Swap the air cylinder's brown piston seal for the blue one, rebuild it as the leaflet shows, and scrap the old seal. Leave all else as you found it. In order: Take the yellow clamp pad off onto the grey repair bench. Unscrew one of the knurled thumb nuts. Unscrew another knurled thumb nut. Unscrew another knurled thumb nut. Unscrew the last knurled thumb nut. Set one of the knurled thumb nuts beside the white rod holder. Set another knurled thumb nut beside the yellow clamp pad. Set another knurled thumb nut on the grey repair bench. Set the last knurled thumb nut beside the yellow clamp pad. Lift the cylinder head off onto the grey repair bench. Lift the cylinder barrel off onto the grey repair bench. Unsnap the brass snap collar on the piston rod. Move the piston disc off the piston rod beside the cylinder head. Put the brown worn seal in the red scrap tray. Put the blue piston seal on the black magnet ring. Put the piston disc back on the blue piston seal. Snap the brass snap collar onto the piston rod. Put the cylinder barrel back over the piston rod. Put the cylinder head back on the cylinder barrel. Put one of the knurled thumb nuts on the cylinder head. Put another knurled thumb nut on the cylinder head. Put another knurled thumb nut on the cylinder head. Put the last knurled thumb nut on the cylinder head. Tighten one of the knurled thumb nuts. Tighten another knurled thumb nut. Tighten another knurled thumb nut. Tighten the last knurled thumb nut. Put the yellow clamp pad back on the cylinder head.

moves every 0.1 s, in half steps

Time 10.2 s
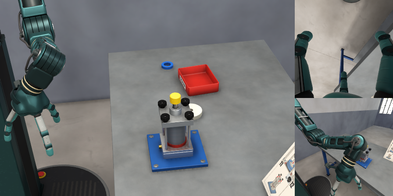C534 R415694499500600500600500503148t500416653i573542653m427542653e412645562

hold
R500496500
R500490500e500490500
R500486500e500484500
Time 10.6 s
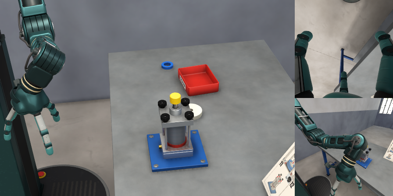C534 R415692499500600500600500503148t500416653i573542653m427542653e412644562

R500490500e500486500
hold
hold
hold
B502500493
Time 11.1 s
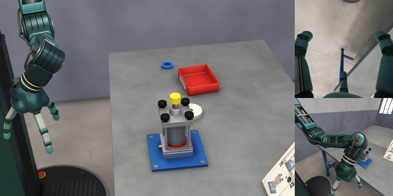C534 R415692499500600500600500503148t500416653i573542653m427542653e412643562

B505500480
B509500463
R500500500 B513499448
B516499436
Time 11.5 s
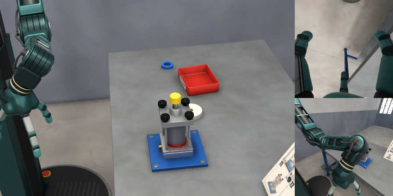C534 R407691496500600500600500494148t500416653i573542653m427542653e410643559

R498500500 B518499429
B518499428
B518499430
B516499436
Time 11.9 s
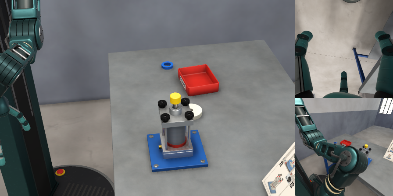C534 R389692491500600500597500474148t500416653i573542653m427542653e405643552

R500500500 B513499447
B509499462
B505500480
R502500502
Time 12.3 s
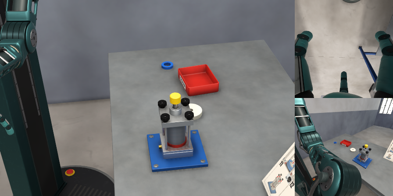C534 R378692490500600500593500462148t500416653i573542653m427542653e401643549

hold
R502498502
hold
hold
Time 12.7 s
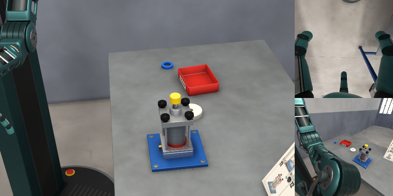C534 R378691490500600500593500463148t500416653i573542653m427542653e401643549

hold
hold
R500500500
hold
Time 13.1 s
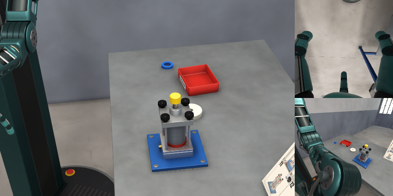C534 R378692490500600500593500463148t500416653i573542653m427542653e401643549

hold
R516498482490506499500t500505500i495497500m505497500
R535498462478514499500t500511500i491495500m509495500
R553494444466520496500t500512500i490494500m510494500
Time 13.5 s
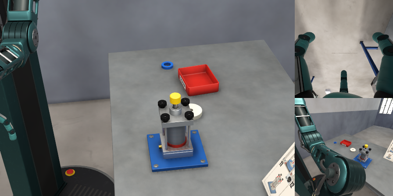C534 R383691485500599490590495457136t500424653i566538653m434538653e403643548

R564492435460524493500t500509500i491495500m509495500
R570486432457528491500t500506500i491495500m509495500
R574482434457530489500t500505500i491495500m509495500
R575480440459532487500t500505500i491495500m509495500
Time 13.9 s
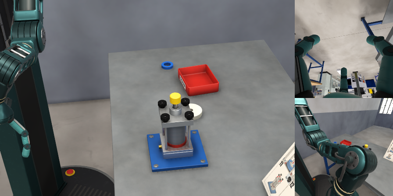C534 R398688470502592460579474444114t500432653i555532653m445532653e408642548

R575478446461532486500t500506500i491495500m509495500
R574474452464534482500t500508500i490494500m510494500
R573472456464534480500t500508500i490494500m510494500
R575472464467536476500t500508500i490494500m510494500
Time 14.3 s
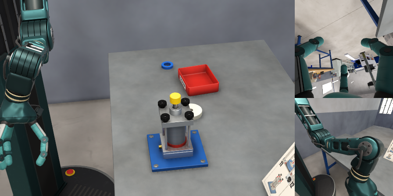C534 R414682459500578438559450437091t500441653i544526653m456526653e415642548

R574472472471536474500t500508500i490494500m510494500
R573472478473536473500t500508500i490494500m510494500
R573472482475538471500t500508500i489494500m511494500
R570476490479538469500t500510500i495497500m505497500
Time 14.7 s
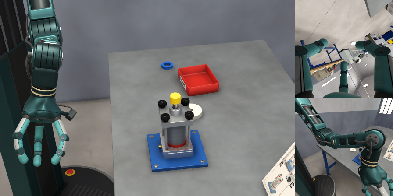C534 R429676455495566425529429436066t500451653i533519653m467519653e421642549

R569476498481538470500t500512500i495497500m505497500
R570480504486540468500t500512500
R571484512490540467500t500504499i493496498m507496498
R570486518492540465500t500515495i479488491m521488491
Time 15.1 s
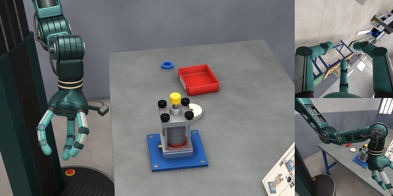C534 R444672456488561421493420440051t500462652i527516652m473516652e427642551

R568488522494538465500t500504500i500500499m500500499
R569494530498538466500t500511498i491495497m509495497
R570496536502540464500t500497502i511506504m489506504
R572498542506540464500
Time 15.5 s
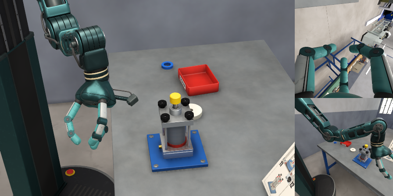C534 R458671463481564426457427448038t500470651i522513650m478513650e433642553

R571500546510538465500
R572502555514538465500
R572504559516536466500
R573506565518536468500
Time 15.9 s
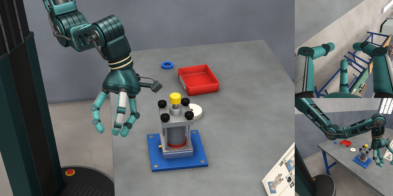C534 R473672475480576438428446457049t500467652i528516652m472516652e439641555

R572506571522534468500
R574504575524534470500
R574504577527532471500
R571502581529530473500
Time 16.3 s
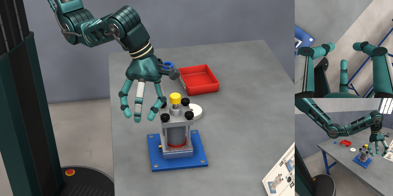C534 R489673491484589458410470469049t500467652i528516652m472516652e444641559

R569498582529530475500
R567496584531528477500
R565496584533526480500
R561492583532522482500
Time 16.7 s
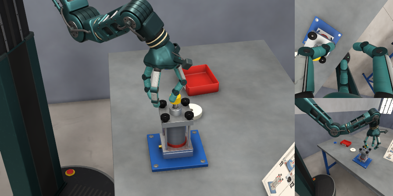C534 R503673510493598481402490483049t500467652i528516652m472516652e448641562

R555490581530520483500
R546490570528518487500
R534492552521514492500
R519496528513506495500
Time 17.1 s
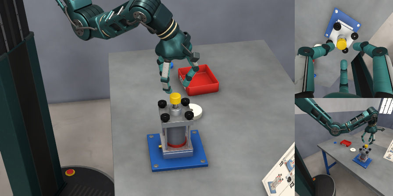C534 R512671524499600499400499494049t500467652i528516652m472516652e451640565

hold
hold
hold
hold
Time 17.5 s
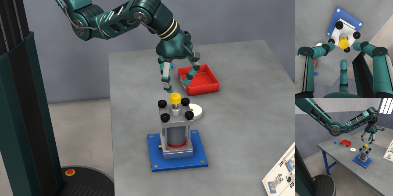C534 R512671524500600500400500494049t500467652i528516652m472516652e451640565

R500522500t500502500i499499500m501499500
R502544500t500505499i494496498m506496498
R500552502t500501500i499499500m501499500
R502544500t500506499i492495498m508495498
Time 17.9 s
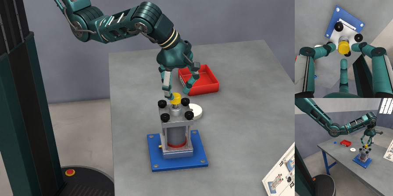C534 R512679524500600500400500494042t500470652i525515651m475515651e450642566

R502532500t500498501i502501501m498501501
R500522500
hold
hold
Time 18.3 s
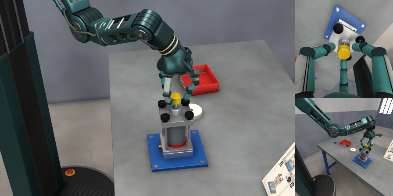C534 R512683524500600500400500494045t500469653i526515652m474515652e449644567

hold
R500500500
Rt500503500i498499501m502499501
Rt500509500i493496501m507496501
Rt500512500i490494500m510494500
Rt500513500i489493500m511493500
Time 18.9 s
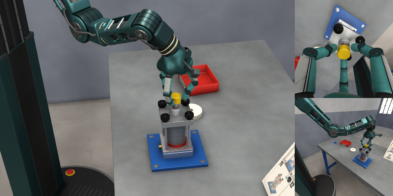C534 R512683524500600500400500494033t500476653i522513653m478512653e449644567

Rt500508497i490494495m510494495
Rt500518490i478487485m523487485
R500498500t500528482i466480473m534480473
R500482500t500529482i465480473m535480472
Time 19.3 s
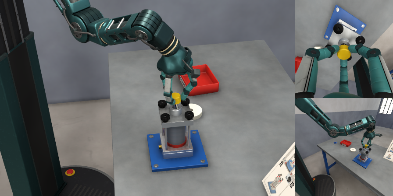C534 R512683524500600500400500494026t500479652i518510652m481511652e449644567

R500464500m535480472
R500452500
R500448500
R500448500
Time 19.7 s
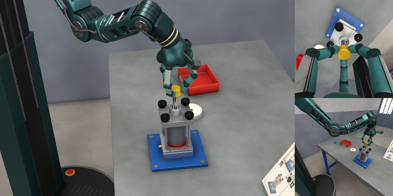C534 R512676524500600500400500493025t500480652i518510652m482511652e450642566

R498450502
R481470510
R466490518
R446520528
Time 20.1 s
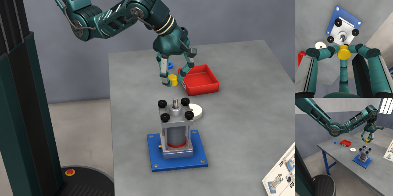C534 R509668526500600500400500494025t500480652i518510651m482511652e450642566

R432548534
R427568536
R432574534
R436578531
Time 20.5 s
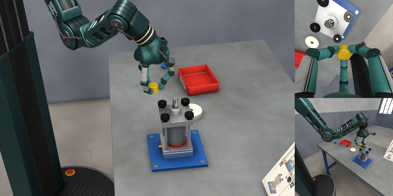C534 R495680533501600500400501494025t500480652i518510651m482511652e438654575

R440582531
R446584528
R449588526
R453592523
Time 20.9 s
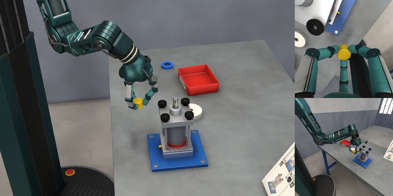C534 R483698539500600500400500493025t500480652i518510651m482511652e425662586

R457594521
R464596518
R472598515
R483590508
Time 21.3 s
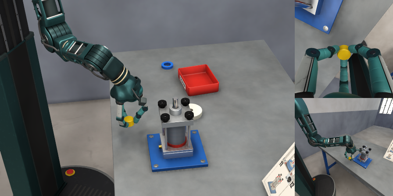C534 R475718542500600500400500494025t500480652i518510651m482511652e418665593

R492578503
R498556502
R500534502
R500514500
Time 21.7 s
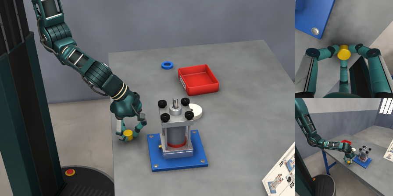C534 R474731543500600500400500494025t500480652i518510651m482511652e417665594

R500504500
hold
hold
Rt500515493i481489489m520489489
Rt500499500i499500500m501500500
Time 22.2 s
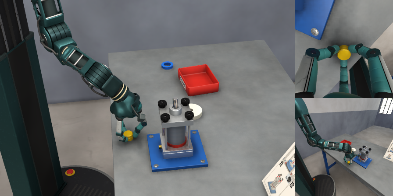C534 R474731543500600500400500494028t500478652i519511652m480511652e417665594

Ri501500500m499500500
Rt500499500i501501500m499501500
Rt500499500i501501500m499501500
Rt500498500i502501500m498501500
Rt500491500i508505500m493504500
Rt500485500i513508500m488507500
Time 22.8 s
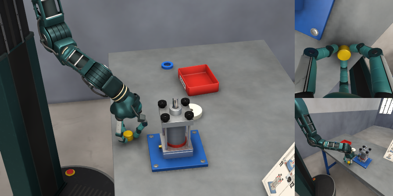C534 R474732543500600500400500494035t500475652i522513652m477513652e417665594

Rt500481500i516509500m485509500
Rt500481500i517510500m484509500
Rt500482500i516509500m484510500
R500500500t500482500i517510500m483510500
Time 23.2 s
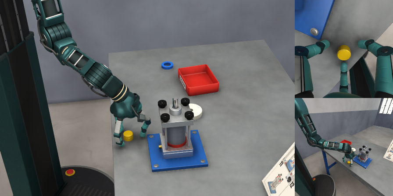C534 R474732543500600500400500494078t500452652i541523652m460523653e417665594

Rt500482500i517510500m483510500
Rt500479500i517510500m483510500
Rt500473499i516509500m484509500
Rt500465497i516509500m484509500
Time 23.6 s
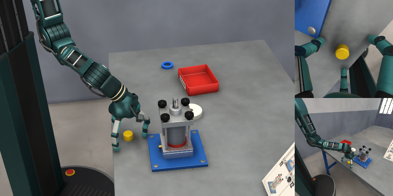C534 R473731543500600500400500494116t500442654i561535653m439535653e417665594

Rt500464495i512507500m488507500
Rt500467493
R520504500500498500500t500467490
Rt500468489
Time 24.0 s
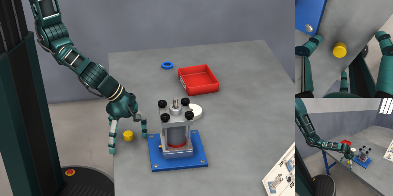C534 R471731543501600500400501494139t500436657i573542653m427542653e416665595

Rt500466488
Rt500464488
Rt500463487
Rt500463487
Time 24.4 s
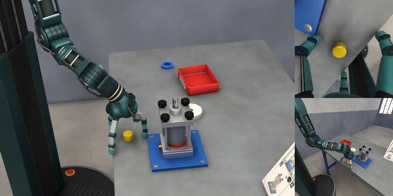C534 R471731543501600500400501493139t500435656i573542653m427542653e416665595

Rt500462486
Rt500462486
R526502499t500461486
Rt500461485
hold
Rt500461484
Rt500460484
hold
Rt500460484
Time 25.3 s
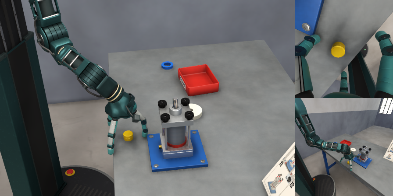C534 R470731543500600500400500494141t500432654i573542653m427542653e416665595

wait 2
Rt500460484
Rt500459484
hold
Rt500459483
hold
Rt500459483
Rt500459483
Rt500458482
hold
Rt500458481
Rt500457481
hold
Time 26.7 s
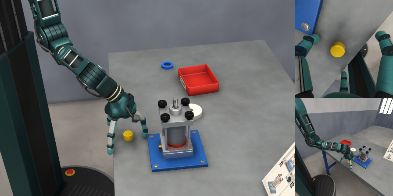C534 R470731543500600500400500494142t500430654i573542653m427542653e416665595

Rt500456481
Rt500456480
Rt500455480
R536488500t500456479
R536466500t500455479
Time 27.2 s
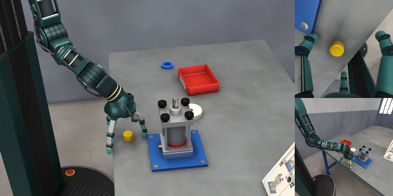C534 R470731543499600501400499494144t500429656i573542653m427542653e416665595

R540434499
R543400495498500496500
R529396495498502502500t500486492
R517396494500504504500t500521512
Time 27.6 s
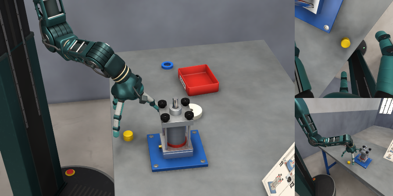C534 R477712543498600499400498494148t500391639i573542653m427542653e418665593

R511394489502504504500t500527515
R512394487502506504500t500520510
R519396488501508508500
R527400489501510510500
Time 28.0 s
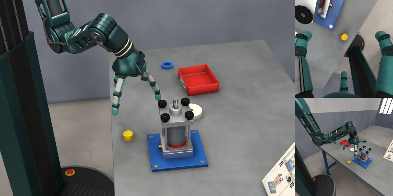C534 R479690540494600500400494500148t500415652i573542653m427542653e425662586

R533414490501510512500
R534438488501510510500
R525462489501508508500
hold
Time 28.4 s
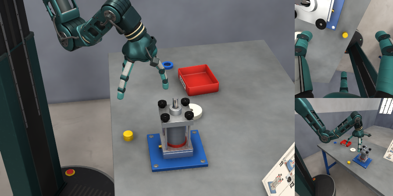C534 R485678538488599501401488506148t500416653i573542653m427542653e436656578

hold
hold
hold
hold
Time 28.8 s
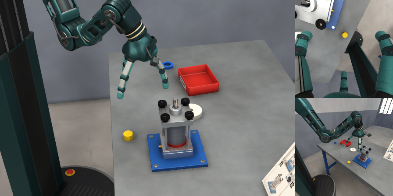C534 R485678538488599501401488506148t500416653i573542653m427542653e436656578

hold
hold
hold
hold
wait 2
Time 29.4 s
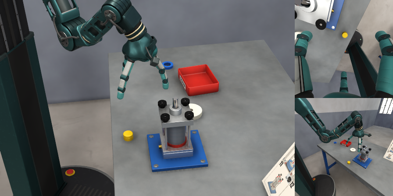C534 R485678538488599501401488506148t500416653i573542653m427542653e436656578

hold
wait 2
R500524500
R500548500
R500558500
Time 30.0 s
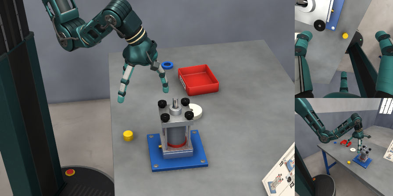C534 R485683538487599501401487506148t500416653i573542653m427542653e435657579

R498552500
R490532499
R480512496
R475500491
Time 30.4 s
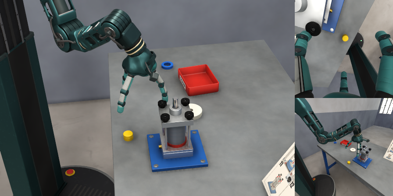C534 R483690538488599501401488506148t500413652i573542653m427542653e432659582

R471500489t500503501
R476500485
R482498482498504500500t500507503
R491498477t500506502
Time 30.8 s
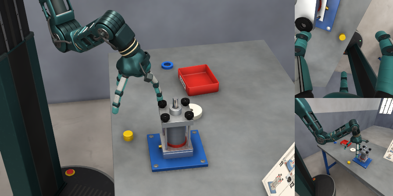C534 R479690537488599501401488503148t500414652i573542653m427542653e430659582

R497500471
R501502470
R507500477t500497499
R512498483t500495499
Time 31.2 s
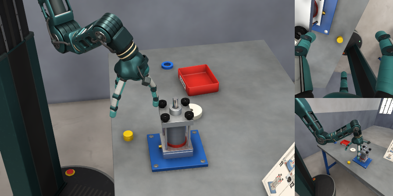C534 R479690532488599501401488505148t500423654i573542653m427542653e430658579

R516498488t500493498
R519498494t500491497
R523500497t500488496
R526500499t500486495
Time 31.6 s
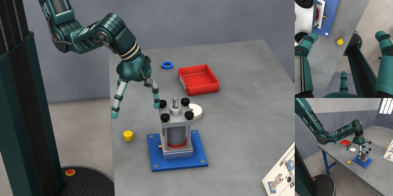C534 R480690530487599500401487507145t500426656i573542653m427542653e432657578

R526500503t500483494
R525500513t500481494
R522498521t500483494
R513498524t500490496
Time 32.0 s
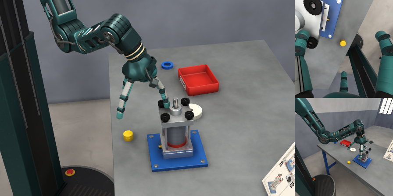C534 R485690531488599501401488507148t500408650i573542653m427542653e434657578

R502498518t500500499
R497498512t500507503
R493500509t500509504
R491500511t500509504
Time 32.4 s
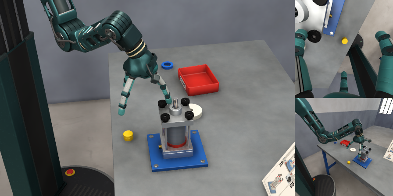C534 R485690534488599500401488506148t500408649i573542653m427542653e433657579

R486500513t500510504
R481500512t500512505
R475500507t500513505
R473500503t500515505
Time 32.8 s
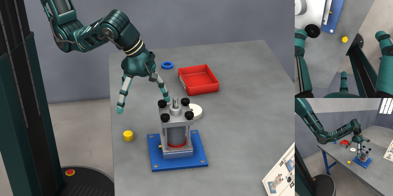C534 R483690537489599500401489505148t500408649i573542653m427542653e431659581

R474502495t500517506
R479502488t500516505
R484502482t500510503
R494500483t500499500
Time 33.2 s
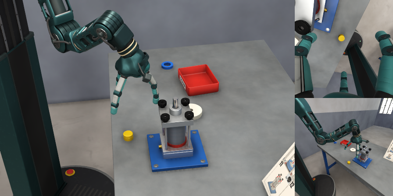C534 R479690535488599500401488505146t500425655i573542653m427542653e430659581

R502500486t500492498
R506500487t500491498
R504498486t500493498
R510498485t500491497
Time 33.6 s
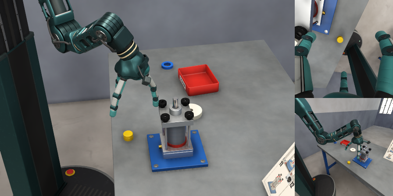C534 R479690533488599501401487506148t500422655i573542653m427542653e430658579

R516498484t500491496
R521500488t500489496
R525500493t500486495
R526500501t500484494
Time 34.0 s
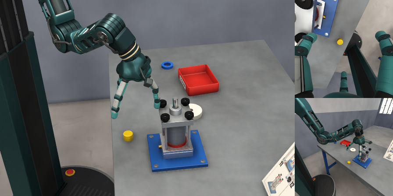C534 R480690530487599500401487507147t500424655i573542653m427542653e432657578

R525500507t500483493
R524500515t500484493
R520498520t500488495
R510498519
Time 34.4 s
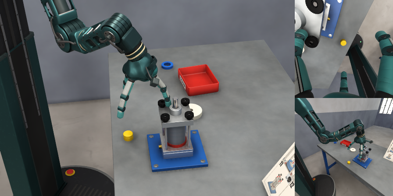C534 R485690531488599501401488507148t500407648i573542653m427542653e434657578

R500500514t500505503
R497500512t500509504
R495500511t500509504
R490500513t500509504
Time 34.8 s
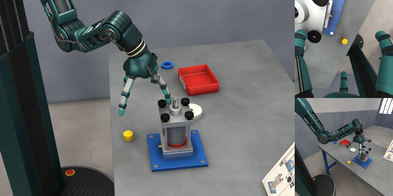C534 R485690534488599500401488506148t500408649i573542653m427542653e433657579

R484500514t500510504
R479500512t500511505
R475500507t500513505
R474500499t500515505
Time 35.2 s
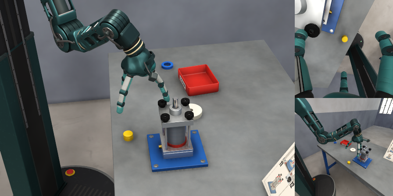C534 R483690537489599500401489505148t500408650i573542653m427542653e431659581

R475502493t500516505
R480502486t500514504
R486502482t500508502
R496500483t500497500
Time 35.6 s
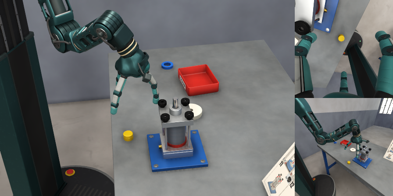C534 R479690535488599500401488505146t500425655i573542653m427542653e430659581

R502500486t500492498
R503500488t500492498
R506498487t500492497
R510498485t500491497
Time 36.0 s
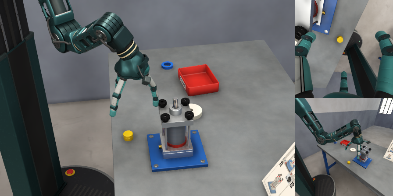C534 R479690533487599501401487506148t500422655i573542653m427542653e430658579

R516498484t500490497
R519500488t500488496
R525500495t500486495
R526500501t500484494
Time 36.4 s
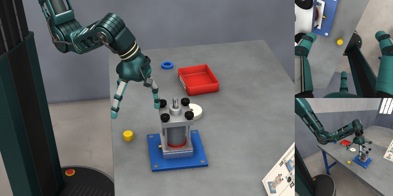C534 R480690530487599500401487507147t500423655i573542653m427542653e432657578

R527500507t500483493
R524500515t500484493
R520498520t500488494
R510498519t500496498
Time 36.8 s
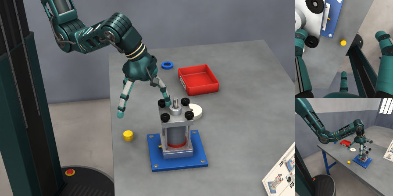C534 R485690531487599501401487507148t500406648i573542653m427542653e434656578

R501498512t500506503
R495500511t500510505
R495500511
Rt500508504
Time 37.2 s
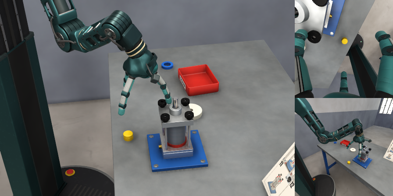C534 R485690534488599500401488506148t500408650i573542653m427542653e433657579

Rt500510504
Rt500511504
R494502503t500511504
Rt500512504
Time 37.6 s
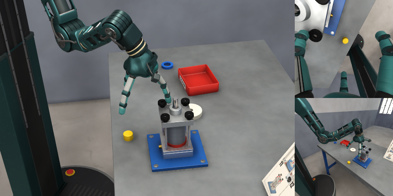C534 R485690535489599500401489506148t500411651i573542653m427542653e433657580

Rt500512504
Rt500513504
R485502504t500513504
R479500508t500514504
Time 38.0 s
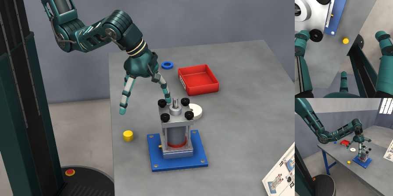C534 R485690535489599500401489506148t500412651i573542653m427542653e433658580

R475500507
R471502503t500516505
R472502497t500516505
R475500491
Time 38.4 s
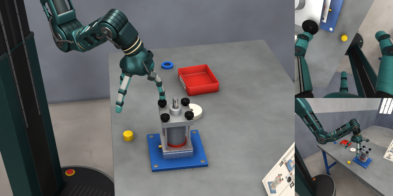C534 R482690537488599500401488504148t500421654i573542653m427542653e431659581

R481500486
R489502489t500495499
R497502490t500490497
R503500490t500489497
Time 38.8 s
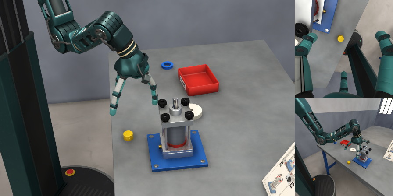C534 R479690534488599501401488506147t500423655i573542653m427542653e430659581

R503498488
R506498483t500492498
R510498479t500491497
R516498482t500490497
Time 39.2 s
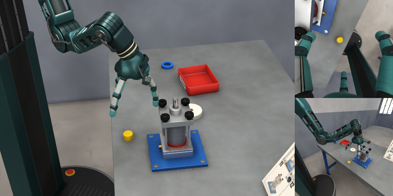C534 R479690532487599501401487506148t500422655i573542653m427542653e431658579

R521500488t500488496
R525500497t500486495
R526500503t500484494
R527500507t500484493
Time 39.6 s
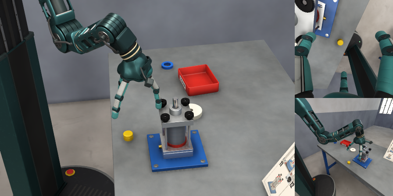C534 R481690529487599500401487508148t500421655i573542653m427542653e433657577

R524500515t500484493
R520498518t500488494
R510498517t500497498
R503498512t500507503
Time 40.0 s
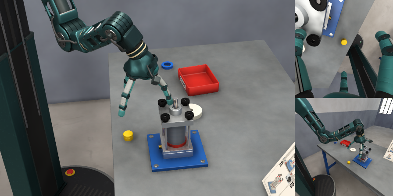C534 R485690532488599500401488506148t500406648i573542653m427542653e434657578

R497500512t500509505
R493500511t500508504
R490502513t500507503
R486502513t500509504
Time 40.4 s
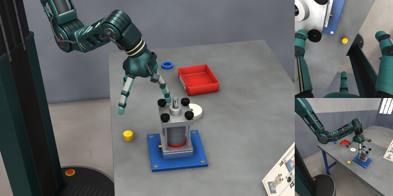C534 R485689535489599500401489506148t500409650i573542653m427542653e433658580

R481502510t500510504
R477502505t500511504
R476502499t500512504
R476502495t500512504
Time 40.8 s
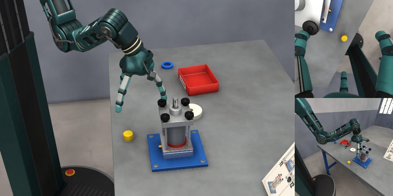C534 R482689537489599500401489504148t500414652i573542653m427542653e431659581

R481502488t500510503
R488502484t500504501
R496502485t500499500
R501500488t500494499
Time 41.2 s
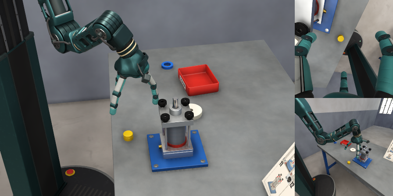C534 R479690534488599501401488506147t500423655i573542653m427542653e430659581

Rt500493498
Rt500492498
Rt500492497
Rt500492497
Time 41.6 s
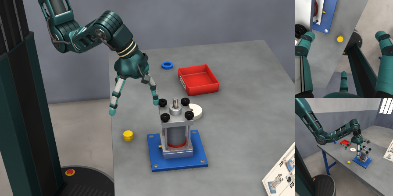C534 R478689534488599501401488506148t500420655i573542653m427542653e430659580

Rt500492496
R507500493t500491496
R508500487t500490496
R507500477t500489496
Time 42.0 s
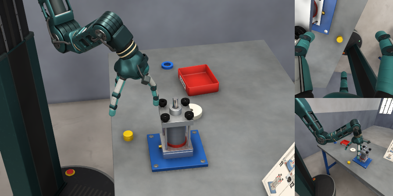C534 R478689533487599501401487506148t500420654i573542653m427542653e430658579

R506502468
R507502459t500489495
R503502452t500495498
R502502450t500504502
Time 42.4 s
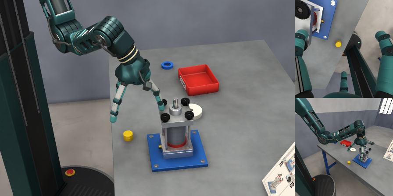C534 R479690524488599501401488506148t500409649i573542653m427542653e432656574

R503500452t500507503
R507500457
R509500461
R511504461t500499500
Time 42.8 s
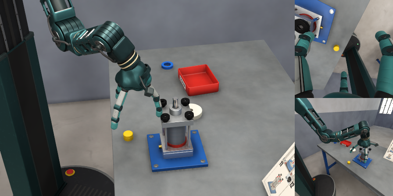C534 R480690517488599501401488504148t500421654i573542653m427542653e434652568

R518506470
R522504482t500492498
R525500497t500489497
R523500507t500487496
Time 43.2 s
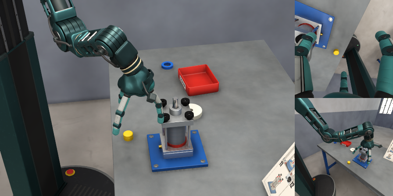C534 R482690512488599501401488506147t500423655i573542653m427542653e436650566

R523500513t500487495
R522500515t500486494
R522500519t500487494
R517498524t500491496
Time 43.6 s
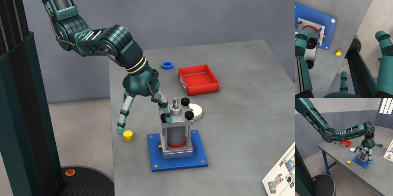C534 R486690513488599501401488508148t500410650i573542653m427542653e438649566

R505498523
R496498516t500505503
R491500511t500508504
R489500511t500508503
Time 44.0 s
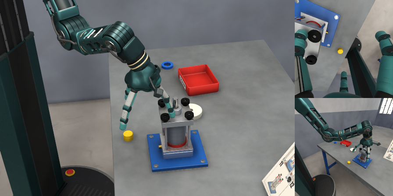C534 R486690517488599500401488506148t500408650i573542653m427542653e438650568

R486502513t500509503
R483502510t500511504
R477500507t500512505
R473500503t500514505
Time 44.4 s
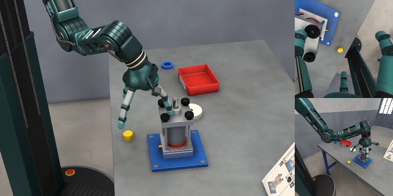C534 R485690519489599500401489505148t500408649i573542653m427542653e436652570

R474500497t500515506
R477500487t500515505
R484502482t500511503
R494502481t500502500
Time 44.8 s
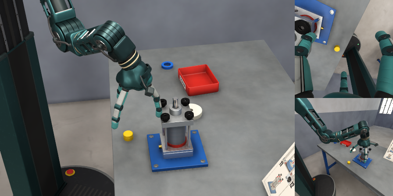C534 R480690518488599500401488505147t500424655i573542653m427542653e434653570

R502500486t500494498
R503498488t500491498
R503498488t500492498
R510498485t500491497
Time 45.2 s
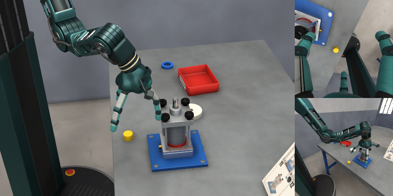C534 R480690516487599501401487506148t500422655i573542653m427542653e435651568

R516500484t500490497
R521500488t500489496
R525500493t500486495
R526500499t500484494
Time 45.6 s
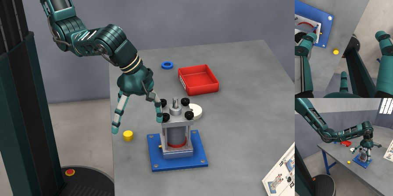C534 R482690513487599500401487507147t500424655i573542653m427542653e436650566

R527500507t500483493
R526500515t500484493
R520498518t500488495
R510498519
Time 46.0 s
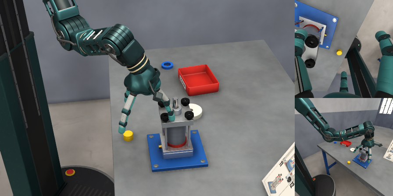C534 R487690514488599501401488507148t500407648i573542653m427542653e438649566

R500498514t500505503
R497500512t500509504
R495500511t500509504
R490502513t500508503
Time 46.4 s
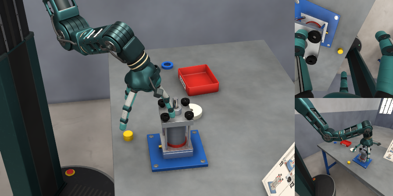C534 R487690517488599500401488506148t500409650i573542653m427542653e438650568

R484502514t500509504
R481500512t500511504
R477500507t500513505
R474502501t500514505
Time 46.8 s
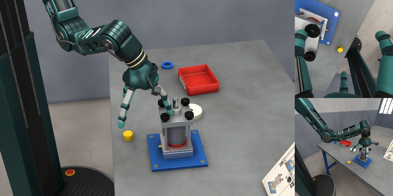C534 R485690519489599500401489505148t500409650i573542653m427542653e436652570

R474502495t500515505
R479502488t500514505
R486500482t500509503
R494500483t500500499
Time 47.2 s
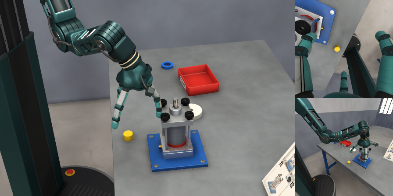C534 R481690518488599500401488505147t500424655i573542653m427542653e434653570

R500500486t500494498
R503500488t500492498
R504498486t500492498
R510498485t500491497
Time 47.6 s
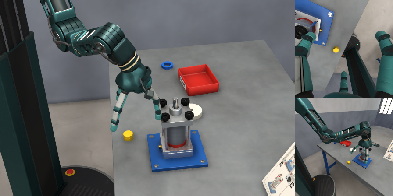C534 R480690516488599501401487506148t500422655i573542653m427542653e435651568

R516500484t500490497
R521500488t500489496
R523500493t500486495
R526500501t500484494
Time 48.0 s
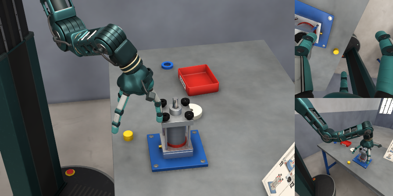C534 R482690513487599500401487507147t500424655i573542653m427542653e436650566

R527500507t500483493
R526500515t500483493
R522498519
R512498519
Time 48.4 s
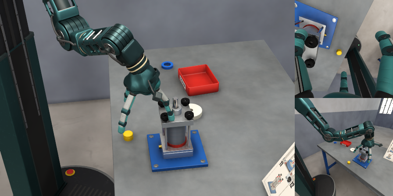C534 R486690514488599501401488507148t500406648i573542653m427542653e438649566

R502498514t500505503
R497500512t500509504
R493502511t500509504
R490502513t500508503
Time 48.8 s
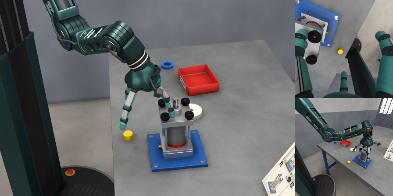C534 R487690516488599500401488506148t500409650i573542653m427542653e438650568

R486500515t500509504
R481500512t500511504
R475502507t500512505
R474502501t500514505
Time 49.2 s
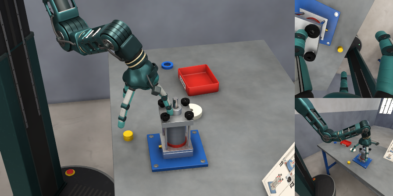C534 R485690519489599500401489505148t500409650i573542653m427542653e436652570

R474500495t500515505
Rt500515505
R491502489
R499502494t500502501
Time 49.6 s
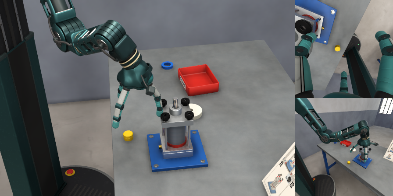C534 R481690519488599500401488505146t500424655i573542653m427542653e434653570

Rt500495499
Rt500492498
Rt500490497
Rt500489496
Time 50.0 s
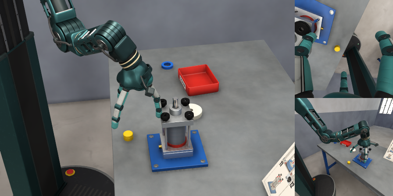C534 R481690519488599501401488506147t500423655i573542653m427542653e434653570

R498500496t500489496
R499498490t500489495
R502498486t500489495
R506498481t500489495
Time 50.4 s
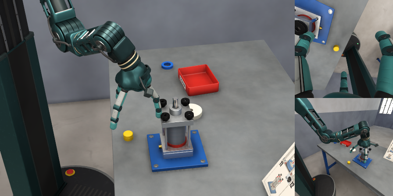C534 R480690518487599501401487505148t500419653i573542653m427542653e434652569

R508498479
R511498477t500488495
R517498478t500487495
R522498484t500486495
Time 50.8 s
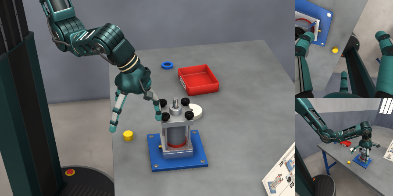C534 R480690514487599501401487506148t500420653i573542653m427542653e435651567

R527498493t500485494
R530498499t500483494
R530498505t500483493
R529498513t500484493
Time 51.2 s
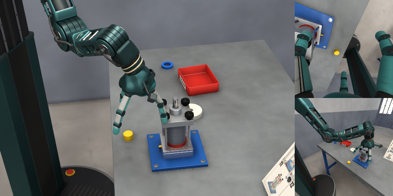C534 R483690512487599501401487508148t500412651i573542653m427542653e437649565

R522498517
R511498513t500502501
R503498508t500510505
R499500508t500512506
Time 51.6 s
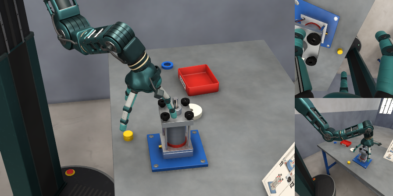C534 R487690515488599500401488506148t500407649i573542653m427542653e438649566

R497500512
R494502515t500508503
R488502519t500509503
R482500514t500510503
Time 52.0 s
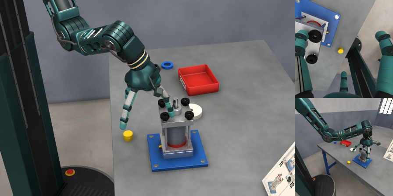C534 R487690518489599500401489506148t500411651i573542653m427542653e437651568

R477500507t500510503
R478502501t500510504
R478502496t500511504
R481502492
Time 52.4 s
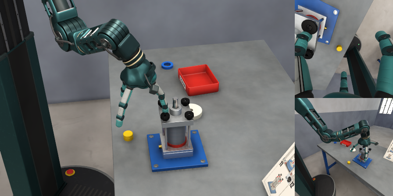C534 R483689520489599500401489504148t500417653i573542653m427542653e435652570

R483502490
R487502486
R496502485t500499500
R502500486t500495499
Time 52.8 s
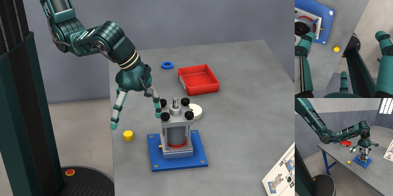C534 R480690517488599501401488506148t500422655i573542653m427542653e434652569

R502498486t500494498
R504500486t500492497
R508500485t500492497
R516500488t500491497
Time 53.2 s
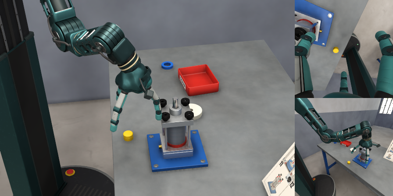C534 R480689515488599501401488506148t500422654i573542653m427542653e435651567

R521500490t500489496
R520500498t500488496
R515502506t500487495
Rt500489496
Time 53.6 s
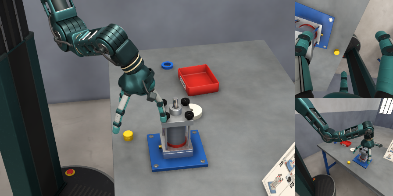C534 R483690512488599500401488508148t500415652i573542653m427542653e436650566

Rt500493497
Rt500499499
R497498506t500503501
Rt500506502
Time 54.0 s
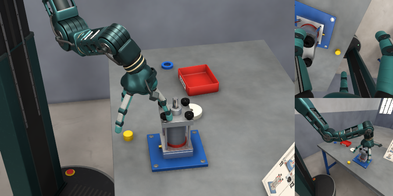C534 R484690513488599500401488507148t500406648i573542653m427542653e437650566

Rt500508504
Rt500510504
R499500506t500510504
R505500507t500510504
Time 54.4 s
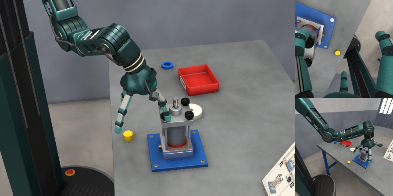C534 R484689512488599500401488508148t500411650i573542653m427542653e437649566

R513500508t500510504
R521502506
R532502506t500507502
R540502505
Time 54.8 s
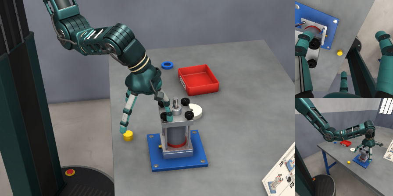C534 R488690513488599501401488507148t500419654i573542653m427542653e439648565

R548502503
R552502504t500496499
R550502506t500495499
R541502507t500495499
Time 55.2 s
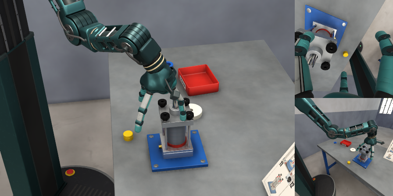C534 R498690514487599501401487506148t500419654i573542653m427542653e445643563

R533500508t500497499
R527502513t500493498
R524502517t500490496
R522502523t500488496
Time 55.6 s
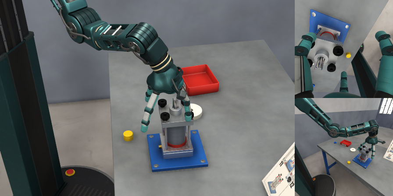C534 R502690513488599500401488508148t500422655i573542653m427542653e448642563

R515500528t500489496
R507500531t500493497
R494498521t500499499
R486498515t500501500
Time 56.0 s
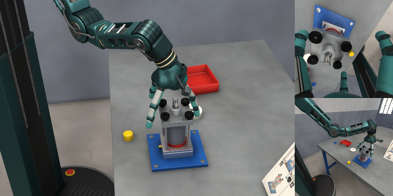C534 R504690519488599500401488507148t500409650i573542653m427542653e448643566

R485500508t500504502
R485502504t500506503
R481502504t500509504
R477500503t500512505
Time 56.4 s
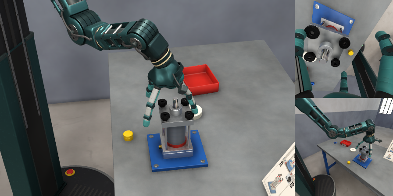C534 R502690520489599500401489506148t500406648i573542653m427542653e446646567

R476500501t500515506
R476500495t500516506
R477500487t500516506
R484502478t500513504
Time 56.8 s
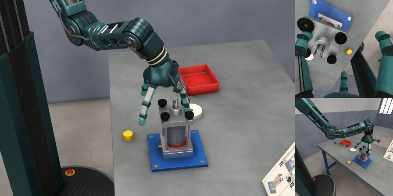C534 R499690521488599500401488504148t500419654i573542653m427542653e444647568

R497502477t500505501
R504500482t500496499
R506500487t500492498
R505498489t500491498
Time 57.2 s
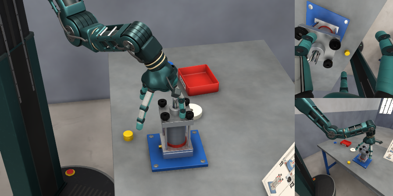C534 R498690517488599501401488506147t500424655i573542653m427542653e445645566

R510498487t500490497
R517498488t500489496
R523498491t500487495
R527500495t500485494
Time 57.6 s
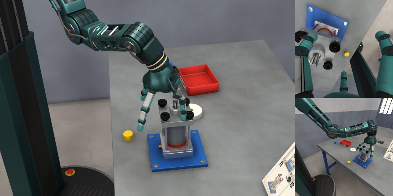C534 R499690515487599501401487506146t500425656i573542653m427542653e446643564

R528500501t500482493
R527500511t500482493
R524498519t500485494
R516496522
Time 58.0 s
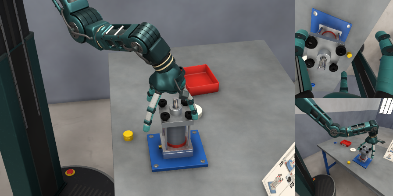C534 R504690515487599501401487507148t500407649i573542653m427542653e449642564

R504496515t500503502
R497500510t500509504
R493502509t500510504
R492502513t500507503
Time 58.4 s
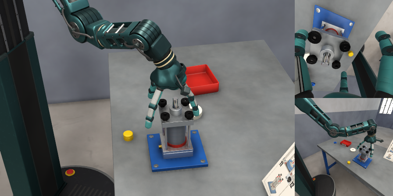C534 R504690518488599500401488506148t500409650i573542653m427542653e448643565

R488502515t500508503
R482500514t500510504
R477500511t500512504
R475500503t500513505
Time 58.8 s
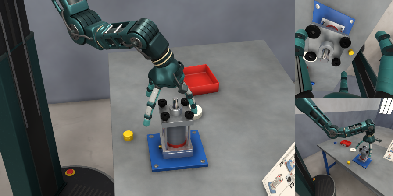C534 R503690521489599500401489506148t500409650i573542653m427542653e446646567

R474500495t500514505
R477500489t500514505
R480502486
R490502481
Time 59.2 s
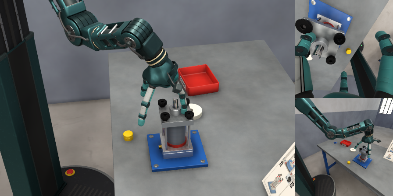C534 R498690520488599500401488505147t500423655i573542653m427542653e444647568

R498502484t500496499
R504498486t500492498
R504498486
R508498485t500491497
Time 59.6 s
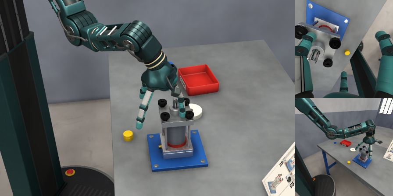C534 R498690517487599501401487506147t500423655i573542653m427542653e445645566

R512498483t500490496
R518498486t500489496
R523500491t500486495
R527500497t500484494
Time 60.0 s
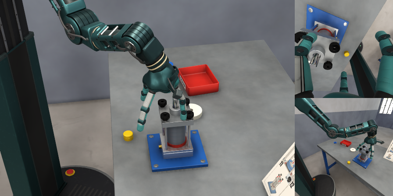C534 R499690514487599501401487506147t500424655i573542653m427542653e446643564

R528500505t500483493
R527498513t500484493
R522498519t500487494
R514498520t500495498
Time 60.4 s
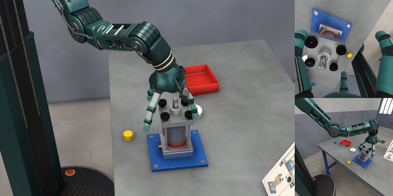C534 R504690515487599501401487507148t500407648i573542653m427542653e449642564

R505498513t500505503
R499498510t500509505
R495500511t500509504
R490502513t500507503
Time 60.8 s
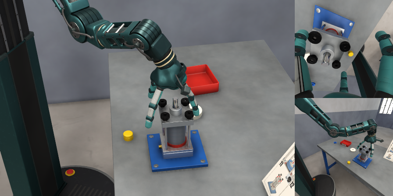C534 R504690518488599500401488506148t500409650i573542653m427542653e448643565

R486502517t500508503
R482500514t500510504
R477502509t500512504
R475502503t500513505
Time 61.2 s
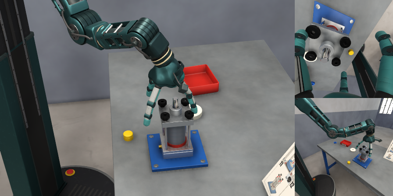C534 R503690521489599500401489506148t500409650i573542653m427542653e446645567

R474502497t500515505
R475500489t500514505
R480502484t500513504
R490502481t500506501
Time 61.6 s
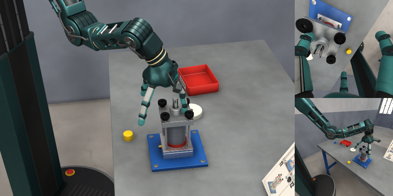C534 R498690520488599500401488505147t500423655i573542653m427542653e444647568

R498502484t500500499
Rt500493498
Rt500491498
Rt500490498
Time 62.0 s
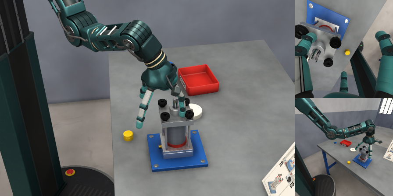C534 R498690518488599501401488506147t500423655i573542653m427542653e444646566

Rt500490497
Rt500491497
R509498493t500490496
R510498487t500490496
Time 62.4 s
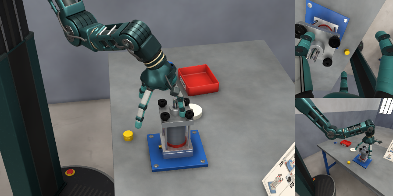C534 R497690518487599501401487506148t500421654i573542653m427542653e444646566

R512500483t500489495
R516500484t500488495
R522500486t500486494
R525500493t500484494
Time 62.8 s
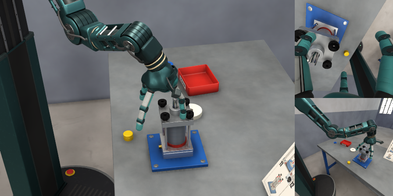C534 R498690515487599501401487506147t500423654i573542653m427542653e446644564

R528500499t500482493
R530500505t500482493
R527498513
R520498516
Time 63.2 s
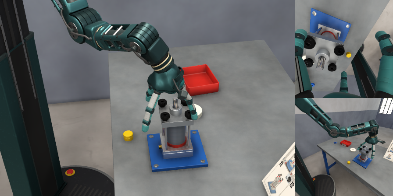C534 R503690514487599501401487507148t500405648i573542653m427542653e448642563

R509496511t500504502
R503498508t500510505
R499500510t500511505
R497502512
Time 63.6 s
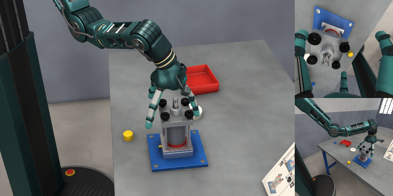C534 R504690517488599500401488506148t500410650i573542653m427542653e449642565

R492502515t500507503
R488500519t500508503
R482500518t500510504
R479502512t500511504
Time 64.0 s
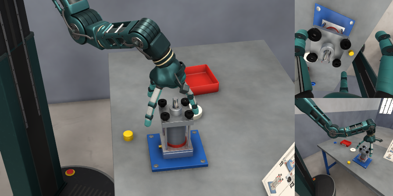C534 R504690520489599500401489506148t500409650i573542653m427542653e447645567

R475502503t500513504
R474500497t500514505
R475500493t500515505
R477502487t500513504
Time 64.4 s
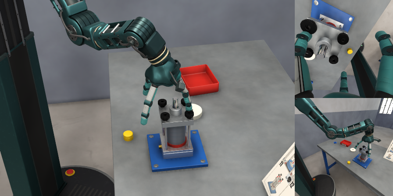C534 R500689521488599500401488504148t500419654i573542653m427542653e445647568

R486502484
R496502483t500498499
R502500486t500492498
R503500488t500491498
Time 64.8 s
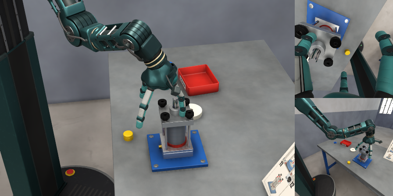C534 R498690518488599501401488506147t500423655i573542653m427542653e444646566

R505500489t500492498
R510500485t500491497
R516500488t500490497
R521500490t500489496
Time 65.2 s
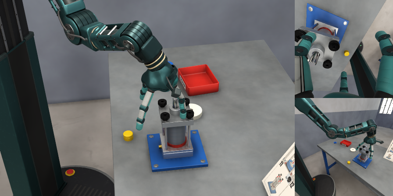C534 R498690515488599501401488506148t500422655i573542653m427542653e446644564

R524500499t500487495
R525500507t500487495
R521500512t500490496
R517498514
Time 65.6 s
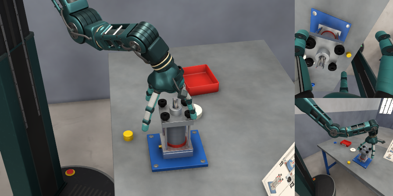C534 R503690514488599501401488507148t500408650i573542653m427542653e448642563

R509498509t500501500
R506500505t500505502
R502500502t500507503
Rt500507503
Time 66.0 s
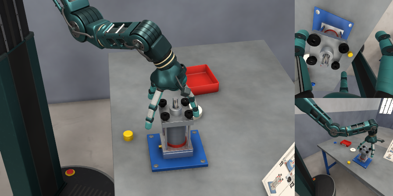C534 R504689516488599500401488506148t500410650i573542653m427542653e449642564

Rt500507503
Rt500507503
R498500504t500507503
R497502508t500507502
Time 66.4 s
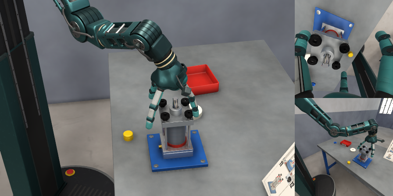C534 R505689516488599500401488506148t500413652i573542653m427542653e449642564

R496502516t500508502
R497504526
R496504536t500509503
R495504544
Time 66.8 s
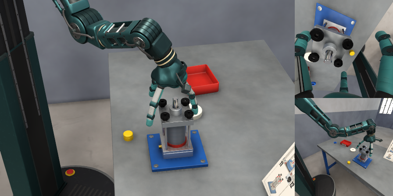C534 R505690521488599500401488506148t500417652i573542653m427542653e448644567

R497502548
R496502550t500498500
R495502548t500495499
R493502541
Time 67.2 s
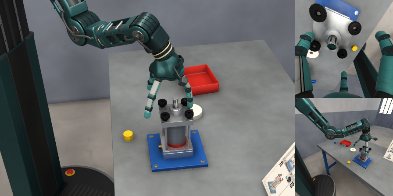C534 R503690531488599500401488506148t500419654i573542653m427542653e445650574

R492502533t500497499
R489502529
R487502525t500503501
R482500518t500507502
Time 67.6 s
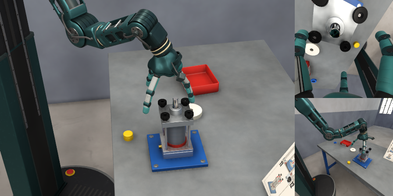C534 R503690536489599500401489507148t500409650i573542653m427542653e443652577

R479500512t500509503
R477502505t500511504
R476500499t500513505
R477500493t500514505
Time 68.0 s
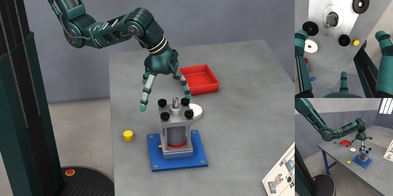C534 R500690539488599501401488505148t500410650i573542653m427542653e441654579

R479500488t500514505
R484502482
R492502481t500504501
R500500484t500495499
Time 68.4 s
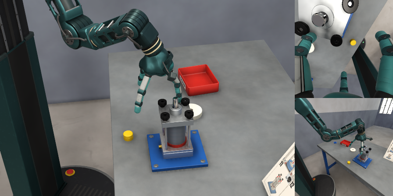C534 R496690536488599501401488506147t500424655i573542653m427542653e440654578

R504500486t500492498
R504500486
R508498485t500491497
R514498485t500491496
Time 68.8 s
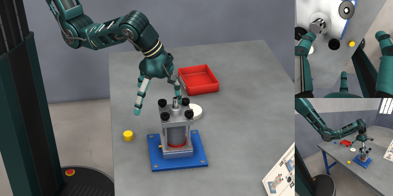C534 R496690534487599501401487506148t500422655i573542653m427542653e441653576

R520498486t500489496
R523500491t500487495
R527500497t500484494
R528500505t500483494
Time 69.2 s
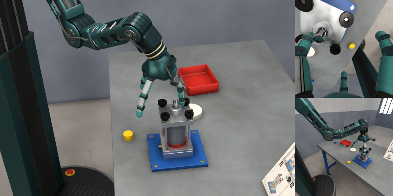C534 R498690531487599501401487507148t500422655i573542653m427542653e443652575

R527498513t500483493
R522498519
R512498519t500495497
R502498514t500505503
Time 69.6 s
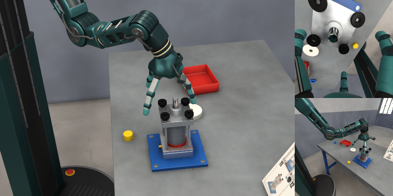C534 R503690534488599500401488506148t500406648i573542653m427542653e445651576

R497500512t500509504
R493502511t500509504
R490502513t500507503
R486500515t500509504
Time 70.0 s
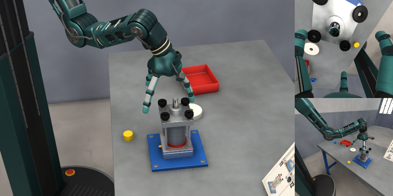C534 R502690536488599500401488506148t500409649i573542653m427542653e443652577

R481500512t500511504
R477500507t500512505
R474500501t500514505
R474500495t500515506
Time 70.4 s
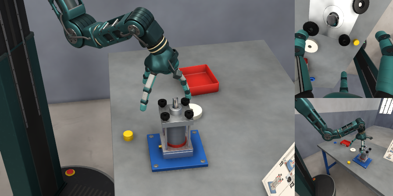C534 R500690539489599501401489505148t500411651i573542653m427542653e441654579

R477502489t500514505
R484502484t500510503
R494500483t500501500
R502500484t500494498
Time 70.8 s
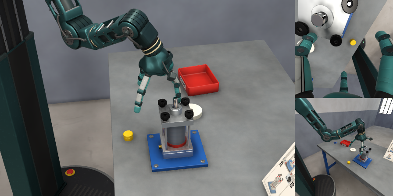C534 R496690536488599501401488506146t500425655i573542653m427542653e440654578

R504500486t500492497
R503500488t500492498
R508498487t500491497
R514498485t500490497
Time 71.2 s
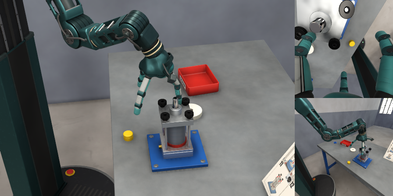C534 R496690534487599501401487506148t500422655i573542653m427542653e441653577

R520500486t500489496
R523500491t500487495
R527500497t500484494
R528500505t500483493
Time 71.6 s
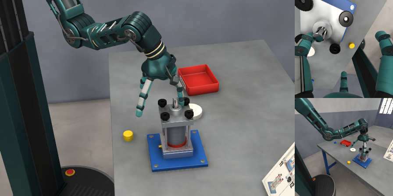C534 R498690531487599500401487507148t500422655i573542653m427542653e443652575

R527500513t500483493
R522498519t500486494
R514498522
R502498514t500504502
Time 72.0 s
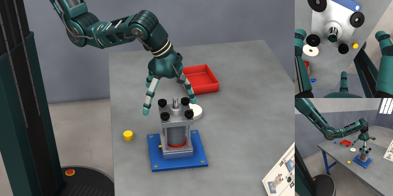C534 R503690534488599500401488506148t500405648i573542653m427542653e445651576

R497500512t500509504
R495500511t500510505
R492502513t500508504
R486502515t500509504
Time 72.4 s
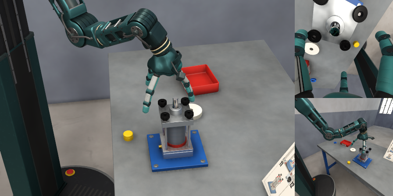C534 R502690536489599500401489506148t500409650i573542653m427542653e444652577

R480500514t500511504
R475500509t500512504
R474502501t500514505
R477502493t500514505
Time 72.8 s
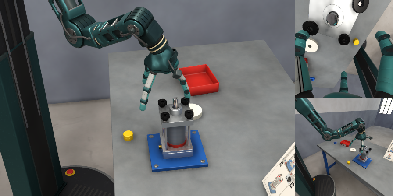C534 R500690539489599500401489505148t500412651i573542653m427542653e441654579

R479502488t500513504
R486502484
R494500483t500500499
R500500486t500493498
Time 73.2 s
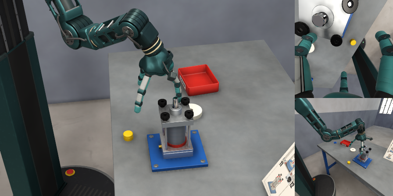C534 R496690536488599501401488506146t500424655i573542653m427542653e440654578

R501498490t500492498
Rt500491498
Rt500491498
R505500494t500491497
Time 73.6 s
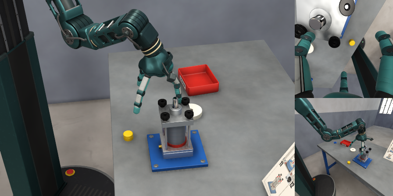C534 R496690535487599501401487506148t500420654i573542653m427542653e440654577

Rt500491497
Rt500490496
hold
Rt500489495
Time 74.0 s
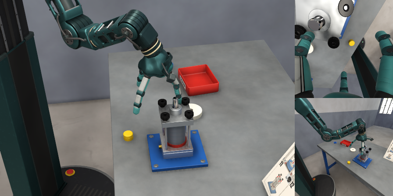C534 R496690535487599501401487506148t500419654i573542653m427542653e440654577

R508498497t500489495
R511498491t500488495
R514498485t500488495
R520498486t500487494
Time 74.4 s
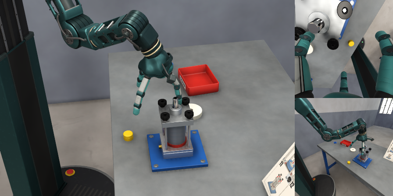C534 R496690533487599501401487506148t500420654i573542653m427542653e441653576

R525500489t500486494
R529500493t500484493
R530500499t500481492
R529500507t500481492
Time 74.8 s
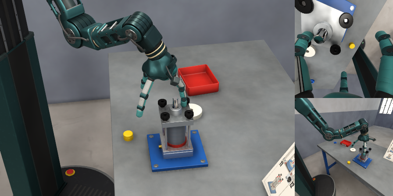C534 R499690531487599501401487508148t500413651i573542653m427542653e443652575

R526498515t500484493
R516498518t500493497
R507498511t500507504
R501500508t500512506
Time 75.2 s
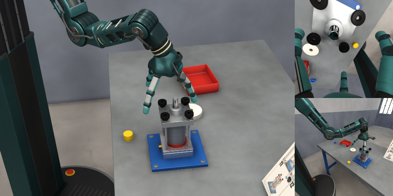C534 R503690534488599500401488506148t500406648i573542653m427542653e444651575

R499500510t500512506
R496500514t500508504
R492502517t500508504
R486500519t500510504
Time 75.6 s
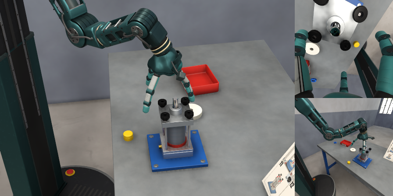C534 R503690536489599500401489506148t500409650i573542653m427542653e444652577

R478500514t500511504
R475502507t500512504
R474502499t500513504
R476500495t500514504
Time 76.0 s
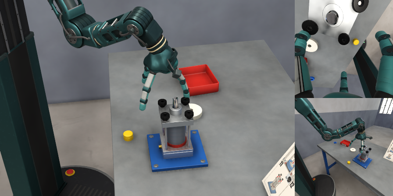C534 R499690539489599501401489504148t500414652i573542653m427542653e441654579

R479502490
R483502486t500509503
R492500485t500499500
R498500486t500494499
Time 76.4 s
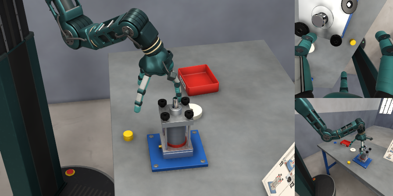C534 R496690536488599501401488506147t500423655i573542653m427542653e440654578

R502500486t500492498
R504500486t500493498
R508500485t500492497
R512498483t500491497
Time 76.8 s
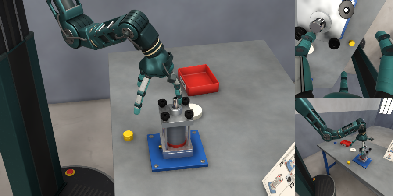C534 R496690534488599501401487506148t500422655i573542653m427542653e441653577

R518498486t500490496
R523500491t500488496
R527500497t500485495
R528500503t500483494
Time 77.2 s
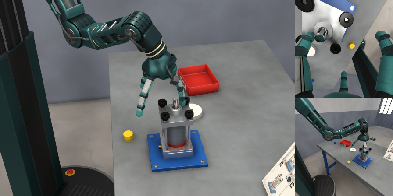C534 R499690531488599500401488508148t500418654i573542653m427542653e443652575

R525500511t500485494
R518500516t500492496
R510498515
R503498512t500506502
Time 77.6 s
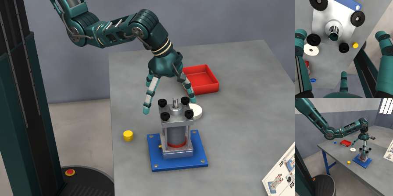C534 R503690534488599500401488506148t500406649i573542653m427542653e445651575

R499500510t500509504
R497500512
R492502513t500508503
R488502515t500508503
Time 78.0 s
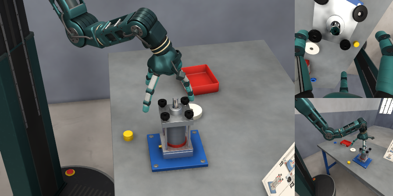C534 R502689536489599500401489506148t500410650i573542653m427542653e444652577

R483502512t500509504
R477502507t500510504
R476502501t500510504
R478502496t500510503
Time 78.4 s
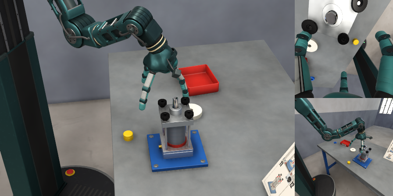C534 R499689539489599500401489505148t500416653i573542653m427542653e441654579

R481502492t500509503
R478502496t500504501
R476502501t500500499
R473498507t500495499
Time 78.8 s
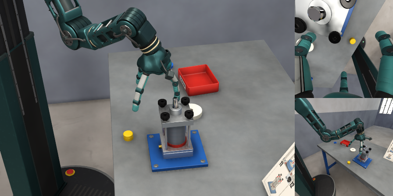C534 R494690538488599501401488506148t500422654i573542653m427542653e439655580

R475494507t500494498
Rt500495499
R496498502t500497499
hold
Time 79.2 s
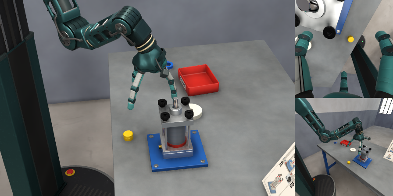C534 R492689539488599500401488506148t500416653i573542653m427542653e437657581

hold
hold
R504482496500500498500t500501500i499499500m501500500
R516464488500502496500t500507500i494497500m506497500
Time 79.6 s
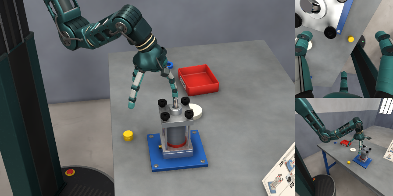C534 R492687539489599501401489506148t500416653i572542653m428542653e437656580

R540460468499506494500t500512500i490494500m510494500
R562470451499508492500t500511499i490495499m509495499
R575480442499506490500t500509499i491495499m508495499
R580484439499506490500t500506500i491495500m509495500
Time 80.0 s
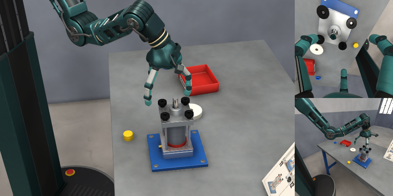C534 R506681529494600501401494511123t500430652i560535652m439535653e445649573

R580488439497506492500t500505500i489494500m510494500
R575490442497506492500t500505500i489494500m510494500
R562494455t500507500i490494500m509495500
R546496467499502494500t500508500i489494500m510494500
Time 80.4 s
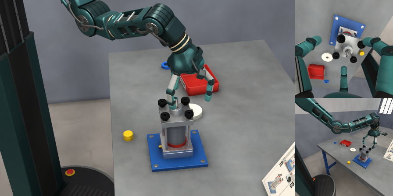C534 R520679518498600501401498514100t500437652i548528652m451528653e455637564

R526498481t500508500i489494500m510494500
Rt500508500i490494500m510494500
Rt500509500i490494500m510494500
Rt500509500i490494500m511494500
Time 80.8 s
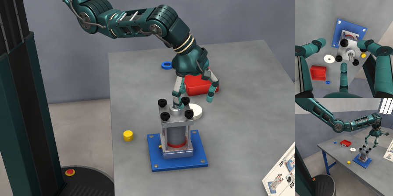C534 R522679516500600500401500515075t500447652i536521652m463522653e457634562

Rt500510500i490494500m511494500
Rt500512500i490494500m511494500
Rt500512500i491495500m511494500
Rt500512500i496497500m505497500
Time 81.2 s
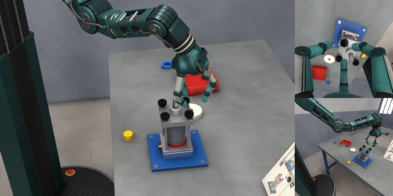C534 R522679516500600500401500514048t500461652i525514653m475514653e457634563

Rt500513500i498499500m503498500
hold
hold
hold
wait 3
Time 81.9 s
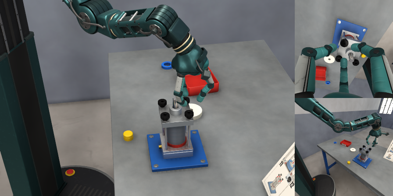C534 R522679516500600500401500514039t500472652i524514653m477514653e457634563

hold
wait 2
R500524500t500502499i497498499m504498498
R500548500t500508497i490494496m511494495
R498558500t500503500i496498499m504498499
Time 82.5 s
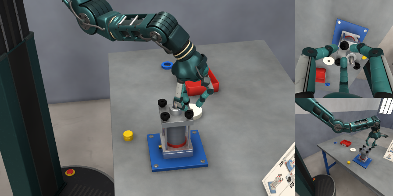C534 R522685516500600500401500514027t500477651i519511651m482510650e456635563

R500548500t500508498i490494496m510494496
R500536500t500497502i504502502m495503503
R500522500
R500512500i507504503m492505503
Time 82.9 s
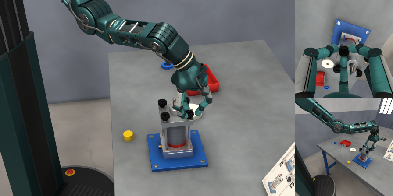C534 R522692516500600500401500515030t500476652i520511652m480511652e456636563

hold
Rm498501500
R500500500
Rt500503500i498499500m502499500
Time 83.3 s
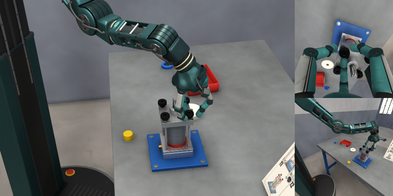C534 R522692516500600500401500515035t500475653i522513652m478513652e456636563

Rt500505500i496498500m504498500
Rt500505500
Rt500505500i496498500m504498500
Ri496498500m504498500
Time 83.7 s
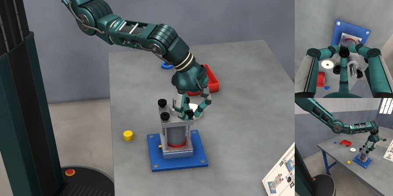C534 R522692516500600500401500515025t500481653i518511652m482511652e456636563

Rt500504498i496498498m504498498
Rt500507496i491495495m509495495
Rt500509496i489494494m511494494
R500496500
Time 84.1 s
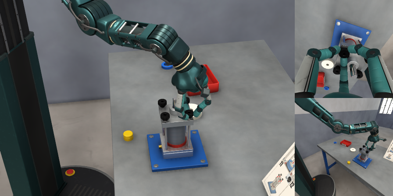C534 R522692516500600500401500515021t500482652i517510651m484509651e456636563

R500480502
R499462508500498500500
R498454536500494500500
R494458568500490500500
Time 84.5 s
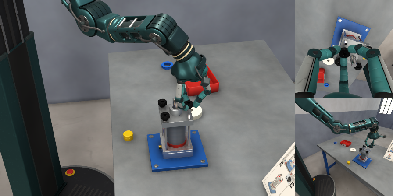C534 R522685521500600500401500512021t500483652i517510651m484509651e455637565

R493476594500488500500t500508496
R492494604500488500500t500510495i488493494m512493494
R492520604502488502500t500511495i486492493m513492493
R493544594502490502500t500511495m514492493
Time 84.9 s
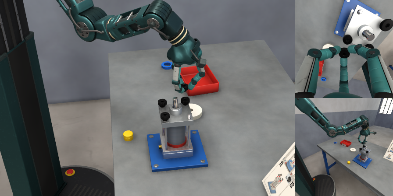C534 R520685542500600500400500503020t500483652i516509651m484509651e451647576

R495568578502490502500t500509496i488493494m512493494
R497584562500492500500t500507497i491494496m509495496
R497596548500494500500
R498602536500494500500
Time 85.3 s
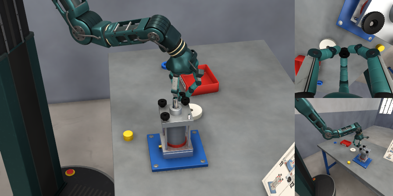C534 R519703554500600499400500498020t500483652i517510652m484509651e445654586

R497606524t500509496i489493494m511494494
R498604514500498498500t500510495i487492493m513493493
R499594506500498498500t500511494i485491492m514492492
R500582504t500511495m514492493
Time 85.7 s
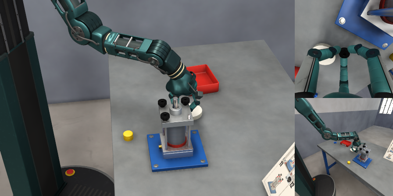C534 R519724557500600500400500496020t500483651i516509651m484509651e444655588

R500558500i486492492
R500536500
R500514498
Rt500509496i488493494m512493494
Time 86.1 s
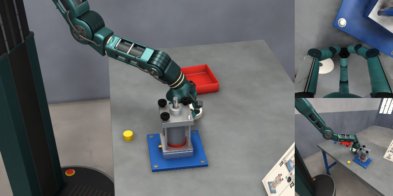C534 R519731557500600500400500496020t500483652i516509651m484509651e446654587

R498500500
hold
Rt500507497i491495496m509495496
Rt500502499i497498499m503498499
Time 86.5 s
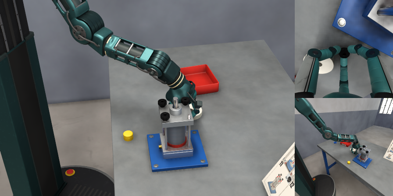C534 R519731557500600500400500496020t500483652i516509652m484510651e445655587

Rt500499500i501500500m499500500
Rt500499500m499501500
Rt500498500i501501500m498501500
Rt500498500i502501500m498501500
Rt500497500i503502500m497502500
Rt500497500m498501500
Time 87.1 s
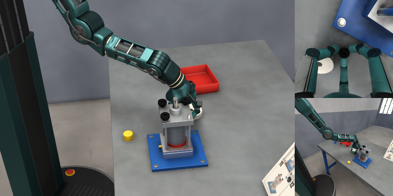C534 R519731557500600500400500496028t500479652i520511652m480511652e445655587

Rt500496500
Rm499501500
R500496500i501501500
R502474500
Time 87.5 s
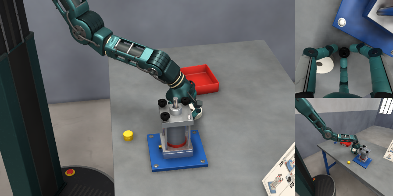C534 R519730557500600500400500496033t500475652i521512652m479512652e445655587

R500448498
R497420494
R491404487m499500501
R484398478
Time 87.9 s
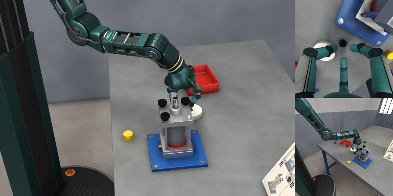C534 R518713555501600499400501496034t500475652i522512652m478513652e443656588

R478398467t500499500
R471404454502498502500
R466412444
R457424433
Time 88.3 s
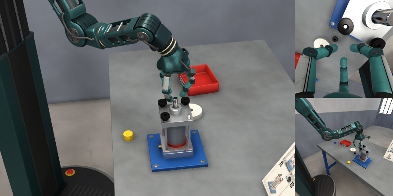C534 R511694545501600500400501495034t500474652i522512652m478513653e442655583

R454438428
R457466435500498502500i501500501
R464496446
R479520469
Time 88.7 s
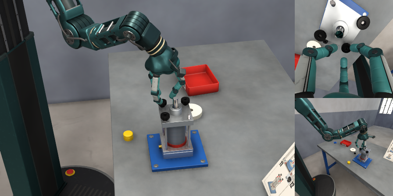C534 R503689533500600500400500494035t500474652i522513653m478513653e441653576

R493528489500500500500
R500522500
hold
hold
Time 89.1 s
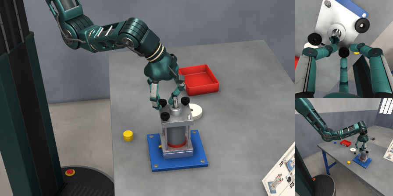C534 R503692532500600500400500494035t500474652i522513653m478513653e440653575

hold
Rt500502501i497498500m503498500
Rt500504501i495497500m505497500
hold
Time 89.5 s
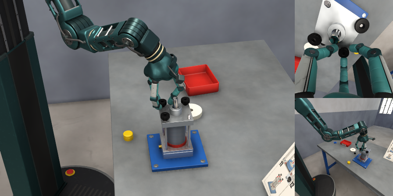C534 R503692532500600500400500494029t500477653i519511653m481511653e440653576

Rt500506500i495497500m505497500
Rt500504498i496498498m504497498
Rt500508497i491495496m509495496
R500496500t500511495i486492492m515492492
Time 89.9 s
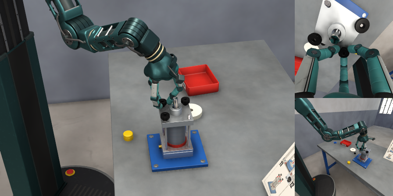C534 R503692532500600500400500494021t500481652i516509652m484509652e440653576

R500480502500498500500t500512494i484491491m516491491
R495468507500494500500
R478486530500480500500
R458518554500468500500t500511495
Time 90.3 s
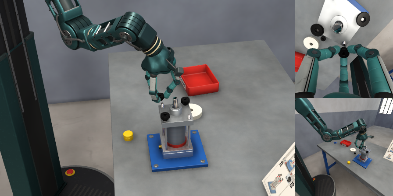C534 R500689536500600500401500484020t500482651i516509652m485509652e439654576

R448548565500464500500
R451566563500468500500
R457582556502472502500
R466592546502476502500
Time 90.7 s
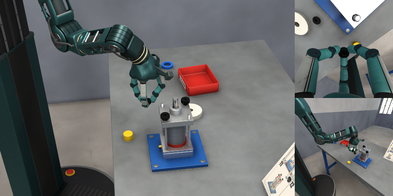C534 R490704549500600500407500462020t500482651i516509652m485509652e429661586

R474600535502480500500
R481602526502484500500
R488594515500490500500
R493582507500494500500
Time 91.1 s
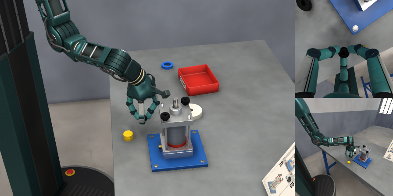C534 R487724553500600500412500453020t500482651i516509652m485509652e424663591

R498560502
R500536500
R500516500
hold
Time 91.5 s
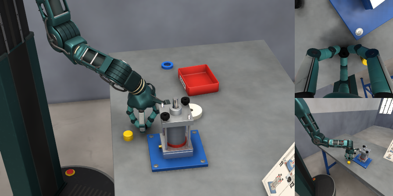C534 R487731553500600500412500453020t500482651i516509652m485509652e425663590

hold
hold
R500500500498498500500t500505498i492495496m508496496
Rt500500501i499500500m501500500
R500500500500500500500t500499500i501500500m499500500
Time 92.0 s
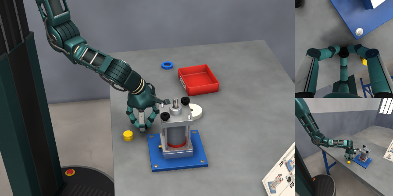C534 R487731553500600500412500452023t500480653i517510652m483510652e424663591

Rt500499500i501501500m499501500
Rt500498499i502501500m498501500
Rt500497499i502501499
Rt500497500i503502500m497502500
Rm497502500
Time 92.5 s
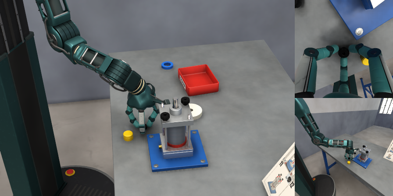C534 R486731553500600500412500452029t500477652i519511652m481511652e424663591

Rt500498501i503502501m497502500
hold
R500486498
R502460496t500499500
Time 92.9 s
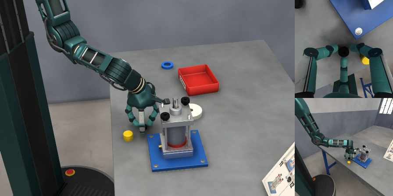C534 R487729553500600500412500452033t500476652i522512653m478512652e424663591

R508432485500502500500
R514412469500504500500
R519402456500504500500
R524398450500504500500
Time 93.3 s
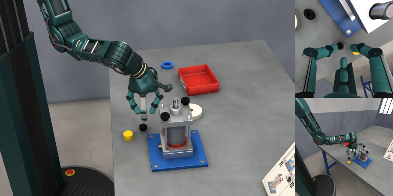C534 R490711546500600499411500454034t500475652i522513653m478512652e427661587

R526400447502504500500
R526402445502504500500
R524404444500504500500
R527404443500506502500
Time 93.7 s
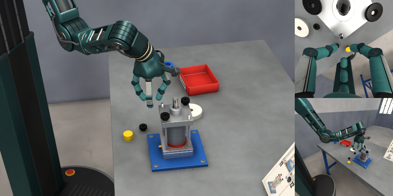C534 R495690535501600500410500457034t500475652i522513653m478512652e436655576

R529408437500506502500
R532414431500506500500
R532446429500506500500
R533494427500506500500
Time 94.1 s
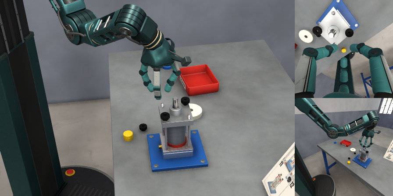C534 R502676521500600500408500461034t500475652i522513653m478512652e445643563

R525540442500504500500
R514570469
R505574491498502498500
R500560500
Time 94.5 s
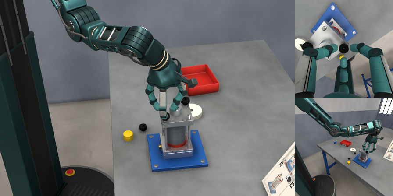C534 R505689514500600501407500463034t500475652i522513653m478512652e447639559

R500536502
R500518502
hold
hold
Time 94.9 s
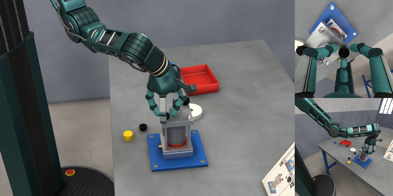C534 R504692515500600500407500463034t500475652i522513653m478512652e446640559

hold
Rt500505500i495497500m504497500
hold
Rt500505500
Rt500501500i498499499
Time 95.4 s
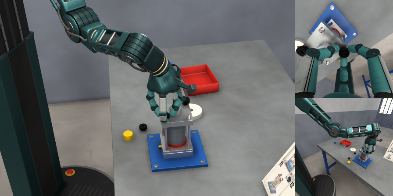C534 R505692515501600500407500463025t500480652i518510653m482510653e446640559

Rt500504498i494496497m506497497
Rt500509496i488493494m512493494
hold
hold
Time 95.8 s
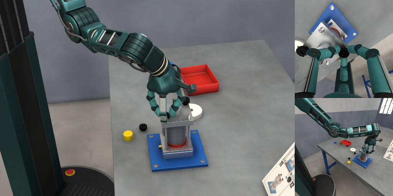C534 R505692515500600500407500463021t500482651i516509652m484509652e446640559

R500488500
R500468500500502500500i489493494m511494495
R483466494500514500500t500508497i488493494m512493494
R451488486500532502500
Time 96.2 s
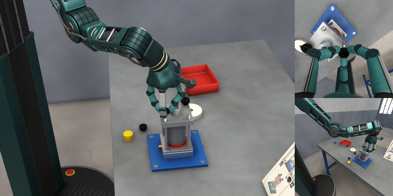C534 R504687514501600500406501467020t500482651i516509652m484509652e446640559

R428524482500542502500t500509496i487493493m513493493
R424556481500544500500
R432580482500538500500i487492493m513492493
R443594485500532500500t500510496
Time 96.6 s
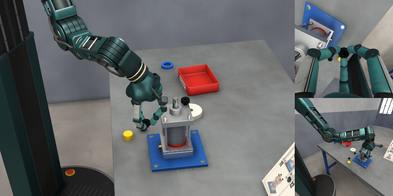C534 R489697510500600500400500496020t500482651i515509652m484509652e435649564

R455602489500526500500t500510495i485492492m515492492
R465606492500522500500
R476602495498516500500
R488596497498510500500t500510495
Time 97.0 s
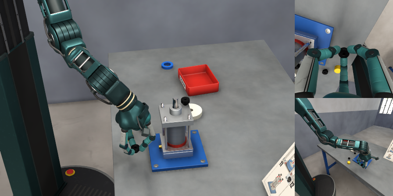C534 R481719508500600501401500512020t500482651i515509652m484509651e431652567

R496574498498506500500
R500550498
R500528500
hold
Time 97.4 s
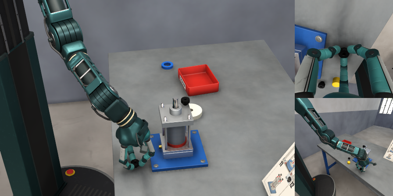C534 R481731508500600500401500515020t500482651i515509652m484509651e432651564

hold
hold
hold
Rt500505498i492496497m508496497
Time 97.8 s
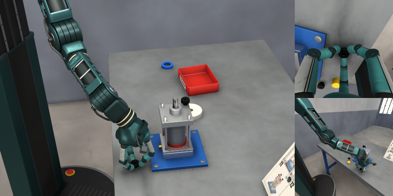C534 R480731508500600500401500515020t500482651i515509652m484509652e432651564

Rt500499500i499500500m501500500
Ri501500500m499500500
Rt500499500i501501500m499501500
Rt500498499i502501499m498501499
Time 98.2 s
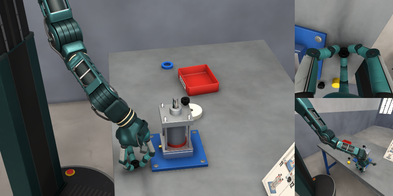C534 R480731508500600500401500515024t500480652i517510652m482510652e432651565

Rt500497500m498501500
Ri502501500m498501500
Ri503502500m498501500
R502486500t500498501i503502501
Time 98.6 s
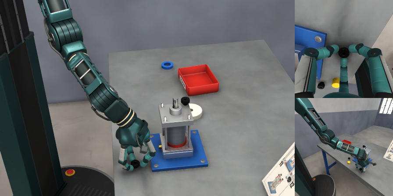C534 R480731508500600500401500515029t500478652i520511652m480512652e432651565

R502464498t500498501m498501501
R509436495500496500500t500498501
R519416492500494500500
R531402492500492502500t500499500
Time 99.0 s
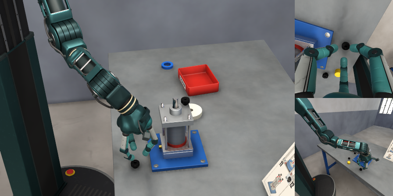C534 R483716507501600499401501512033t500476653i521512652m478513653e432652566

R540400499502490502500
R547404507502486500500
R553406514500484500500
R556410521500484500500
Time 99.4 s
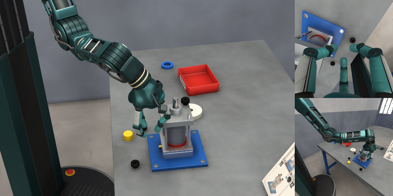C534 R493696509500600499400500502033t500475652i521512652m478513653e437648563

R561414527502484500500
R565420534502482500500
R568428540500480500500
R571438548500478500500
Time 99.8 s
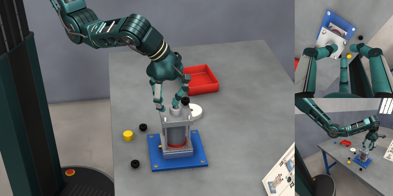C534 R507680516500600499401500489033t500475652i521512652m478513653e446642562

R574450557502476500500
R569480564502476500500
R557520567500476500500
R535552560500480500500
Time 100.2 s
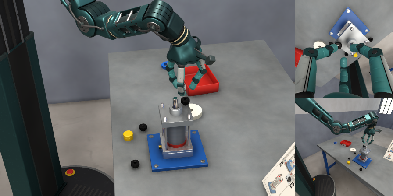C534 R520679530500600500404500472033t500475652i521512652m478513653e455638565

R514568540500488500500
R500566520
R495550506
R498532502500500498500
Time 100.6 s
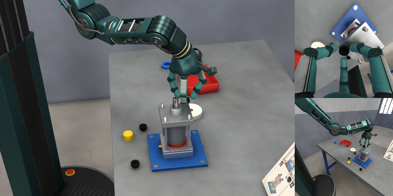C534 R520691534499600500405499468033t500475652i521512652m478513653e454642570

hold
hold
hold
Rt500505500i496498500m505497500
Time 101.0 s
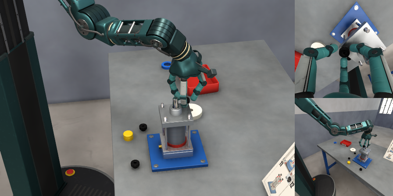C534 R521692534500600500405500468033t500475652i521512652m478513653e453642570

hold
Rt500505500i496498500m505497500
Rt500501500i499499500m502499499
Rt500504498i494497497m506496497
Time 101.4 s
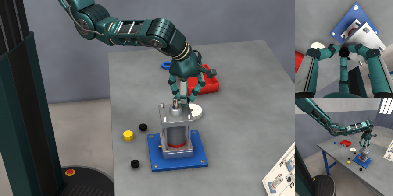C534 R520692534500600500405500468024t500480652i518510653m483510653e453642570

R500500500t500508496i489493494m512493493
Rt500507497i491495495m509495495
Rt500507497i490494495m510494495
R500488500t500507497m511494495
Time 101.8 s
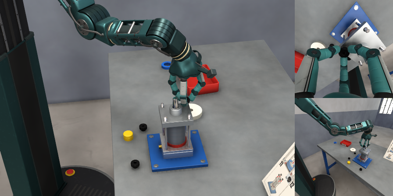C534 R520692534500600500405500468021t500482651i516509651m484509652e453642570

R500470502i489494495
R489450511t500508497
R469440525
R442456528500502500500t500509496i488493494m512493493
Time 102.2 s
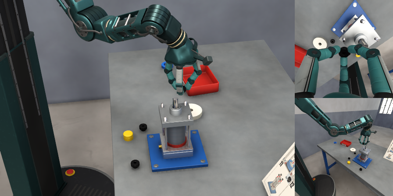C534 R516682537501600499405500468020t500482651i516509651m484509652e452644571

R417492521500504500500t500510496i486492493m514492493
R404528509502504502500t500511495i485491492m515491492
R406554497
R417570488502502502500
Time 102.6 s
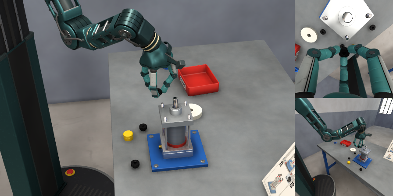C534 R498688538500600500404500470020t500482651i516509651m485509652e439654576

R425580485
R436586483500502500500
R442590479500502500500
R452596476500502500500
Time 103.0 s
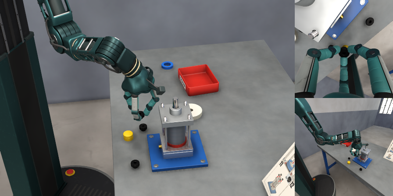C534 R484706534500600500404500472020t500482651i516509651m485509652e429659580

R463598474
R475596475498502500500
R489588477498502500500
R496570483
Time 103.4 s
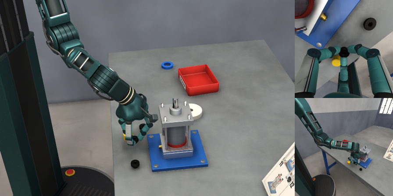C534 R480726528500600500404500473020t500482651i516509651m485509652e426659579

R499546492
R500524498
R500508500
hold
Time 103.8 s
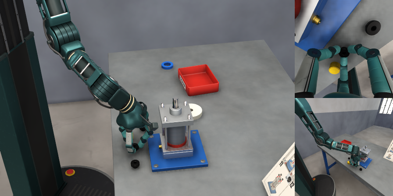C534 R480731528500600500404500473020t500482651i516509651m485509652e427658577

hold
R500500500t500505498i492496497m508496497
Rt500499500i499500500m501500500
Ri501500500m499500500
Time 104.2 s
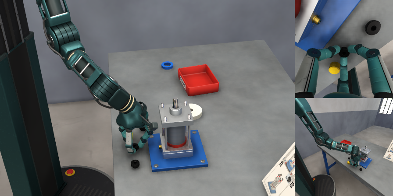C534 R480731528500600500404500473022t500481652i517510652m484509652e427658577

Rt500498500i501501500m499501500
Ri502501499m498501499
Rt500497500i502501500
Rt500491500i508505500m492505500
Rt500487501i511506501m489507501
hold
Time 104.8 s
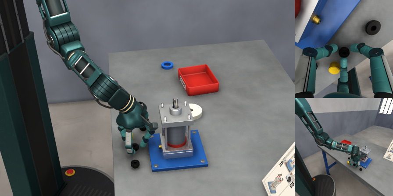C534 R480731528500600500404500473039t500472652i524514652m477513652e427658577

hold
Rm497502500
Rt500499500
R500488500
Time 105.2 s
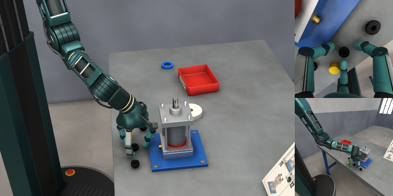C534 R480731528500600500404500473051t500466653i529517652m471517653e427658577

R502464502
R503436506
R505414511500502500500
R506402515
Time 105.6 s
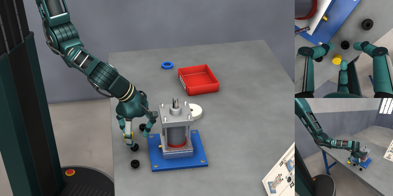C534 R480719529501600499404500474052t500466653i529517652m470517653e426659579

R510398515502502502500
R517398514502504502500
R523396511
R527400511502504500500
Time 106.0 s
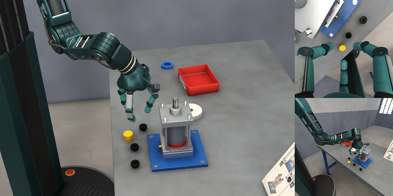C534 R483697532500600499403500476052t500466653i529517652m470517653e429659579

R533400510500506500500
R543404507500508500500
R552408504502508500500
R565420497502510500500
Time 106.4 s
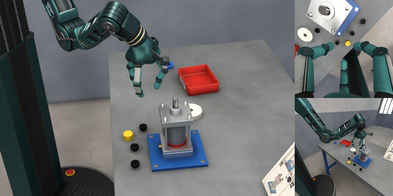C534 R492677534500600500402500480052t500466653i529517652m470517653e437653573

R578438489500512500500
R583470477500514500500
R579510465500514500500
R559550460500512500500
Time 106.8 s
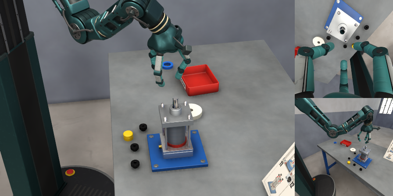C534 R508670529500600500401500490052t500466653i529517652m470517653e449644568

R532576463
R509586475498504498500
R497582488
R496568498
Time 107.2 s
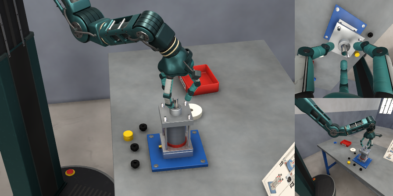C534 R513686524499600501400499494052t500466653i529517652m470517653e449644567

R498548500
R500530500
R500514500
hold
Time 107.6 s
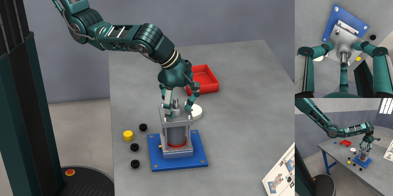C534 R513693524500600500400500494052t500466653i529517652m470517653e448645568

hold
Rt500503500i498499500m503499500
Rt500509500i493496500m507496500
Rt500512500i490494500m511494500
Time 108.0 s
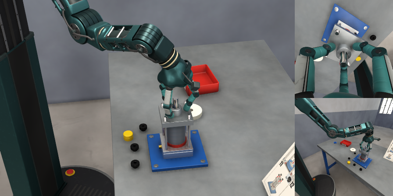C534 R512693524500600500400500494043t500471653i526515653m474515653e448645568

Rt500512500i489494500m511494500
Rt500511500i489494500m511494500
Rt500510495i489494494m512493494
Rt500523486i472484480m529483479
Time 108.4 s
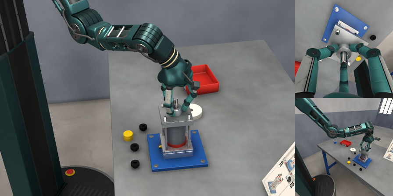C534 R512693524500600500400500494031t500477653i520512653m479512654e448645568

Rt500535475i460477463m541476462
R500496500t500530481i465480472m536479471
R500480500t500525486i471483479m531482478
R500462500
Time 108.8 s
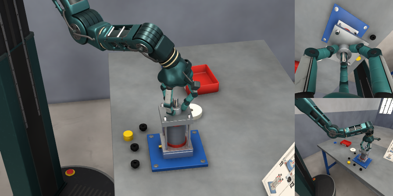C534 R513692524500600500400500494029t500478652i519511652m480512652e448645568

R500450500t500528483i467481475m535480473
R500444502t500531481i463479471m538478469
R500436500t500534478i460477466m541476464
R500428504
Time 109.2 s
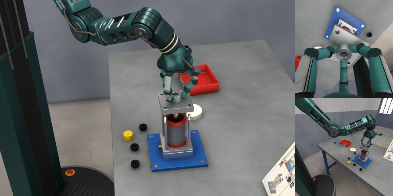C534 R513680524500600500400500494029t500478651i519511651m480512652e449643567

R494424517
R486432539
R474468567
R466508589
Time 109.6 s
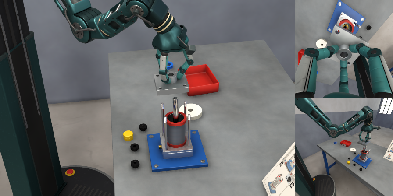C534 R509670534500600500400500494029t500478651i519511651m480512652e449645569

R465538597
R467550595
R468560589
R468566583
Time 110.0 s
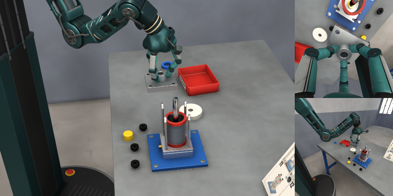C534 R502682553500600500400500494029t500478651i519511651m480512652e439656584

R469570577
R471574573
R474580569
R477586562
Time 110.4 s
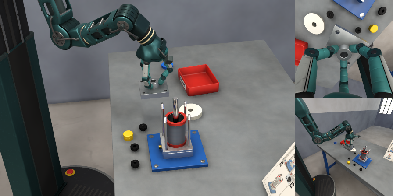C534 R496698568500600500400500494029t500478651i519511651m480512652e426663596

R480592552
R485596543
R489592527
R492582515
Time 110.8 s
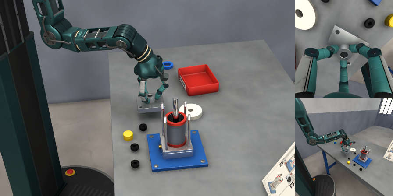C534 R493718575500600500400500494029t500478651i519511651m480512652e417666603

R497556506
R500534502
R500514500
hold
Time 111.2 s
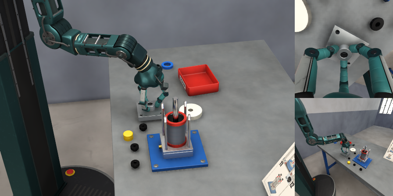C534 R493725576500600500400500494029t500478651i519511651m480512652e416666603

hold
R500500500t500526485i468482477m533480475
Rt500509496i488493494m513492494
Rt500499500i500500501m500500501
Rt500499500i501500500m499500500
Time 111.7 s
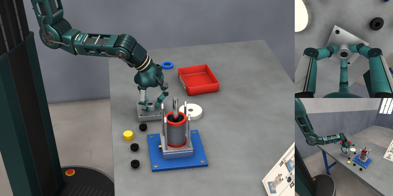C534 R493725576500600500400500494032t500476652i521512652m478513653e416666603

Rt500499500i501501500m499501500
Rt500499499i501501499m499501499
Rt500495500i505503500m496502500
Rt500487500i511506500m490506500
Rt500483501i515509500m486508500
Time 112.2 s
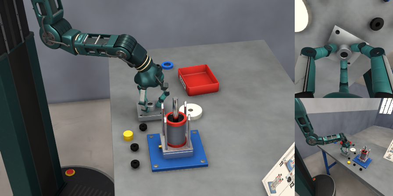C534 R493725576500600500400500494043t500470652i526515652m474515652e416666603

Rt500481501i516509500m484509500
hold
hold
hold
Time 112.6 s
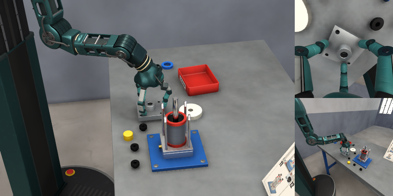C534 R493725576500600500400500494078t500452653i540523652m459524653e416666603

hold
R500496500
R500474498
R503450494
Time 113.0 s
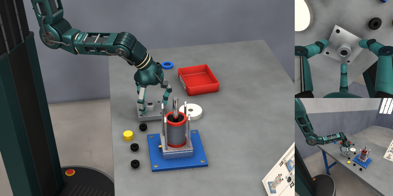C534 R493722576500600500400500494080t500452653i541524652m458524652e416666603

R509428475500498500500
R517416454
R523412438
R526414433
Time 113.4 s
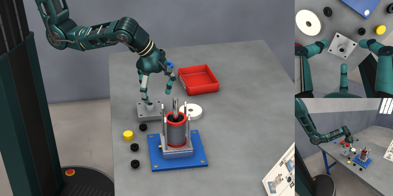C534 R497705566501600500400501493080t500452653i541524652m458524652e423665599

R528416433
R528418431
R526418431
R526420429
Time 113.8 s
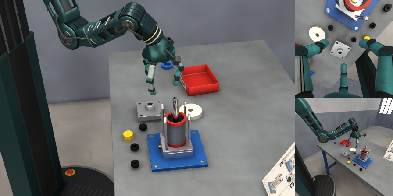C534 R503687552500600500400500493080t500452653i541524652m458524652e435659587

R529424425
R531428421500498500500
R532438417
R532452413
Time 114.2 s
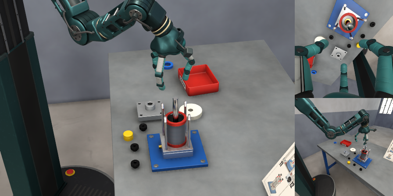C534 R509673535500600500400500492080t500452653i541524652m458524652e447649573

R529498425
R523544438
R512580465
R503592488498498500500
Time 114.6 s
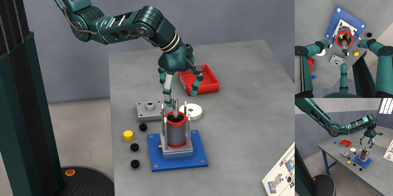C534 R513683524500600501400500492080t500452653i541524652m458524652e450642566

R500590502
R500578504
R500566502
R500560502
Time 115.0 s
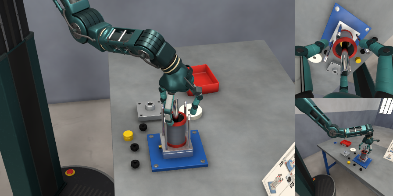C534 R513699524500600500400500491080t500452653i541524652m458524652e448645568

R500550500
R500538500
R500520500
hold
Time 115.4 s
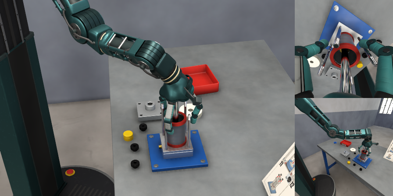C534 R513705524500600500400500491080t500452653i541524652m458524652e448645568

hold
R500500500
hold
Rt500503500i498499501m502499500
Rt500509500i493496501m507496500
Rt500512500i490494500m510494500
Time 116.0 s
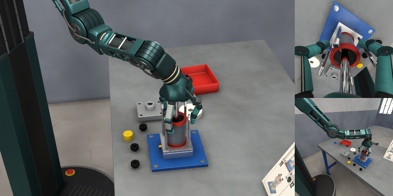C534 R513706524500600500400500491071t500457653i538522653m462522653e448645568

Rt500512500i489494500m510494500
Rt500513500i489494500m511494500
Rt500503499i497498499m503498499
Rt500507497i489494496m511494496
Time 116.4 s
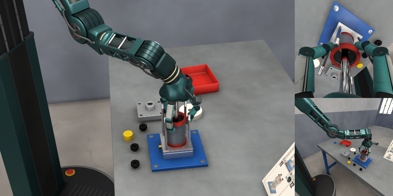C534 R513705524500600500400500491055t500466653i532518653m468519653e448645568

Rt500514494i479488491m521488491
R500496500t500520492i473484487m528484487
R500482500
R500464500
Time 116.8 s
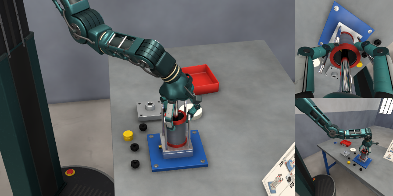C534 R513703524500600500400500491052t500468651i530517652m469518652e448645568

R500454500
R500452500
R500452500
R500448500
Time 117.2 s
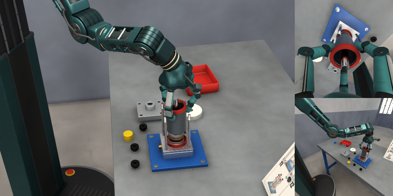C534 R513694524500600500400500491052t500468651i530517652m469518652e448645568

R500436500
R500422500
R500410500
R500408502
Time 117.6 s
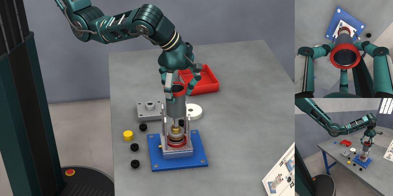C534 R513677524500600499400500491052t500468651i530517652m469518652e450642566

R500408502
R501414508
R499444542502498500500
R495482580502496500500
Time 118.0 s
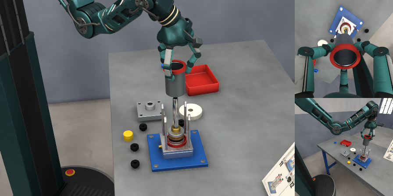C534 R513663530500600500401500490052t500468651i530517652m469518652e454639565

R493514600500494500500
R492532604
R492544602500496502500
R493550598502496502500
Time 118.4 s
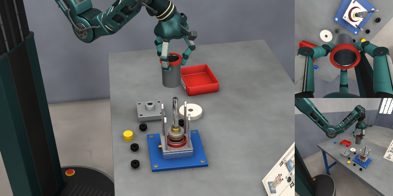C534 R511670551500600499401500487052t500468651i530517652m469518652e450649578

R493552594502496500500
R493554594502496500500
R493556592500496500500
R493558592500496500500
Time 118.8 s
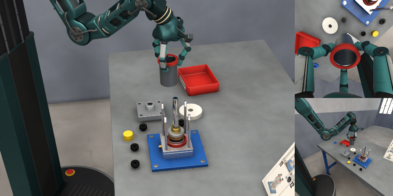C534 R510682570500600500401500484052t500468651i530517652m469518652e442657590

R494560590502496500500
R494562590502496500500i473486488m527486488
R494564586500496500500i473486488m527486488
R494568584500496500500i473486488m527486488
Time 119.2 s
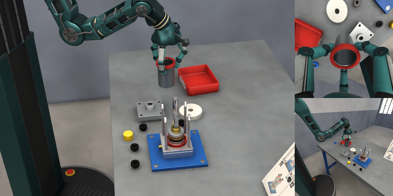C534 R509695589500600500402500481052t500468651i530517652m469518652e433662600

R493572580500496500500t500517494i473486488m527486488
R494574574500496498500i473486488m527486488
R495574558502496498500i473486488m527486488
R498570538502496500500i473486488m527486488
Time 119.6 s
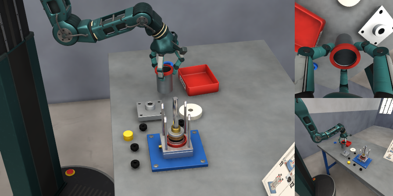C534 R507711603500600500402500478052t500468651i530517652m469518652e426664605

R498554518i473486488m527486488
R499534506i473486488m528486488
R500514500500500498500i473486488m528486488
Ri473487488m528486488
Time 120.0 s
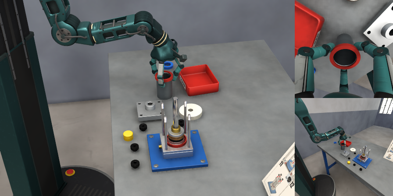C534 R507717604500600500403500478052t500468651i530517652m469518652e425665606

Ri473487488m528486488
R500500498i473487488m528486488
Rt500513496i479490492m521489492
Rt500505499i493496498m508496498
Rt500499500i501500500m499500500
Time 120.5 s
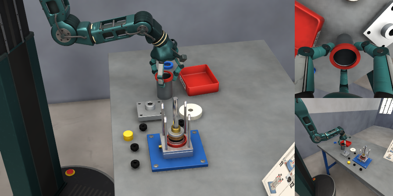C534 R507717604500600500403500478053t500467652i531518652m468518652e425665606

Rt500499500
Rt500498500i501501500m499501500
Rt500498500i502501500m499501500
Rt500494500i505503500m495503500
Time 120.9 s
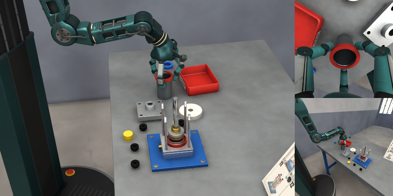C534 R507717604500600500403500478058t500465652i533519652m466519652e425665606

Rt500489500i508505500m491505500
Rm493504500
Rm497502500
hold
hold
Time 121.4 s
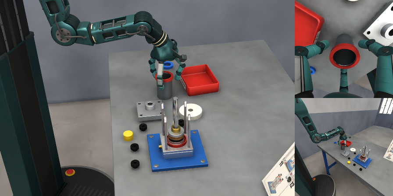C534 R507717604500600500403500478076t500455652i540523652m460523652e425665606

R500496500
R500476500
R500452500498500500500
R500426498494496497500
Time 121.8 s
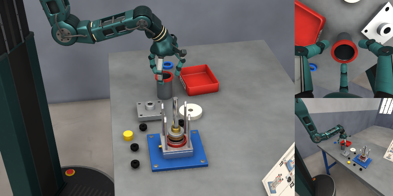C534 R507710604500600499403500477076t500454652i540523652m460523652e425665606

R500410496490492497500
R502402484480486496500
R501404472472482495500
R501414460467476492500
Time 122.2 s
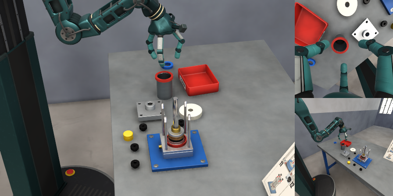C534 R508690599506599484406500467076t500454652i540523652m460523652e428664606

R500428450463472490500
R501444440461472489500
R499458436459472489500
R500470432459472489500
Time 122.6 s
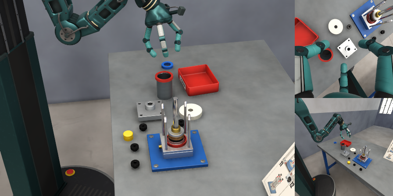C534 R508679586520589460415496448076t500454652i540523652m460523652e428664606

R500476430459472489500
R500482428459470489500
R501490424459470489500
R501494420459470489500
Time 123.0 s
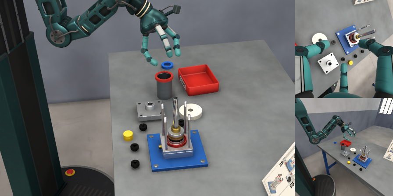C534 R509675570537573442426485434076t500454652i540523652m460523652e421665605

R501498420459472487500
R500502415459472487500
R500504413459470489500
R500506409459470489500
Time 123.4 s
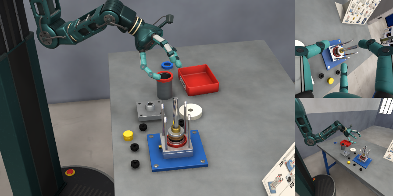C534 R510675552556551434439471426076t500454652i540523652m460523652e413666605

R501508405459472487500
R501510401461472487500
R503508402463474490500
R504506416471480493500
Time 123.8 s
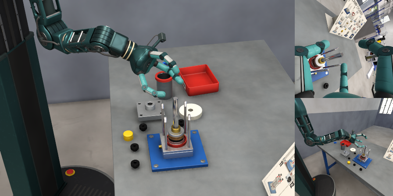C534 R511676532571528436450456425076t500454652i540523652m460523652e414666602

R503504438480486496500
R502500466
R499500488496498500500
hold
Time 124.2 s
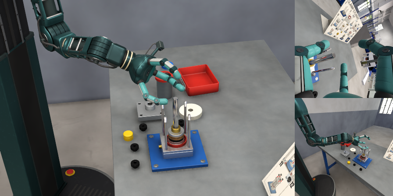C534 R511677525575523438453452426076t500454652i540523652m460523652e416665597

hold
hold
hold
Rt500520501i519511500m515491501
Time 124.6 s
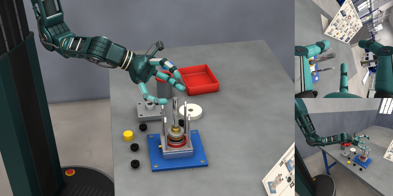C534 R511677525575523438453452426076t500455652i540523652m460523652e416665597

hold
Rt500517500i524514497m515491500
Ri524514493m509495499
Ri521512493
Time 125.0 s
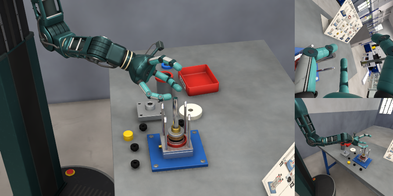C534 R511677525575523437453451426072t500474652i569540649m476514653e416665597

Ri516509495
Ri511506496
Ri509505497
Ri508505496
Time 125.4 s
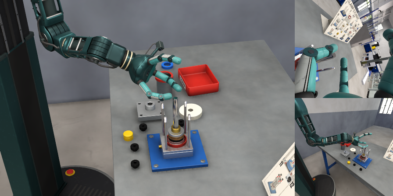C534 R511677525575523437453451426083t500474652i584549644m478513652e416665597

Ri508504496
Ri507504496
Ri506503497
R500502500
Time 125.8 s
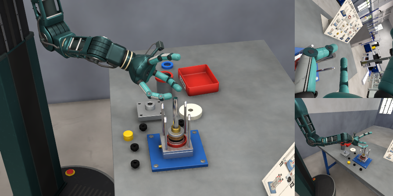C534 R511677525575523437453451426089t500474652i593553640m478513652e416665597

R500522500
R500544500
R500566502
R500578502
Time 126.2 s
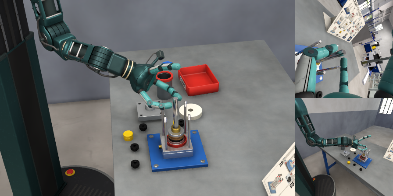C534 R511687526575523437453451426090t500475652i593554639m478513652e416665598

R500584500
R500580500
R500570500
R500558500
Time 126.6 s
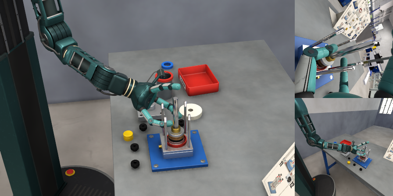C534 R511703525575522437453451426090t500475652i593554639m478513652e417665597

R500544500
R498536500
R498528500
R500526500
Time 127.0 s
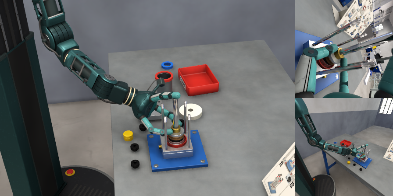C534 R511709525575522437453451427090t500475652i595555638m478513652e418665595

R500522502i498499501
R498528502t500499501i496498503
R500532502t500498501i494497504m499501501
R500534502t500497502i494496505m498501502
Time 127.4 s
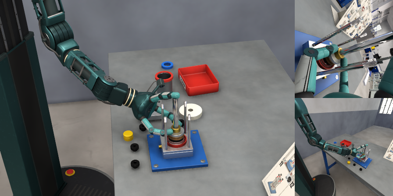C534 R511709525575520437452451427089t500476652i594554639m479512652e419664594

R500536502t500496502i493496506
Rt500495502i493496506m497502502
Rt500494502i492496507
hold
Rt500501500i479488514m503498500
Rm505497500
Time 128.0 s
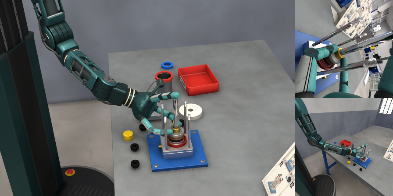C534 R511709525575519437452451427089t500476653i594554639m479512653e419664594

Ri479488513
Ri479488513m501499499
Rt500514494i460477519m518490490
Rt500528485i440465518m534481475
Rt500537476i423456514m543475461
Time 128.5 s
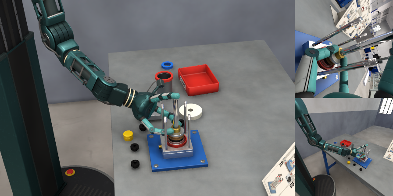C534 R511709525575519437452451428084t500478652i593553640m482510652e419664594

Rm541476462
Rt500535477i425457511m540477463
Ri427458508
hold
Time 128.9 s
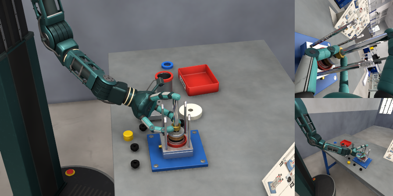C534 R511707525575518437451451428076t500480651i584549645m483510651e419664594

hold
R500548504
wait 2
R500544502
R500540502
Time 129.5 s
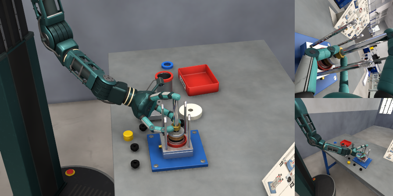C534 R511707525575518437451451428075t500480651i583548646m483510651e419664594

R502536504
R502536502i430460504
R502538502
Ri432461502
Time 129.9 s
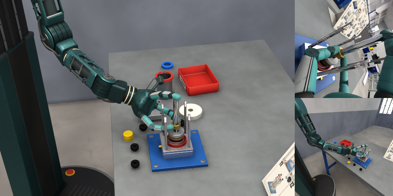C534 R511706525575517437451451428071t500480650i579545649m483510651e419665595

hold
hold
R500538502t500531480i436463503m539478466
R500532502t500526485i446469507m534481474
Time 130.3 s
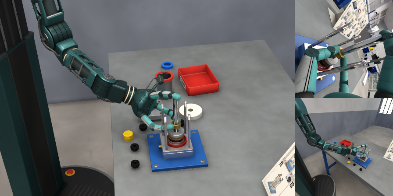C534 R511705525575517437451451428070t500480650i577544650m483510651e418665595

R502528502t500521489i456475508m528484481
R502526502t500517492i462478508m525486484
R502526502t500515493i466480508m522487486
Rt500514494i469482508m520488488
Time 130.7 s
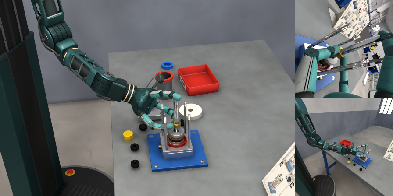C534 R511705525575519437451451428069t500480650i576544650m482510652e418665596

Rt500513495i471483508m519489489
R502526502505500507500t500512495i472484508m518490490
Rt500512495i473484508m517490490
Rt500512495i473485508m516491491
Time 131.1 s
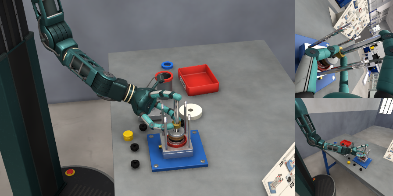C534 R511705525575519437451451428070t500479651i577545650m483510652e418665595

Rt500495500i498499501m497502499
Rt500494499i508505495
Ri508505495m496502499
Rt500496499i508505494m496502499
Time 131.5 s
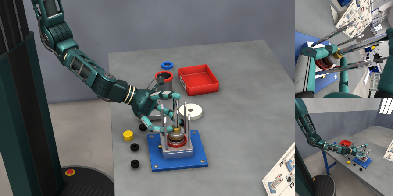C534 R511708525575521437452451427084t500474650i588551643m480512651e418665595

Rt500500501i508504494m495503501
Rt500502501i508504494m497502501
Ri507504494
Rt500501501m500500501
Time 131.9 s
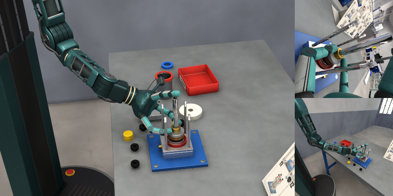C534 R511708526575522437453451427094t500475651i597556636m476514651e418665595

R500500500t500499501
Rt500498501
hold
hold
R500478500
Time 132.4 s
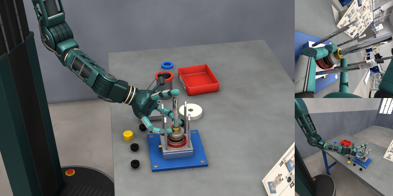C534 R511708526575522437453451427096t500473652i599557634m476514652e418665595

R500452500
R500432500502500500500
R500422498508500503500
R501408494519502506500
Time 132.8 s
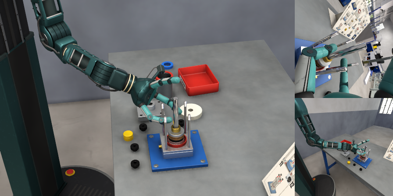C534 R511695526574525438453453425096t500473652i599557634m476514652e416665597

R501400488529506511500
R500416484538508516500
R500440480544508519500
R500468480542506517500
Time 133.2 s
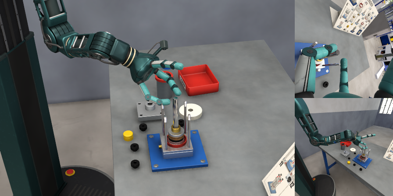C534 R510679523568548444454468417096t500473652i599557634m476514652e422663590

R500484480535506512500
R499496488519504506500
hold
hold
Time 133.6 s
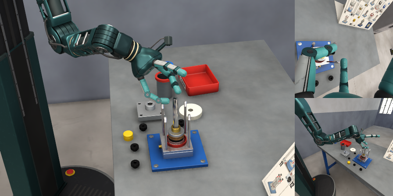C534 R510678520563560451453479414096t500473652i599557634m476514652e427660583

hold
hold
Rt500492500m502499500
Rt500488502
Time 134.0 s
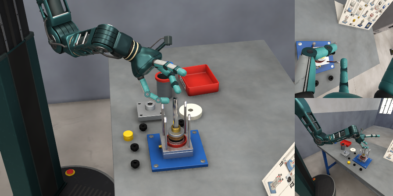C534 R510677521563560451453478414097t500472652i599557634m476514652e427660583

Rt500488502
Rt500488501
Rt500490500
Rt500490500
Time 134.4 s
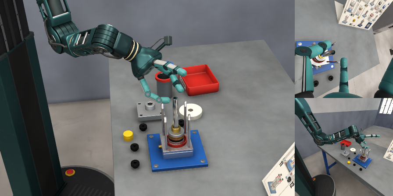C534 R510677521563560451453478414106t500456654i599557634m478513652e427660583

Rt500490499
Rt500491499
Rt500492499
hold
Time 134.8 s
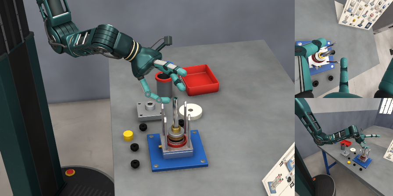C534 R510677521563560451453478414114t500445653i599557634m478513652e427660583

hold
hold
R500526500
R500554500
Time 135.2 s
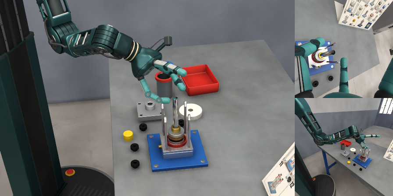C534 R510679521563560451453478414115t500443653i599557634m478513652e426661583

R498576502
R498586500
R498592500
R500590502
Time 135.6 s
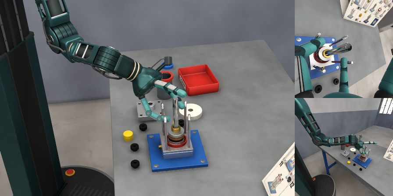C534 R510696520563560451453479414114t500444653i599557634m478513652e425662586

R500574502500500502500
R500558502t500500499
R502542500t500501498
R500530500
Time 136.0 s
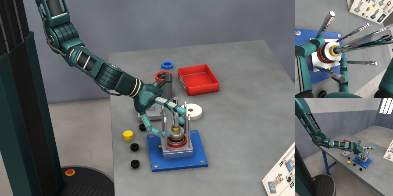C534 R510710521563560451453478414114t500444652i599557634m478513652e425662585

R500514500t500501500
Rt500500501
R500500500t500499501
hold
Rt500507500m505497501
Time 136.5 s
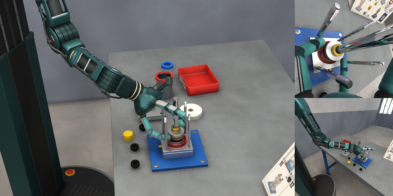C534 R510712521563560451453478414114t500444652i599557634m478513652e425661585

hold
hold
Rm505497500
Rt500503500m505497501
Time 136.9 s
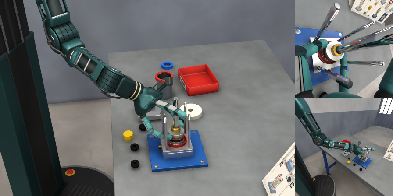C534 R510712521563560451453478414107t500450652i599557634m482510653e425661585

Rt500506499
Rt500508498m505497500
Rt500509498m505497500
Rt500509499
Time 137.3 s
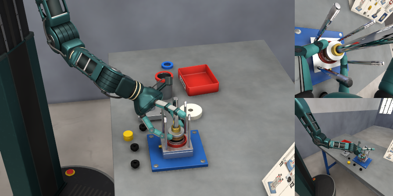C534 R510711521563560451454478414105t500452651i599557634m483510656e425661585

Rt500509499
hold
hold
Rt500497501m511494495
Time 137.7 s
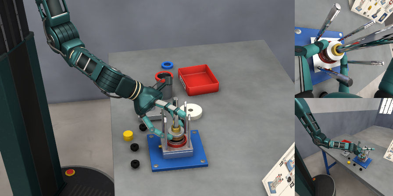C534 R510711521563560451454478414105t500452651i599557634m483510657e425661585

Rt500496502
Rt500496502
Rt500501502
Rt500506501m507496497
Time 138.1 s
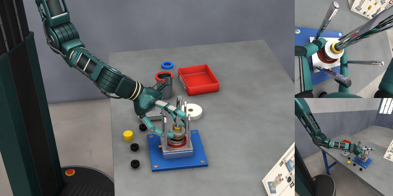C534 R510711520563560451453478414104t500446654i599557634m489506654e425661585

Rt500508500
hold
hold
hold
R502488500
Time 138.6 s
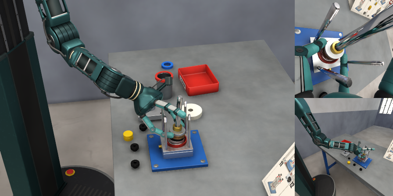C534 R510711521563560451454478414104t500447654i599557634m489507654e425661585

R502474500
R502464500
R500460500
R500444500
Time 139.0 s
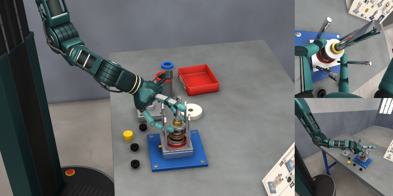C534 R510705521563560451454478414104t500447654i599557634m488507654e425662586

R500430498
R500422498
R500418498
R502418500
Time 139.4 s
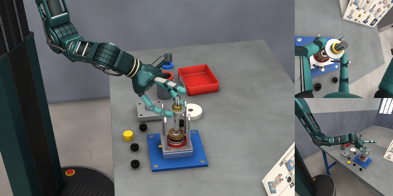C534 R510689521563560451454478414104t500447654i599557634m488507654e425661585

R500422504500498500500
R491438527500488500500
R480458554500478498500
R471494577500472498500
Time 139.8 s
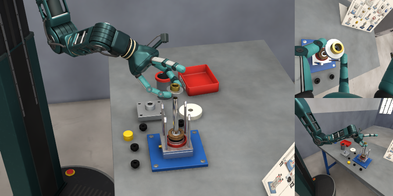C534 R508676526567560456460478411104t500447654i599557634m489507654e425661585

R468526589500470500500
R469546591500472500500
R472552589500474500500
R472560585502474500500
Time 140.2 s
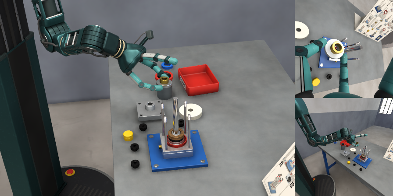C534 R502684545574560470479478405104t500447654i599557634m489507654e417665595

R471564581502476500500
R471568577502476500500
R473572573500476500500
R476578568500478500500
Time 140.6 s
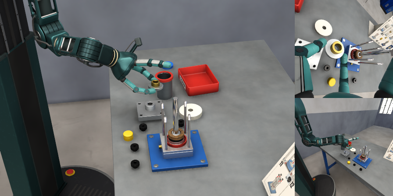C534 R496698562578560483496478402104t500447654i599557634m489507654e409666605

R481580558500480500500
R487572539502484500500
R492558519502490502500
R498532504500494502500
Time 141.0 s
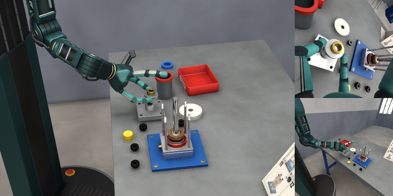C534 R493713571580560493507479403104t500447654i599557634m489507654e406666608

hold
R500500500500500500500
hold
hold
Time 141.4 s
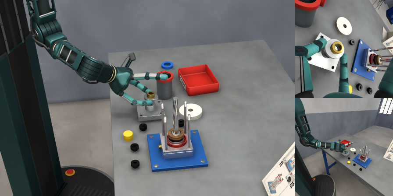C534 R493714571580560493508478403104t500447654i599557634m489507654e407666608

R496514500
R494528501
R494530501
R496522502
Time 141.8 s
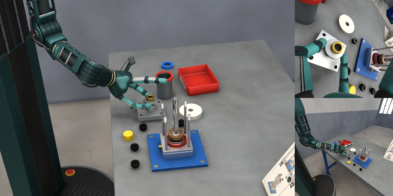C534 R492719571580560493508478403104t500447654i599557634m489507654e407666608

hold
hold
R500502500
hold
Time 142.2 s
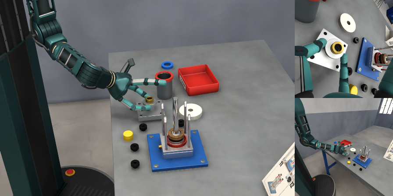C534 R492720571580560493508479403104t500447654i599557634m489507654e407666608

Rt500493498m495503500
Rt500492497
Rt500493497
Rm495503499
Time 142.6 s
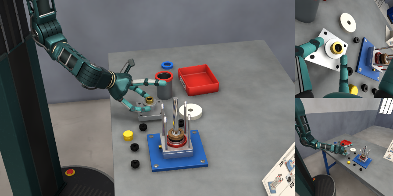C534 R492720571580560493508479403111t500440651i599557634m485509654e407666608

Rt500501500m495503499
Rt500502501
Rm496502499
hold
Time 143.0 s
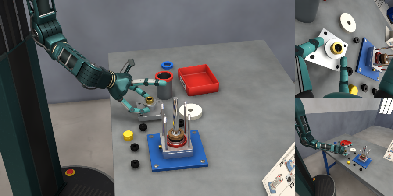C534 R492720571580560493508478403115t500442652i599557634m479512653e407666608

Rt500501501
Rm499501500
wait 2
R498500500t500501500
R498494502
R498474502
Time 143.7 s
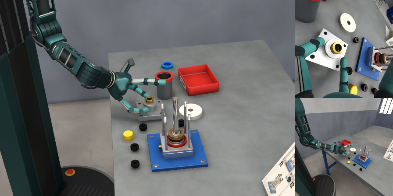C534 R492719571580560493508478403115t500443653i599557634m478512652e407666608

R500452498500502500500
R506432485500508500500
R512420469500514500500
R520420446500520500500
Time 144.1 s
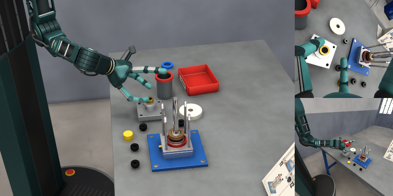C534 R493705567579560488501478402114t500443653i599557634m478512652e406666609

R526426429502524500500
R530434415502528500500
R532442411500528500500
R533448407500528500500
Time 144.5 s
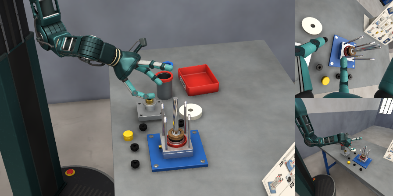C534 R499691549575561473482479404114t500443653i599557634m478512652e413666600

R533452407500528500500
R533458405500530500500
R535466403500530500500
R532496413500530500500
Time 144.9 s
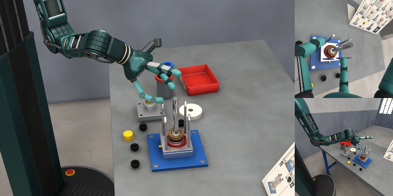C534 R506683528567561459462480410114t500443653i599557634m478512652e422663588

R526528431500528500500
R514564461500518500500
R503588488
R498598502
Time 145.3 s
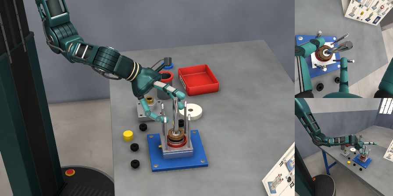C534 R509698521562562452453480414114t500443653i599557634m478512652e424662585

R498590504
R500574502
R500556502
R500540502
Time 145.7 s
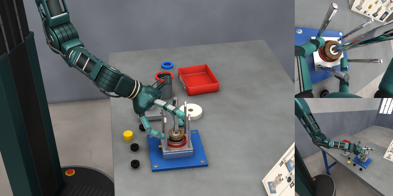C534 R509712521562561452453480414114t500443653i599557634m478512652e425662585

R500526502
R498512500
hold
R500500500
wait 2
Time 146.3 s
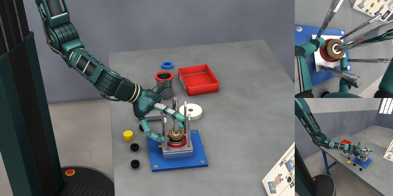C534 R509714521562562452453480414114t500443653i599557634m478512652e425661585

hold
Rt500508500m504498501
hold
hold
Rt500503499m504498500
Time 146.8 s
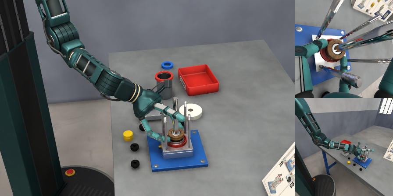C534 R509714521562562452453480414108t500450653i599557634m482511653e425661585

Rt500503499m504498501
Rt500503499
Rt500504499m504498501
Rt500505499m504498500
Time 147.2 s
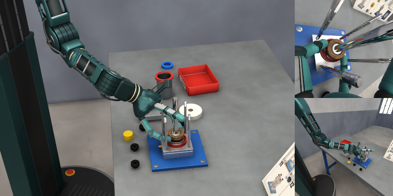C534 R509714521562562452453480414105t500451652i599557634m483510655e425661585

Rt500506499m505497499
Rt500507499
hold
Rt500507500
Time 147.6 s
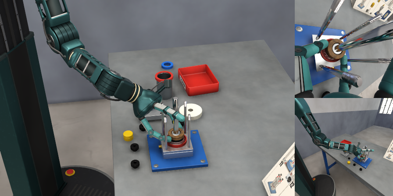C534 R509714521562562452453480414105t500452651i599557634m484509656e425661585

Rt500498501m507496497
Rm508495496
Rt500499501
Rt500502501
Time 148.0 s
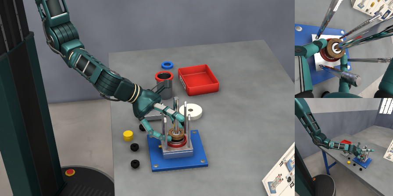C534 R509714521562562452453480414105t500448653i599557634m486508654e425661585

Rt500505500m507496497
Rt500508499
hold
hold
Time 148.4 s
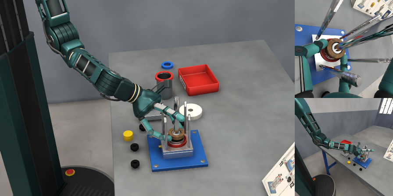C534 R509714521562562452453480414104t500450653i599557634m486508655e425661585

hold
hold
R500488500
R500474500
R502462500
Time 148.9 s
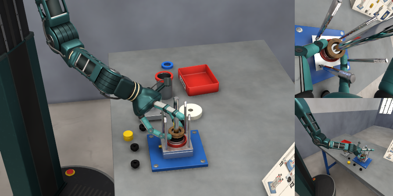C534 R509712521562562452453480414104t500450653i599557634m486508655e424662585

R502454500
R500438500
R498424500
R500416500
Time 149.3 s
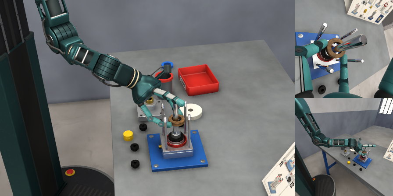C534 R509699521562562452453480414104t500450653i599557634m486508655e424662586

R500416500
R500414498
R504418502500498502500
R513432526502490504500
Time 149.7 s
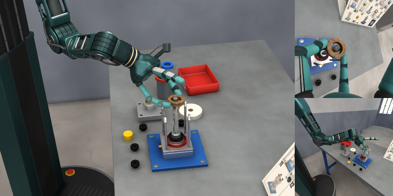C534 R509681521562562452454480414104t500450653i599557634m486508655e426661584

R522454555503480508500
R531486580503474510500
R538514593505474513500
R539534599505476513500
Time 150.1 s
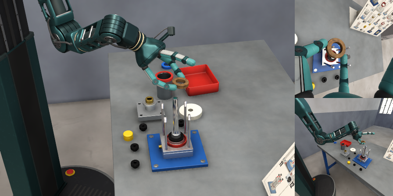C534 R515677537564567464469479407104t500450653i599557634m486508655e430660585

R539538599503476510500
R539544599505478509500
R537542597505478509500
R537544595503480508500
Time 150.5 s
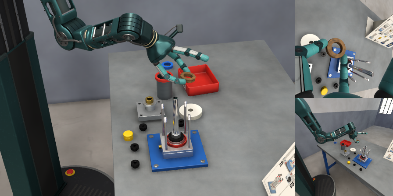C534 R523686558564573476486480403104t500450653i599557634m486508655e432661590

R537544595503480508500
R537546597503480508500
R537546595503480508500
R537546595503482508500
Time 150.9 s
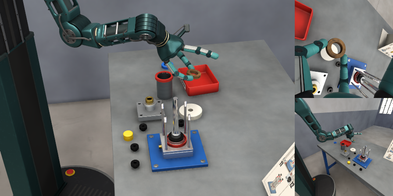C534 R530696578562577486501481402104t500450653i599557634m486508655e436661595

R537544597505482507500
R537544597505484507500
R537542597503484506500
R537540597503484506500
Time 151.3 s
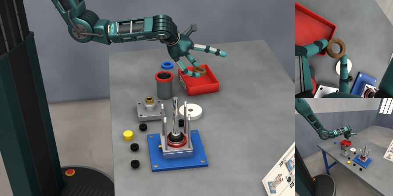C534 R538706599559581494514483402104t500450653i599557634m486508655e442658599

R536538593503486506500
R531532580502490504500
R523522561502492502500
R512510534
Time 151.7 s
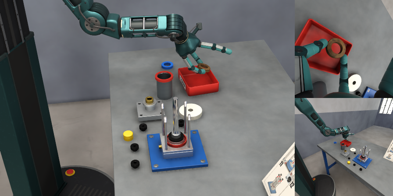C534 R544713616556583500522485404104t500450653i599557634m486508655e451654604

hold
hold
hold
R498520502
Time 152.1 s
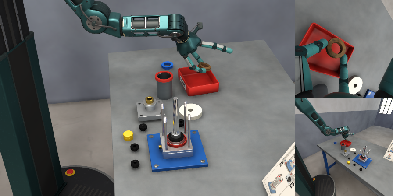C534 R545713617556583501522486404104t500450653i599557634m486508655e451654604

R498542504
R500556504
R500554500
R500544500
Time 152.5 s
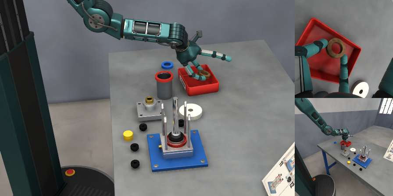C534 R545723618556583501522486404104t500450653i599557634m486508655e454653605

R498530500
R500514500
hold
hold
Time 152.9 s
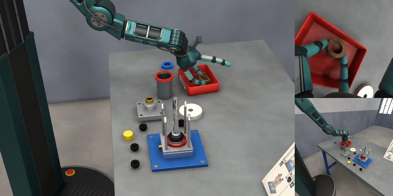C534 R545727618556583501523486404104t500450653i599557634m486508655e456651604

hold
Rt500488500m496502500
Rt500487500
Rt500487499
Rt500496499m496502499
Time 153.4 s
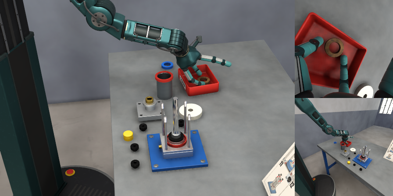C534 R545727618556583501522486404114t500438653i599557634m484510654e456651604

Rt500503500m496502500
Rt500505500m496502499
Rt500504500m496502499
Rt500503500m497502499
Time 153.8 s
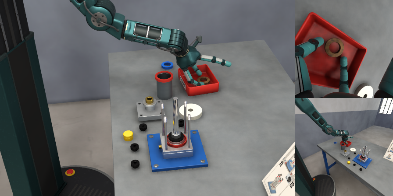C534 R545727618556583501522486404115t500441652i599557634m480512653e456651604

Rm498501499
Rt500502500
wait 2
R498500500
R498496500
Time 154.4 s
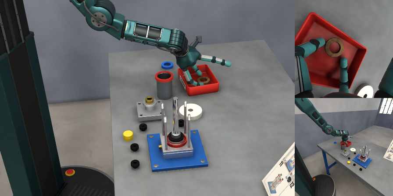C534 R545727618556583501523486404115t500443652i599557634m478513652e455651604

R498478500
R498456502
R493442505500496496500
R486440515499494492500
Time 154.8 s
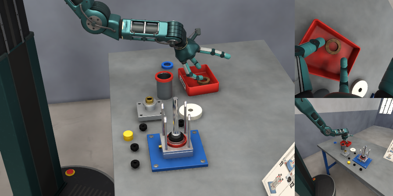C534 R544718619557582502524486404115t500443652i599557634m478513652e451654605

R466456534498488486500
R443478558498482482500
R430494570499480478500
R429502572501482478500
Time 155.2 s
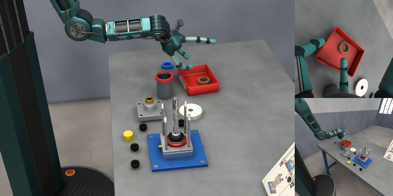C534 R532713630567574508533480408115t500443652i599557634m478513652e436662608

R429510572500484480500
R431514571500486482500
R434520567500486484500
R438524563500488486500
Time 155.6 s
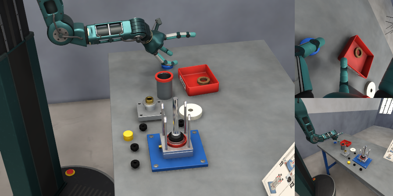C534 R518716645575565515539476411115t500443652i599557634m478513652e419666609

R450524553499490490500
R463522538501494494500
R482514518500496496500
hold
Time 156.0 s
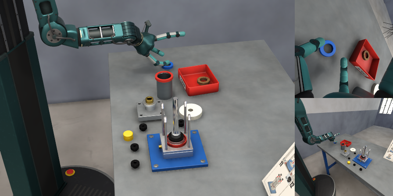C534 R512719652577561518541473413115t500443652i599557634m478513652e412666609

R500500500
hold
R500502502t500501500
R501514506
R503526510
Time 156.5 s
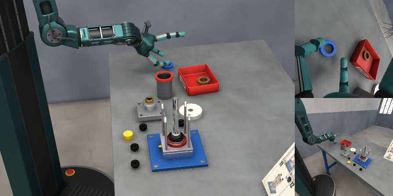C534 R512720652577561518541474413114t500444652i599557634m478513652e413666609

R503536510
R501538506
R500532502
R500522500
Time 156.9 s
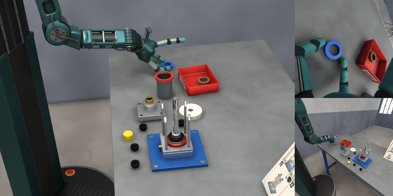C534 R512728654577561518541474413114t500444652i599557634m478513652e415666610

hold
R498506498
Rt500501500
hold
Rm503498501
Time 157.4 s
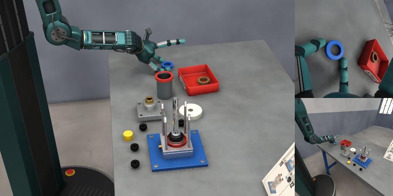C534 R512729654577561518541474413113t500445652i599557634m478513652e416666610

Rt500510500
hold
Rt500509500m505497500
Rt500505500m505497499
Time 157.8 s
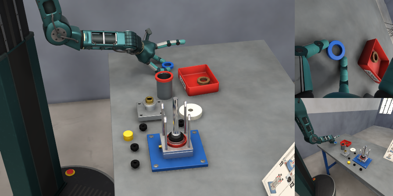C534 R512729654577561518541474413106t500453652i599557634m480511654e416666610

Rt500505499m506497498
Rt500506499m507496497
hold
Rm507496497
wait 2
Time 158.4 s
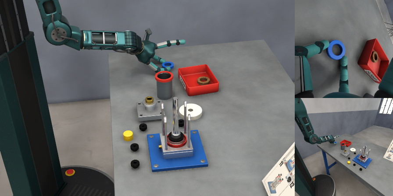C534 R512729654577561518541474413105t500454652i599557634m482510653e416666610

R500494500
R500488500m507496497
R502482500500500500500
R502484500
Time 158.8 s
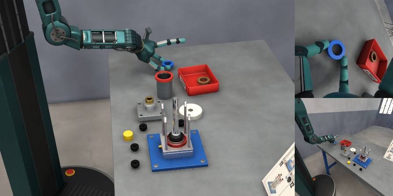C534 R512727654577562518541474413104t500453652i599557634m482510653e415666610

R500488500
hold
hold
R502500500
R502496500
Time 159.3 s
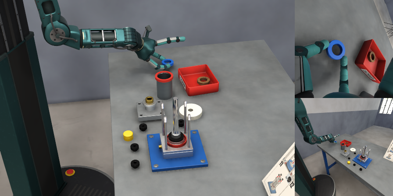C534 R512726654577562518541474413104t500453652i599557634m483510653e415666610

R501480494500504500500
R500462484500508500500
R499450458500514500500
R498444431500518500500
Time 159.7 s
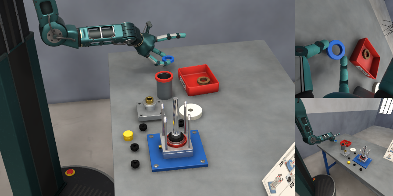C534 R512719649577562514537474411104t500453652i599557634m483510653e411666609

R496446413500520500500
R497450407500520498500
R499452405500520498500
R499452403500520500500
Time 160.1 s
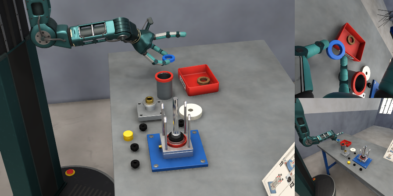C534 R512708630579561504524474406104t500453652i599557634m483510653e404666607

R499456403500520500500
R499456401500520500500
R497456401500520500500
R499456399498520500500
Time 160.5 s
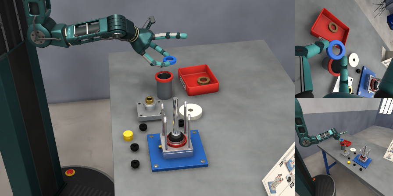C534 R511699610579562493511475404104t500453652i599557634m483510653e403666608

R499460399498518500500
R499460399500518498500
R499460399500520500500
R499460399500520500500
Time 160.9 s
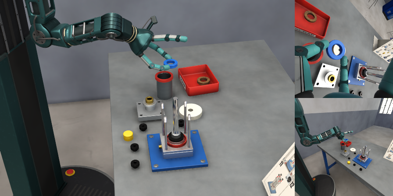C534 R511690588577561483499475403104t500453652i599557634m483510653e407666607

R500462397498520500500
R500462397498518500500
R499464399500518500500
R498466399500520500500
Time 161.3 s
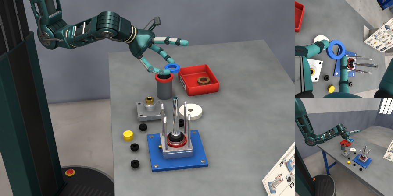C534 R511682567575561473486475404104t500453652i599557634m483510653e415666602

R498468397500520500500
R498468397500520500500
R498470397500520500500
R498474397500522500500
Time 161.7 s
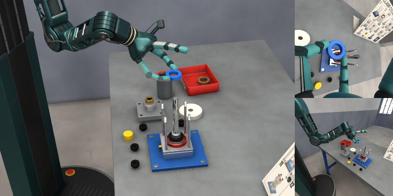C534 R510676545570561464473476407104t500453652i599557634m483510653e422664592

R498478395500524500500
R498488399500524500500
R499506423498520500500
R500520452498516500500
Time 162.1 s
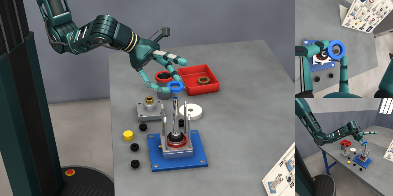C534 R510674524564561453459476412104t500453652i599557634m483510653e427660583

R499516478498510500500
hold
hold
hold
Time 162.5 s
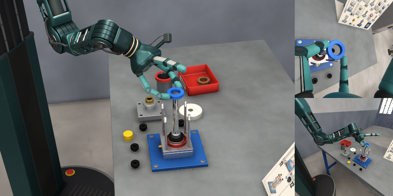C534 R509676521562561450455475414104t500453652i599557634m483510653e427660583

R502516502502500502500
R502532502
R500548502
R498558502
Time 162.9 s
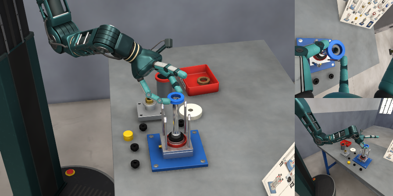C534 R510681522561562450455476414104t500453652i599557634m483510653e426661584

R498570502
R500578502
R500582500
R500580500
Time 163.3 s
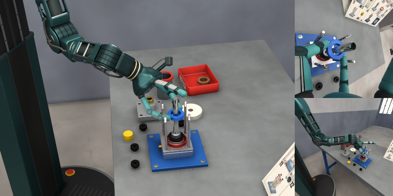C534 R510697522561562450455475414104t500453652i599557634m483510653e425662586

R498570500
R498556500
R500536500
R502518502
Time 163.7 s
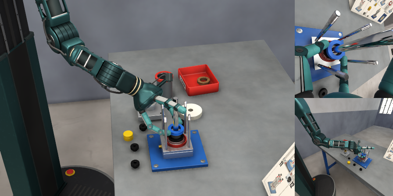C534 R509709522561562450455476414104t500453652i599557634m483510653e425662586

R502506502
R498504502
R496504500
R496504500
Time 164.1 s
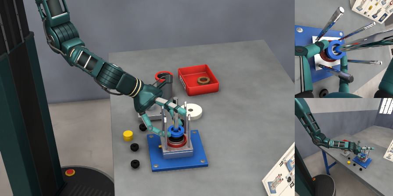C534 R509711522561562450455475414104t500453652i599557634m483510653e425662586

R500504498
R502504498
R504504498
R504502500
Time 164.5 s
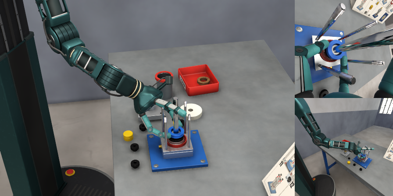C534 R509712522561562450455476414104t500453652i599557634m483510653e425662586

R500502502
R498502504
R498506502
R500508500
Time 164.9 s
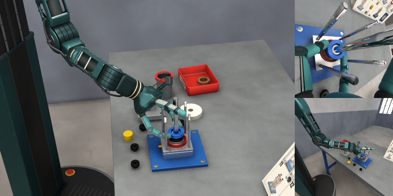C534 R509712522561562450455475414104t500453652i599557634m483510653e425662586

R500506498
R500504500
R500502500
hold
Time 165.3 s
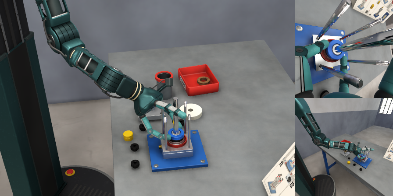C534 R509713522561562450455475414104t500453652i599557634m483510653e425662586

hold
Rt500489500m497502499
hold
Rt500489500
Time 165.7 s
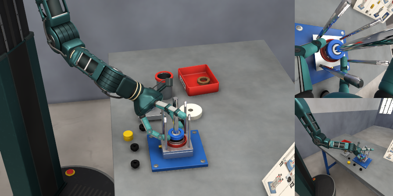C534 R509713522561562450455476414112t500444652i599557634m481511652e425662586

Rt500494500m496502501
Rt500499500
Rm499501500
Rt500502501
Rt500502500
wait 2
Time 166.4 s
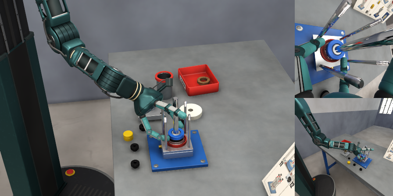C534 R509713522561562450455476414114t500444652i599557634m479512652e425662586

R496500498
R494496497m499500500
R496478498
R496458502
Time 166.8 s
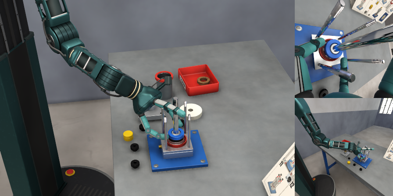C534 R509710521561561450455476414114t500444652i599557634m478513653e425662586

R481444506500494500500
R462442516500484500500
R447460544502472498500
R443486574502464498500
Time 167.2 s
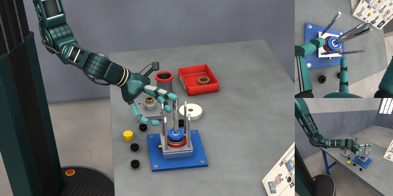C534 R500701528568562460467476408114t500444652i599557634m478513653e420663589

R449510593502462498500
R462522600502464498500
R472530603502468498500
R480532604502470498500
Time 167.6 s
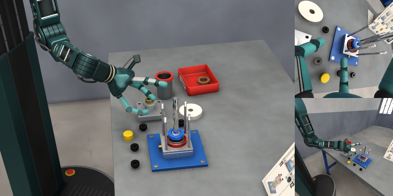C534 R493705549576561478490478403114t500444652i599557634m478513653e412666599

R488530605500472498500
R494526602500474498500
R500518585502480500500
R507510563502486500500
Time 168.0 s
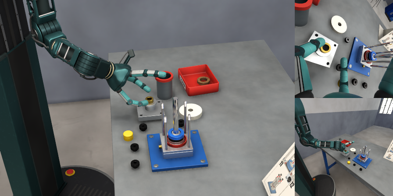C534 R492710569579561491506478403114t500444652i599557634m478513653e407666608

R506504535
hold
hold
hold
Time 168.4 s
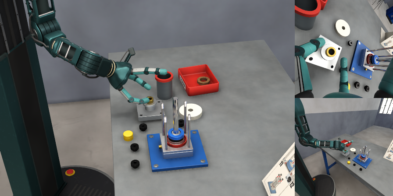C534 R492710572579561493508478403114t500444652i599557634m478513653e406666609

R500514500t500499500
R500530502
R500538502
R500534500
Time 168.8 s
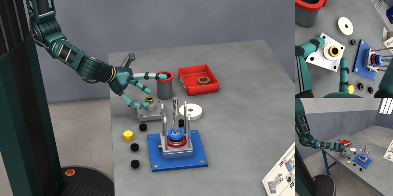C534 R492716572579560493508478403115t500443652i599557634m478513653e406666609

R500528500
R500520500
R500512500
hold
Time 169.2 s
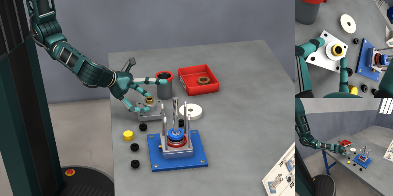C534 R492720572579560493508478403115t500443652i599557634m478513653e406666608

hold
hold
Rt500508500
hold
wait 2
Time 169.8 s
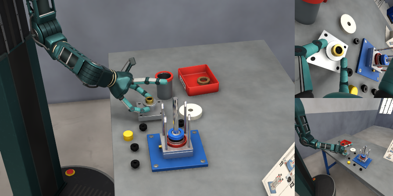C534 R492720572579561493508478403110t500450652i599557634m478513653e406666608

Rt500502500
Rt500501500
hold
Rt500499500
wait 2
Rm505497501
hold
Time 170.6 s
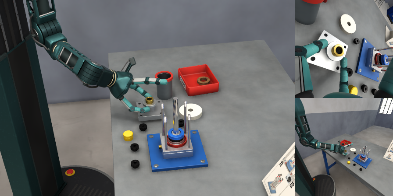C534 R492720572579561493508478403109t500450652i599557634m480512653e406666608

hold
Rm505497500
Rt500501500m505497500
Rt500504499
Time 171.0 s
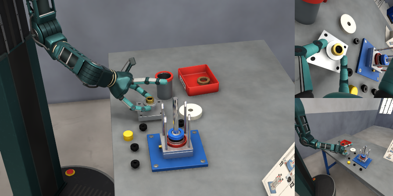C534 R492720572579561493508478403106t500449652i599557634m483510654e406666608

Rt500506499m505497500
Rt500508498m505497500
Rt500509498m505497500
Rt500510499m507496499
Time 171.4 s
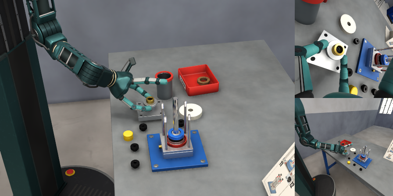C534 R492720572579560493508478403105t500452651i599557634m483510657e406666608

Rm507496498
hold
R500498500
R500480500500502500500
R503458494500504500500
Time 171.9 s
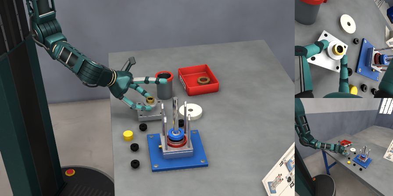C534 R492718572579561492507478403105t500453652i599557634m483510657e406666609

R508438479498510500500
R514424463498516500500
R520420446498520500500
R524424434498520500500
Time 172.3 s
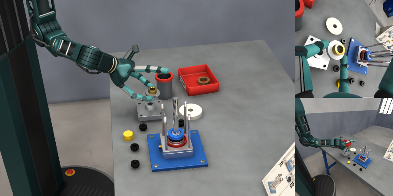C534 R495704565578561484497477403105t500453652i599557634m483510657e407666608

R527430427498520500500
R527434425498522500500
R527436425498524500500
R527438423496524502500
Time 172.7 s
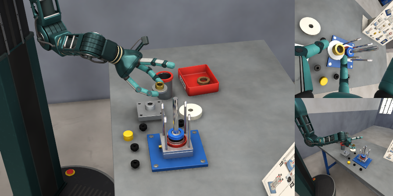C534 R500690549574561471482476405105t500453652i599557634m482510657e414666599

R529442419496524502500
R532446417496524500500
R532452415496524500500
R530460417496526502500
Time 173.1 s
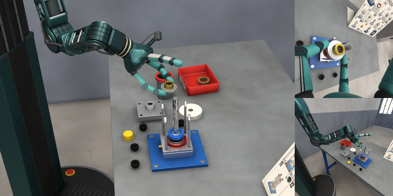C534 R507678531567560457467473410105t500453652i599557634m482510657e423663588

R523482436498524502500
R515502457498520500500
R506508481
R501502494
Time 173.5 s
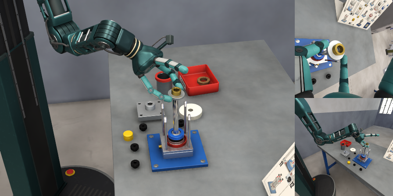C534 R510677521561560448455472415105t500453652i599557634m482510657e427660584

hold
hold
R498510504496500496500
R495520506495500493500
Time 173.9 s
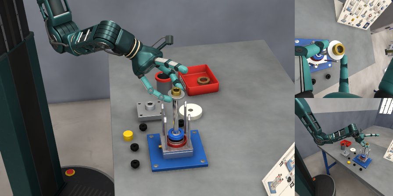C534 R510677521561559447454472416105t500453652i599557634m482510657e427661584

R493524505495500493500
R496522504
R500522502500500500500
R500524500
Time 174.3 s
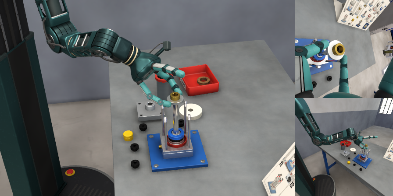C534 R509682522563556446454471416105t500453652i599557634m482510657e424662587

R500524500
R500530500
R500542500
R500560500
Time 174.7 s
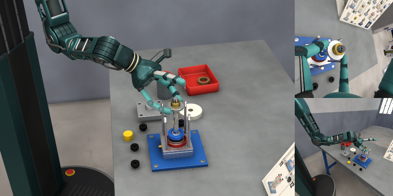C534 R510689522563556446454471416105t500453652i599557634m482510657e423663588

R500576500
R500582500
R498574500
R498558500
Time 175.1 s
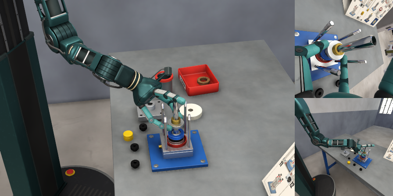C534 R510705522563556446454471416105t500453652i599557634m482510657e423663589

R500542500
R500530500
hold
R498504500
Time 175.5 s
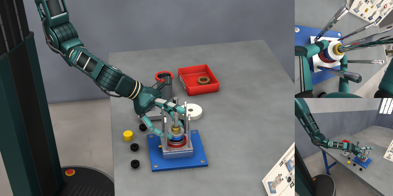C534 R510711522563556446454471416105t500453652i599557634m482510657e423663588

hold
hold
R500506500
R500508500
hold
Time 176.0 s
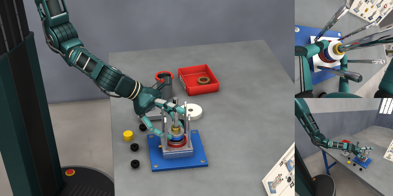C534 R509712522563556446454471416104t500453652i599557634m483510657e423663588

hold
Rt500490500m497502500
Rt500482500m496503500
hold
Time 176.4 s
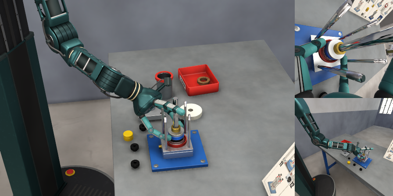C534 R509713522563556446454471416114t500442652i599557634m480511657e423663588

R502500500m496502500
Rt500498500m499500499
Rt500502500m501499499
Rt500506500
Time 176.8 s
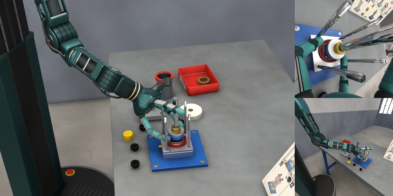C534 R509712522563556446454471416115t500441652i599557634m479512656e423663588

Rt500509500
Rt500506500m500500499
Rt500501500m498501499
Rt500497500m496502499
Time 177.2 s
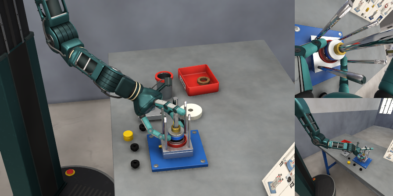C534 R510712522563556446454471416111t500447652i599557634m479512655e424663588

Rt500496500m497502499
Rt500496500m500500497
R498500500
R496496500
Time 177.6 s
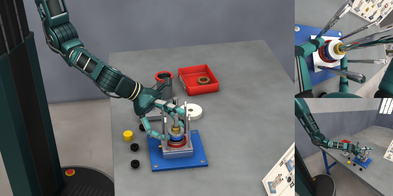C534 R509712522563556446454471416115t500443652i599557634m479512653e423663588

R494484503
R495470509502498502500
R496464516506496505500
R498468520507494505500m499500500
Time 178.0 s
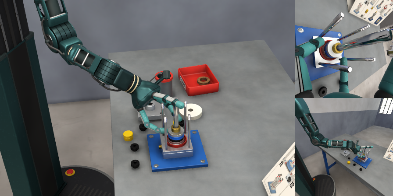C534 R508706524563559449456472415115t500442652i599557634m479512652e422663589

R498480514
R499494506502498502500
hold
hold
Rt500508500m509495500
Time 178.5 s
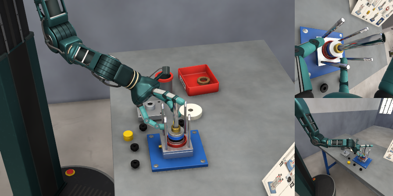C534 R508705525562560451458473414115t500442652i599557634m478513652e422663589

Rt500526501m511493500
Rt500524502
Rt500523501
Rt500516499
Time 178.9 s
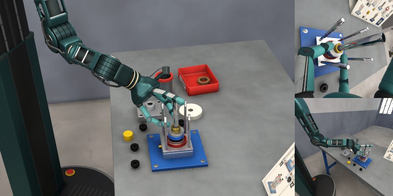C534 R508705525562560451458473414091t500467654i599557634m488507653e422663589

hold
hold
hold
hold
R507500495
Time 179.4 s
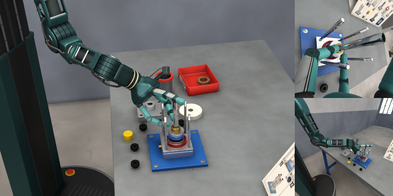C534 R508705525562560451458473414083t500478652i599557634m489506652e422663589

R513500489500498500500
R513502491
R507508495
R502514498
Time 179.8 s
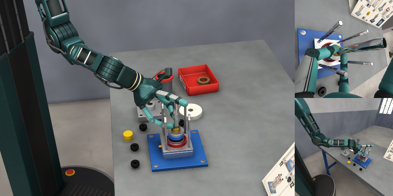C534 R510706524563560451458473413083t500478652i599557634m489506652e424662587

R500520500
R500524500t500501500
R500530502t500502500m499501501
R500532502t500503500m498501502
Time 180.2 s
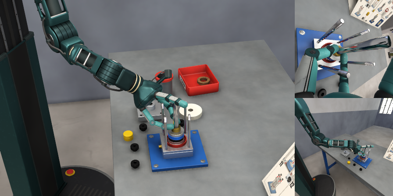C534 R510707524564559450458473413082t500477653i599557634m491505651e424662587

R502532500t500504500m496502504
R502532500t500505500m495503505
Rt500506499m494504505
Rm492505505
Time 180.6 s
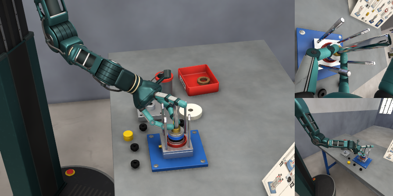C534 R510707524564558450458473413082t500478654i599557634m491505653e424662587

hold
R502530500
R502512500
R500488502
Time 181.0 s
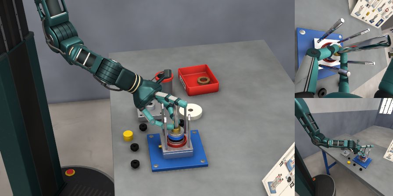C534 R510706524563560451458473413082t500478654i599557634m490506654e424662587

R493458507t500501498m498501499
R484430512t500499498m499501497
R483410512t500496498m503498496
R487410509t500498500m501499499
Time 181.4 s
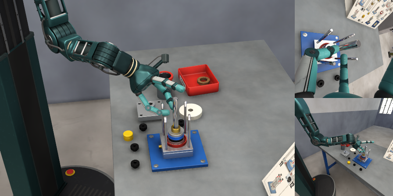C534 R507692526563560451458473413083t500478651i599557634m489507652e422663589

R498440502t500499501
R502480498
Rt500501501
hold
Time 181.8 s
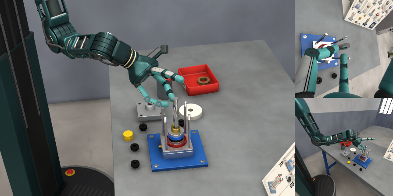C534 R508687526563561451458473413083t500478652i599557634m489506652e423663588

R500498504t500486501i470483518m486508501
R499488522502504500500t500477500i439465518m473516500
R501480544507506505500t500476500i447469515m471517500
R502480569513508508500
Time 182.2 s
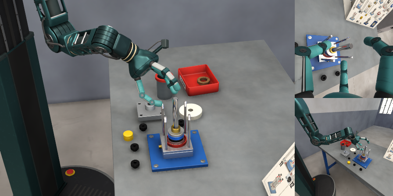C534 R507684532560564452456475413076t500456653i547527653m465520653e422663590

R504482587517512512500
R503492599520516514500
R502498601522516515500
R502510601526518517500
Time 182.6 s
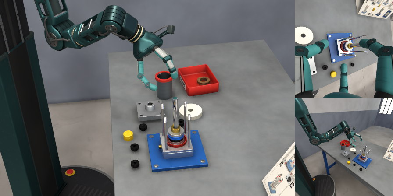C534 R507683553548576456449483416080t500452653i542524653m458524653e422665597

R503516599526518517500
R505522597528518517500
R503528595528520517500
R503532595528520519500
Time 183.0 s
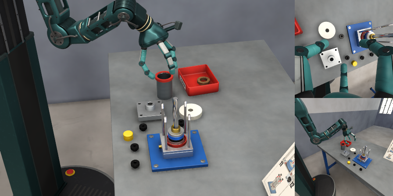C534 R507689573531589466439492421080t500452653i542524653m458524653e423665601

R503534595530520520500
R503538593532522520500
R504542589532522520500
R502546585532522522500
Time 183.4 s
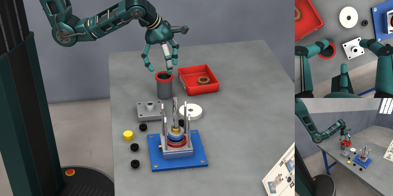C534 R507697593513598483428498431080t500452653i542524653m458524653e426664603

R503548579532522522500
R504544557528518517500
R500536532521514510500
R499520512
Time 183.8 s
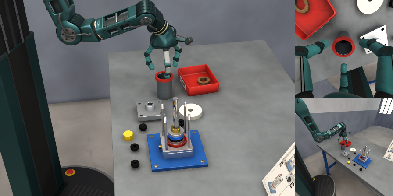C534 R507706604500600500420500440080t500452653i542524653m458524653e430663604

R500508504504502502500
R500500500500500500500
hold
hold
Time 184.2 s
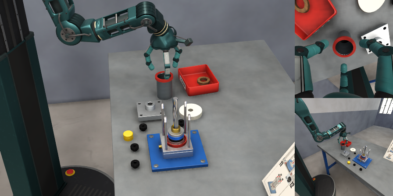C534 R507706604500600500420500440080t500452653i542524653m458524653e430663604

R498522498
R498542498
R496546500
R498536502
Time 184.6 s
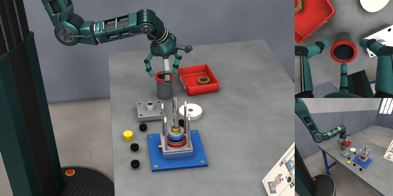C534 R507713604500600500420500440080t500452653i542524653m458524653e428664604

R498528502
R498520500
R498510500
hold
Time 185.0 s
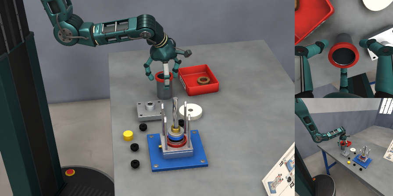C534 R507717604500600500420500440080t500452653i542524653m458524653e427664604

R500500500
hold
Rt500503500i498499500m502499500
Rt500509500i493496500m507496500
Rt500512500i489494500m510494500
Rt500513500i489494500m511494500
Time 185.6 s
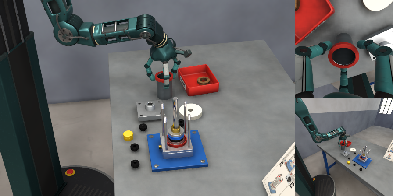C534 R507717604500600500420500440063t500462653i535520653m465520653e427664604

Rt500512500i489494500m511494500
Rt500501499i498499499m501499499
Rt500506497i492495497m507496497
Rt500514494i481489492m518490492
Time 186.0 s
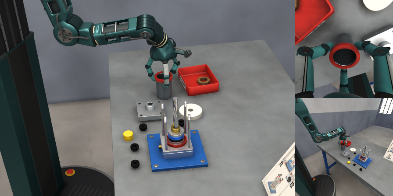C534 R507717604500600500420500440054t500466652i531518652m469518652e427664604

Rt500522491i473484487m527485487
Rt500521492m526485488
R500496500
R500478500m525486489
R500456496500502500500
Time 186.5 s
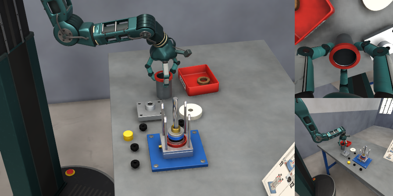C534 R507716604500600500420500440052t500467651i530517652m470517651e427664604

R503440476500508500500
R503430452500512500500
R504426430500516500500
R505426418500518500500
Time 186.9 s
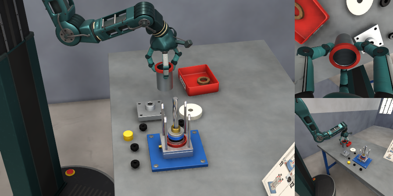C534 R507702595501600500416501446052t500467651i530517652m470517651e430663602

R506428412500518502500
R506430410500516502500
R507432408500516502500
R507434408500516500500
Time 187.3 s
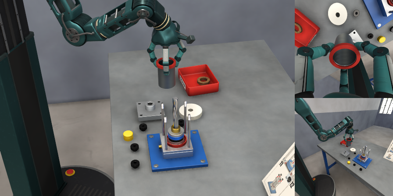C534 R509687577500600500410500457052t500467651i530517652m470517651e439659593

R507436406500516500500
R505438406500516500500
R505438404498516500500
R507440404498516502500
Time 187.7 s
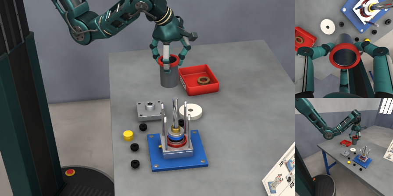C534 R510674557501600501405501468052t500467651i530517652m470517651e446652582

R507442402500518502500
R507446400500518500500
R506454398498520500500
R505464400498520500500
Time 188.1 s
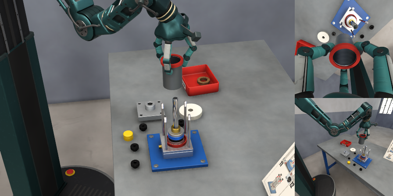C534 R512664536500600501402500481052t500467651i530517652m470517651e453642568

R503488422498518500500
R504512450498514498500
R503516478498508500500
R501506494
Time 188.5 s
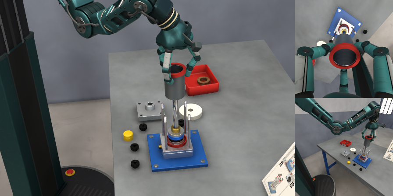C534 R512664524500600500400500491052t500467651i530517652m470517651e453638563

hold
hold
hold
R502518502
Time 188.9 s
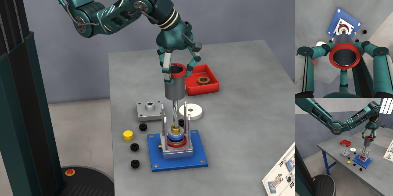C534 R512664524500600500400500491052t500467651i530517652m470517651e453638563

R504540504498500502500
R504562504
R502572502
R500580500
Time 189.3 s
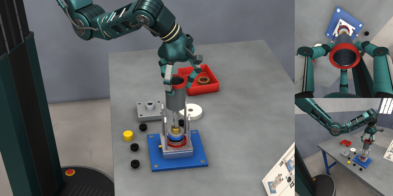C534 R513675524499600499400499491052t500467651i530517652m470517651e451641566

R500582500
R498576500
R498566500
R500552500
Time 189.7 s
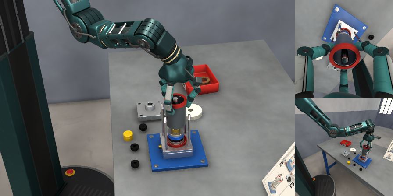C534 R513691524499600499400499491052t500467651i530517652m470517651e449644568

R500540502
R500534502
R500532500
R500532500
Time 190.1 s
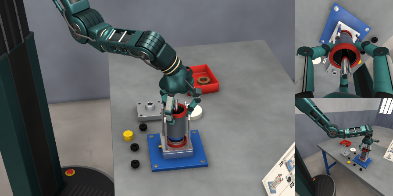C534 R513700524499600499400499491052t500467651i530517652m470517651e448645569

R500528500
R502520502
R502510500
Rt500519493m525486489
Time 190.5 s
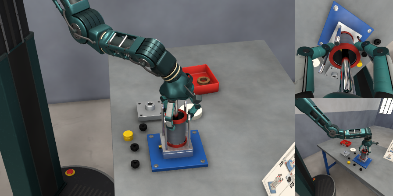C534 R513704524499600499400499491052t500467651i530517652m470517651e448645569

R500500502
R498502502
R498502500
R500502498
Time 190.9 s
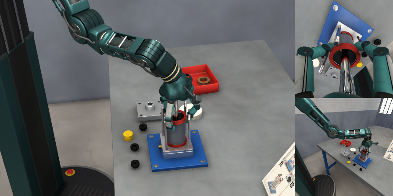C534 R513705524499600499400499491052t500467651i530517652m470517651e448646569

R500502498
R500502500
R500504502
R500504502
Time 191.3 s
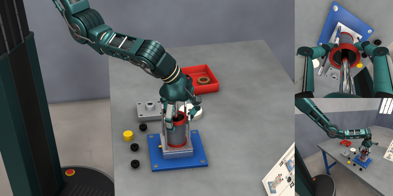C534 R513706524499600499400499491052t500467651i530517652m470517651e448645569

R500504502
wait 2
Rt500514496i479489492m519490493
Rt500505499i493496498m507496498
Rt500499500i501500500m499500500
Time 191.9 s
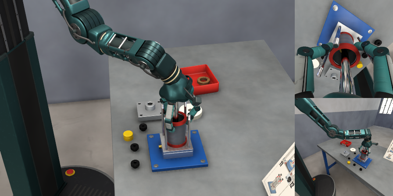C534 R513706524499600499400499491053t500466652i531518652m469518651e448645569

R500502500t500499500
Rt500498500i501501500m499501500
Rt500498500i501501500m498501500
Rt500494500i505503500m495503500
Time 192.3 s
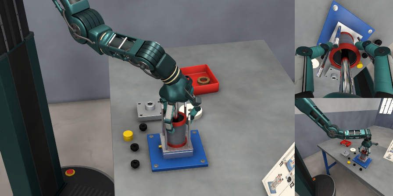C534 R513706524499600499400499491058t500464652i533519652m467519652e448645569

Rt500491500i508504500m492504500
Ri506504500m494503500
Rm497502500
R500496500t500498501m499501501
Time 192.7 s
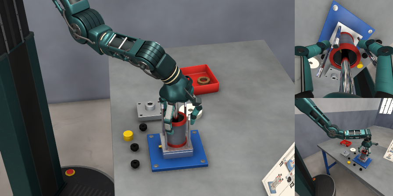C534 R513706524499600499400499491073t500456652i539523652m461522652e448645569

R500476500
R500456500
R500442500
R500434500
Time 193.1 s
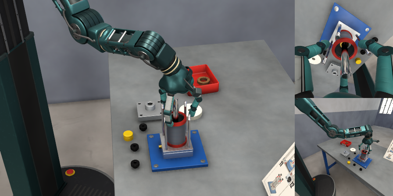C534 R513697524499600499400499491074t500455653i539523652m461523653e448645569

R500424500
R500420504
R489440529
R477466558
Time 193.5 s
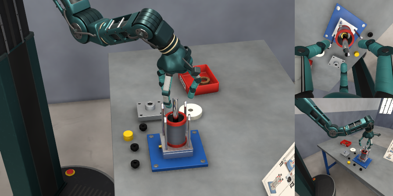C534 R511683528499600498400499491074t500455653i539523652m461523653e449645569

R469500581502502500500
R465524593
R465544595
R465550591
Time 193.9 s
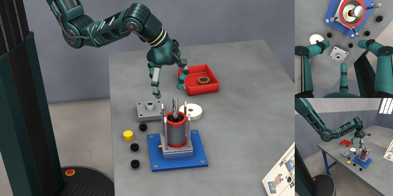C534 R504688547500600499400500492074t500455653i539523652m461523653e440655581

R468552587
R468554585502502500500
R468560583
R469566581
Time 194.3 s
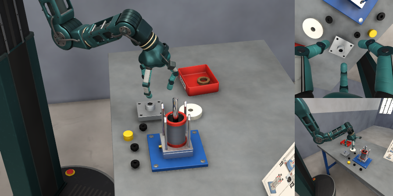C534 R498700564500600499400500493074t500455653i539523652m461523653e428663594

R471570573
R475574564
R483570542
R492558521
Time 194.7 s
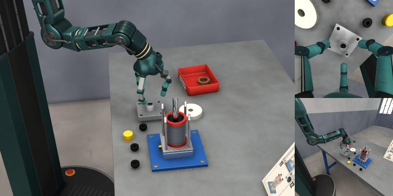C534 R493715575499600500400499493074t500455653i539523652m461523653e417666603

R497532506
hold
hold
R500500500
R500502500t500503500i498499500m502499500
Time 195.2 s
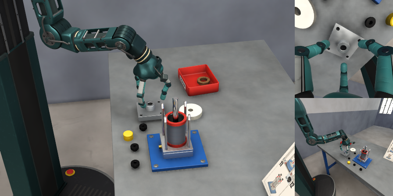C534 R493717576500600500400500493074t500455653i539523652m461523653e416666603

R502516500t500505500i496498500m504497500
R502528502t500506500
R502530502t500506500i496498500m504497500
R500526500500500498500t500505500i496498500m505497500
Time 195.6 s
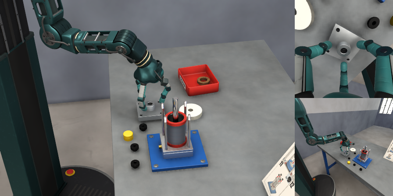C534 R493722576499600500400499493065t500461653i536521652m465520653e416666603

R500520500i496498500
R498514500t500503499m503498499
Rt500500499i498499500m501499500
R500502500
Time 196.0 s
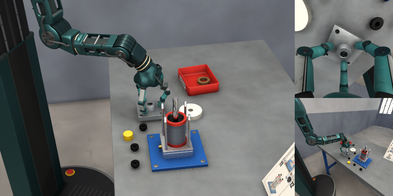C534 R493725576500600500400500493056t500465652i533519652m469518652e416666603

Rt500499500
hold
Rt500502500i498499500m502499500
Rt500507500i493496500m507496500
Rt500511500i490494500m511494500
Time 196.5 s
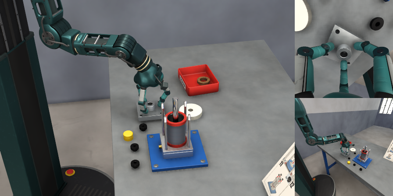C534 R493725576500600500400500493049t500468652i529517652m472516653e416666603

Rt500511500i490494500m511494500
Rt500511500i490494500m511494500
Rt500510500i490494500m506496500
Rt500509496i488493494m514492493
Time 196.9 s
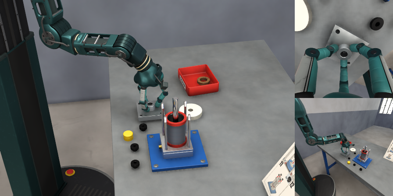C534 R493725576501600500400501493032t500477654i521512654m479512654e416666603

Rt500518489i476486484m527485482
Rt500529481i465480471m538478469
Rt500525486i470483478m532481476
R500496500t500524487
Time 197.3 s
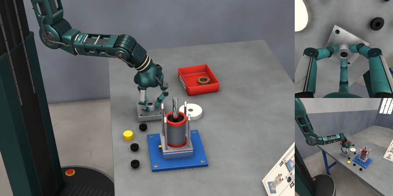C534 R493725576500600500400500493029t500477651i520511652m480511652e416666603

R500476500
R500452498
R505426489t500527484i467481475m535479472
R508406479t500525486i469482477m534480475
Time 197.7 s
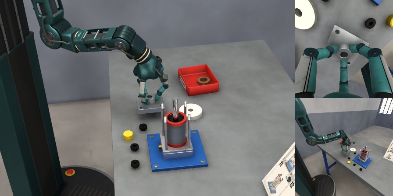C534 R494715575501600500400501493029t500478651i520511652m480512652e416666603

R514398467t500528483i465480473m537478470
R515400455t500531480i462478468m540477465
R521406444t500533479i460477466m542476463
R523410438
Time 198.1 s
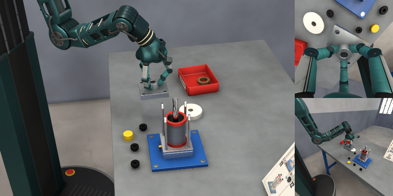C534 R497695565501600500400501493029t500478651i520511651m480511652e425664597

R524416432
R524420428
R527426425
R529430419
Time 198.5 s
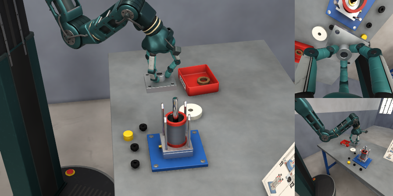C534 R503679550500600500400500493029t500478651i520511651m480511652e438657585

R530436415
R530444413
R533456409
R532470411
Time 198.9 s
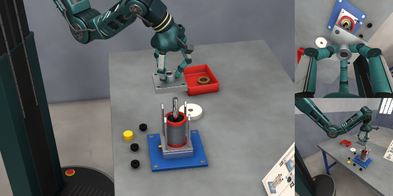C534 R510669531500600500400500493029t500478651i520511651m480511652e449646571

R524498434
R513522461
R504522486
R500506498
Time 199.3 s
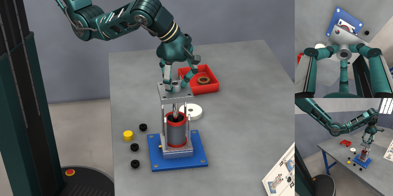C534 R512673524500600500400500493029t500478651i520511651m480511652e451641565

hold
hold
hold
hold
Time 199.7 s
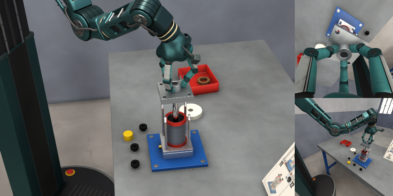C534 R512673524500600500400500493029t500478651i520511651m480511652e451641565

R502506502500502502500
R504518502500504502500
R502526504
R500528502t500532480i460478466m542475462
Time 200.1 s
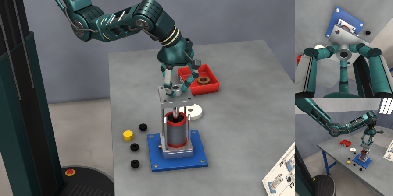C534 R513677524499600500400499495029t500478651i520511651m480511652e451642566

R500534500500500500500
R500538500
R500532502i460478466
R500522502i460478466
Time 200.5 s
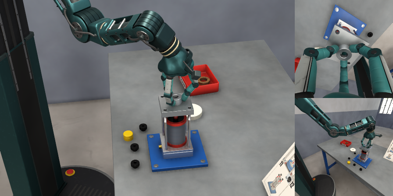C534 R513685524499600500400499495029t500478651i520511651m480511652e449643567

R500516500i460478466
R500514500i460478466
Ri460478466
Ri460478466
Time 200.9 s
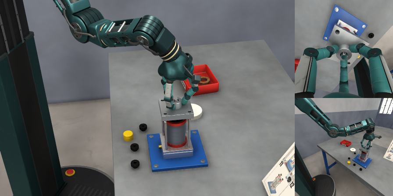C534 R513687524499600500400499495029t500478651i520511651m480511652e449644568

R500496502i460479466
Ri460479466
Ri460479466
R500498500i460479466
R500504500i460479466
R500512500i460479466
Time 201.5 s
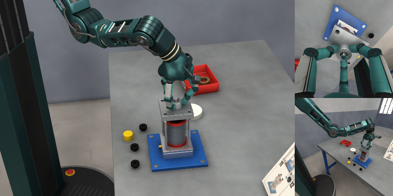C534 R513688524499600500400499495029t500478651i520511651m480511652e449644568

R500516502i460479466
R500518502i460479466
R500518502i460479466
R500522502i459479466m541476463
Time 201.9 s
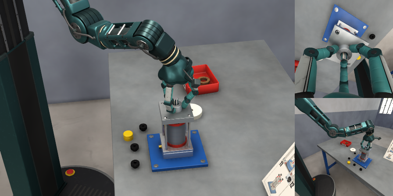C534 R513691524500600500400500495029t500478651i520511651m480511651e449644568

R500524502i459479465m541476463
Ri459479466m541476464
Ri459479465
Ri459479466
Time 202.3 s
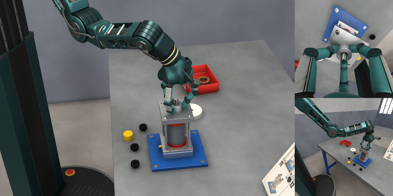C534 R513691524500600500400500495028t500478651i520511651m480511651e449644568

R500520504
R500506504
R500490504
R502476502
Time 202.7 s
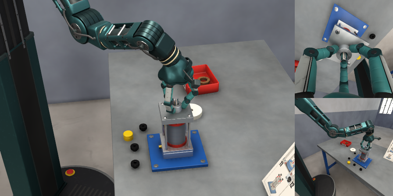C534 R513690524499600500400499495029t500478651i520511651m480511651e448645568

R500460500
R500462502
R500470502
hold
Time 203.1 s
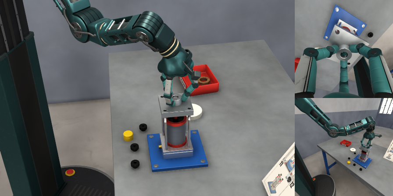C534 R513684524499600500400499495029t500478651i520511651m480511651e449644568

hold
R500496500
hold
hold
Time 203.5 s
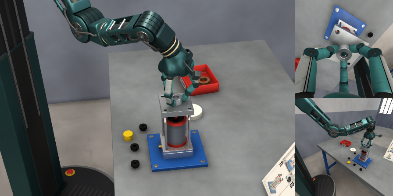C534 R513684524499600500400499495029t500478651i520511651m480511651e449644567

R498498502
R498502500498500500500
R498506502
R498508502498498500500
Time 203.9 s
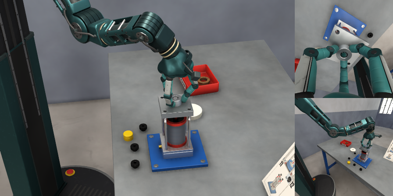C534 R513686524499600499400499495029t500478651i519511651m480511651e449644568

R498508502
R498506500
R498502500
hold
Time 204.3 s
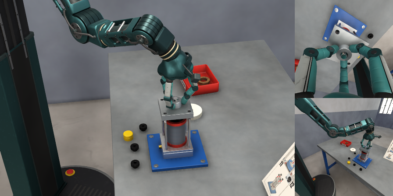C534 R512687524499600499400499494029t500478651i519511651m480511651e449645568

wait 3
R498496502
hold
hold
R498504502
R498512502
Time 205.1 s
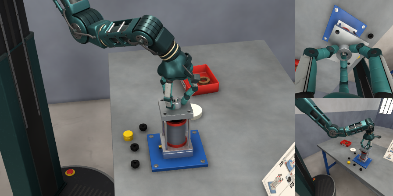C534 R512688524499600499400499494029t500478651i519511651m480511651e448645568

R498518502
R500518502
R500518502
R498516502
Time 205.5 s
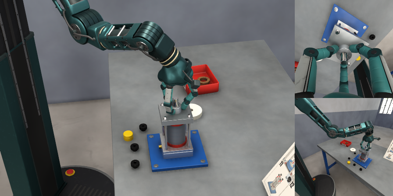C534 R512693524499600499400499494029t500478651i520511651m480511651e448646569

R498510502
hold
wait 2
R498500500t500518492i477487487m524486486
Rt500501500i499500500m501500500
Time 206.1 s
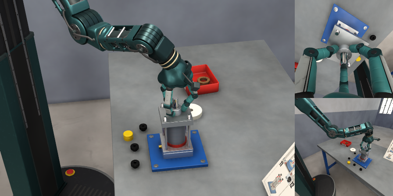C534 R512694524500600499400499494029t500478651i520511652m480512652e448646569

Rt500499500i501500500m499500500
Rt500499500i501501500
Rt500499499i501500499m499500499
Rt500498499i501501499m499501499
R500500502t500491500i508504500m493504500
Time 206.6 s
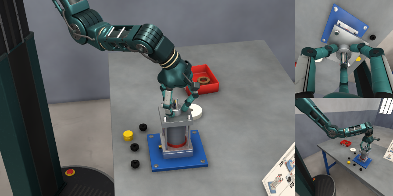C534 R512694524499600499400499494036t500474651i522513651m477513651e448646569

Rt500489501i508505501m492505501
Rt500492501m494504501
Rt500498501i503502501
R500486498
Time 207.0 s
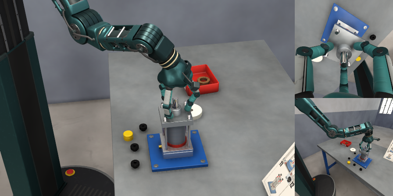C534 R512694524499600499400499494052t500465652i530517653m471517652e448646569

R500460498
R500432502
R501414508
R506426533
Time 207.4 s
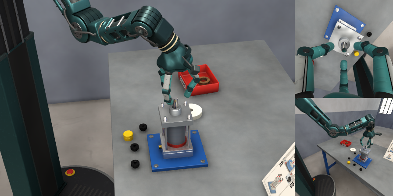C534 R512679525500600498400500494052t500466652i530517653m471517652e449644568

R516460568502502500500
R520504593
R519542595
R516570584
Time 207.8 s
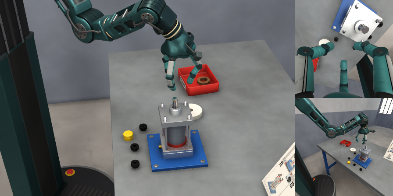C534 R516682543500600499400500495052t500466652i530517653m471517652e449649577

R514586570
R512596554502500498500
R509604541
R507608531
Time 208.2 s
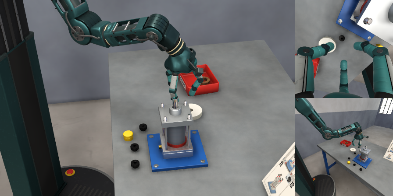C534 R518702554500600500400500495052t500466652i530517653m471517652e445654585

R503610523
R502598514
R501580508
R500552502
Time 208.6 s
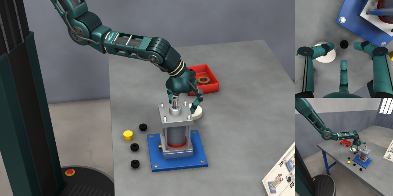C534 R519721557500600500400500495052t500466652i530517653m471517652e444656588

R500524500
hold
hold
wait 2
R500500498
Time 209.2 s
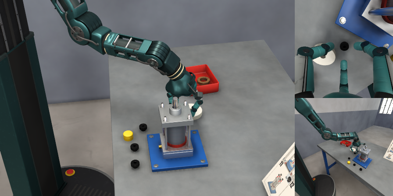C534 R519723557500600500400500495052t500466652i530517653m471517652e444656588

hold
R502500498
hold
hold
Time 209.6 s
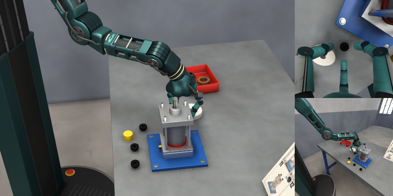C534 R519723557500600500400500495052t500466652i530517653m471517652e444655587

hold
R498514500t500505500i495497500m504498500
R496530502
R496532502i495497500m504498500
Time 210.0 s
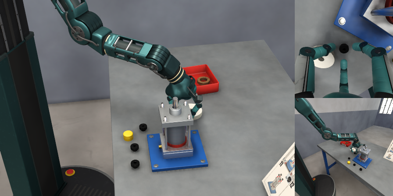C534 R519727557500600500400500495044t500470652i526515653m473515652e444655587

R498524500t500501500i499499499m501500500
R500518500t500504499i494497498m505497499
R498514500t500502500i499499500m501499500
R500508500t500503499i496498499m504498499
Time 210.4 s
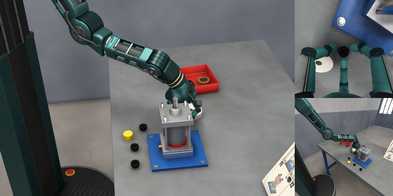C534 R518731557500600500400500495038t500473652i523513652m476514652e445655587

Rt500507498i491495497m509495497
Rt500501500i498499500m502499500
Rt500498501i503502501m498501501
Rt500498502i502501502m498501502
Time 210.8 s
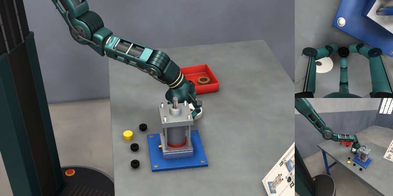C534 R518731557500600500400500495033t500474652i521512652m479512652e445655587

Rt500503501i498499501m502499501
Ri497498501
Rt500505500i496498500m504498500
Rt500505500i496498500m504498500
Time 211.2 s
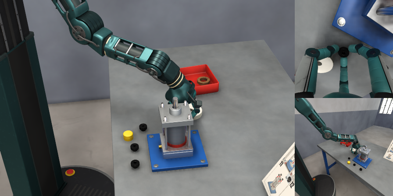C534 R518731557500600500400500495026t500479653i518510652m482511652e445655587

Rt500502499i497498499m503498499
Rt500506497i492495496m508495496
Rt500510495i487492493m513493493
R500496500t500511495i486492492
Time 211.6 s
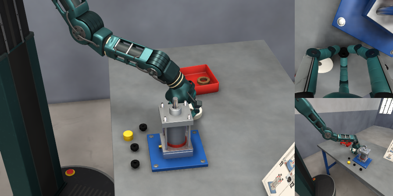C534 R518731557500600500400500495021t500481651i516509652m484509651e445655587

R500476500t500510496i487493493m512493494
R500452500500502500500t500507497i490494495m509494495
R501424494
R499406488500502500500
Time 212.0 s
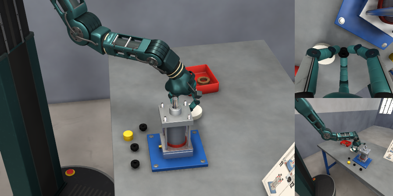C534 R519719556501600500400501496020t500481651i516509651m484509651e443656588

R501396476500504500500t500508497m510494495
R504394468500506502500t500509496i488493494m512493494
R505398456500506502500t500511495i486492493m513492493
R504404444502508502500i486491492m514492492
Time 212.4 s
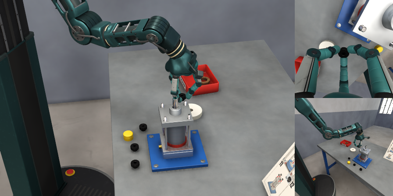C534 R519698549501600500400501500020t500481651i515509651m484509651e445654584

R506410432502508502500
R507420422500510500500
R506434412500510500500
R507450404500512500500t500507497i491494495m509494496
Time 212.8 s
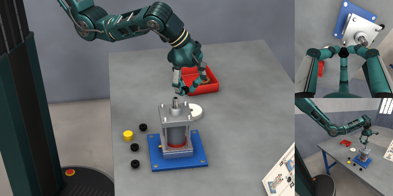C534 R520682532500600500400500507020t500481651i515509651m484509651e452645574

R507480402500512502500
R507510408500512502500t500508497i490494495
R505536440498508500500t500509496i488493494m512493494
R503546474498506498500t500511496i486492493m514492493
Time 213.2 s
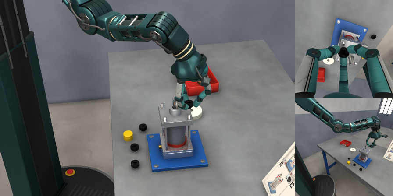C534 R522685516499600501401499514020t500481652i515509651m484509651e456635563

R500534496t500511495i486491492m514491492
hold
R500502502
Rt500507497i490494495m509494495
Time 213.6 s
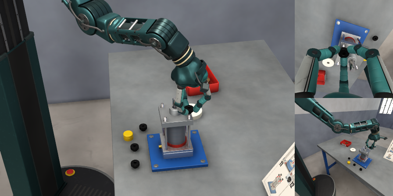C534 R522688516500600500401500515020t500482652i515509651m484509651e456636563

hold
R502502498
R502506498m509494495
R502510500
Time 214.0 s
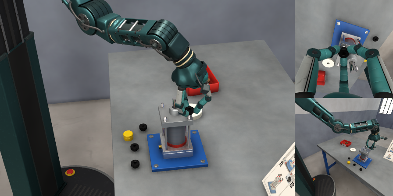C534 R522689516500600500401500515020t500481652i515509652m484509651e456635563

R500512500
R500512500
R500510500
R500508500
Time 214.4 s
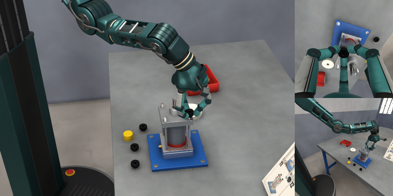C534 R522691516500600500401500515020t500481652i515509652m484509651e456635563

R500508500
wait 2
Rt500508496i489493494m511493494
Ri490494495m510493495
Rt500505498i493496497m507495497
Rt500502499i498498499m502498499
Rt500499500i501500500m499500500
Rt500499500
Rt500498500i501501500m499501500
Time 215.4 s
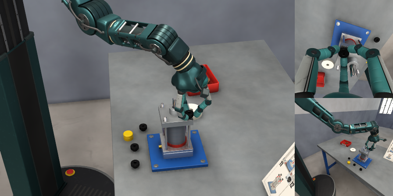C534 R522692516500600500401500515024t500480652i517510652m482510652e456636563

Rt500497500i502501500m498501500
R500502500t500497500i503502500m497501500
Rm498501499
Rt500498500i502501500m499501500
Ri502501500
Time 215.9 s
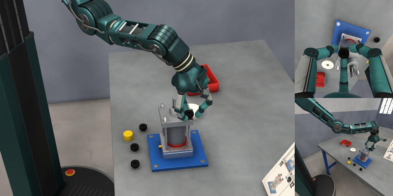C534 R522692516500600500401500515030t500476652i520511652m479512652e456636563

R500496500m499501501
R500478504t500499500i502501500
R499456510500498500500
R490442533500492500500
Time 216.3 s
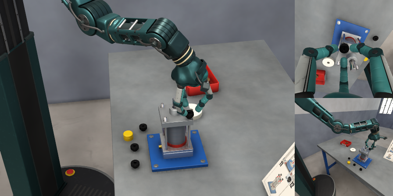C534 R522686517500600500401500514033t500475652i522512652m479512652e456636564

R481436558500484500500
R469448581500476502500
R458466588500468502500
R448500587502460502500
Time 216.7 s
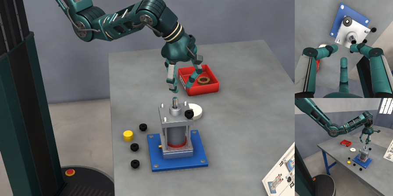C534 R515677533501600499400501495033t500475652i522513652m479512652e451645571

R443528576502458502500
R440554564504462502500
R442570552502466502500
R445584542502470500500
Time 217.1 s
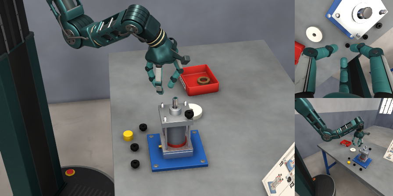C534 R502689546500600499405500469033t500475652i522513652m479512652e440655579

R448588536502476500500
R450592529502480500500
R455592523500484500500
R456594519500488500500
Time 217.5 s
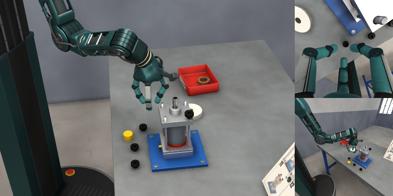C534 R492708552500600500410500456033t500475652i522513652m479512652e430661587

R460592516500490500500
R469578510
R481558506500496500500
R490532503
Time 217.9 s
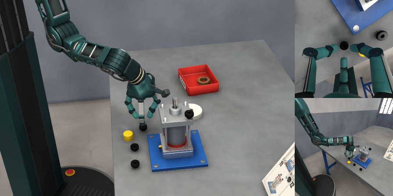C534 R487723553500600500412500452033t500475652i522513652m479512652e424663591

hold
hold
hold
R500514500t500497500i502501500m498501500
R500528500
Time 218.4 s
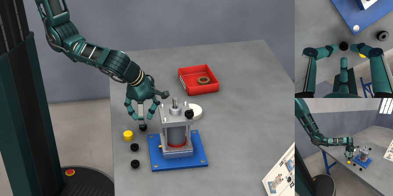C534 R486724553500600500412500452034t500475652i522513652m478513652e424663591

R500532500
R500524500
R500518500
R500514500
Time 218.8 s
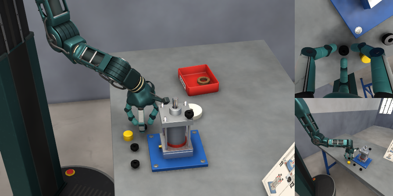C534 R486729553500600500412500452038t500472652i524514652m477513652e424663591

R500508500
hold
hold
Rt500504500i496498500m504498500
Rt500510500i492495500
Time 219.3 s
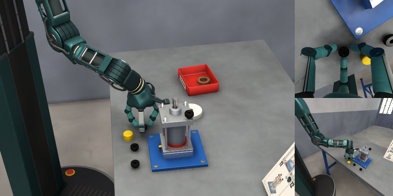C534 R486730553500600500412500452037t500473652i523513652m477513652e424663591

Rm504498500
Rt500504500i496498500m504497500
Rt500502500i497498500m504497500
Ri497498499m503499499
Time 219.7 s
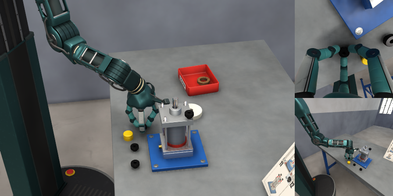C534 R486730553500600500412500452024t500480652i517510653m482510653e424663591

Rt500506498i493496497m506497497
R500502500t500509496i489494494m509495494
R500490500i488493494m509494495
R500470500i489494494
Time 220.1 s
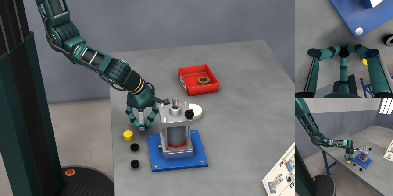C534 R486730553500600500412500452021t500482652i516509652m484509651e424663591

R502448498m508495496
R505426494
R510412487
R516406480t500508496i489493494
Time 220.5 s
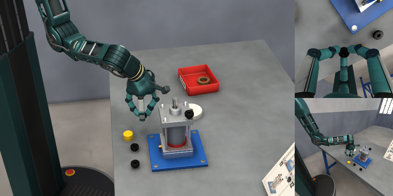C534 R487716552501600499412500452020t500482652i516509652m484509651e425663590

R521408472502502502500t500510495i487492493m510494495
R526412465t500511495i486491492m512493494
R533416457t500508497i490494495m508495497
R538422450t500507497
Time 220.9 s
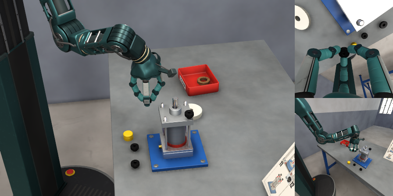C534 R493697545500600500412500453020t500482652i516509652m484509651e433659582

R543432444
R545442441500502500500m508495496
R540466448
R524500467
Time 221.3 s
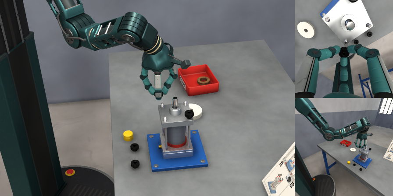C534 R502686534500600500411500454020t500482652i516509652m484509652e443649571

R510518485
R502512496
hold
hold
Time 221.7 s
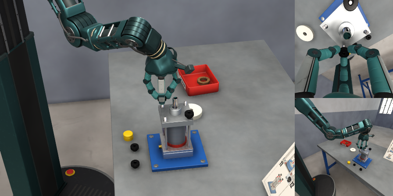C534 R503688532500600500411500454020t500482652i516509652m484509652e444648570

R500504502
R502510502
R500512502
R500510500
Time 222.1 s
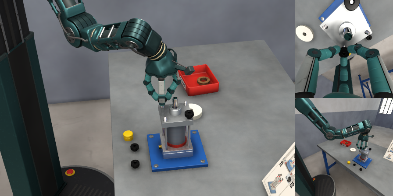C534 R503690532500600500411500454020t500482652i516509652m484509652e443649570

R500510500
R500510500
R500510500
R500508500
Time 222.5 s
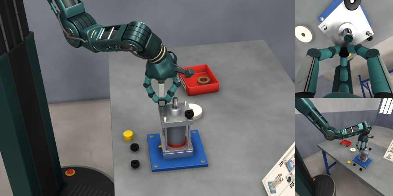C534 R503692532500600500411500454020t500482652i516509652m484509652e443649570

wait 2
R500502500t500507497i491495496m506496497
Rt500502499i497498499m502499499
Rt500499500i501500500m499500500
Rt500498500i501501500m499501500
Rt500498500i502501500m498501500
Rt500498500i502501500m498501500
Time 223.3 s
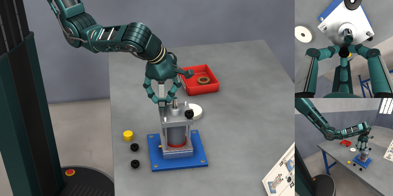C534 R503692532500600500411500454025t500480652i518510652m482510652e443649570

Rt500497500i503502500m497502500
Rt500497500
Rt500497500
Ri502501500m498501500
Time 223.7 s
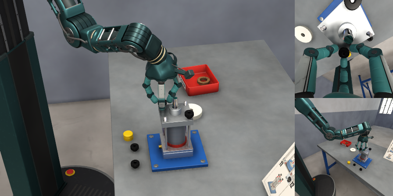C534 R503692532500600500411500454031t500476652i521512652m479512652e443649570

R500496500t500498500
R498478498500504500500
R495460493500510500500
R477460475500528500500
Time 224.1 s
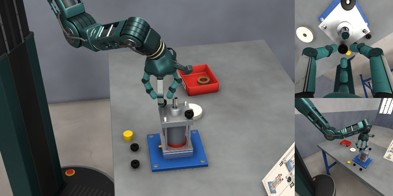C534 R502687531500600500409500459034t500475652i522513652m478513652e443649570

R457476455500544500500
R442498441500552500500
R439516437500554500500
R441540437500552502500
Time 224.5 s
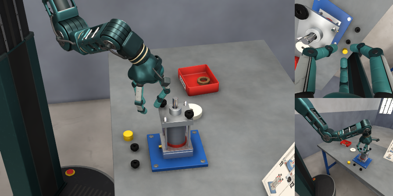C534 R491687519500600500400500495034t500475652i522513652m478513652e437651568

R446562441500548502500
R455586455500542500500
R466598464498534500500
R476606477498524502500
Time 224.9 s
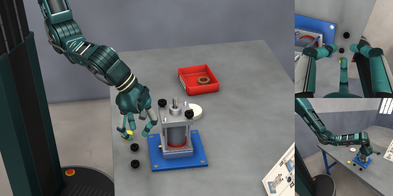C534 R482705509500600501403499523034t500475652i522513652m478513652e431653569

R485604486498518500500
R493592493498512500500
R496570498
R500538500
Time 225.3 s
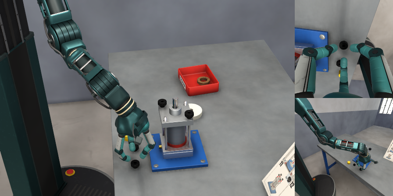C534 R480722508499600501405499530034t500475652i522513652m478513652e430654569

R502514500498500500500
R502500500
hold
R500502502t500498500i502501500m498501500
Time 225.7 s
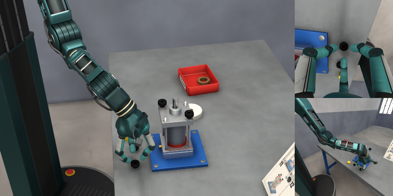C534 R480723508499600500405499530034t500475652i522513652m478513652e430654569

R500516500
R500528500
R500530500
R500524500
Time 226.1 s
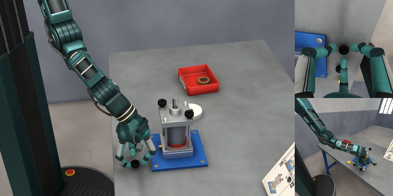C534 R480728508499600500405499530038t500473652i524514652m476514652e431653568

R500518500
R498514500
R498508502
hold
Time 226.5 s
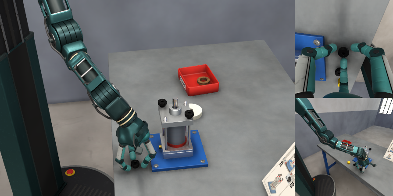C534 R480731508499600500405499530038t500473652i524514652m476514652e431652567

hold
Rt500504500i496497500m504498500
Rt500510500i492495500m508495500
Rt500502500i496498499m503498499
Rt500500501i499500500m500500501
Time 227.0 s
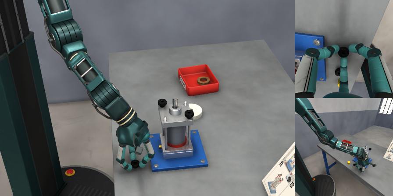C534 R480731508499600500405499530026t500479652i518511652m481511652e431652567

Rt500503500i497498500m503498500
Rt500505499i496497499m504498499
Rt500509496i489494495m511494495
Rt500499500i501500500m499500500
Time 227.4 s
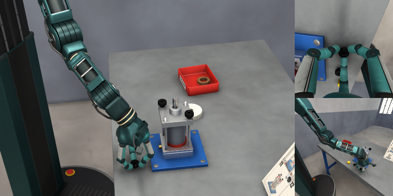C534 R480731508499600500405499530022t500481652i516509652m483510652e431652567

Rt500504499i495497498m505497498
Rt500509497i489494495m510494495
Rt500513494i484491492m516491492
hold
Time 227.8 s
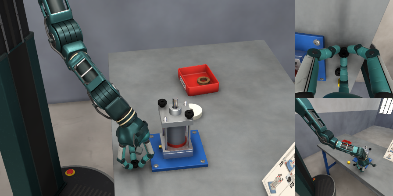C534 R480731508499600500405499530020t500482652i516509651m484509651e431652567

R502488500
R502464498m514492493
R504436500
R508412503
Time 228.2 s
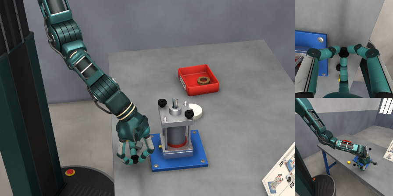C534 R481724508500600500405500530020t500482651i516509651m484509651e431654569

R519396506
R531392510
R545396511
R555402512
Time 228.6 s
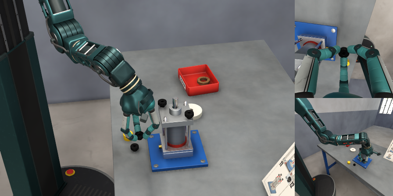C534 R487702510500600500405500530020t500482651i516509651m484509651e433653569

R567410516
R576420521
R570450520
R549490516
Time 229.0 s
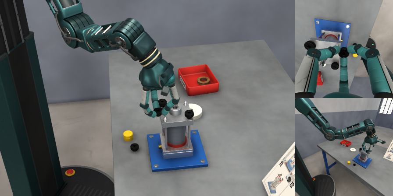C534 R501686514499600500405499530020t500482651i516509651m484509651e443647567

R525514507500500498500
hold
R502502500
hold
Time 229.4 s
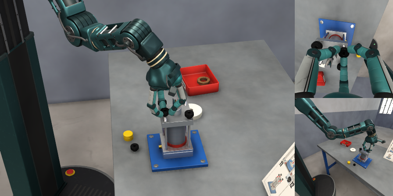C534 R504688514500600500405500530020t500482651i516509651m484509651e444647567

hold
R500504500
R502508500
R500512500
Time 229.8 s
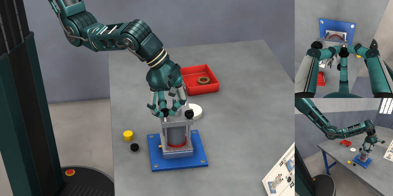C534 R504689515500600500405500530020t500482651i516509651m484509651e444647567

R500512500
R500512500
R500510500
R500508500
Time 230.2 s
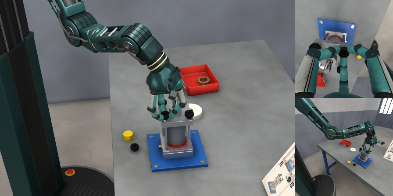C534 R504691515500600500405500530020t500482651i516509651m484509651e444647568

R500506500
R500504500
hold
hold
Rt500506498i492495497m507496497
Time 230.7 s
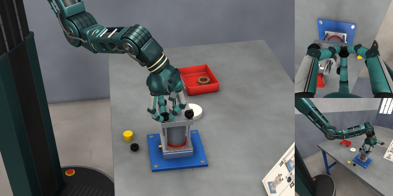C534 R504692515500600500405500530021t500481652i516509652m483510652e444647568

Rt500501500i499500500m501500500
Rt500499500i501500500m499500500
Rt500498500i501501500m499501500
Rt500498499i502501499m498501499
Rt500497500i502501500m498501500
Rt500498500i503501500m497502500
Rt500498500m498501500
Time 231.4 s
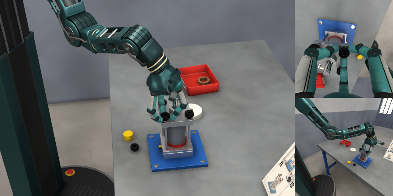C534 R504692514500600500405500530028t500478652i519511652m480511652e444647568

R500486502t500498500i502501500m498501500
R498464502500502500500i502501500
R479460512500510500500t500498501m499501501
R444482530500520500500
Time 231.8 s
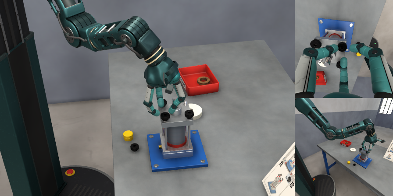C534 R502686516501600500406501535033t500475652i521512652m479512652e443648568

R423518543500526502500
R418550545500528502500
R429576540500524500500
R442592534502520500500
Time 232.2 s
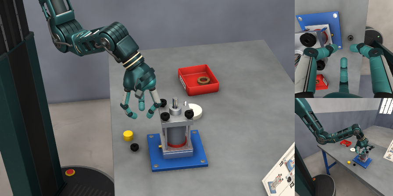C534 R486698525501600500414501551033t500475653i521512652m478513653e431658580

R457600525502516502500
R470606517500512502500
R481598510498508500500
R489580505
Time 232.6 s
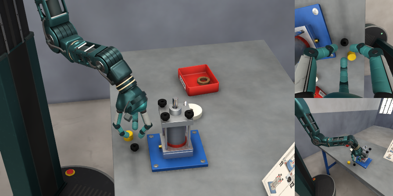C534 R480718528500600500418500558033t500475653i521512652m478513653e423663588

R496550502500502500500
R500524502
hold
hold
R500498500
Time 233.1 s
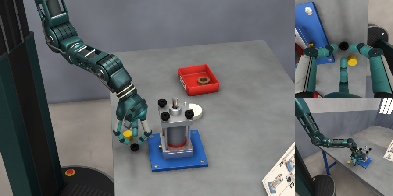C534 R480723528500600500419500558033t500475653i521512652m478513653e423663589

hold
R500502500t500498500i502501501m498501500
R500516498
R498528498
R498530498i501501500
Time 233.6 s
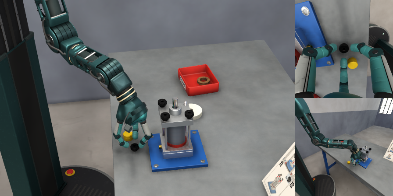C534 R480727528500600500419500558037t500473653i523513653m477514653e423663588

R498524500
R500518500
R500514500
R500508500
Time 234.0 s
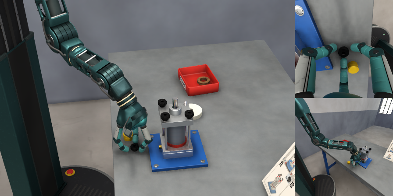C534 R480731528500600500419500558038t500473653i523514653m476514653e423663588

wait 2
Rt500503500i497498500m503498500
Rt500505500i495497500m505497500
Rt500505500
Rt500505500i495497500m505497500
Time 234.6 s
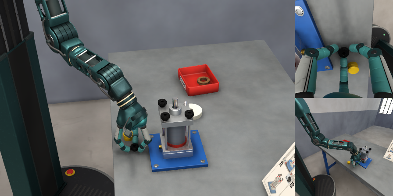C534 R480731528500600500419500558029t500477653i520511653m480511653e423663588

Rt500501500i499499500m501499500
Rt500505498i494497497m506497497
Rt500510496i488493494m512493494
Rt500514494i483490491m517490491
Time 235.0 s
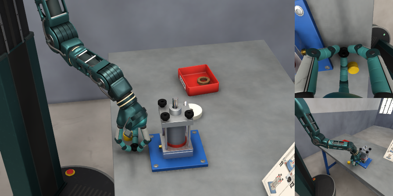C534 R480731528500600500419500558022t500481652i516509651m484509651e423663588

R500496500
R500478500
R500454500500498500500i486492492
R504428500500492500500
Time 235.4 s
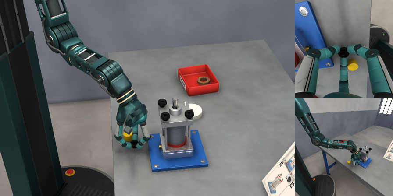C534 R480726528500600500418500558020t500481652i515509651m484509651e423663588

R510408501500488500500
R520398502500482500500
R530398503500478500500
R540398505502474500500
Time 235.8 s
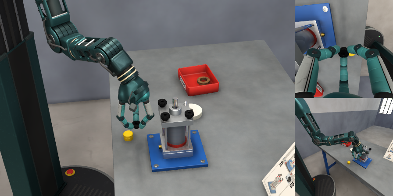C534 R483706528501600499412501548020t500481652i515509651m484509651e425662586

R548402505502470502500
R556408506500466502500
R566414508500462500500
R575424511502458500500
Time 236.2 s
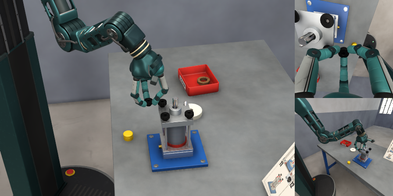C534 R494687530500600499403500526020t500481652i515509651m484509651e436656578

R581434511502452500500
R583454512502450500500
R583474512500450498500
R575512511500452498500
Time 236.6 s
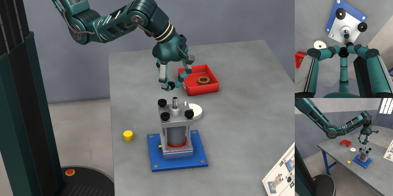C534 R512677532500600500400500491020t500481652i515509651m484509651e449646571

R561542509500456498500
R536556506500470500500
R514554502500486498500
R500534498500496498500
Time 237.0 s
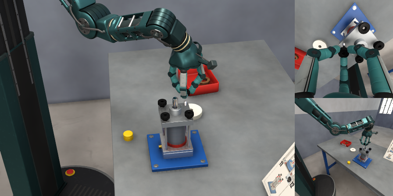C534 R521686534500600500405500468020t500481652i515509651m484509651e454642569

R496514500
hold
hold
R500504500
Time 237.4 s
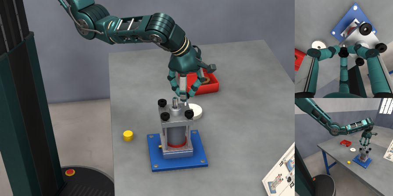C534 R520688534500600500405500468020t500481652i515509651m484509651e453642570

R502508498
R500510500
R500510500
R500510500
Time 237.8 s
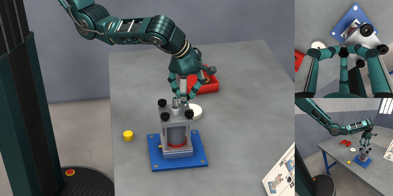C534 R520690533500600500405500468020t500481652i515509651m484509651e453642570

R500510500
R500508500i486491493m514491493
R500508500
R500506500
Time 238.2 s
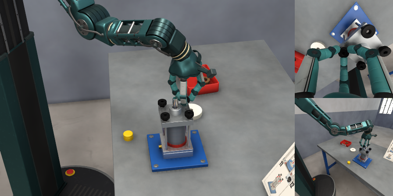C534 R520692533500600500405500468020t500481652i515509652m484509652e453642570

hold
R500500500
hold
Rt500509496i489493494m511493494
Rt500503498i496498498m504498498
Rt500499500i501500500m499500500
Rt500499500i501501500
Rt500498500i501501500m499501500
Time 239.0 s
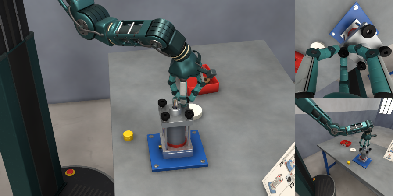C534 R520692534500600500405500468024t500479652i517510652m483510652e453643570

Rt500498500i502501500m498501500
Rt500496500i503502500m497502500
Rt500498500
Rt500498500i503502500m497501500
Rt500499500
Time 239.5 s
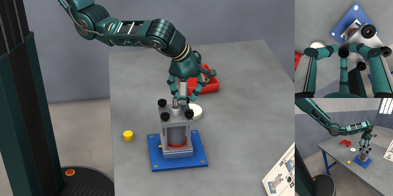C534 R520692533500600500405500468031t500476652i520512652m479512652e453643570

R500496500
R502478496t500499500
R504454486500504502500
R500438462499518506500
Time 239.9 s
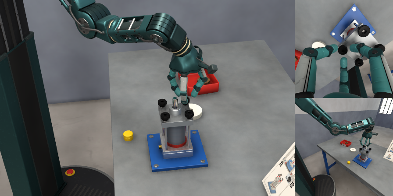C534 R521686531499600500405499470033t500475652i521512652m479512652e454641569

R489438442499532510500i501500500m499500500
R460452445498542514500
R432470462498546514500
R425492487499536512500
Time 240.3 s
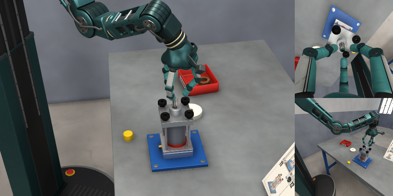C534 R511677522491600500400491500034t500475652i522513652m478513652e454638564

R437504507499522508500
R464506512
R489504507500502502500
hold
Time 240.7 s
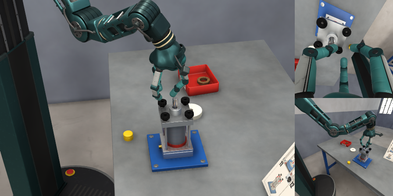C534 R504678523488599501401488506034t500475652i522513652m478513652e450643567

hold
hold
hold
Rt500491501i505503500m495503500
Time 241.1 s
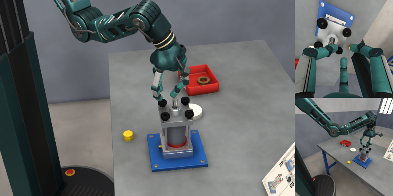C534 R504678523488599501401488506034t500475652i522513652m478513652e450643567

Rt500488502i508505502m492505502
Rt500488502i508505502m492505502
Rt500488502i508505502m492505502
Rt500488501i509505501m491505501
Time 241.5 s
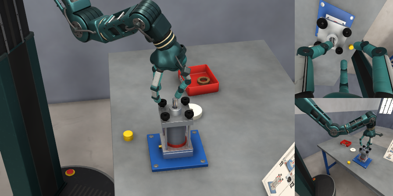C534 R505678523488599501401488506059t500460655i531518654m469518654e450643567

Rt500488500i509505501m491505501
Rt500488500i509505501m491505501
Rt500488500i509505501m491505501
Rt500489499i509505500m491505500
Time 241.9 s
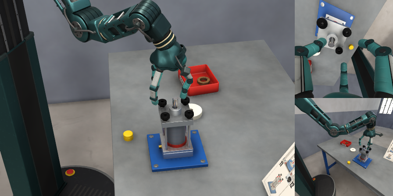C534 R505678523488599501401488506085t500445655i542524655m458524656e450643567

Rt500491500i509505500m491505500
Rt500494500i509505500m491505500
Rt500496500i509505499m491505499
R500504500t500497498i508505497m492505497
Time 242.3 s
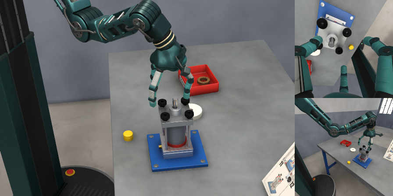C534 R505678523488599501401488506106t500437654i552530655m448530655e450643567

R500522500t500492498i510506497m490506497
R500542500t500487499i513507498m487507498
R500554500t500485500i515509499m485509499
R500550498t500488500i513508499m487508499
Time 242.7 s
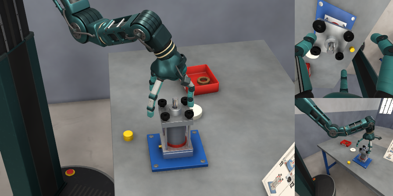C534 R505687523488599501401488506139t500422653i567539653m433539653e449644568

R497530490t500491500i508505500
R496510479t500495499
R497500473
R495500473
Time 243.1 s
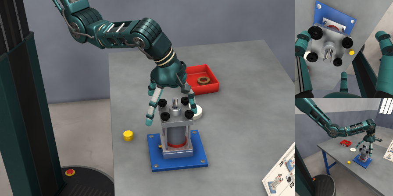C534 R504690520488599501401488505148t500413651i573542653m427542652e448644566

R493498473
R491498475t500504502
R486498478t500506503
R480498482t500508504
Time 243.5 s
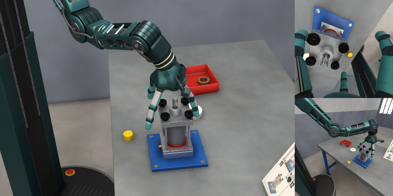C534 R504690516488599501401488505148t500408650i573542653m427542652e448642564

R475498489t500511504
R474498495t500513505
R475500503t500515505
R477500509t500515505
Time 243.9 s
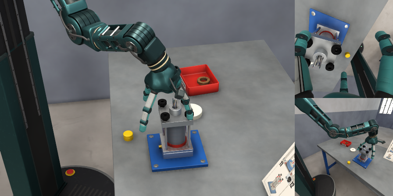C534 R500690513488599500401488507148t500417653i573542653m427542652e446643563

R478500514
R486500515
R496500516t500495499
R502502514t500492498
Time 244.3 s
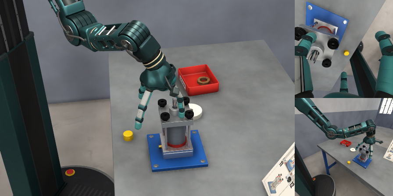C534 R497690517488599501401488506148t500421655i573542653m427542652e444645565

R503500512
R505500513t500494498
R510500517
R516500518t500493497
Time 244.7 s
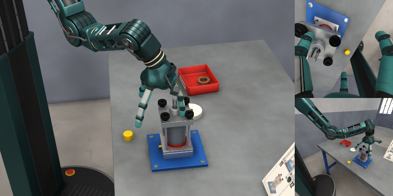C534 R497690519488599501401488506148t500421655i573542653m427542652e444646567

R521500512t500492497
R526500505t500490496
R526500499t500487495
R527502493t500485494
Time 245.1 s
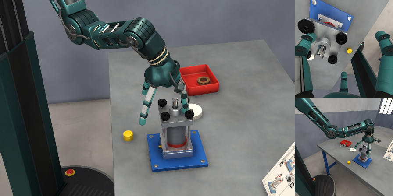C534 R500690522487599502401487505148t500422654i573542653m427542652e446646567

R524500487t500484494
R522500480t500485494
R515498476
R504500480
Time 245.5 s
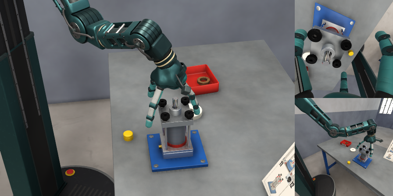C534 R504690518488599501401488505148t500407648i573542653m427542652e448643566

R496498485t500506503
R491498487t500509504
R489498489t500509504
R485500486t500510504
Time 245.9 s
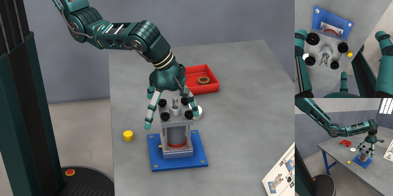C534 R503690516488599501401488505148t500408649i573542653m427542652e448642564

R479500490t500511505
R475500493t500513505
R472500499t500514506
R473500507t500516506
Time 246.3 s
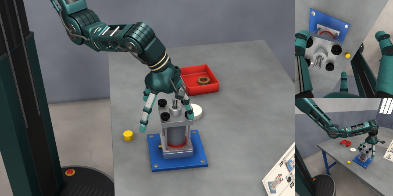C534 R500690513488599500401488507148t500415652i573542653m427542652e446643563

R478502516t500514505
R488500515
R496500514t500496499
R501502512t500492497
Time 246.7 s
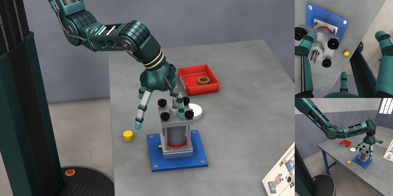C534 R497690517488599501401488506148t500422655i573542653m427542652e444645565

R503502512t500492497
R504500515t500495498
R510500517t500494498
R516500518t500493498
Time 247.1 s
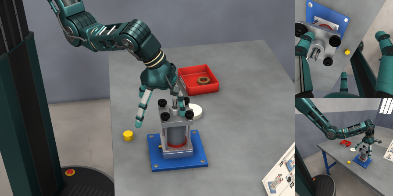C534 R497690519488599501401488506148t500421654i573542653m427542652e444647567

R521500512t500492497
R524500505t500490496
R526502499t500487495
R527502493t500485494
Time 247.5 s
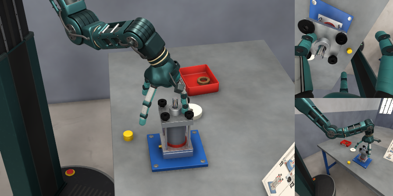C534 R500690522488599501401488505147t500423655i573542653m427542652e446646567

R526502487t500483494
R522500480t500484494
R515498476t500489495
R504500480t500498499
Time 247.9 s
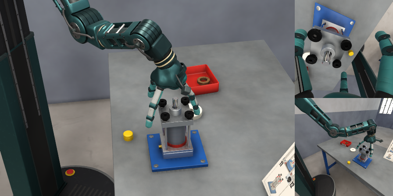C534 R504690518488599501401488505148t500406648i573542653m427542652e448643566

R496498483t500506503
R491498487t500509504
R489500489
R485500488t500510504
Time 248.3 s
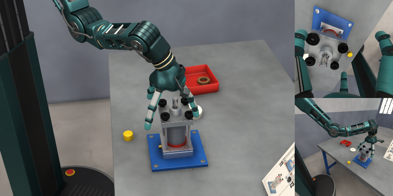C534 R503690516488599501401488505148t500408649i573542653m427542652e448642564

R479500490t500511505
R475500493t500513505
R472500499t500514505
R473502507t500515505
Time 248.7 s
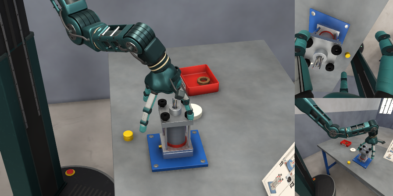C534 R500690513488599501401488507148t500415652i573542653m427542652e446643563

R478502514t500513504
R488500515t500505502
R496500514t500496499
R502502514t500492498
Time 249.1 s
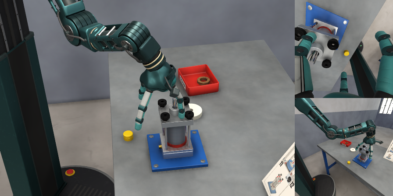C534 R497690517488599501401488506148t500422655i573542653m427542652e444645565

R505502513
R504500515t500494498
R510500517
R516500518t500493497
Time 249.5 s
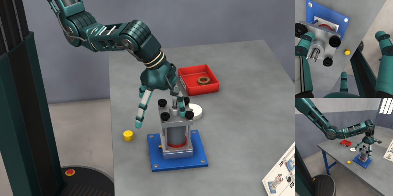C534 R498690519488599501401488506148t500421655i573542653m427542652e444647567

R521500512t500492497
R525500507t500490496
R526500499t500487495
R527502493t500485494
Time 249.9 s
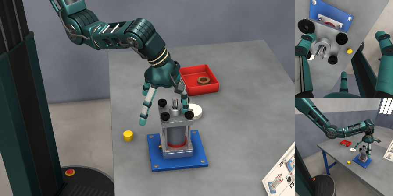C534 R500690522487599502401487505148t500422654i573542653m427542652e446646567

R524500485t500484494
R520500480t500485494
R513498477
R504500482t500499500
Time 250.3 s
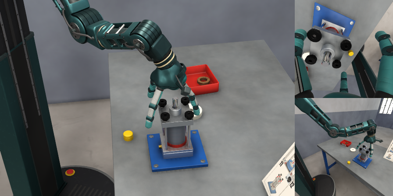C534 R504690518488599501401488505148t500406648i573542653m427542652e448643566

Rt500507504
R500498498t500509504
Rt500509504
Rt500509503
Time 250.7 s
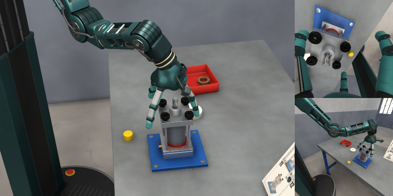C534 R505690517488599501401488506148t500411651i573542653m427542652e449642565

R496500500t500509503
R491500495t500509503
R487500488
R483500486t500509504
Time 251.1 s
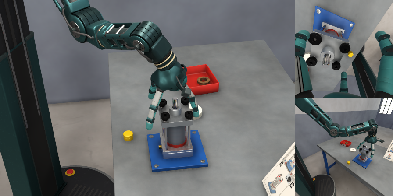C534 R504690516488599501401488505148t500411651i573542653m427542652e449642564

R478500485t500511504
R473500491t500512504
R472502495t500514505
R473502503t500515505
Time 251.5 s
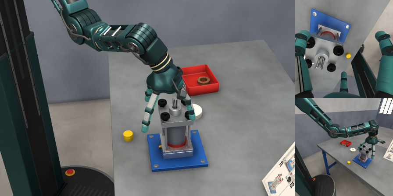C534 R501690513489599500401489507148t500414652i573542653m427542652e447643563

R475500509t500514505
R480500514t500509502
R489500511t500498499
R497502512t500492498
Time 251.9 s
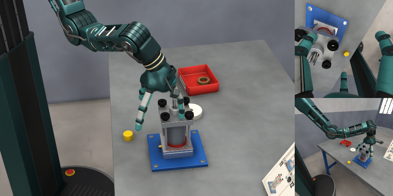C534 R497690516488599501401488506147t500424655i573542653m427542652e444645565

R501502512t500491498
R502500514t500494498
R504500517t500494498
R510500517t500494498
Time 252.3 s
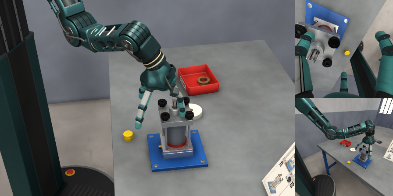C534 R497690518488599501401488506148t500420654i573542653m427542652e444646567

R516500516t500493497
R521500510t500492497
R526500505t500490496
R526502501t500487495
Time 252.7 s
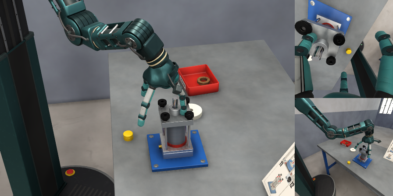C534 R499690521488599501401488506146t500425655i573542653m427542652e445646567

R527502495t500484494
R526502487t500482493
R524500481t500483494
R517498476t500488495
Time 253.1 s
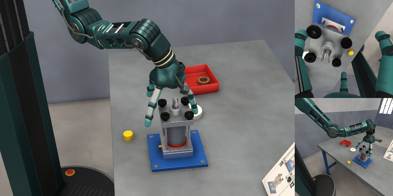C534 R504691520488599501401488505148t500407649i573542653m427542652e448644566

R504500480t500499500
R496498483t500508503
R491498487t500510504
R489498489
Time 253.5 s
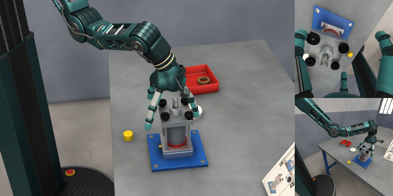C534 R504690516488599501401488505148t500408649i573542653m427542652e448642564

R485500486t500510504
R490498483t500511505
R494494483t500513505
R496488485t500512505
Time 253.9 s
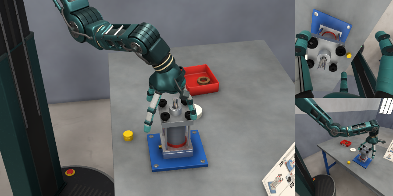C534 R503690513488599501401488506148t500416653i573542653m427542652e448641562

R495482491t500509503
R488472503
R473466511t500497499
R445482520t500494498
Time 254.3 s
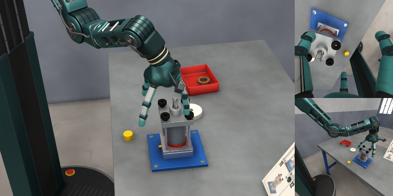C534 R499684514488599500401488506148t500420654i573542653m427542652e447642562

R429498524
R446504518
hold
hold
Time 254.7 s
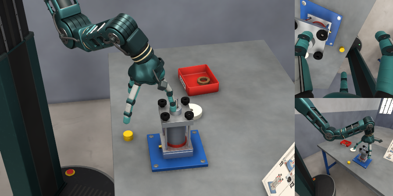C534 R490684517489599501401489506148t500416653i573542653m427542652e440648566

hold
hold
hold
R494520501
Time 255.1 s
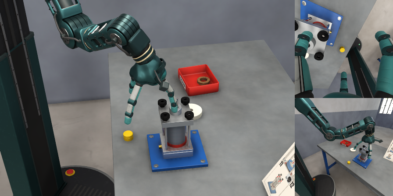C534 R490685516488599501401488506148t500416653i573542653m427542652e441648566

R490536503
R486530500
R487510492
R485502486
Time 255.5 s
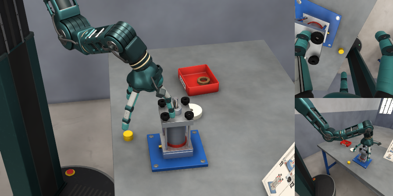C534 R488690516488599501401488505148t500413652i573542653m427542652e439649567

R482500484
R480500484
R477500487t500506502
R477500491t500509504
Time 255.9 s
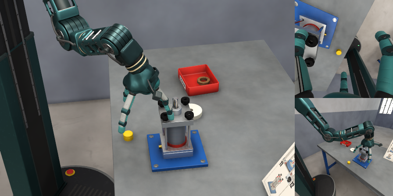C534 R485690513488599500401488506148t500408649i573542653m427542652e437649566

R474500497t500512504
R475498503t500513505
R479500510t500514505
R482500514t500510503
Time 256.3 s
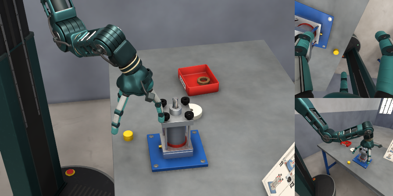C534 R481690513488599501401488507148t500421654i573542653m427542652e435650566

R488500515
R496500514t500497499
R502502514t500493498
R504502515t500493498
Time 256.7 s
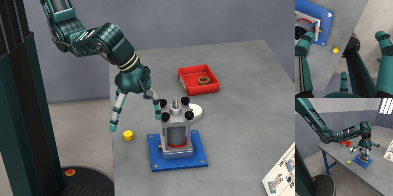C534 R480690516488599501401488506148t500421654i573542653m427542652e434652568

R504500515
R510498515t500494498
R516498516t500493498
R523500511t500492497
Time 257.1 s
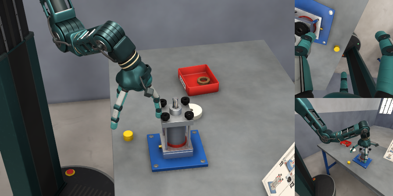C534 R481690518488599501401488506147t500423655i573542653m427542652e434653569

R526500505t500489496
R526502499t500486495
R527502493t500484494
R524500485t500483494
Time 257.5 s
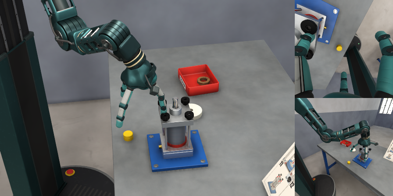C534 R484690520488599501401488504148t500418653i573542653m427542652e436652569

R521500478t500485494
R513498475
R502500482t500500499
R496498485t500507503
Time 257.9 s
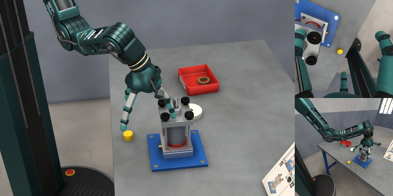C534 R487690515488599501401488505148t500407648i573542653m427542652e438650567

R491498487t500509504
R489500489t500509504
R483500488t500510505
R479500490t500511505
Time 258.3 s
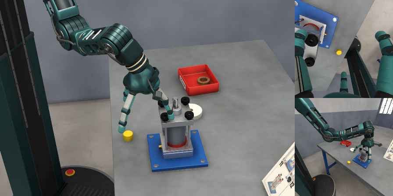C534 R485690513488599500401488506148t500408649i573542653m427542652e437649566

R474500495t500513505
R473502503t500515505
R475502509t500515505
R482502516t500512504
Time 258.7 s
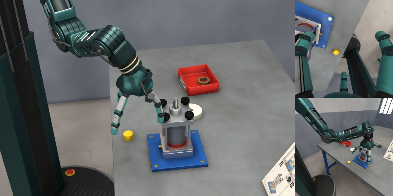C534 R480690513488599501401488507148t500422655i573542653m427542652e435650566

R490498515t500502501
R497500512t500494498
R501502512t500492498
R503502512t500494498
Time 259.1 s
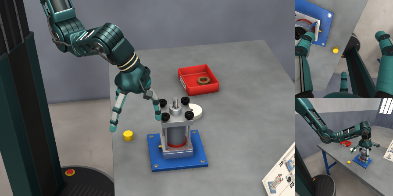C534 R480690515488599501401488506148t500420654i573542653m427542652e434652568

R506500517t500494498
R512500517
R518500516t500493497
R523500511
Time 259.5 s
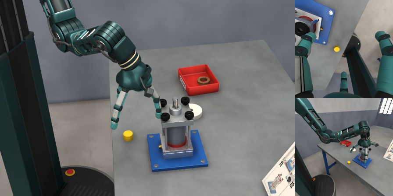C534 R481690518488599501401488507147t500423655i573542653m427542652e434653569

R526502505t500489496
R526502499t500486495
R527502493t500483494
R526502485t500483494
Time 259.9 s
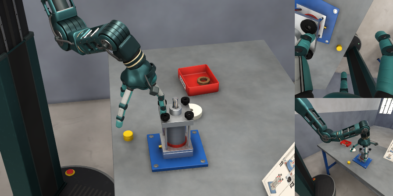C534 R484690520488599501401488504148t500418653i573542653m427542652e436652569

R523500478t500484494
R513498475t500491496
R502500482t500501500
R494498485t500508503
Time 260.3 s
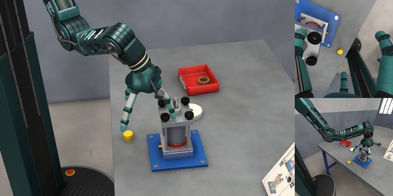C534 R487690515488599501401488505148t500407649i573542653m427542652e438650567

R491498489t500509504
R489500489t500508504
R483500488t500510504
R477500489t500511505
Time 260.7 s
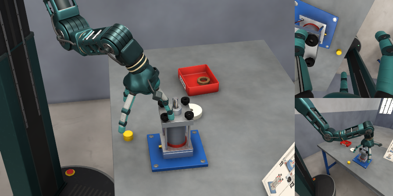C534 R485690513488599500401488506148t500408649i573542653m427542652e437649566

R474500495t500513505
R474500501t500515506
R477502509t500515505
R482502516t500512504
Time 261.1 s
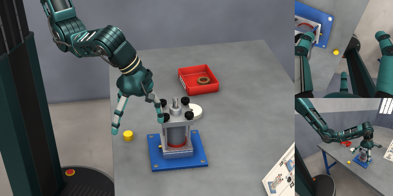C534 R481690513488599501401488507148t500422655i573542653m427542652e435650566

R488500515t500502500
R497500512t500494498
R501502512t500492498
R503500512t500494498
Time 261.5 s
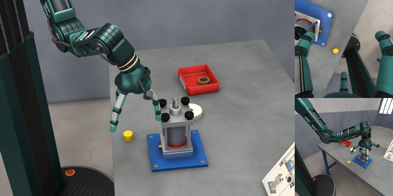C534 R480690516488599501401488506148t500420654i573542653m427542652e434652568

R506500515t500494498
R512498517
R518500516t500493497
R523500511t500492497
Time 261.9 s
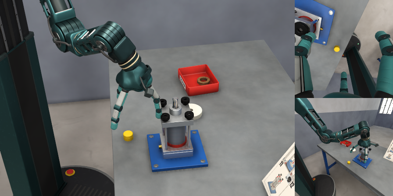C534 R481690518488599501401488506147t500423655i573542653m427542652e434653569

R526500505t500489496
R526502499t500486495
R527502493t500484494
R524502485t500483494
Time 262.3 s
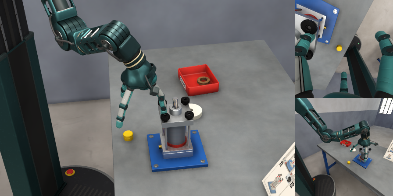C534 R484690520488599501401488504148t500418653i573542653m427542652e436652569

R521500478t500485494
R513498475
R502500482t500500499
R499498492t500507503
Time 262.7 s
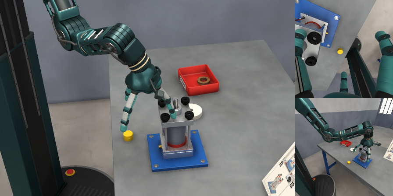C534 R487691515488599501401488506148t500407648i573542653m427542652e438650567

Rt500509504
Rt500508504
Rt500509504
R496500500t500509504
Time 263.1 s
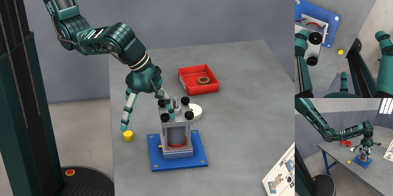C534 R487690516488599501401488506148t500412651i573542653m427542652e438650567

R491500495t500509504
R487502490t500509503
R483502488
R477502487t500511504
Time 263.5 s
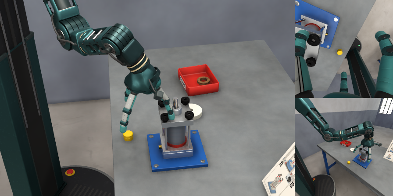C534 R486690514489599500401489506148t500410650i573542653m427542652e438649566

R475500491t500513505
R472500497t500515505
R473502505t500515505
R475502511t500514504
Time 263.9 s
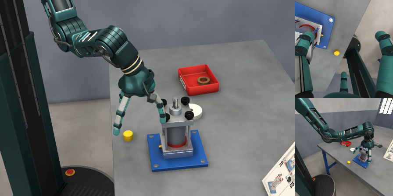C534 R482691512488599501401488507148t500422655i573542653m427542652e436650566

R482500514t500506502
R491498511t500495499
R497500510t500491498
R501502512t500492497
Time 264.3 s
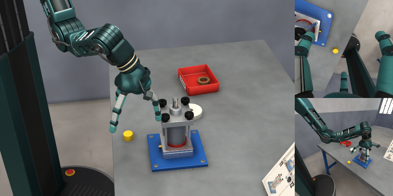C534 R480690515488599501401488506148t500420655i573542653m427542652e434651567

R502502514t500495498
R506500517t500495498
R512498517t500494498
R518500516t500493498
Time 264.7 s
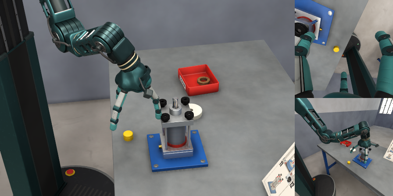C534 R480690518488599501401488506148t500421655i573542653m427542652e434653569

R523500511t500492497
R526502505t500489496
R527502497t500486495
R525502491t500484494
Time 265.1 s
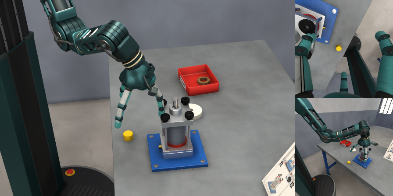C534 R483690520488599501401488504148t500422655i573542653m427542652e436652570

R524502485t500484493
R521500478t500486493
R513498475t500491496
R502500482t500499500
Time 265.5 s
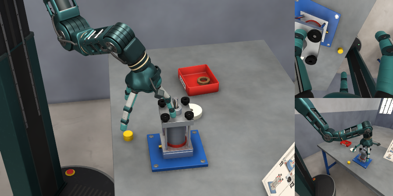C534 R487691516488599501401488505148t500406648i573542653m427542652e438650568

R496498485t500507504
R491498489t500509504
R489500489t500509504
R485502488t500510504
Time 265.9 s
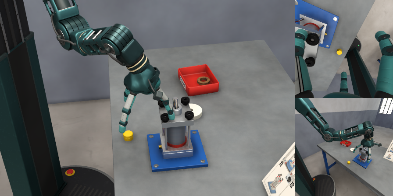C534 R486690514488599501401488505148t500408649i573542653m427542652e438649566

R479500490t500512505
R474500495t500513505
R474500501t500514505
R475500509t500515505
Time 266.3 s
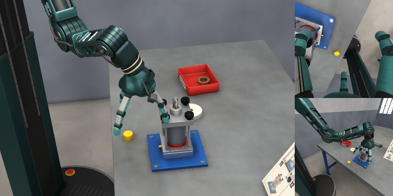C534 R482690512488599500401488507148t500416653i573542653m427542652e436650566

R480502516t500512504
R488500515t500504501
R496500514t500495499
R501502512t500492498
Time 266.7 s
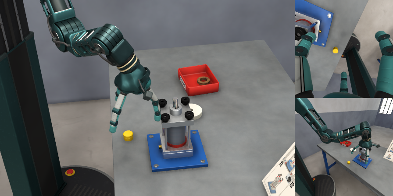C534 R480690515488599501401488506148t500421654i573542653m427542652e434652567

R497500508t500493498
R491494505t500495498
R489488505t500495498
R491482507t500498499
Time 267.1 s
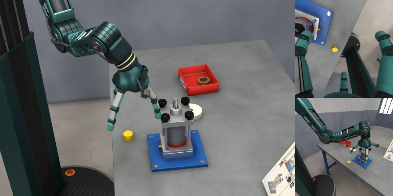C534 R478689516488599501401488506148t500415652i573542653m427542652e433652568

R500472514
R509468523
R523482545
R529504562
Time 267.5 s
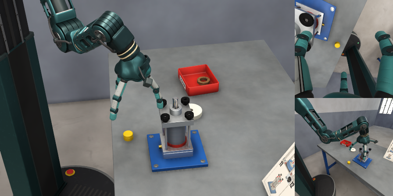C534 R481685523488599501401488506148t500415652i573542653m427542652e434653570

R525524549
R513534524
R503526506
hold
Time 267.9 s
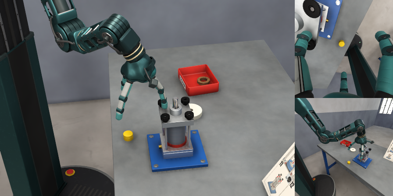C534 R483690528488599501401488506148t500415652i573542653m427542652e434656575

R498502498
hold
R500500502
R495498507
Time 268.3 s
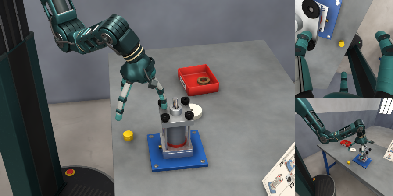C534 R483690528488599501401488506148t500415652i573542653m427542652e434656576

R490500513
R484500512t500501500
R481500512
R480500514
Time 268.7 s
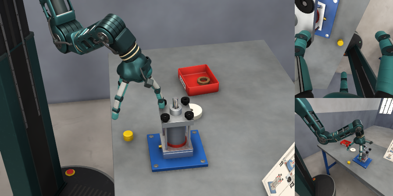C534 R480690529488599500401488507148t500413651i573542653m427542652e432657577

R484500516t500504502
R490500517
R498500520t500502501
R503500523
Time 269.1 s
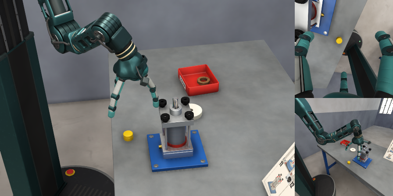C534 R478690532488599501401488507148t500419654i573542653m427542652e430658579

R508500521
R508500517t500497499
R512500516t500495498
R517500512t500493498
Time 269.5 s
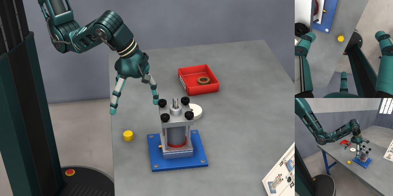C534 R479690535488599501401488507147t500423655i573542653m427542652e430659581

R521500508t500492497
R524502505t500489496
R526502499t500486495
R527502493t500483494
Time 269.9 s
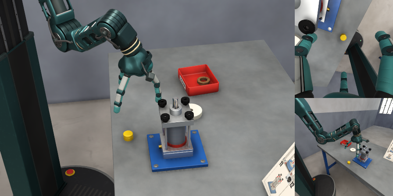C534 R482690537488599501401488505146t500424655i573542653m427542652e431659581

R526502485t500482494
R521502476t500482493
R513500473
R500500480t500498499
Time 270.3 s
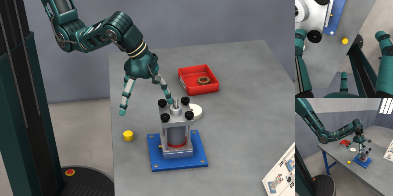C534 R485690533488599501401488505148t500406648i573542653m427542652e433657579

R496498485t500507503
R491498489t500509504
R489498491t500509504
R483500490t500510504
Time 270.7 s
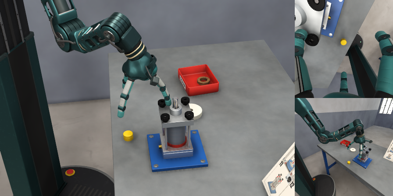C534 R484690531488599501401488506148t500408649i573542653m427542652e434657578

R479500492t500512505
R474500497t500513505
R473500503t500515506
R475500511t500515505
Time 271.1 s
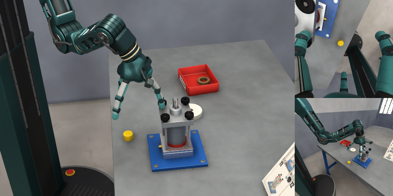C534 R480690529488599501401488507148t500417653i573542653m427542652e432657578

R482500516t500512504
R492500515t500502500
R498502514t500494498
R503502512t500492498
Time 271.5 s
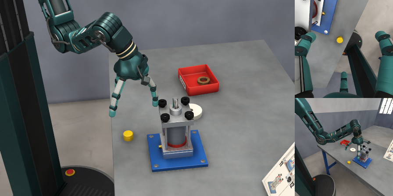C534 R478690533488599501401488506148t500421654i573542653m427542652e430658580

R505500513t500493498
R506500517t500494498
R512500517t500493498
R519500514t500492497
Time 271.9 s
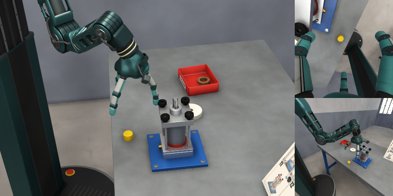C534 R479690535488599501401488507148t500422655i573542653m427542652e430659581

R523500509
R526500503t500488495
R527502497t500485495
R525502489t500484494
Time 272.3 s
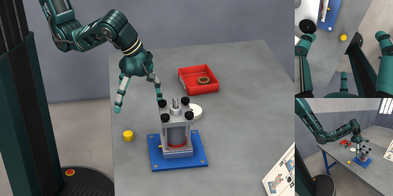C534 R482690538487599501401487504148t500420654i573542653m427542652e431659581

R522500482t500484494
R517498478t500488494
R508498479
R500500482t500503501
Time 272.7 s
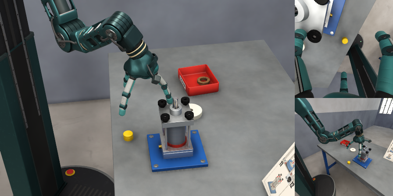C534 R485690534488599501401488505148t500406648i573542653m427542652e433657579

R496498485t500508504
R491498489t500509504
R487500488t500509504
R483502488t500511505
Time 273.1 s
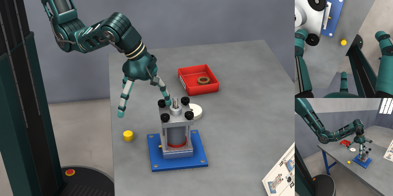C534 R484690531488599501401488506148t500408649i573542653m427542652e433657578

R477502491t500512505
R474500499t500514506
R473500505t500515506
R477502511t500515505
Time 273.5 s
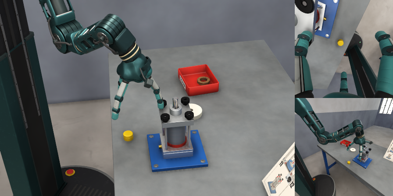C534 R480690530488599501401488507148t500420654i573542653m427542652e432657578

R482502514t500508502
R492500513t500498499
R498500514t500493498
R503502512t500493498
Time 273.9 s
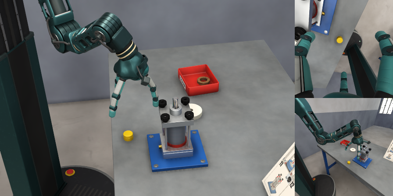C534 R478690533488599501401488506148t500421654i573542653m427542652e430658580

R505500513t500495498
R508500517t500494498
R512500519t500493498
R519500514t500492497
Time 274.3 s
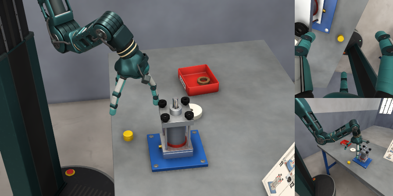C534 R479690535488599501401488506148t500422655i573542653m427542652e430659581

R523500509t500491496
R526502503t500488495
R525502497t500485495
R523500489t500484494
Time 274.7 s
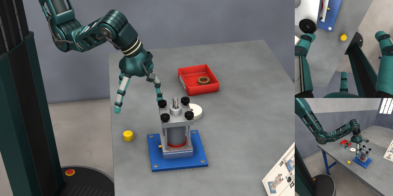C534 R482690538488599501401488504148t500419654i573542653m427542652e431659581

R522500482t500485494
R519500478
R508500479
R500498484t500504502
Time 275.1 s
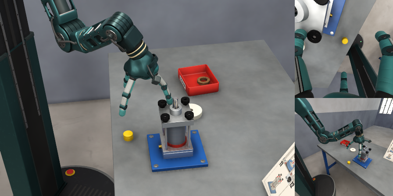C534 R485690534488599501401488505148t500407648i573542653m427542652e433657579

R496498485t500508504
R491500487t500509504
R487500488t500509504
R481502490t500511504
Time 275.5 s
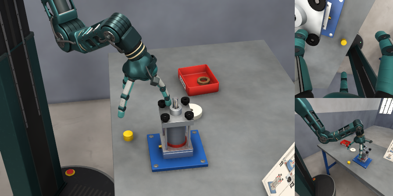C534 R484690531488599501401488505148t500408650i573542653m427542652e433657578

R477502491t500512505
R474500497t500514505
R473500505t500515505
R477502511t500514505
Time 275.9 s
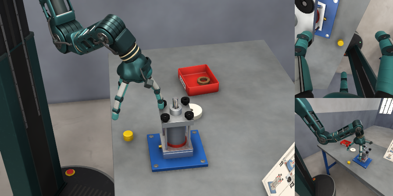C534 R480690530488599501401488507148t500419654i573542653m427542652e432657578

R482502516t500510503
R492500515t500499500
R499500512t500494498
R501500506t500492498
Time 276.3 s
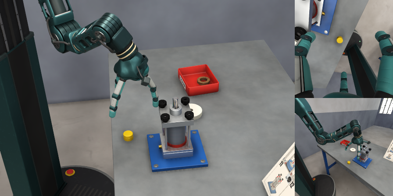C534 R478690533488599501401488506148t500421654i573542653m427542652e430659580

Rt500494498
Rt500494498
Rt500494498
Rt500494498
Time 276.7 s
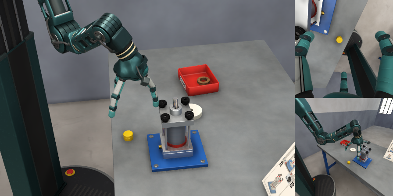C534 R478690533488599501401488506148t500419654i573542653m427542652e430659580

R505500507t500493497
R507500513
R510500517t500492497
R514500518t500491497
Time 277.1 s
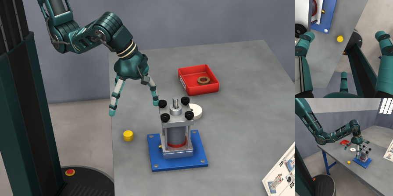C534 R478690535488599501401488507148t500420654i573542653m427542652e430659581

R520500514t500490496
R525500509t500488495
R528502503t500486494
R529502495t500484494
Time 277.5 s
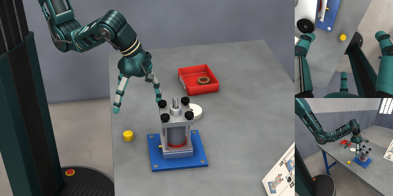C534 R481690538487599501401487505148t500420654i573542653m427542652e431659581

R526500487t500484494
R520500482t500487495
R512500481t500494497
R504500484t500504502
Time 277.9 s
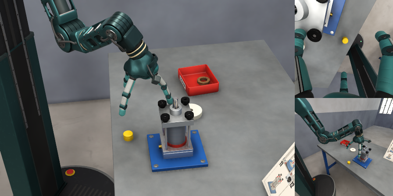C534 R485691534488599501401488505148t500405648i573542653m427542652e433658580

R498498486t500509504
R493498487t500509504
R491500487t500508504
R485502486t500510504
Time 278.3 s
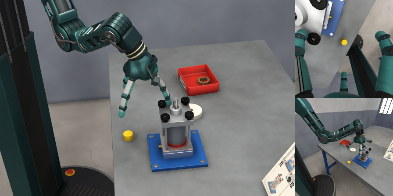C534 R485690532488599501401488505148t500409650i573542653m427542652e434657578

R479502488t500511504
R473500493t500512504
R472500499t500514505
R473500507t500516505
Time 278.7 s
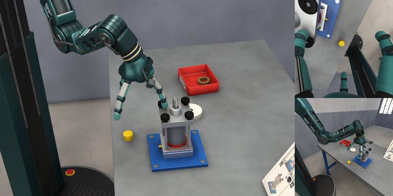C534 R482690529489599500401489507148t500411650i573542653m427542652e432657578

R476502513t500516505
R480502518t500514504
R492500517t500500501
R498500514t500493499
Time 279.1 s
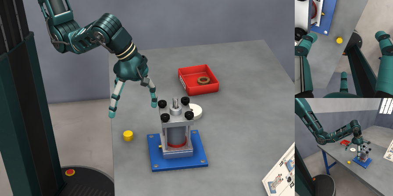C534 R478690533488599501401488506147t500423655i573542653m427542652e430658579

R497498508t500491498
R492496503t500494498
R488490503t500496498
R491482505
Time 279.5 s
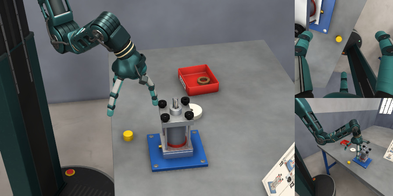C534 R476689533488599501401488506148t500416653i573542653m427542652e429659580

R505476507
R523476509
R551484514
R570494520
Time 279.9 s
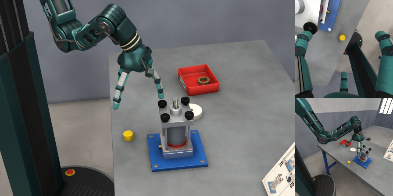C534 R483685536488599501401488506148t500415652i573542653m427542652e432658579

R580504525
R572510522
R545508515
R515504506
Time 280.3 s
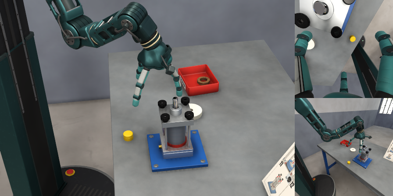C534 R495687540487599501401487506148t500415652i573542653m427542652e440655579

R500500500
hold
hold
hold
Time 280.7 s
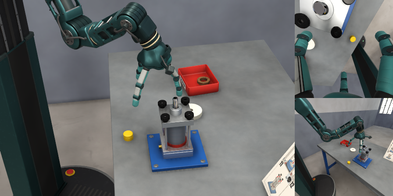C534 R495687540488599501401488506148t500415652i573542653m427542652e439655580

R508512503
R512522503
R512520497
R512506487
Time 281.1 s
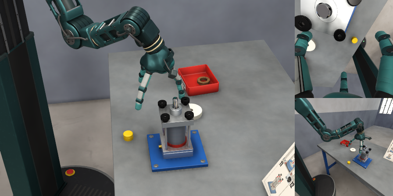C534 R497690540488599501401488506148t500415652i573542653m427542652e440655580

R516500486
R517498488
R519500488
R522502486t500494498
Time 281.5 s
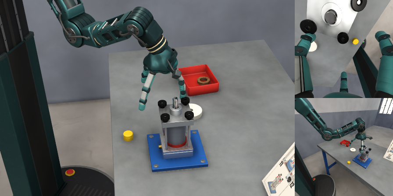C534 R500690539488599501401488504148t500422655i573542653m427542652e442653578

R520502482t500491497
R517500478t500490497
R509500473t500491497
R501500474t500496498
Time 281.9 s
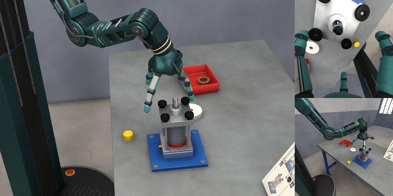C534 R503690536488599501401488504148t500410651i573542653m427542652e444652577

R492500479
R488498484t500503501
R483498488t500505502
R481500492t500508504
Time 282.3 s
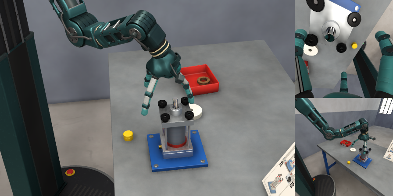C534 R501690532488599501401488506148t500407649i573542653m427542652e444651575

R478502496t500510504
R478502499t500512505
R475502503t500514506
R475500509t500515506
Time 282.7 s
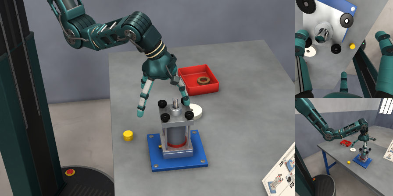C534 R498690531489599500401489507148t500412651i573542653m427542652e442652575

R480500516t500515505
R490500519t500508502
R498500518t500498499
R502502514t500493498
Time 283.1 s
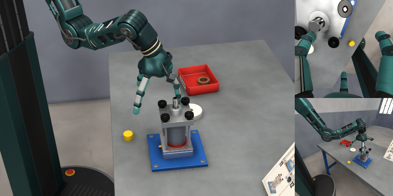C534 R496690535488599501401488506148t500422654i573542653m427542652e440654577

R505502513t500493498
R506500515t500494498
R512500516t500493498
R520500514
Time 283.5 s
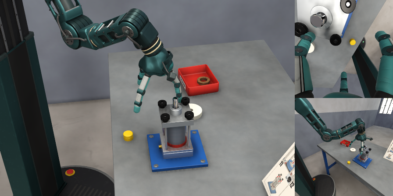C534 R496690537488599501401488506148t500422655i573542653m427542652e440654578

R525500509t500491497
R526500503t500488496
R525502497t500485495
R525502489t500484494
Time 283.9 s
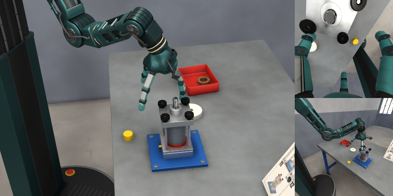C534 R500690539487599501401487504148t500420655i573542653m427542652e442653578

R522500482t500484493
R517498478
R506500479
R500500484t500503502
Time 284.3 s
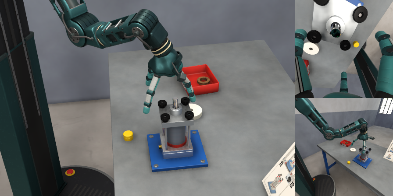C534 R503690535488599501401488505148t500406648i573542653m427542652e444652577

R494498485t500508504
R491498487t500509504
R487500488t500510504
R481502490t500511504
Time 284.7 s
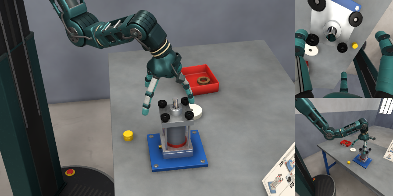C534 R502690533488599501401488506148t500408650i573542653m427542652e444651575

R475502493t500512505
R472500499t500514505
R473500505t500515505
R477500511t500515505
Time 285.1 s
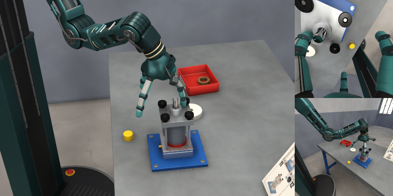C534 R497690531488599501401488507148t500420654i573542653m427542652e442652575

R486500517t500509502
R492500513t500498499
R498502514t500492498
R503502512
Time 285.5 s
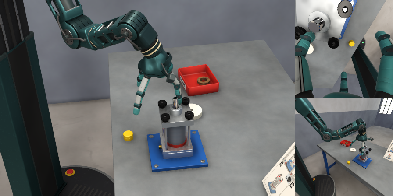C534 R496690534488599501401488506148t500420654i573542653m427542652e440654577

R504500515
R508500517t500494498
R514500518
R520500514t500493497
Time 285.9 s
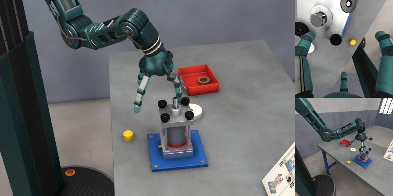C534 R496690537488599501401488506148t500422655i573542653m427542652e440654578

R523500509t500491497
R524502501t500488496
R525502493t500486495
R524502487t500486495
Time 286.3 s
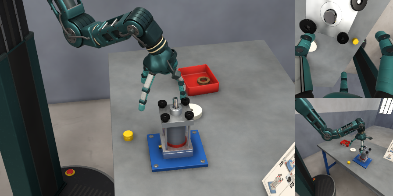C534 R500690539488599501401487504148t500419654i573542653m427542652e442653578

R522500482t500486494
R517498478t500489495
R509498477
R500500482t500503501
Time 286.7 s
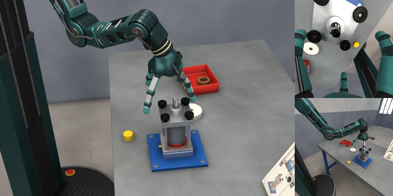C534 R503690535488599501401488505148t500407649i573542653m427542652e444652576

R493498487t500507504
R491500489t500508504
R487500488t500510504
R481502488t500511504
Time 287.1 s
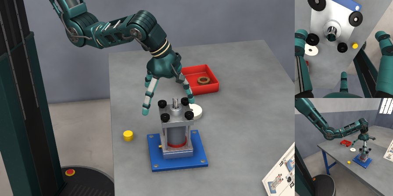C534 R502690533488599501401488506148t500408649i573542653m427542652e444651575

R475502491t500513505
R472500499t500514505
R473500505t500515506
R477502511t500515505
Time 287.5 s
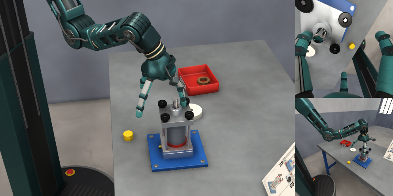C534 R497690531488599501401488507148t500420654i573542653m427542652e442652575

R486500517
R492500515t500498499
R499502512t500492498
R503502512
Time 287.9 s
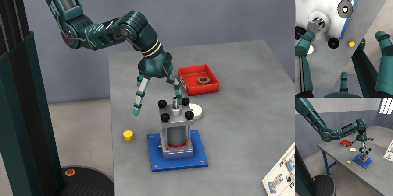C534 R496690534488599501401488506148t500420654i573542653m427542652e440654577

R504500515t500495498
R508500517t500494498
R514500518t500494497
R520500514t500493497
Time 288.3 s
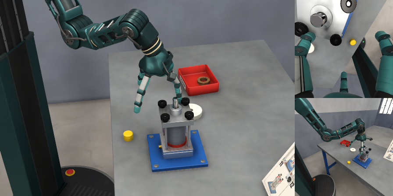C534 R496690537488599501401488506148t500422655i573542653m427542652e440654578

R523500509t500491497
R524500501t500488496
R525500495t500486495
R523500489t500485494
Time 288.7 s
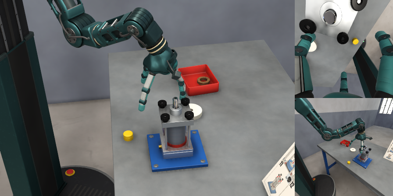C534 R500690539487599501401487504148t500420654i573542653m427542652e442653579

R518500486t500485494
Rt500488495
hold
Rt500499500
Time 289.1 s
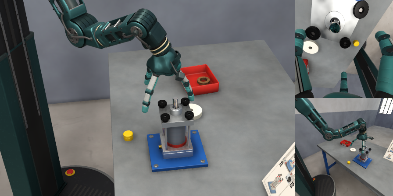C534 R502690537488599501401488505148t500406648i573542653m427542652e443653578

Rt500503502
Rt500506503
R500500502t500508504
Rt500509504
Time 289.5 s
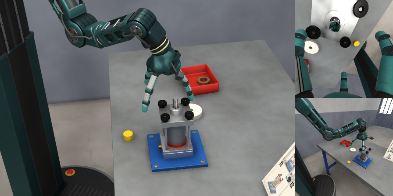C534 R502690537488599501401488506148t500408650i573542653m427542652e443653578

Rt500509504
Rt500510504
Rt500511504
Rt500512504
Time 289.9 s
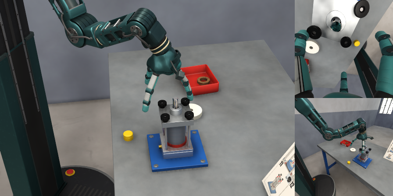C534 R502690538489599501401489505148t500411651i573542653m427542652e443653578

hold
Rt500512504
Rt500511503
Rt500511503
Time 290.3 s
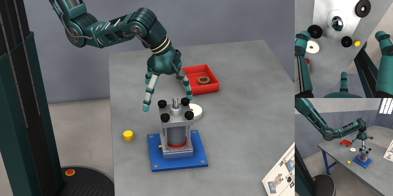C534 R502690538489599501401489505148t500414652i573542653m427542652e443653578

Rt500511503
hold
Rt500510503
hold
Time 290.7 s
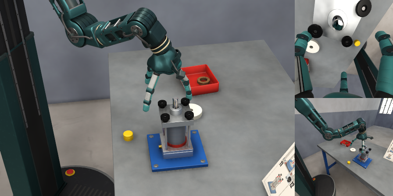C534 R502690538489599501401489504148t500416652i573542653m427542652e443653578

hold
hold
R495502489
R500502486
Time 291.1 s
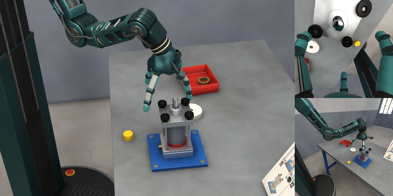C534 R503690538489599501401489504148t500417652i573542653m427542652e443653578

R498500480
R495500475t500508503
R489502473
R483502472
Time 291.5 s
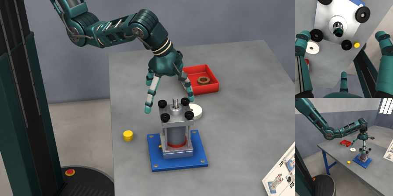C534 R503690535489599501401489503148t500413651i573542653m427542652e444651576

R477502475
R470500480
R469500492t500516506
R468500502t500518506
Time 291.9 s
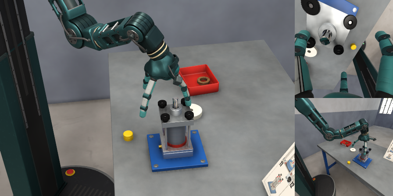C534 R500690531489599500401489507148t500414652i573542653m427542652e443652575

R473502511t500517505
R482500514
R491500511t500494498
R497502510t500489497
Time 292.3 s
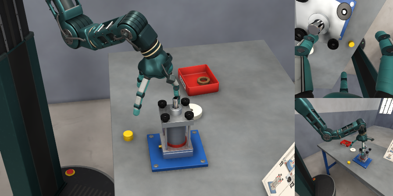C534 R496690534488599501401488506146t500425655i573542653m427542652e440653576

R499502510t500489497
R501500512
R504498517t500495498
R508498519t500494498
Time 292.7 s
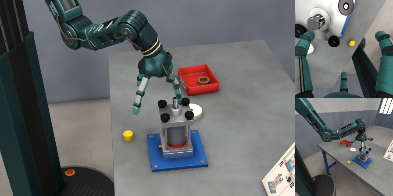C534 R496690536488599501401488506148t500420654i573542653m427542652e440654578

R514500516
R521502512t500493498
R524502505t500491497
R524502499t500488496
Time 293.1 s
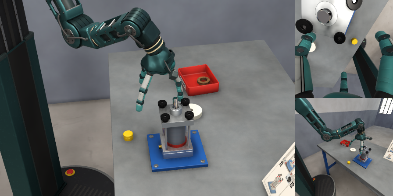C534 R498690539488599501401488505148t500422655i573542653m427542652e441654579

R525502493t500487495
R523502489t500487494
R520500482t500487494
R515498478t500490495
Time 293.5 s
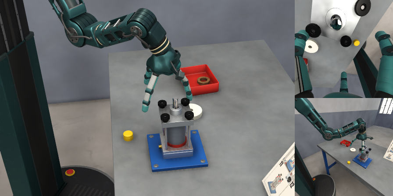C534 R502690537488599501401488504148t500409649i573542653m427542652e443653578

R506500479t500496498
R498500484t500501500
R494498485t500506503
R489498487t500508504
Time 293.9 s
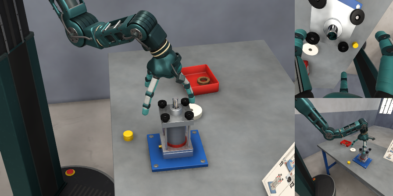C534 R502690534488599501401488505148t500407648i573542653m427542652e444651576

R485500488t500510505
R481500488t500512506
R485500488t500514506
R489498487t500516507
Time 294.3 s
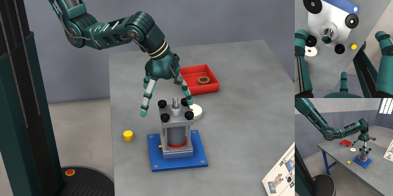C534 R501690531489599501401489506148t500410651i573542653m427542652e443651575

Rt500516506
Rt500513504
Rt500507501
Rt500502500
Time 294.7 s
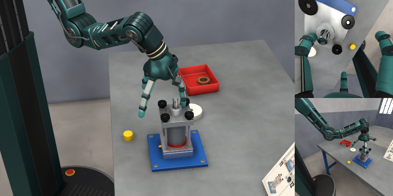C534 R499690530488599501401488506146t500425655i573542653m427542652e443651574

R502500502t500498498i498499500m504498501
R500492498t500500498i493496500m508495501
R498482496t500505497i490494499m511493500
R492464499t500506498i491495499m510494500
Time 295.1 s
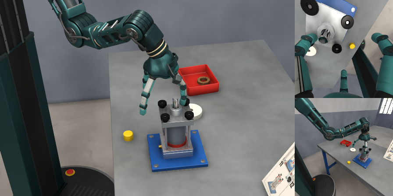C534 R499687530488599501401488506130t500428653i564537653m437537653e443650573

R481452506498500496500t500506499i491495500m509495500
R455452523499502494500t500505500i490494500m510494500
R427464538499502492500t500505500i489494500m510494500
R414500545501502490500t500506500i490494500m510494500
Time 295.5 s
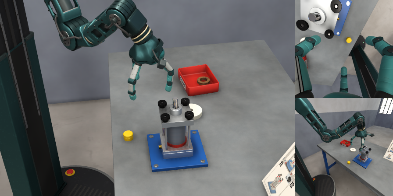C534 R489679535494600499400494507108t500435653i553530652m448530653e438654576

R419538543501502492500t500507500i490494500m510494500
R436572535501502494500t500507500i489494500m510494500
R455592525500500496500t500508500i490494500m510494500
R472604517500500496500t500508500i490494500m510494500
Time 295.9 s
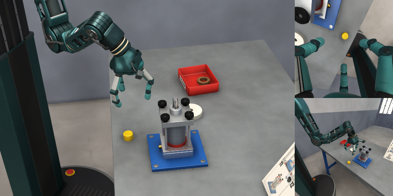C534 R477694542498600500400498508084t500444653i541524652m459523653e423663588

R481610512t500509500i490494500m510494500
R487608507t500508500i490494500m511494500
R492604503t500511500i491495500m505497500
R496586502498500498500t500512500i496497500m505497500
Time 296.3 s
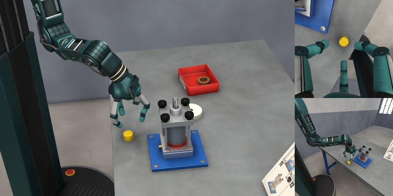C534 R474717543499600500400499508060t500455653i530517653m469518653e417665595

R498564502t500512500i497498500
R498534502t500503499i496498499m505497499
Rt500512496i482490493m518490493
R500500500t500504500i499500500m501500500
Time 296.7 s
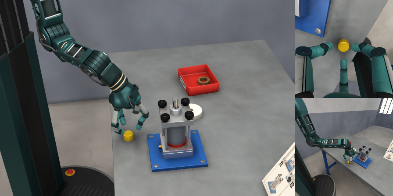C534 R474723543500600500400500508037t500467651i521512650m479512650e416665597

Rt500510498i491495497m509495497
R500502500t500499502i509505503m491505503
R500516498
R502532498
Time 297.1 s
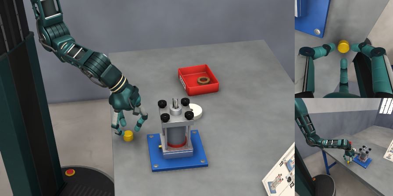C534 R474725543500600500400500508044t500469652i526515652m474515652e416665597

R502534498
R500528500
R500522500
R500516500
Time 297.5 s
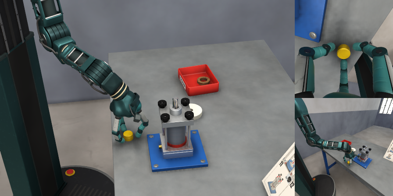C534 R474731543500600500400500508048t500468652i528516652m472516652e416665596

R500508500
R500502500
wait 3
R500500500
R500500498
hold
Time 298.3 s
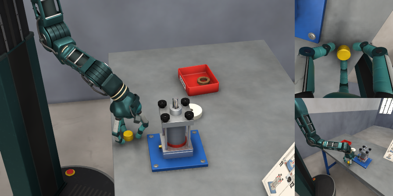C534 R474731543500600500400500508048t500468652i528516652m472516652e416665596

hold
hold
Rt500506500i496498500m504497500
Rt500511500i491495500m509495500
Rt500512500i490494500m510494500
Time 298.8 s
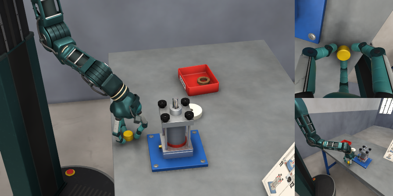C534 R474731543500600500400500508035t500475653i523513652m477513652e416665596

Rt500511500i490494500m510494500
Rt500501500i497498500m501500500
Rt500510495i488493494m514492493
Rt500521488i476486484m527485482
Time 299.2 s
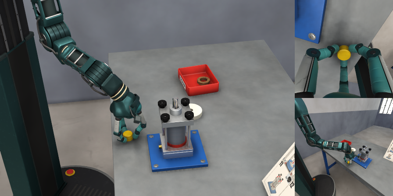C534 R474731543500600500400500508027t500479653i518511652m480511653e416665596

Rt500523487i474485482m528483481
R502488500t500521489i476486484m527484483
R502468500
R504442498
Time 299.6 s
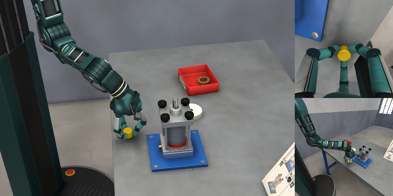C534 R474727542500600500400500508026t500480652i518510651m481511652e416665596

R506418497
R515402492t500522488i475486483m528483481
R524398487502498500500t500524486i471484480m531481478
R534402484t500527484i468482477m534480474
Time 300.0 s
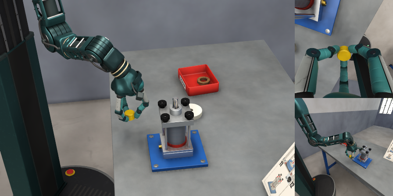C534 R478707541501600500400501507025t500480652i518510651m481511652e419664593

R543408479500496500500t500528483i467481475m536479472
R551414474500496502500t500526485i470483478m534480475
R560418469500496502500t500520489i476487484m527484482
R568426466502496500500i477487485m526484483
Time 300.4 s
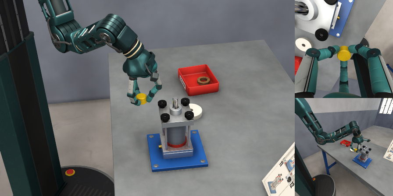C534 R489689535500600500400500505025t500480652i518510651m481511652e430660582

R575436462502496500500m527484483
R581446459500496500500i476487485m527484483
R585456457500494500500
R575474462500494498500t500521489i475486484m528483481
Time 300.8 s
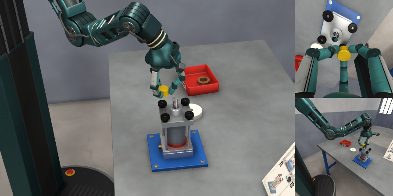C534 R506679527499600501400499501025t500480652i518510651m481511652e444649571

R556496472500496498500t500524486i471484480m531481477
R532508484t500527484i468483477m534479474
R513504493t500528483i467482475m536479472
Rt500526485i469483478m533480475
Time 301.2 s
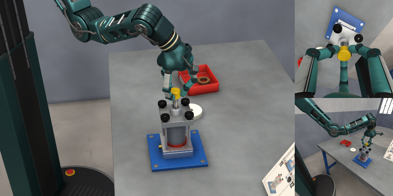C534 R512679524500600501400500500025t500481651i518510651m481511652e450643567

R500500502t500520489i476487484m527484482
Rt500519490i476488486m526484483
R502504500i476488486m526484483
R502508500i476488485m527484482
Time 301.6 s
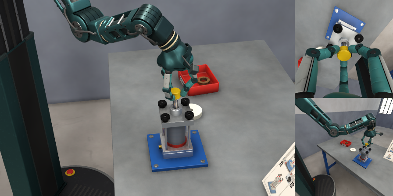C534 R513680524500600501400500500025t500480651i518510651m481511652e450643567

R502510500
R502512500
R502512500
R500514502
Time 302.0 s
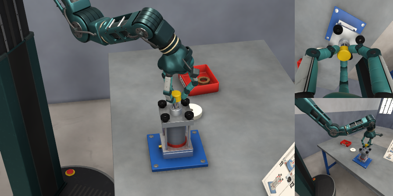C534 R513682524500600501400500500025t500480651i518510651m481511652e450643567

R500518500i476488485m526484482
R500520500i476488485m526484482
R500520500i476488486m526483483
R500526500t500523488i473486483m530482480
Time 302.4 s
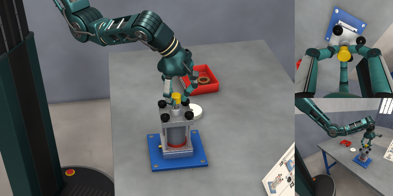C534 R513684524501600500400501500025t500480651i518510651m481511651e449644568

R500528500t500525485i470484479m533480476
Rt500528483i467481475m535480474
R502522500
R502512500
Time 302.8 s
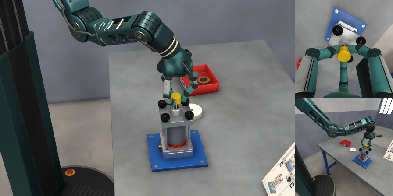C534 R513685524501600500400501500025t500481651i517510650m480511651e449644568

R500500500
R500492500
R500486500
Rt500523487i473484481m530483480
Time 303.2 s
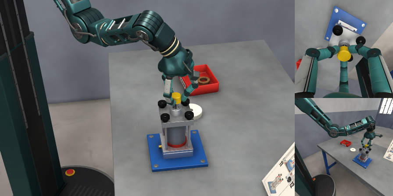C534 R513684524500600501400500500025t500481651i517510651m480511651e449644568

Rt500522488i473485482m530483481
Rt500525486i470483479m533481477
Rt500528483i467481475m536479473
hold
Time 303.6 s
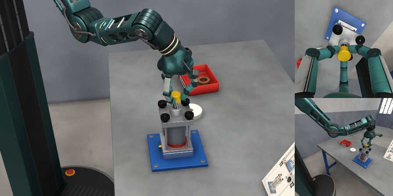C534 R513683524500600501400500500025t500481651i517510651m480511651e449644567

hold
hold
R500496502
Rt500519490i477487486m525485485
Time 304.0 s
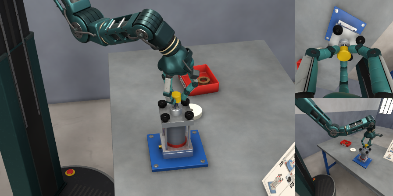C534 R513683524500600501400500500025t500481651i517510651m480511651e449644567

R500502502t500505498i494497497m507496497
R500506500t500499500i501500500m499500500
R500506500t500499500
R500502500t500499500i501501500m499501500
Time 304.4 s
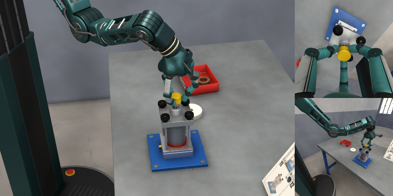C534 R513684524500600500400500500030t500478652i519511651m478513652e449644568

Rt500498500i501501500m499501500
Rt500492500i506504500m494503500
Rt500486501i512507501m488507500
R500496500t500482501i516509501m484509500
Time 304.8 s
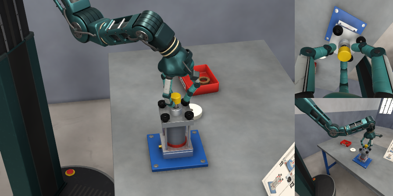C534 R513684524500600501400500500048t500468652i527516652m471517652e449644568

R498476500t500481500i517510501m484509500
R496454502t500487500m490506500
R491438507
R482432516
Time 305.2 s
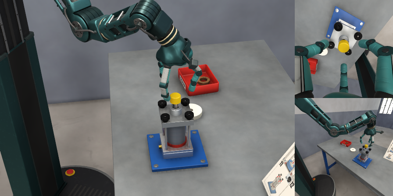C534 R512674525501600500400501500078t500453652i541524653m459524652e450643567

R469426525t500499500
R462430532
R462448532
R469470525
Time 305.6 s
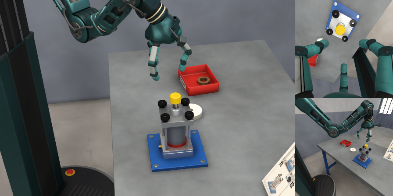C534 R504661531501600500400501500079t500452652i541524653m458524652e449644567

R483486512
R496496504
hold
hold
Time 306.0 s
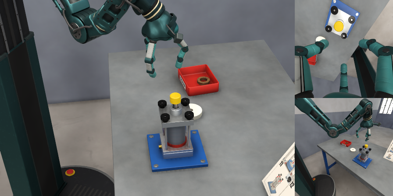C534 R503660532500600500400500500079t500452652i541524653m458524652e448644567

hold
hold
hold
hold
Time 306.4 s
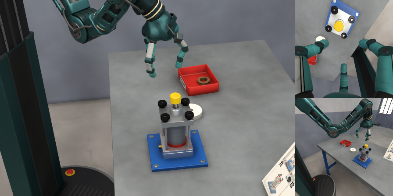C534 R503660532500600501400500500079t500452652i541524653m458524652e449644567

hold
hold
hold
hold
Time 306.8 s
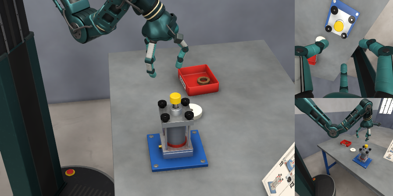C534 R503660532500600501400500500079t500452652i541524653m458524652e449644567

done
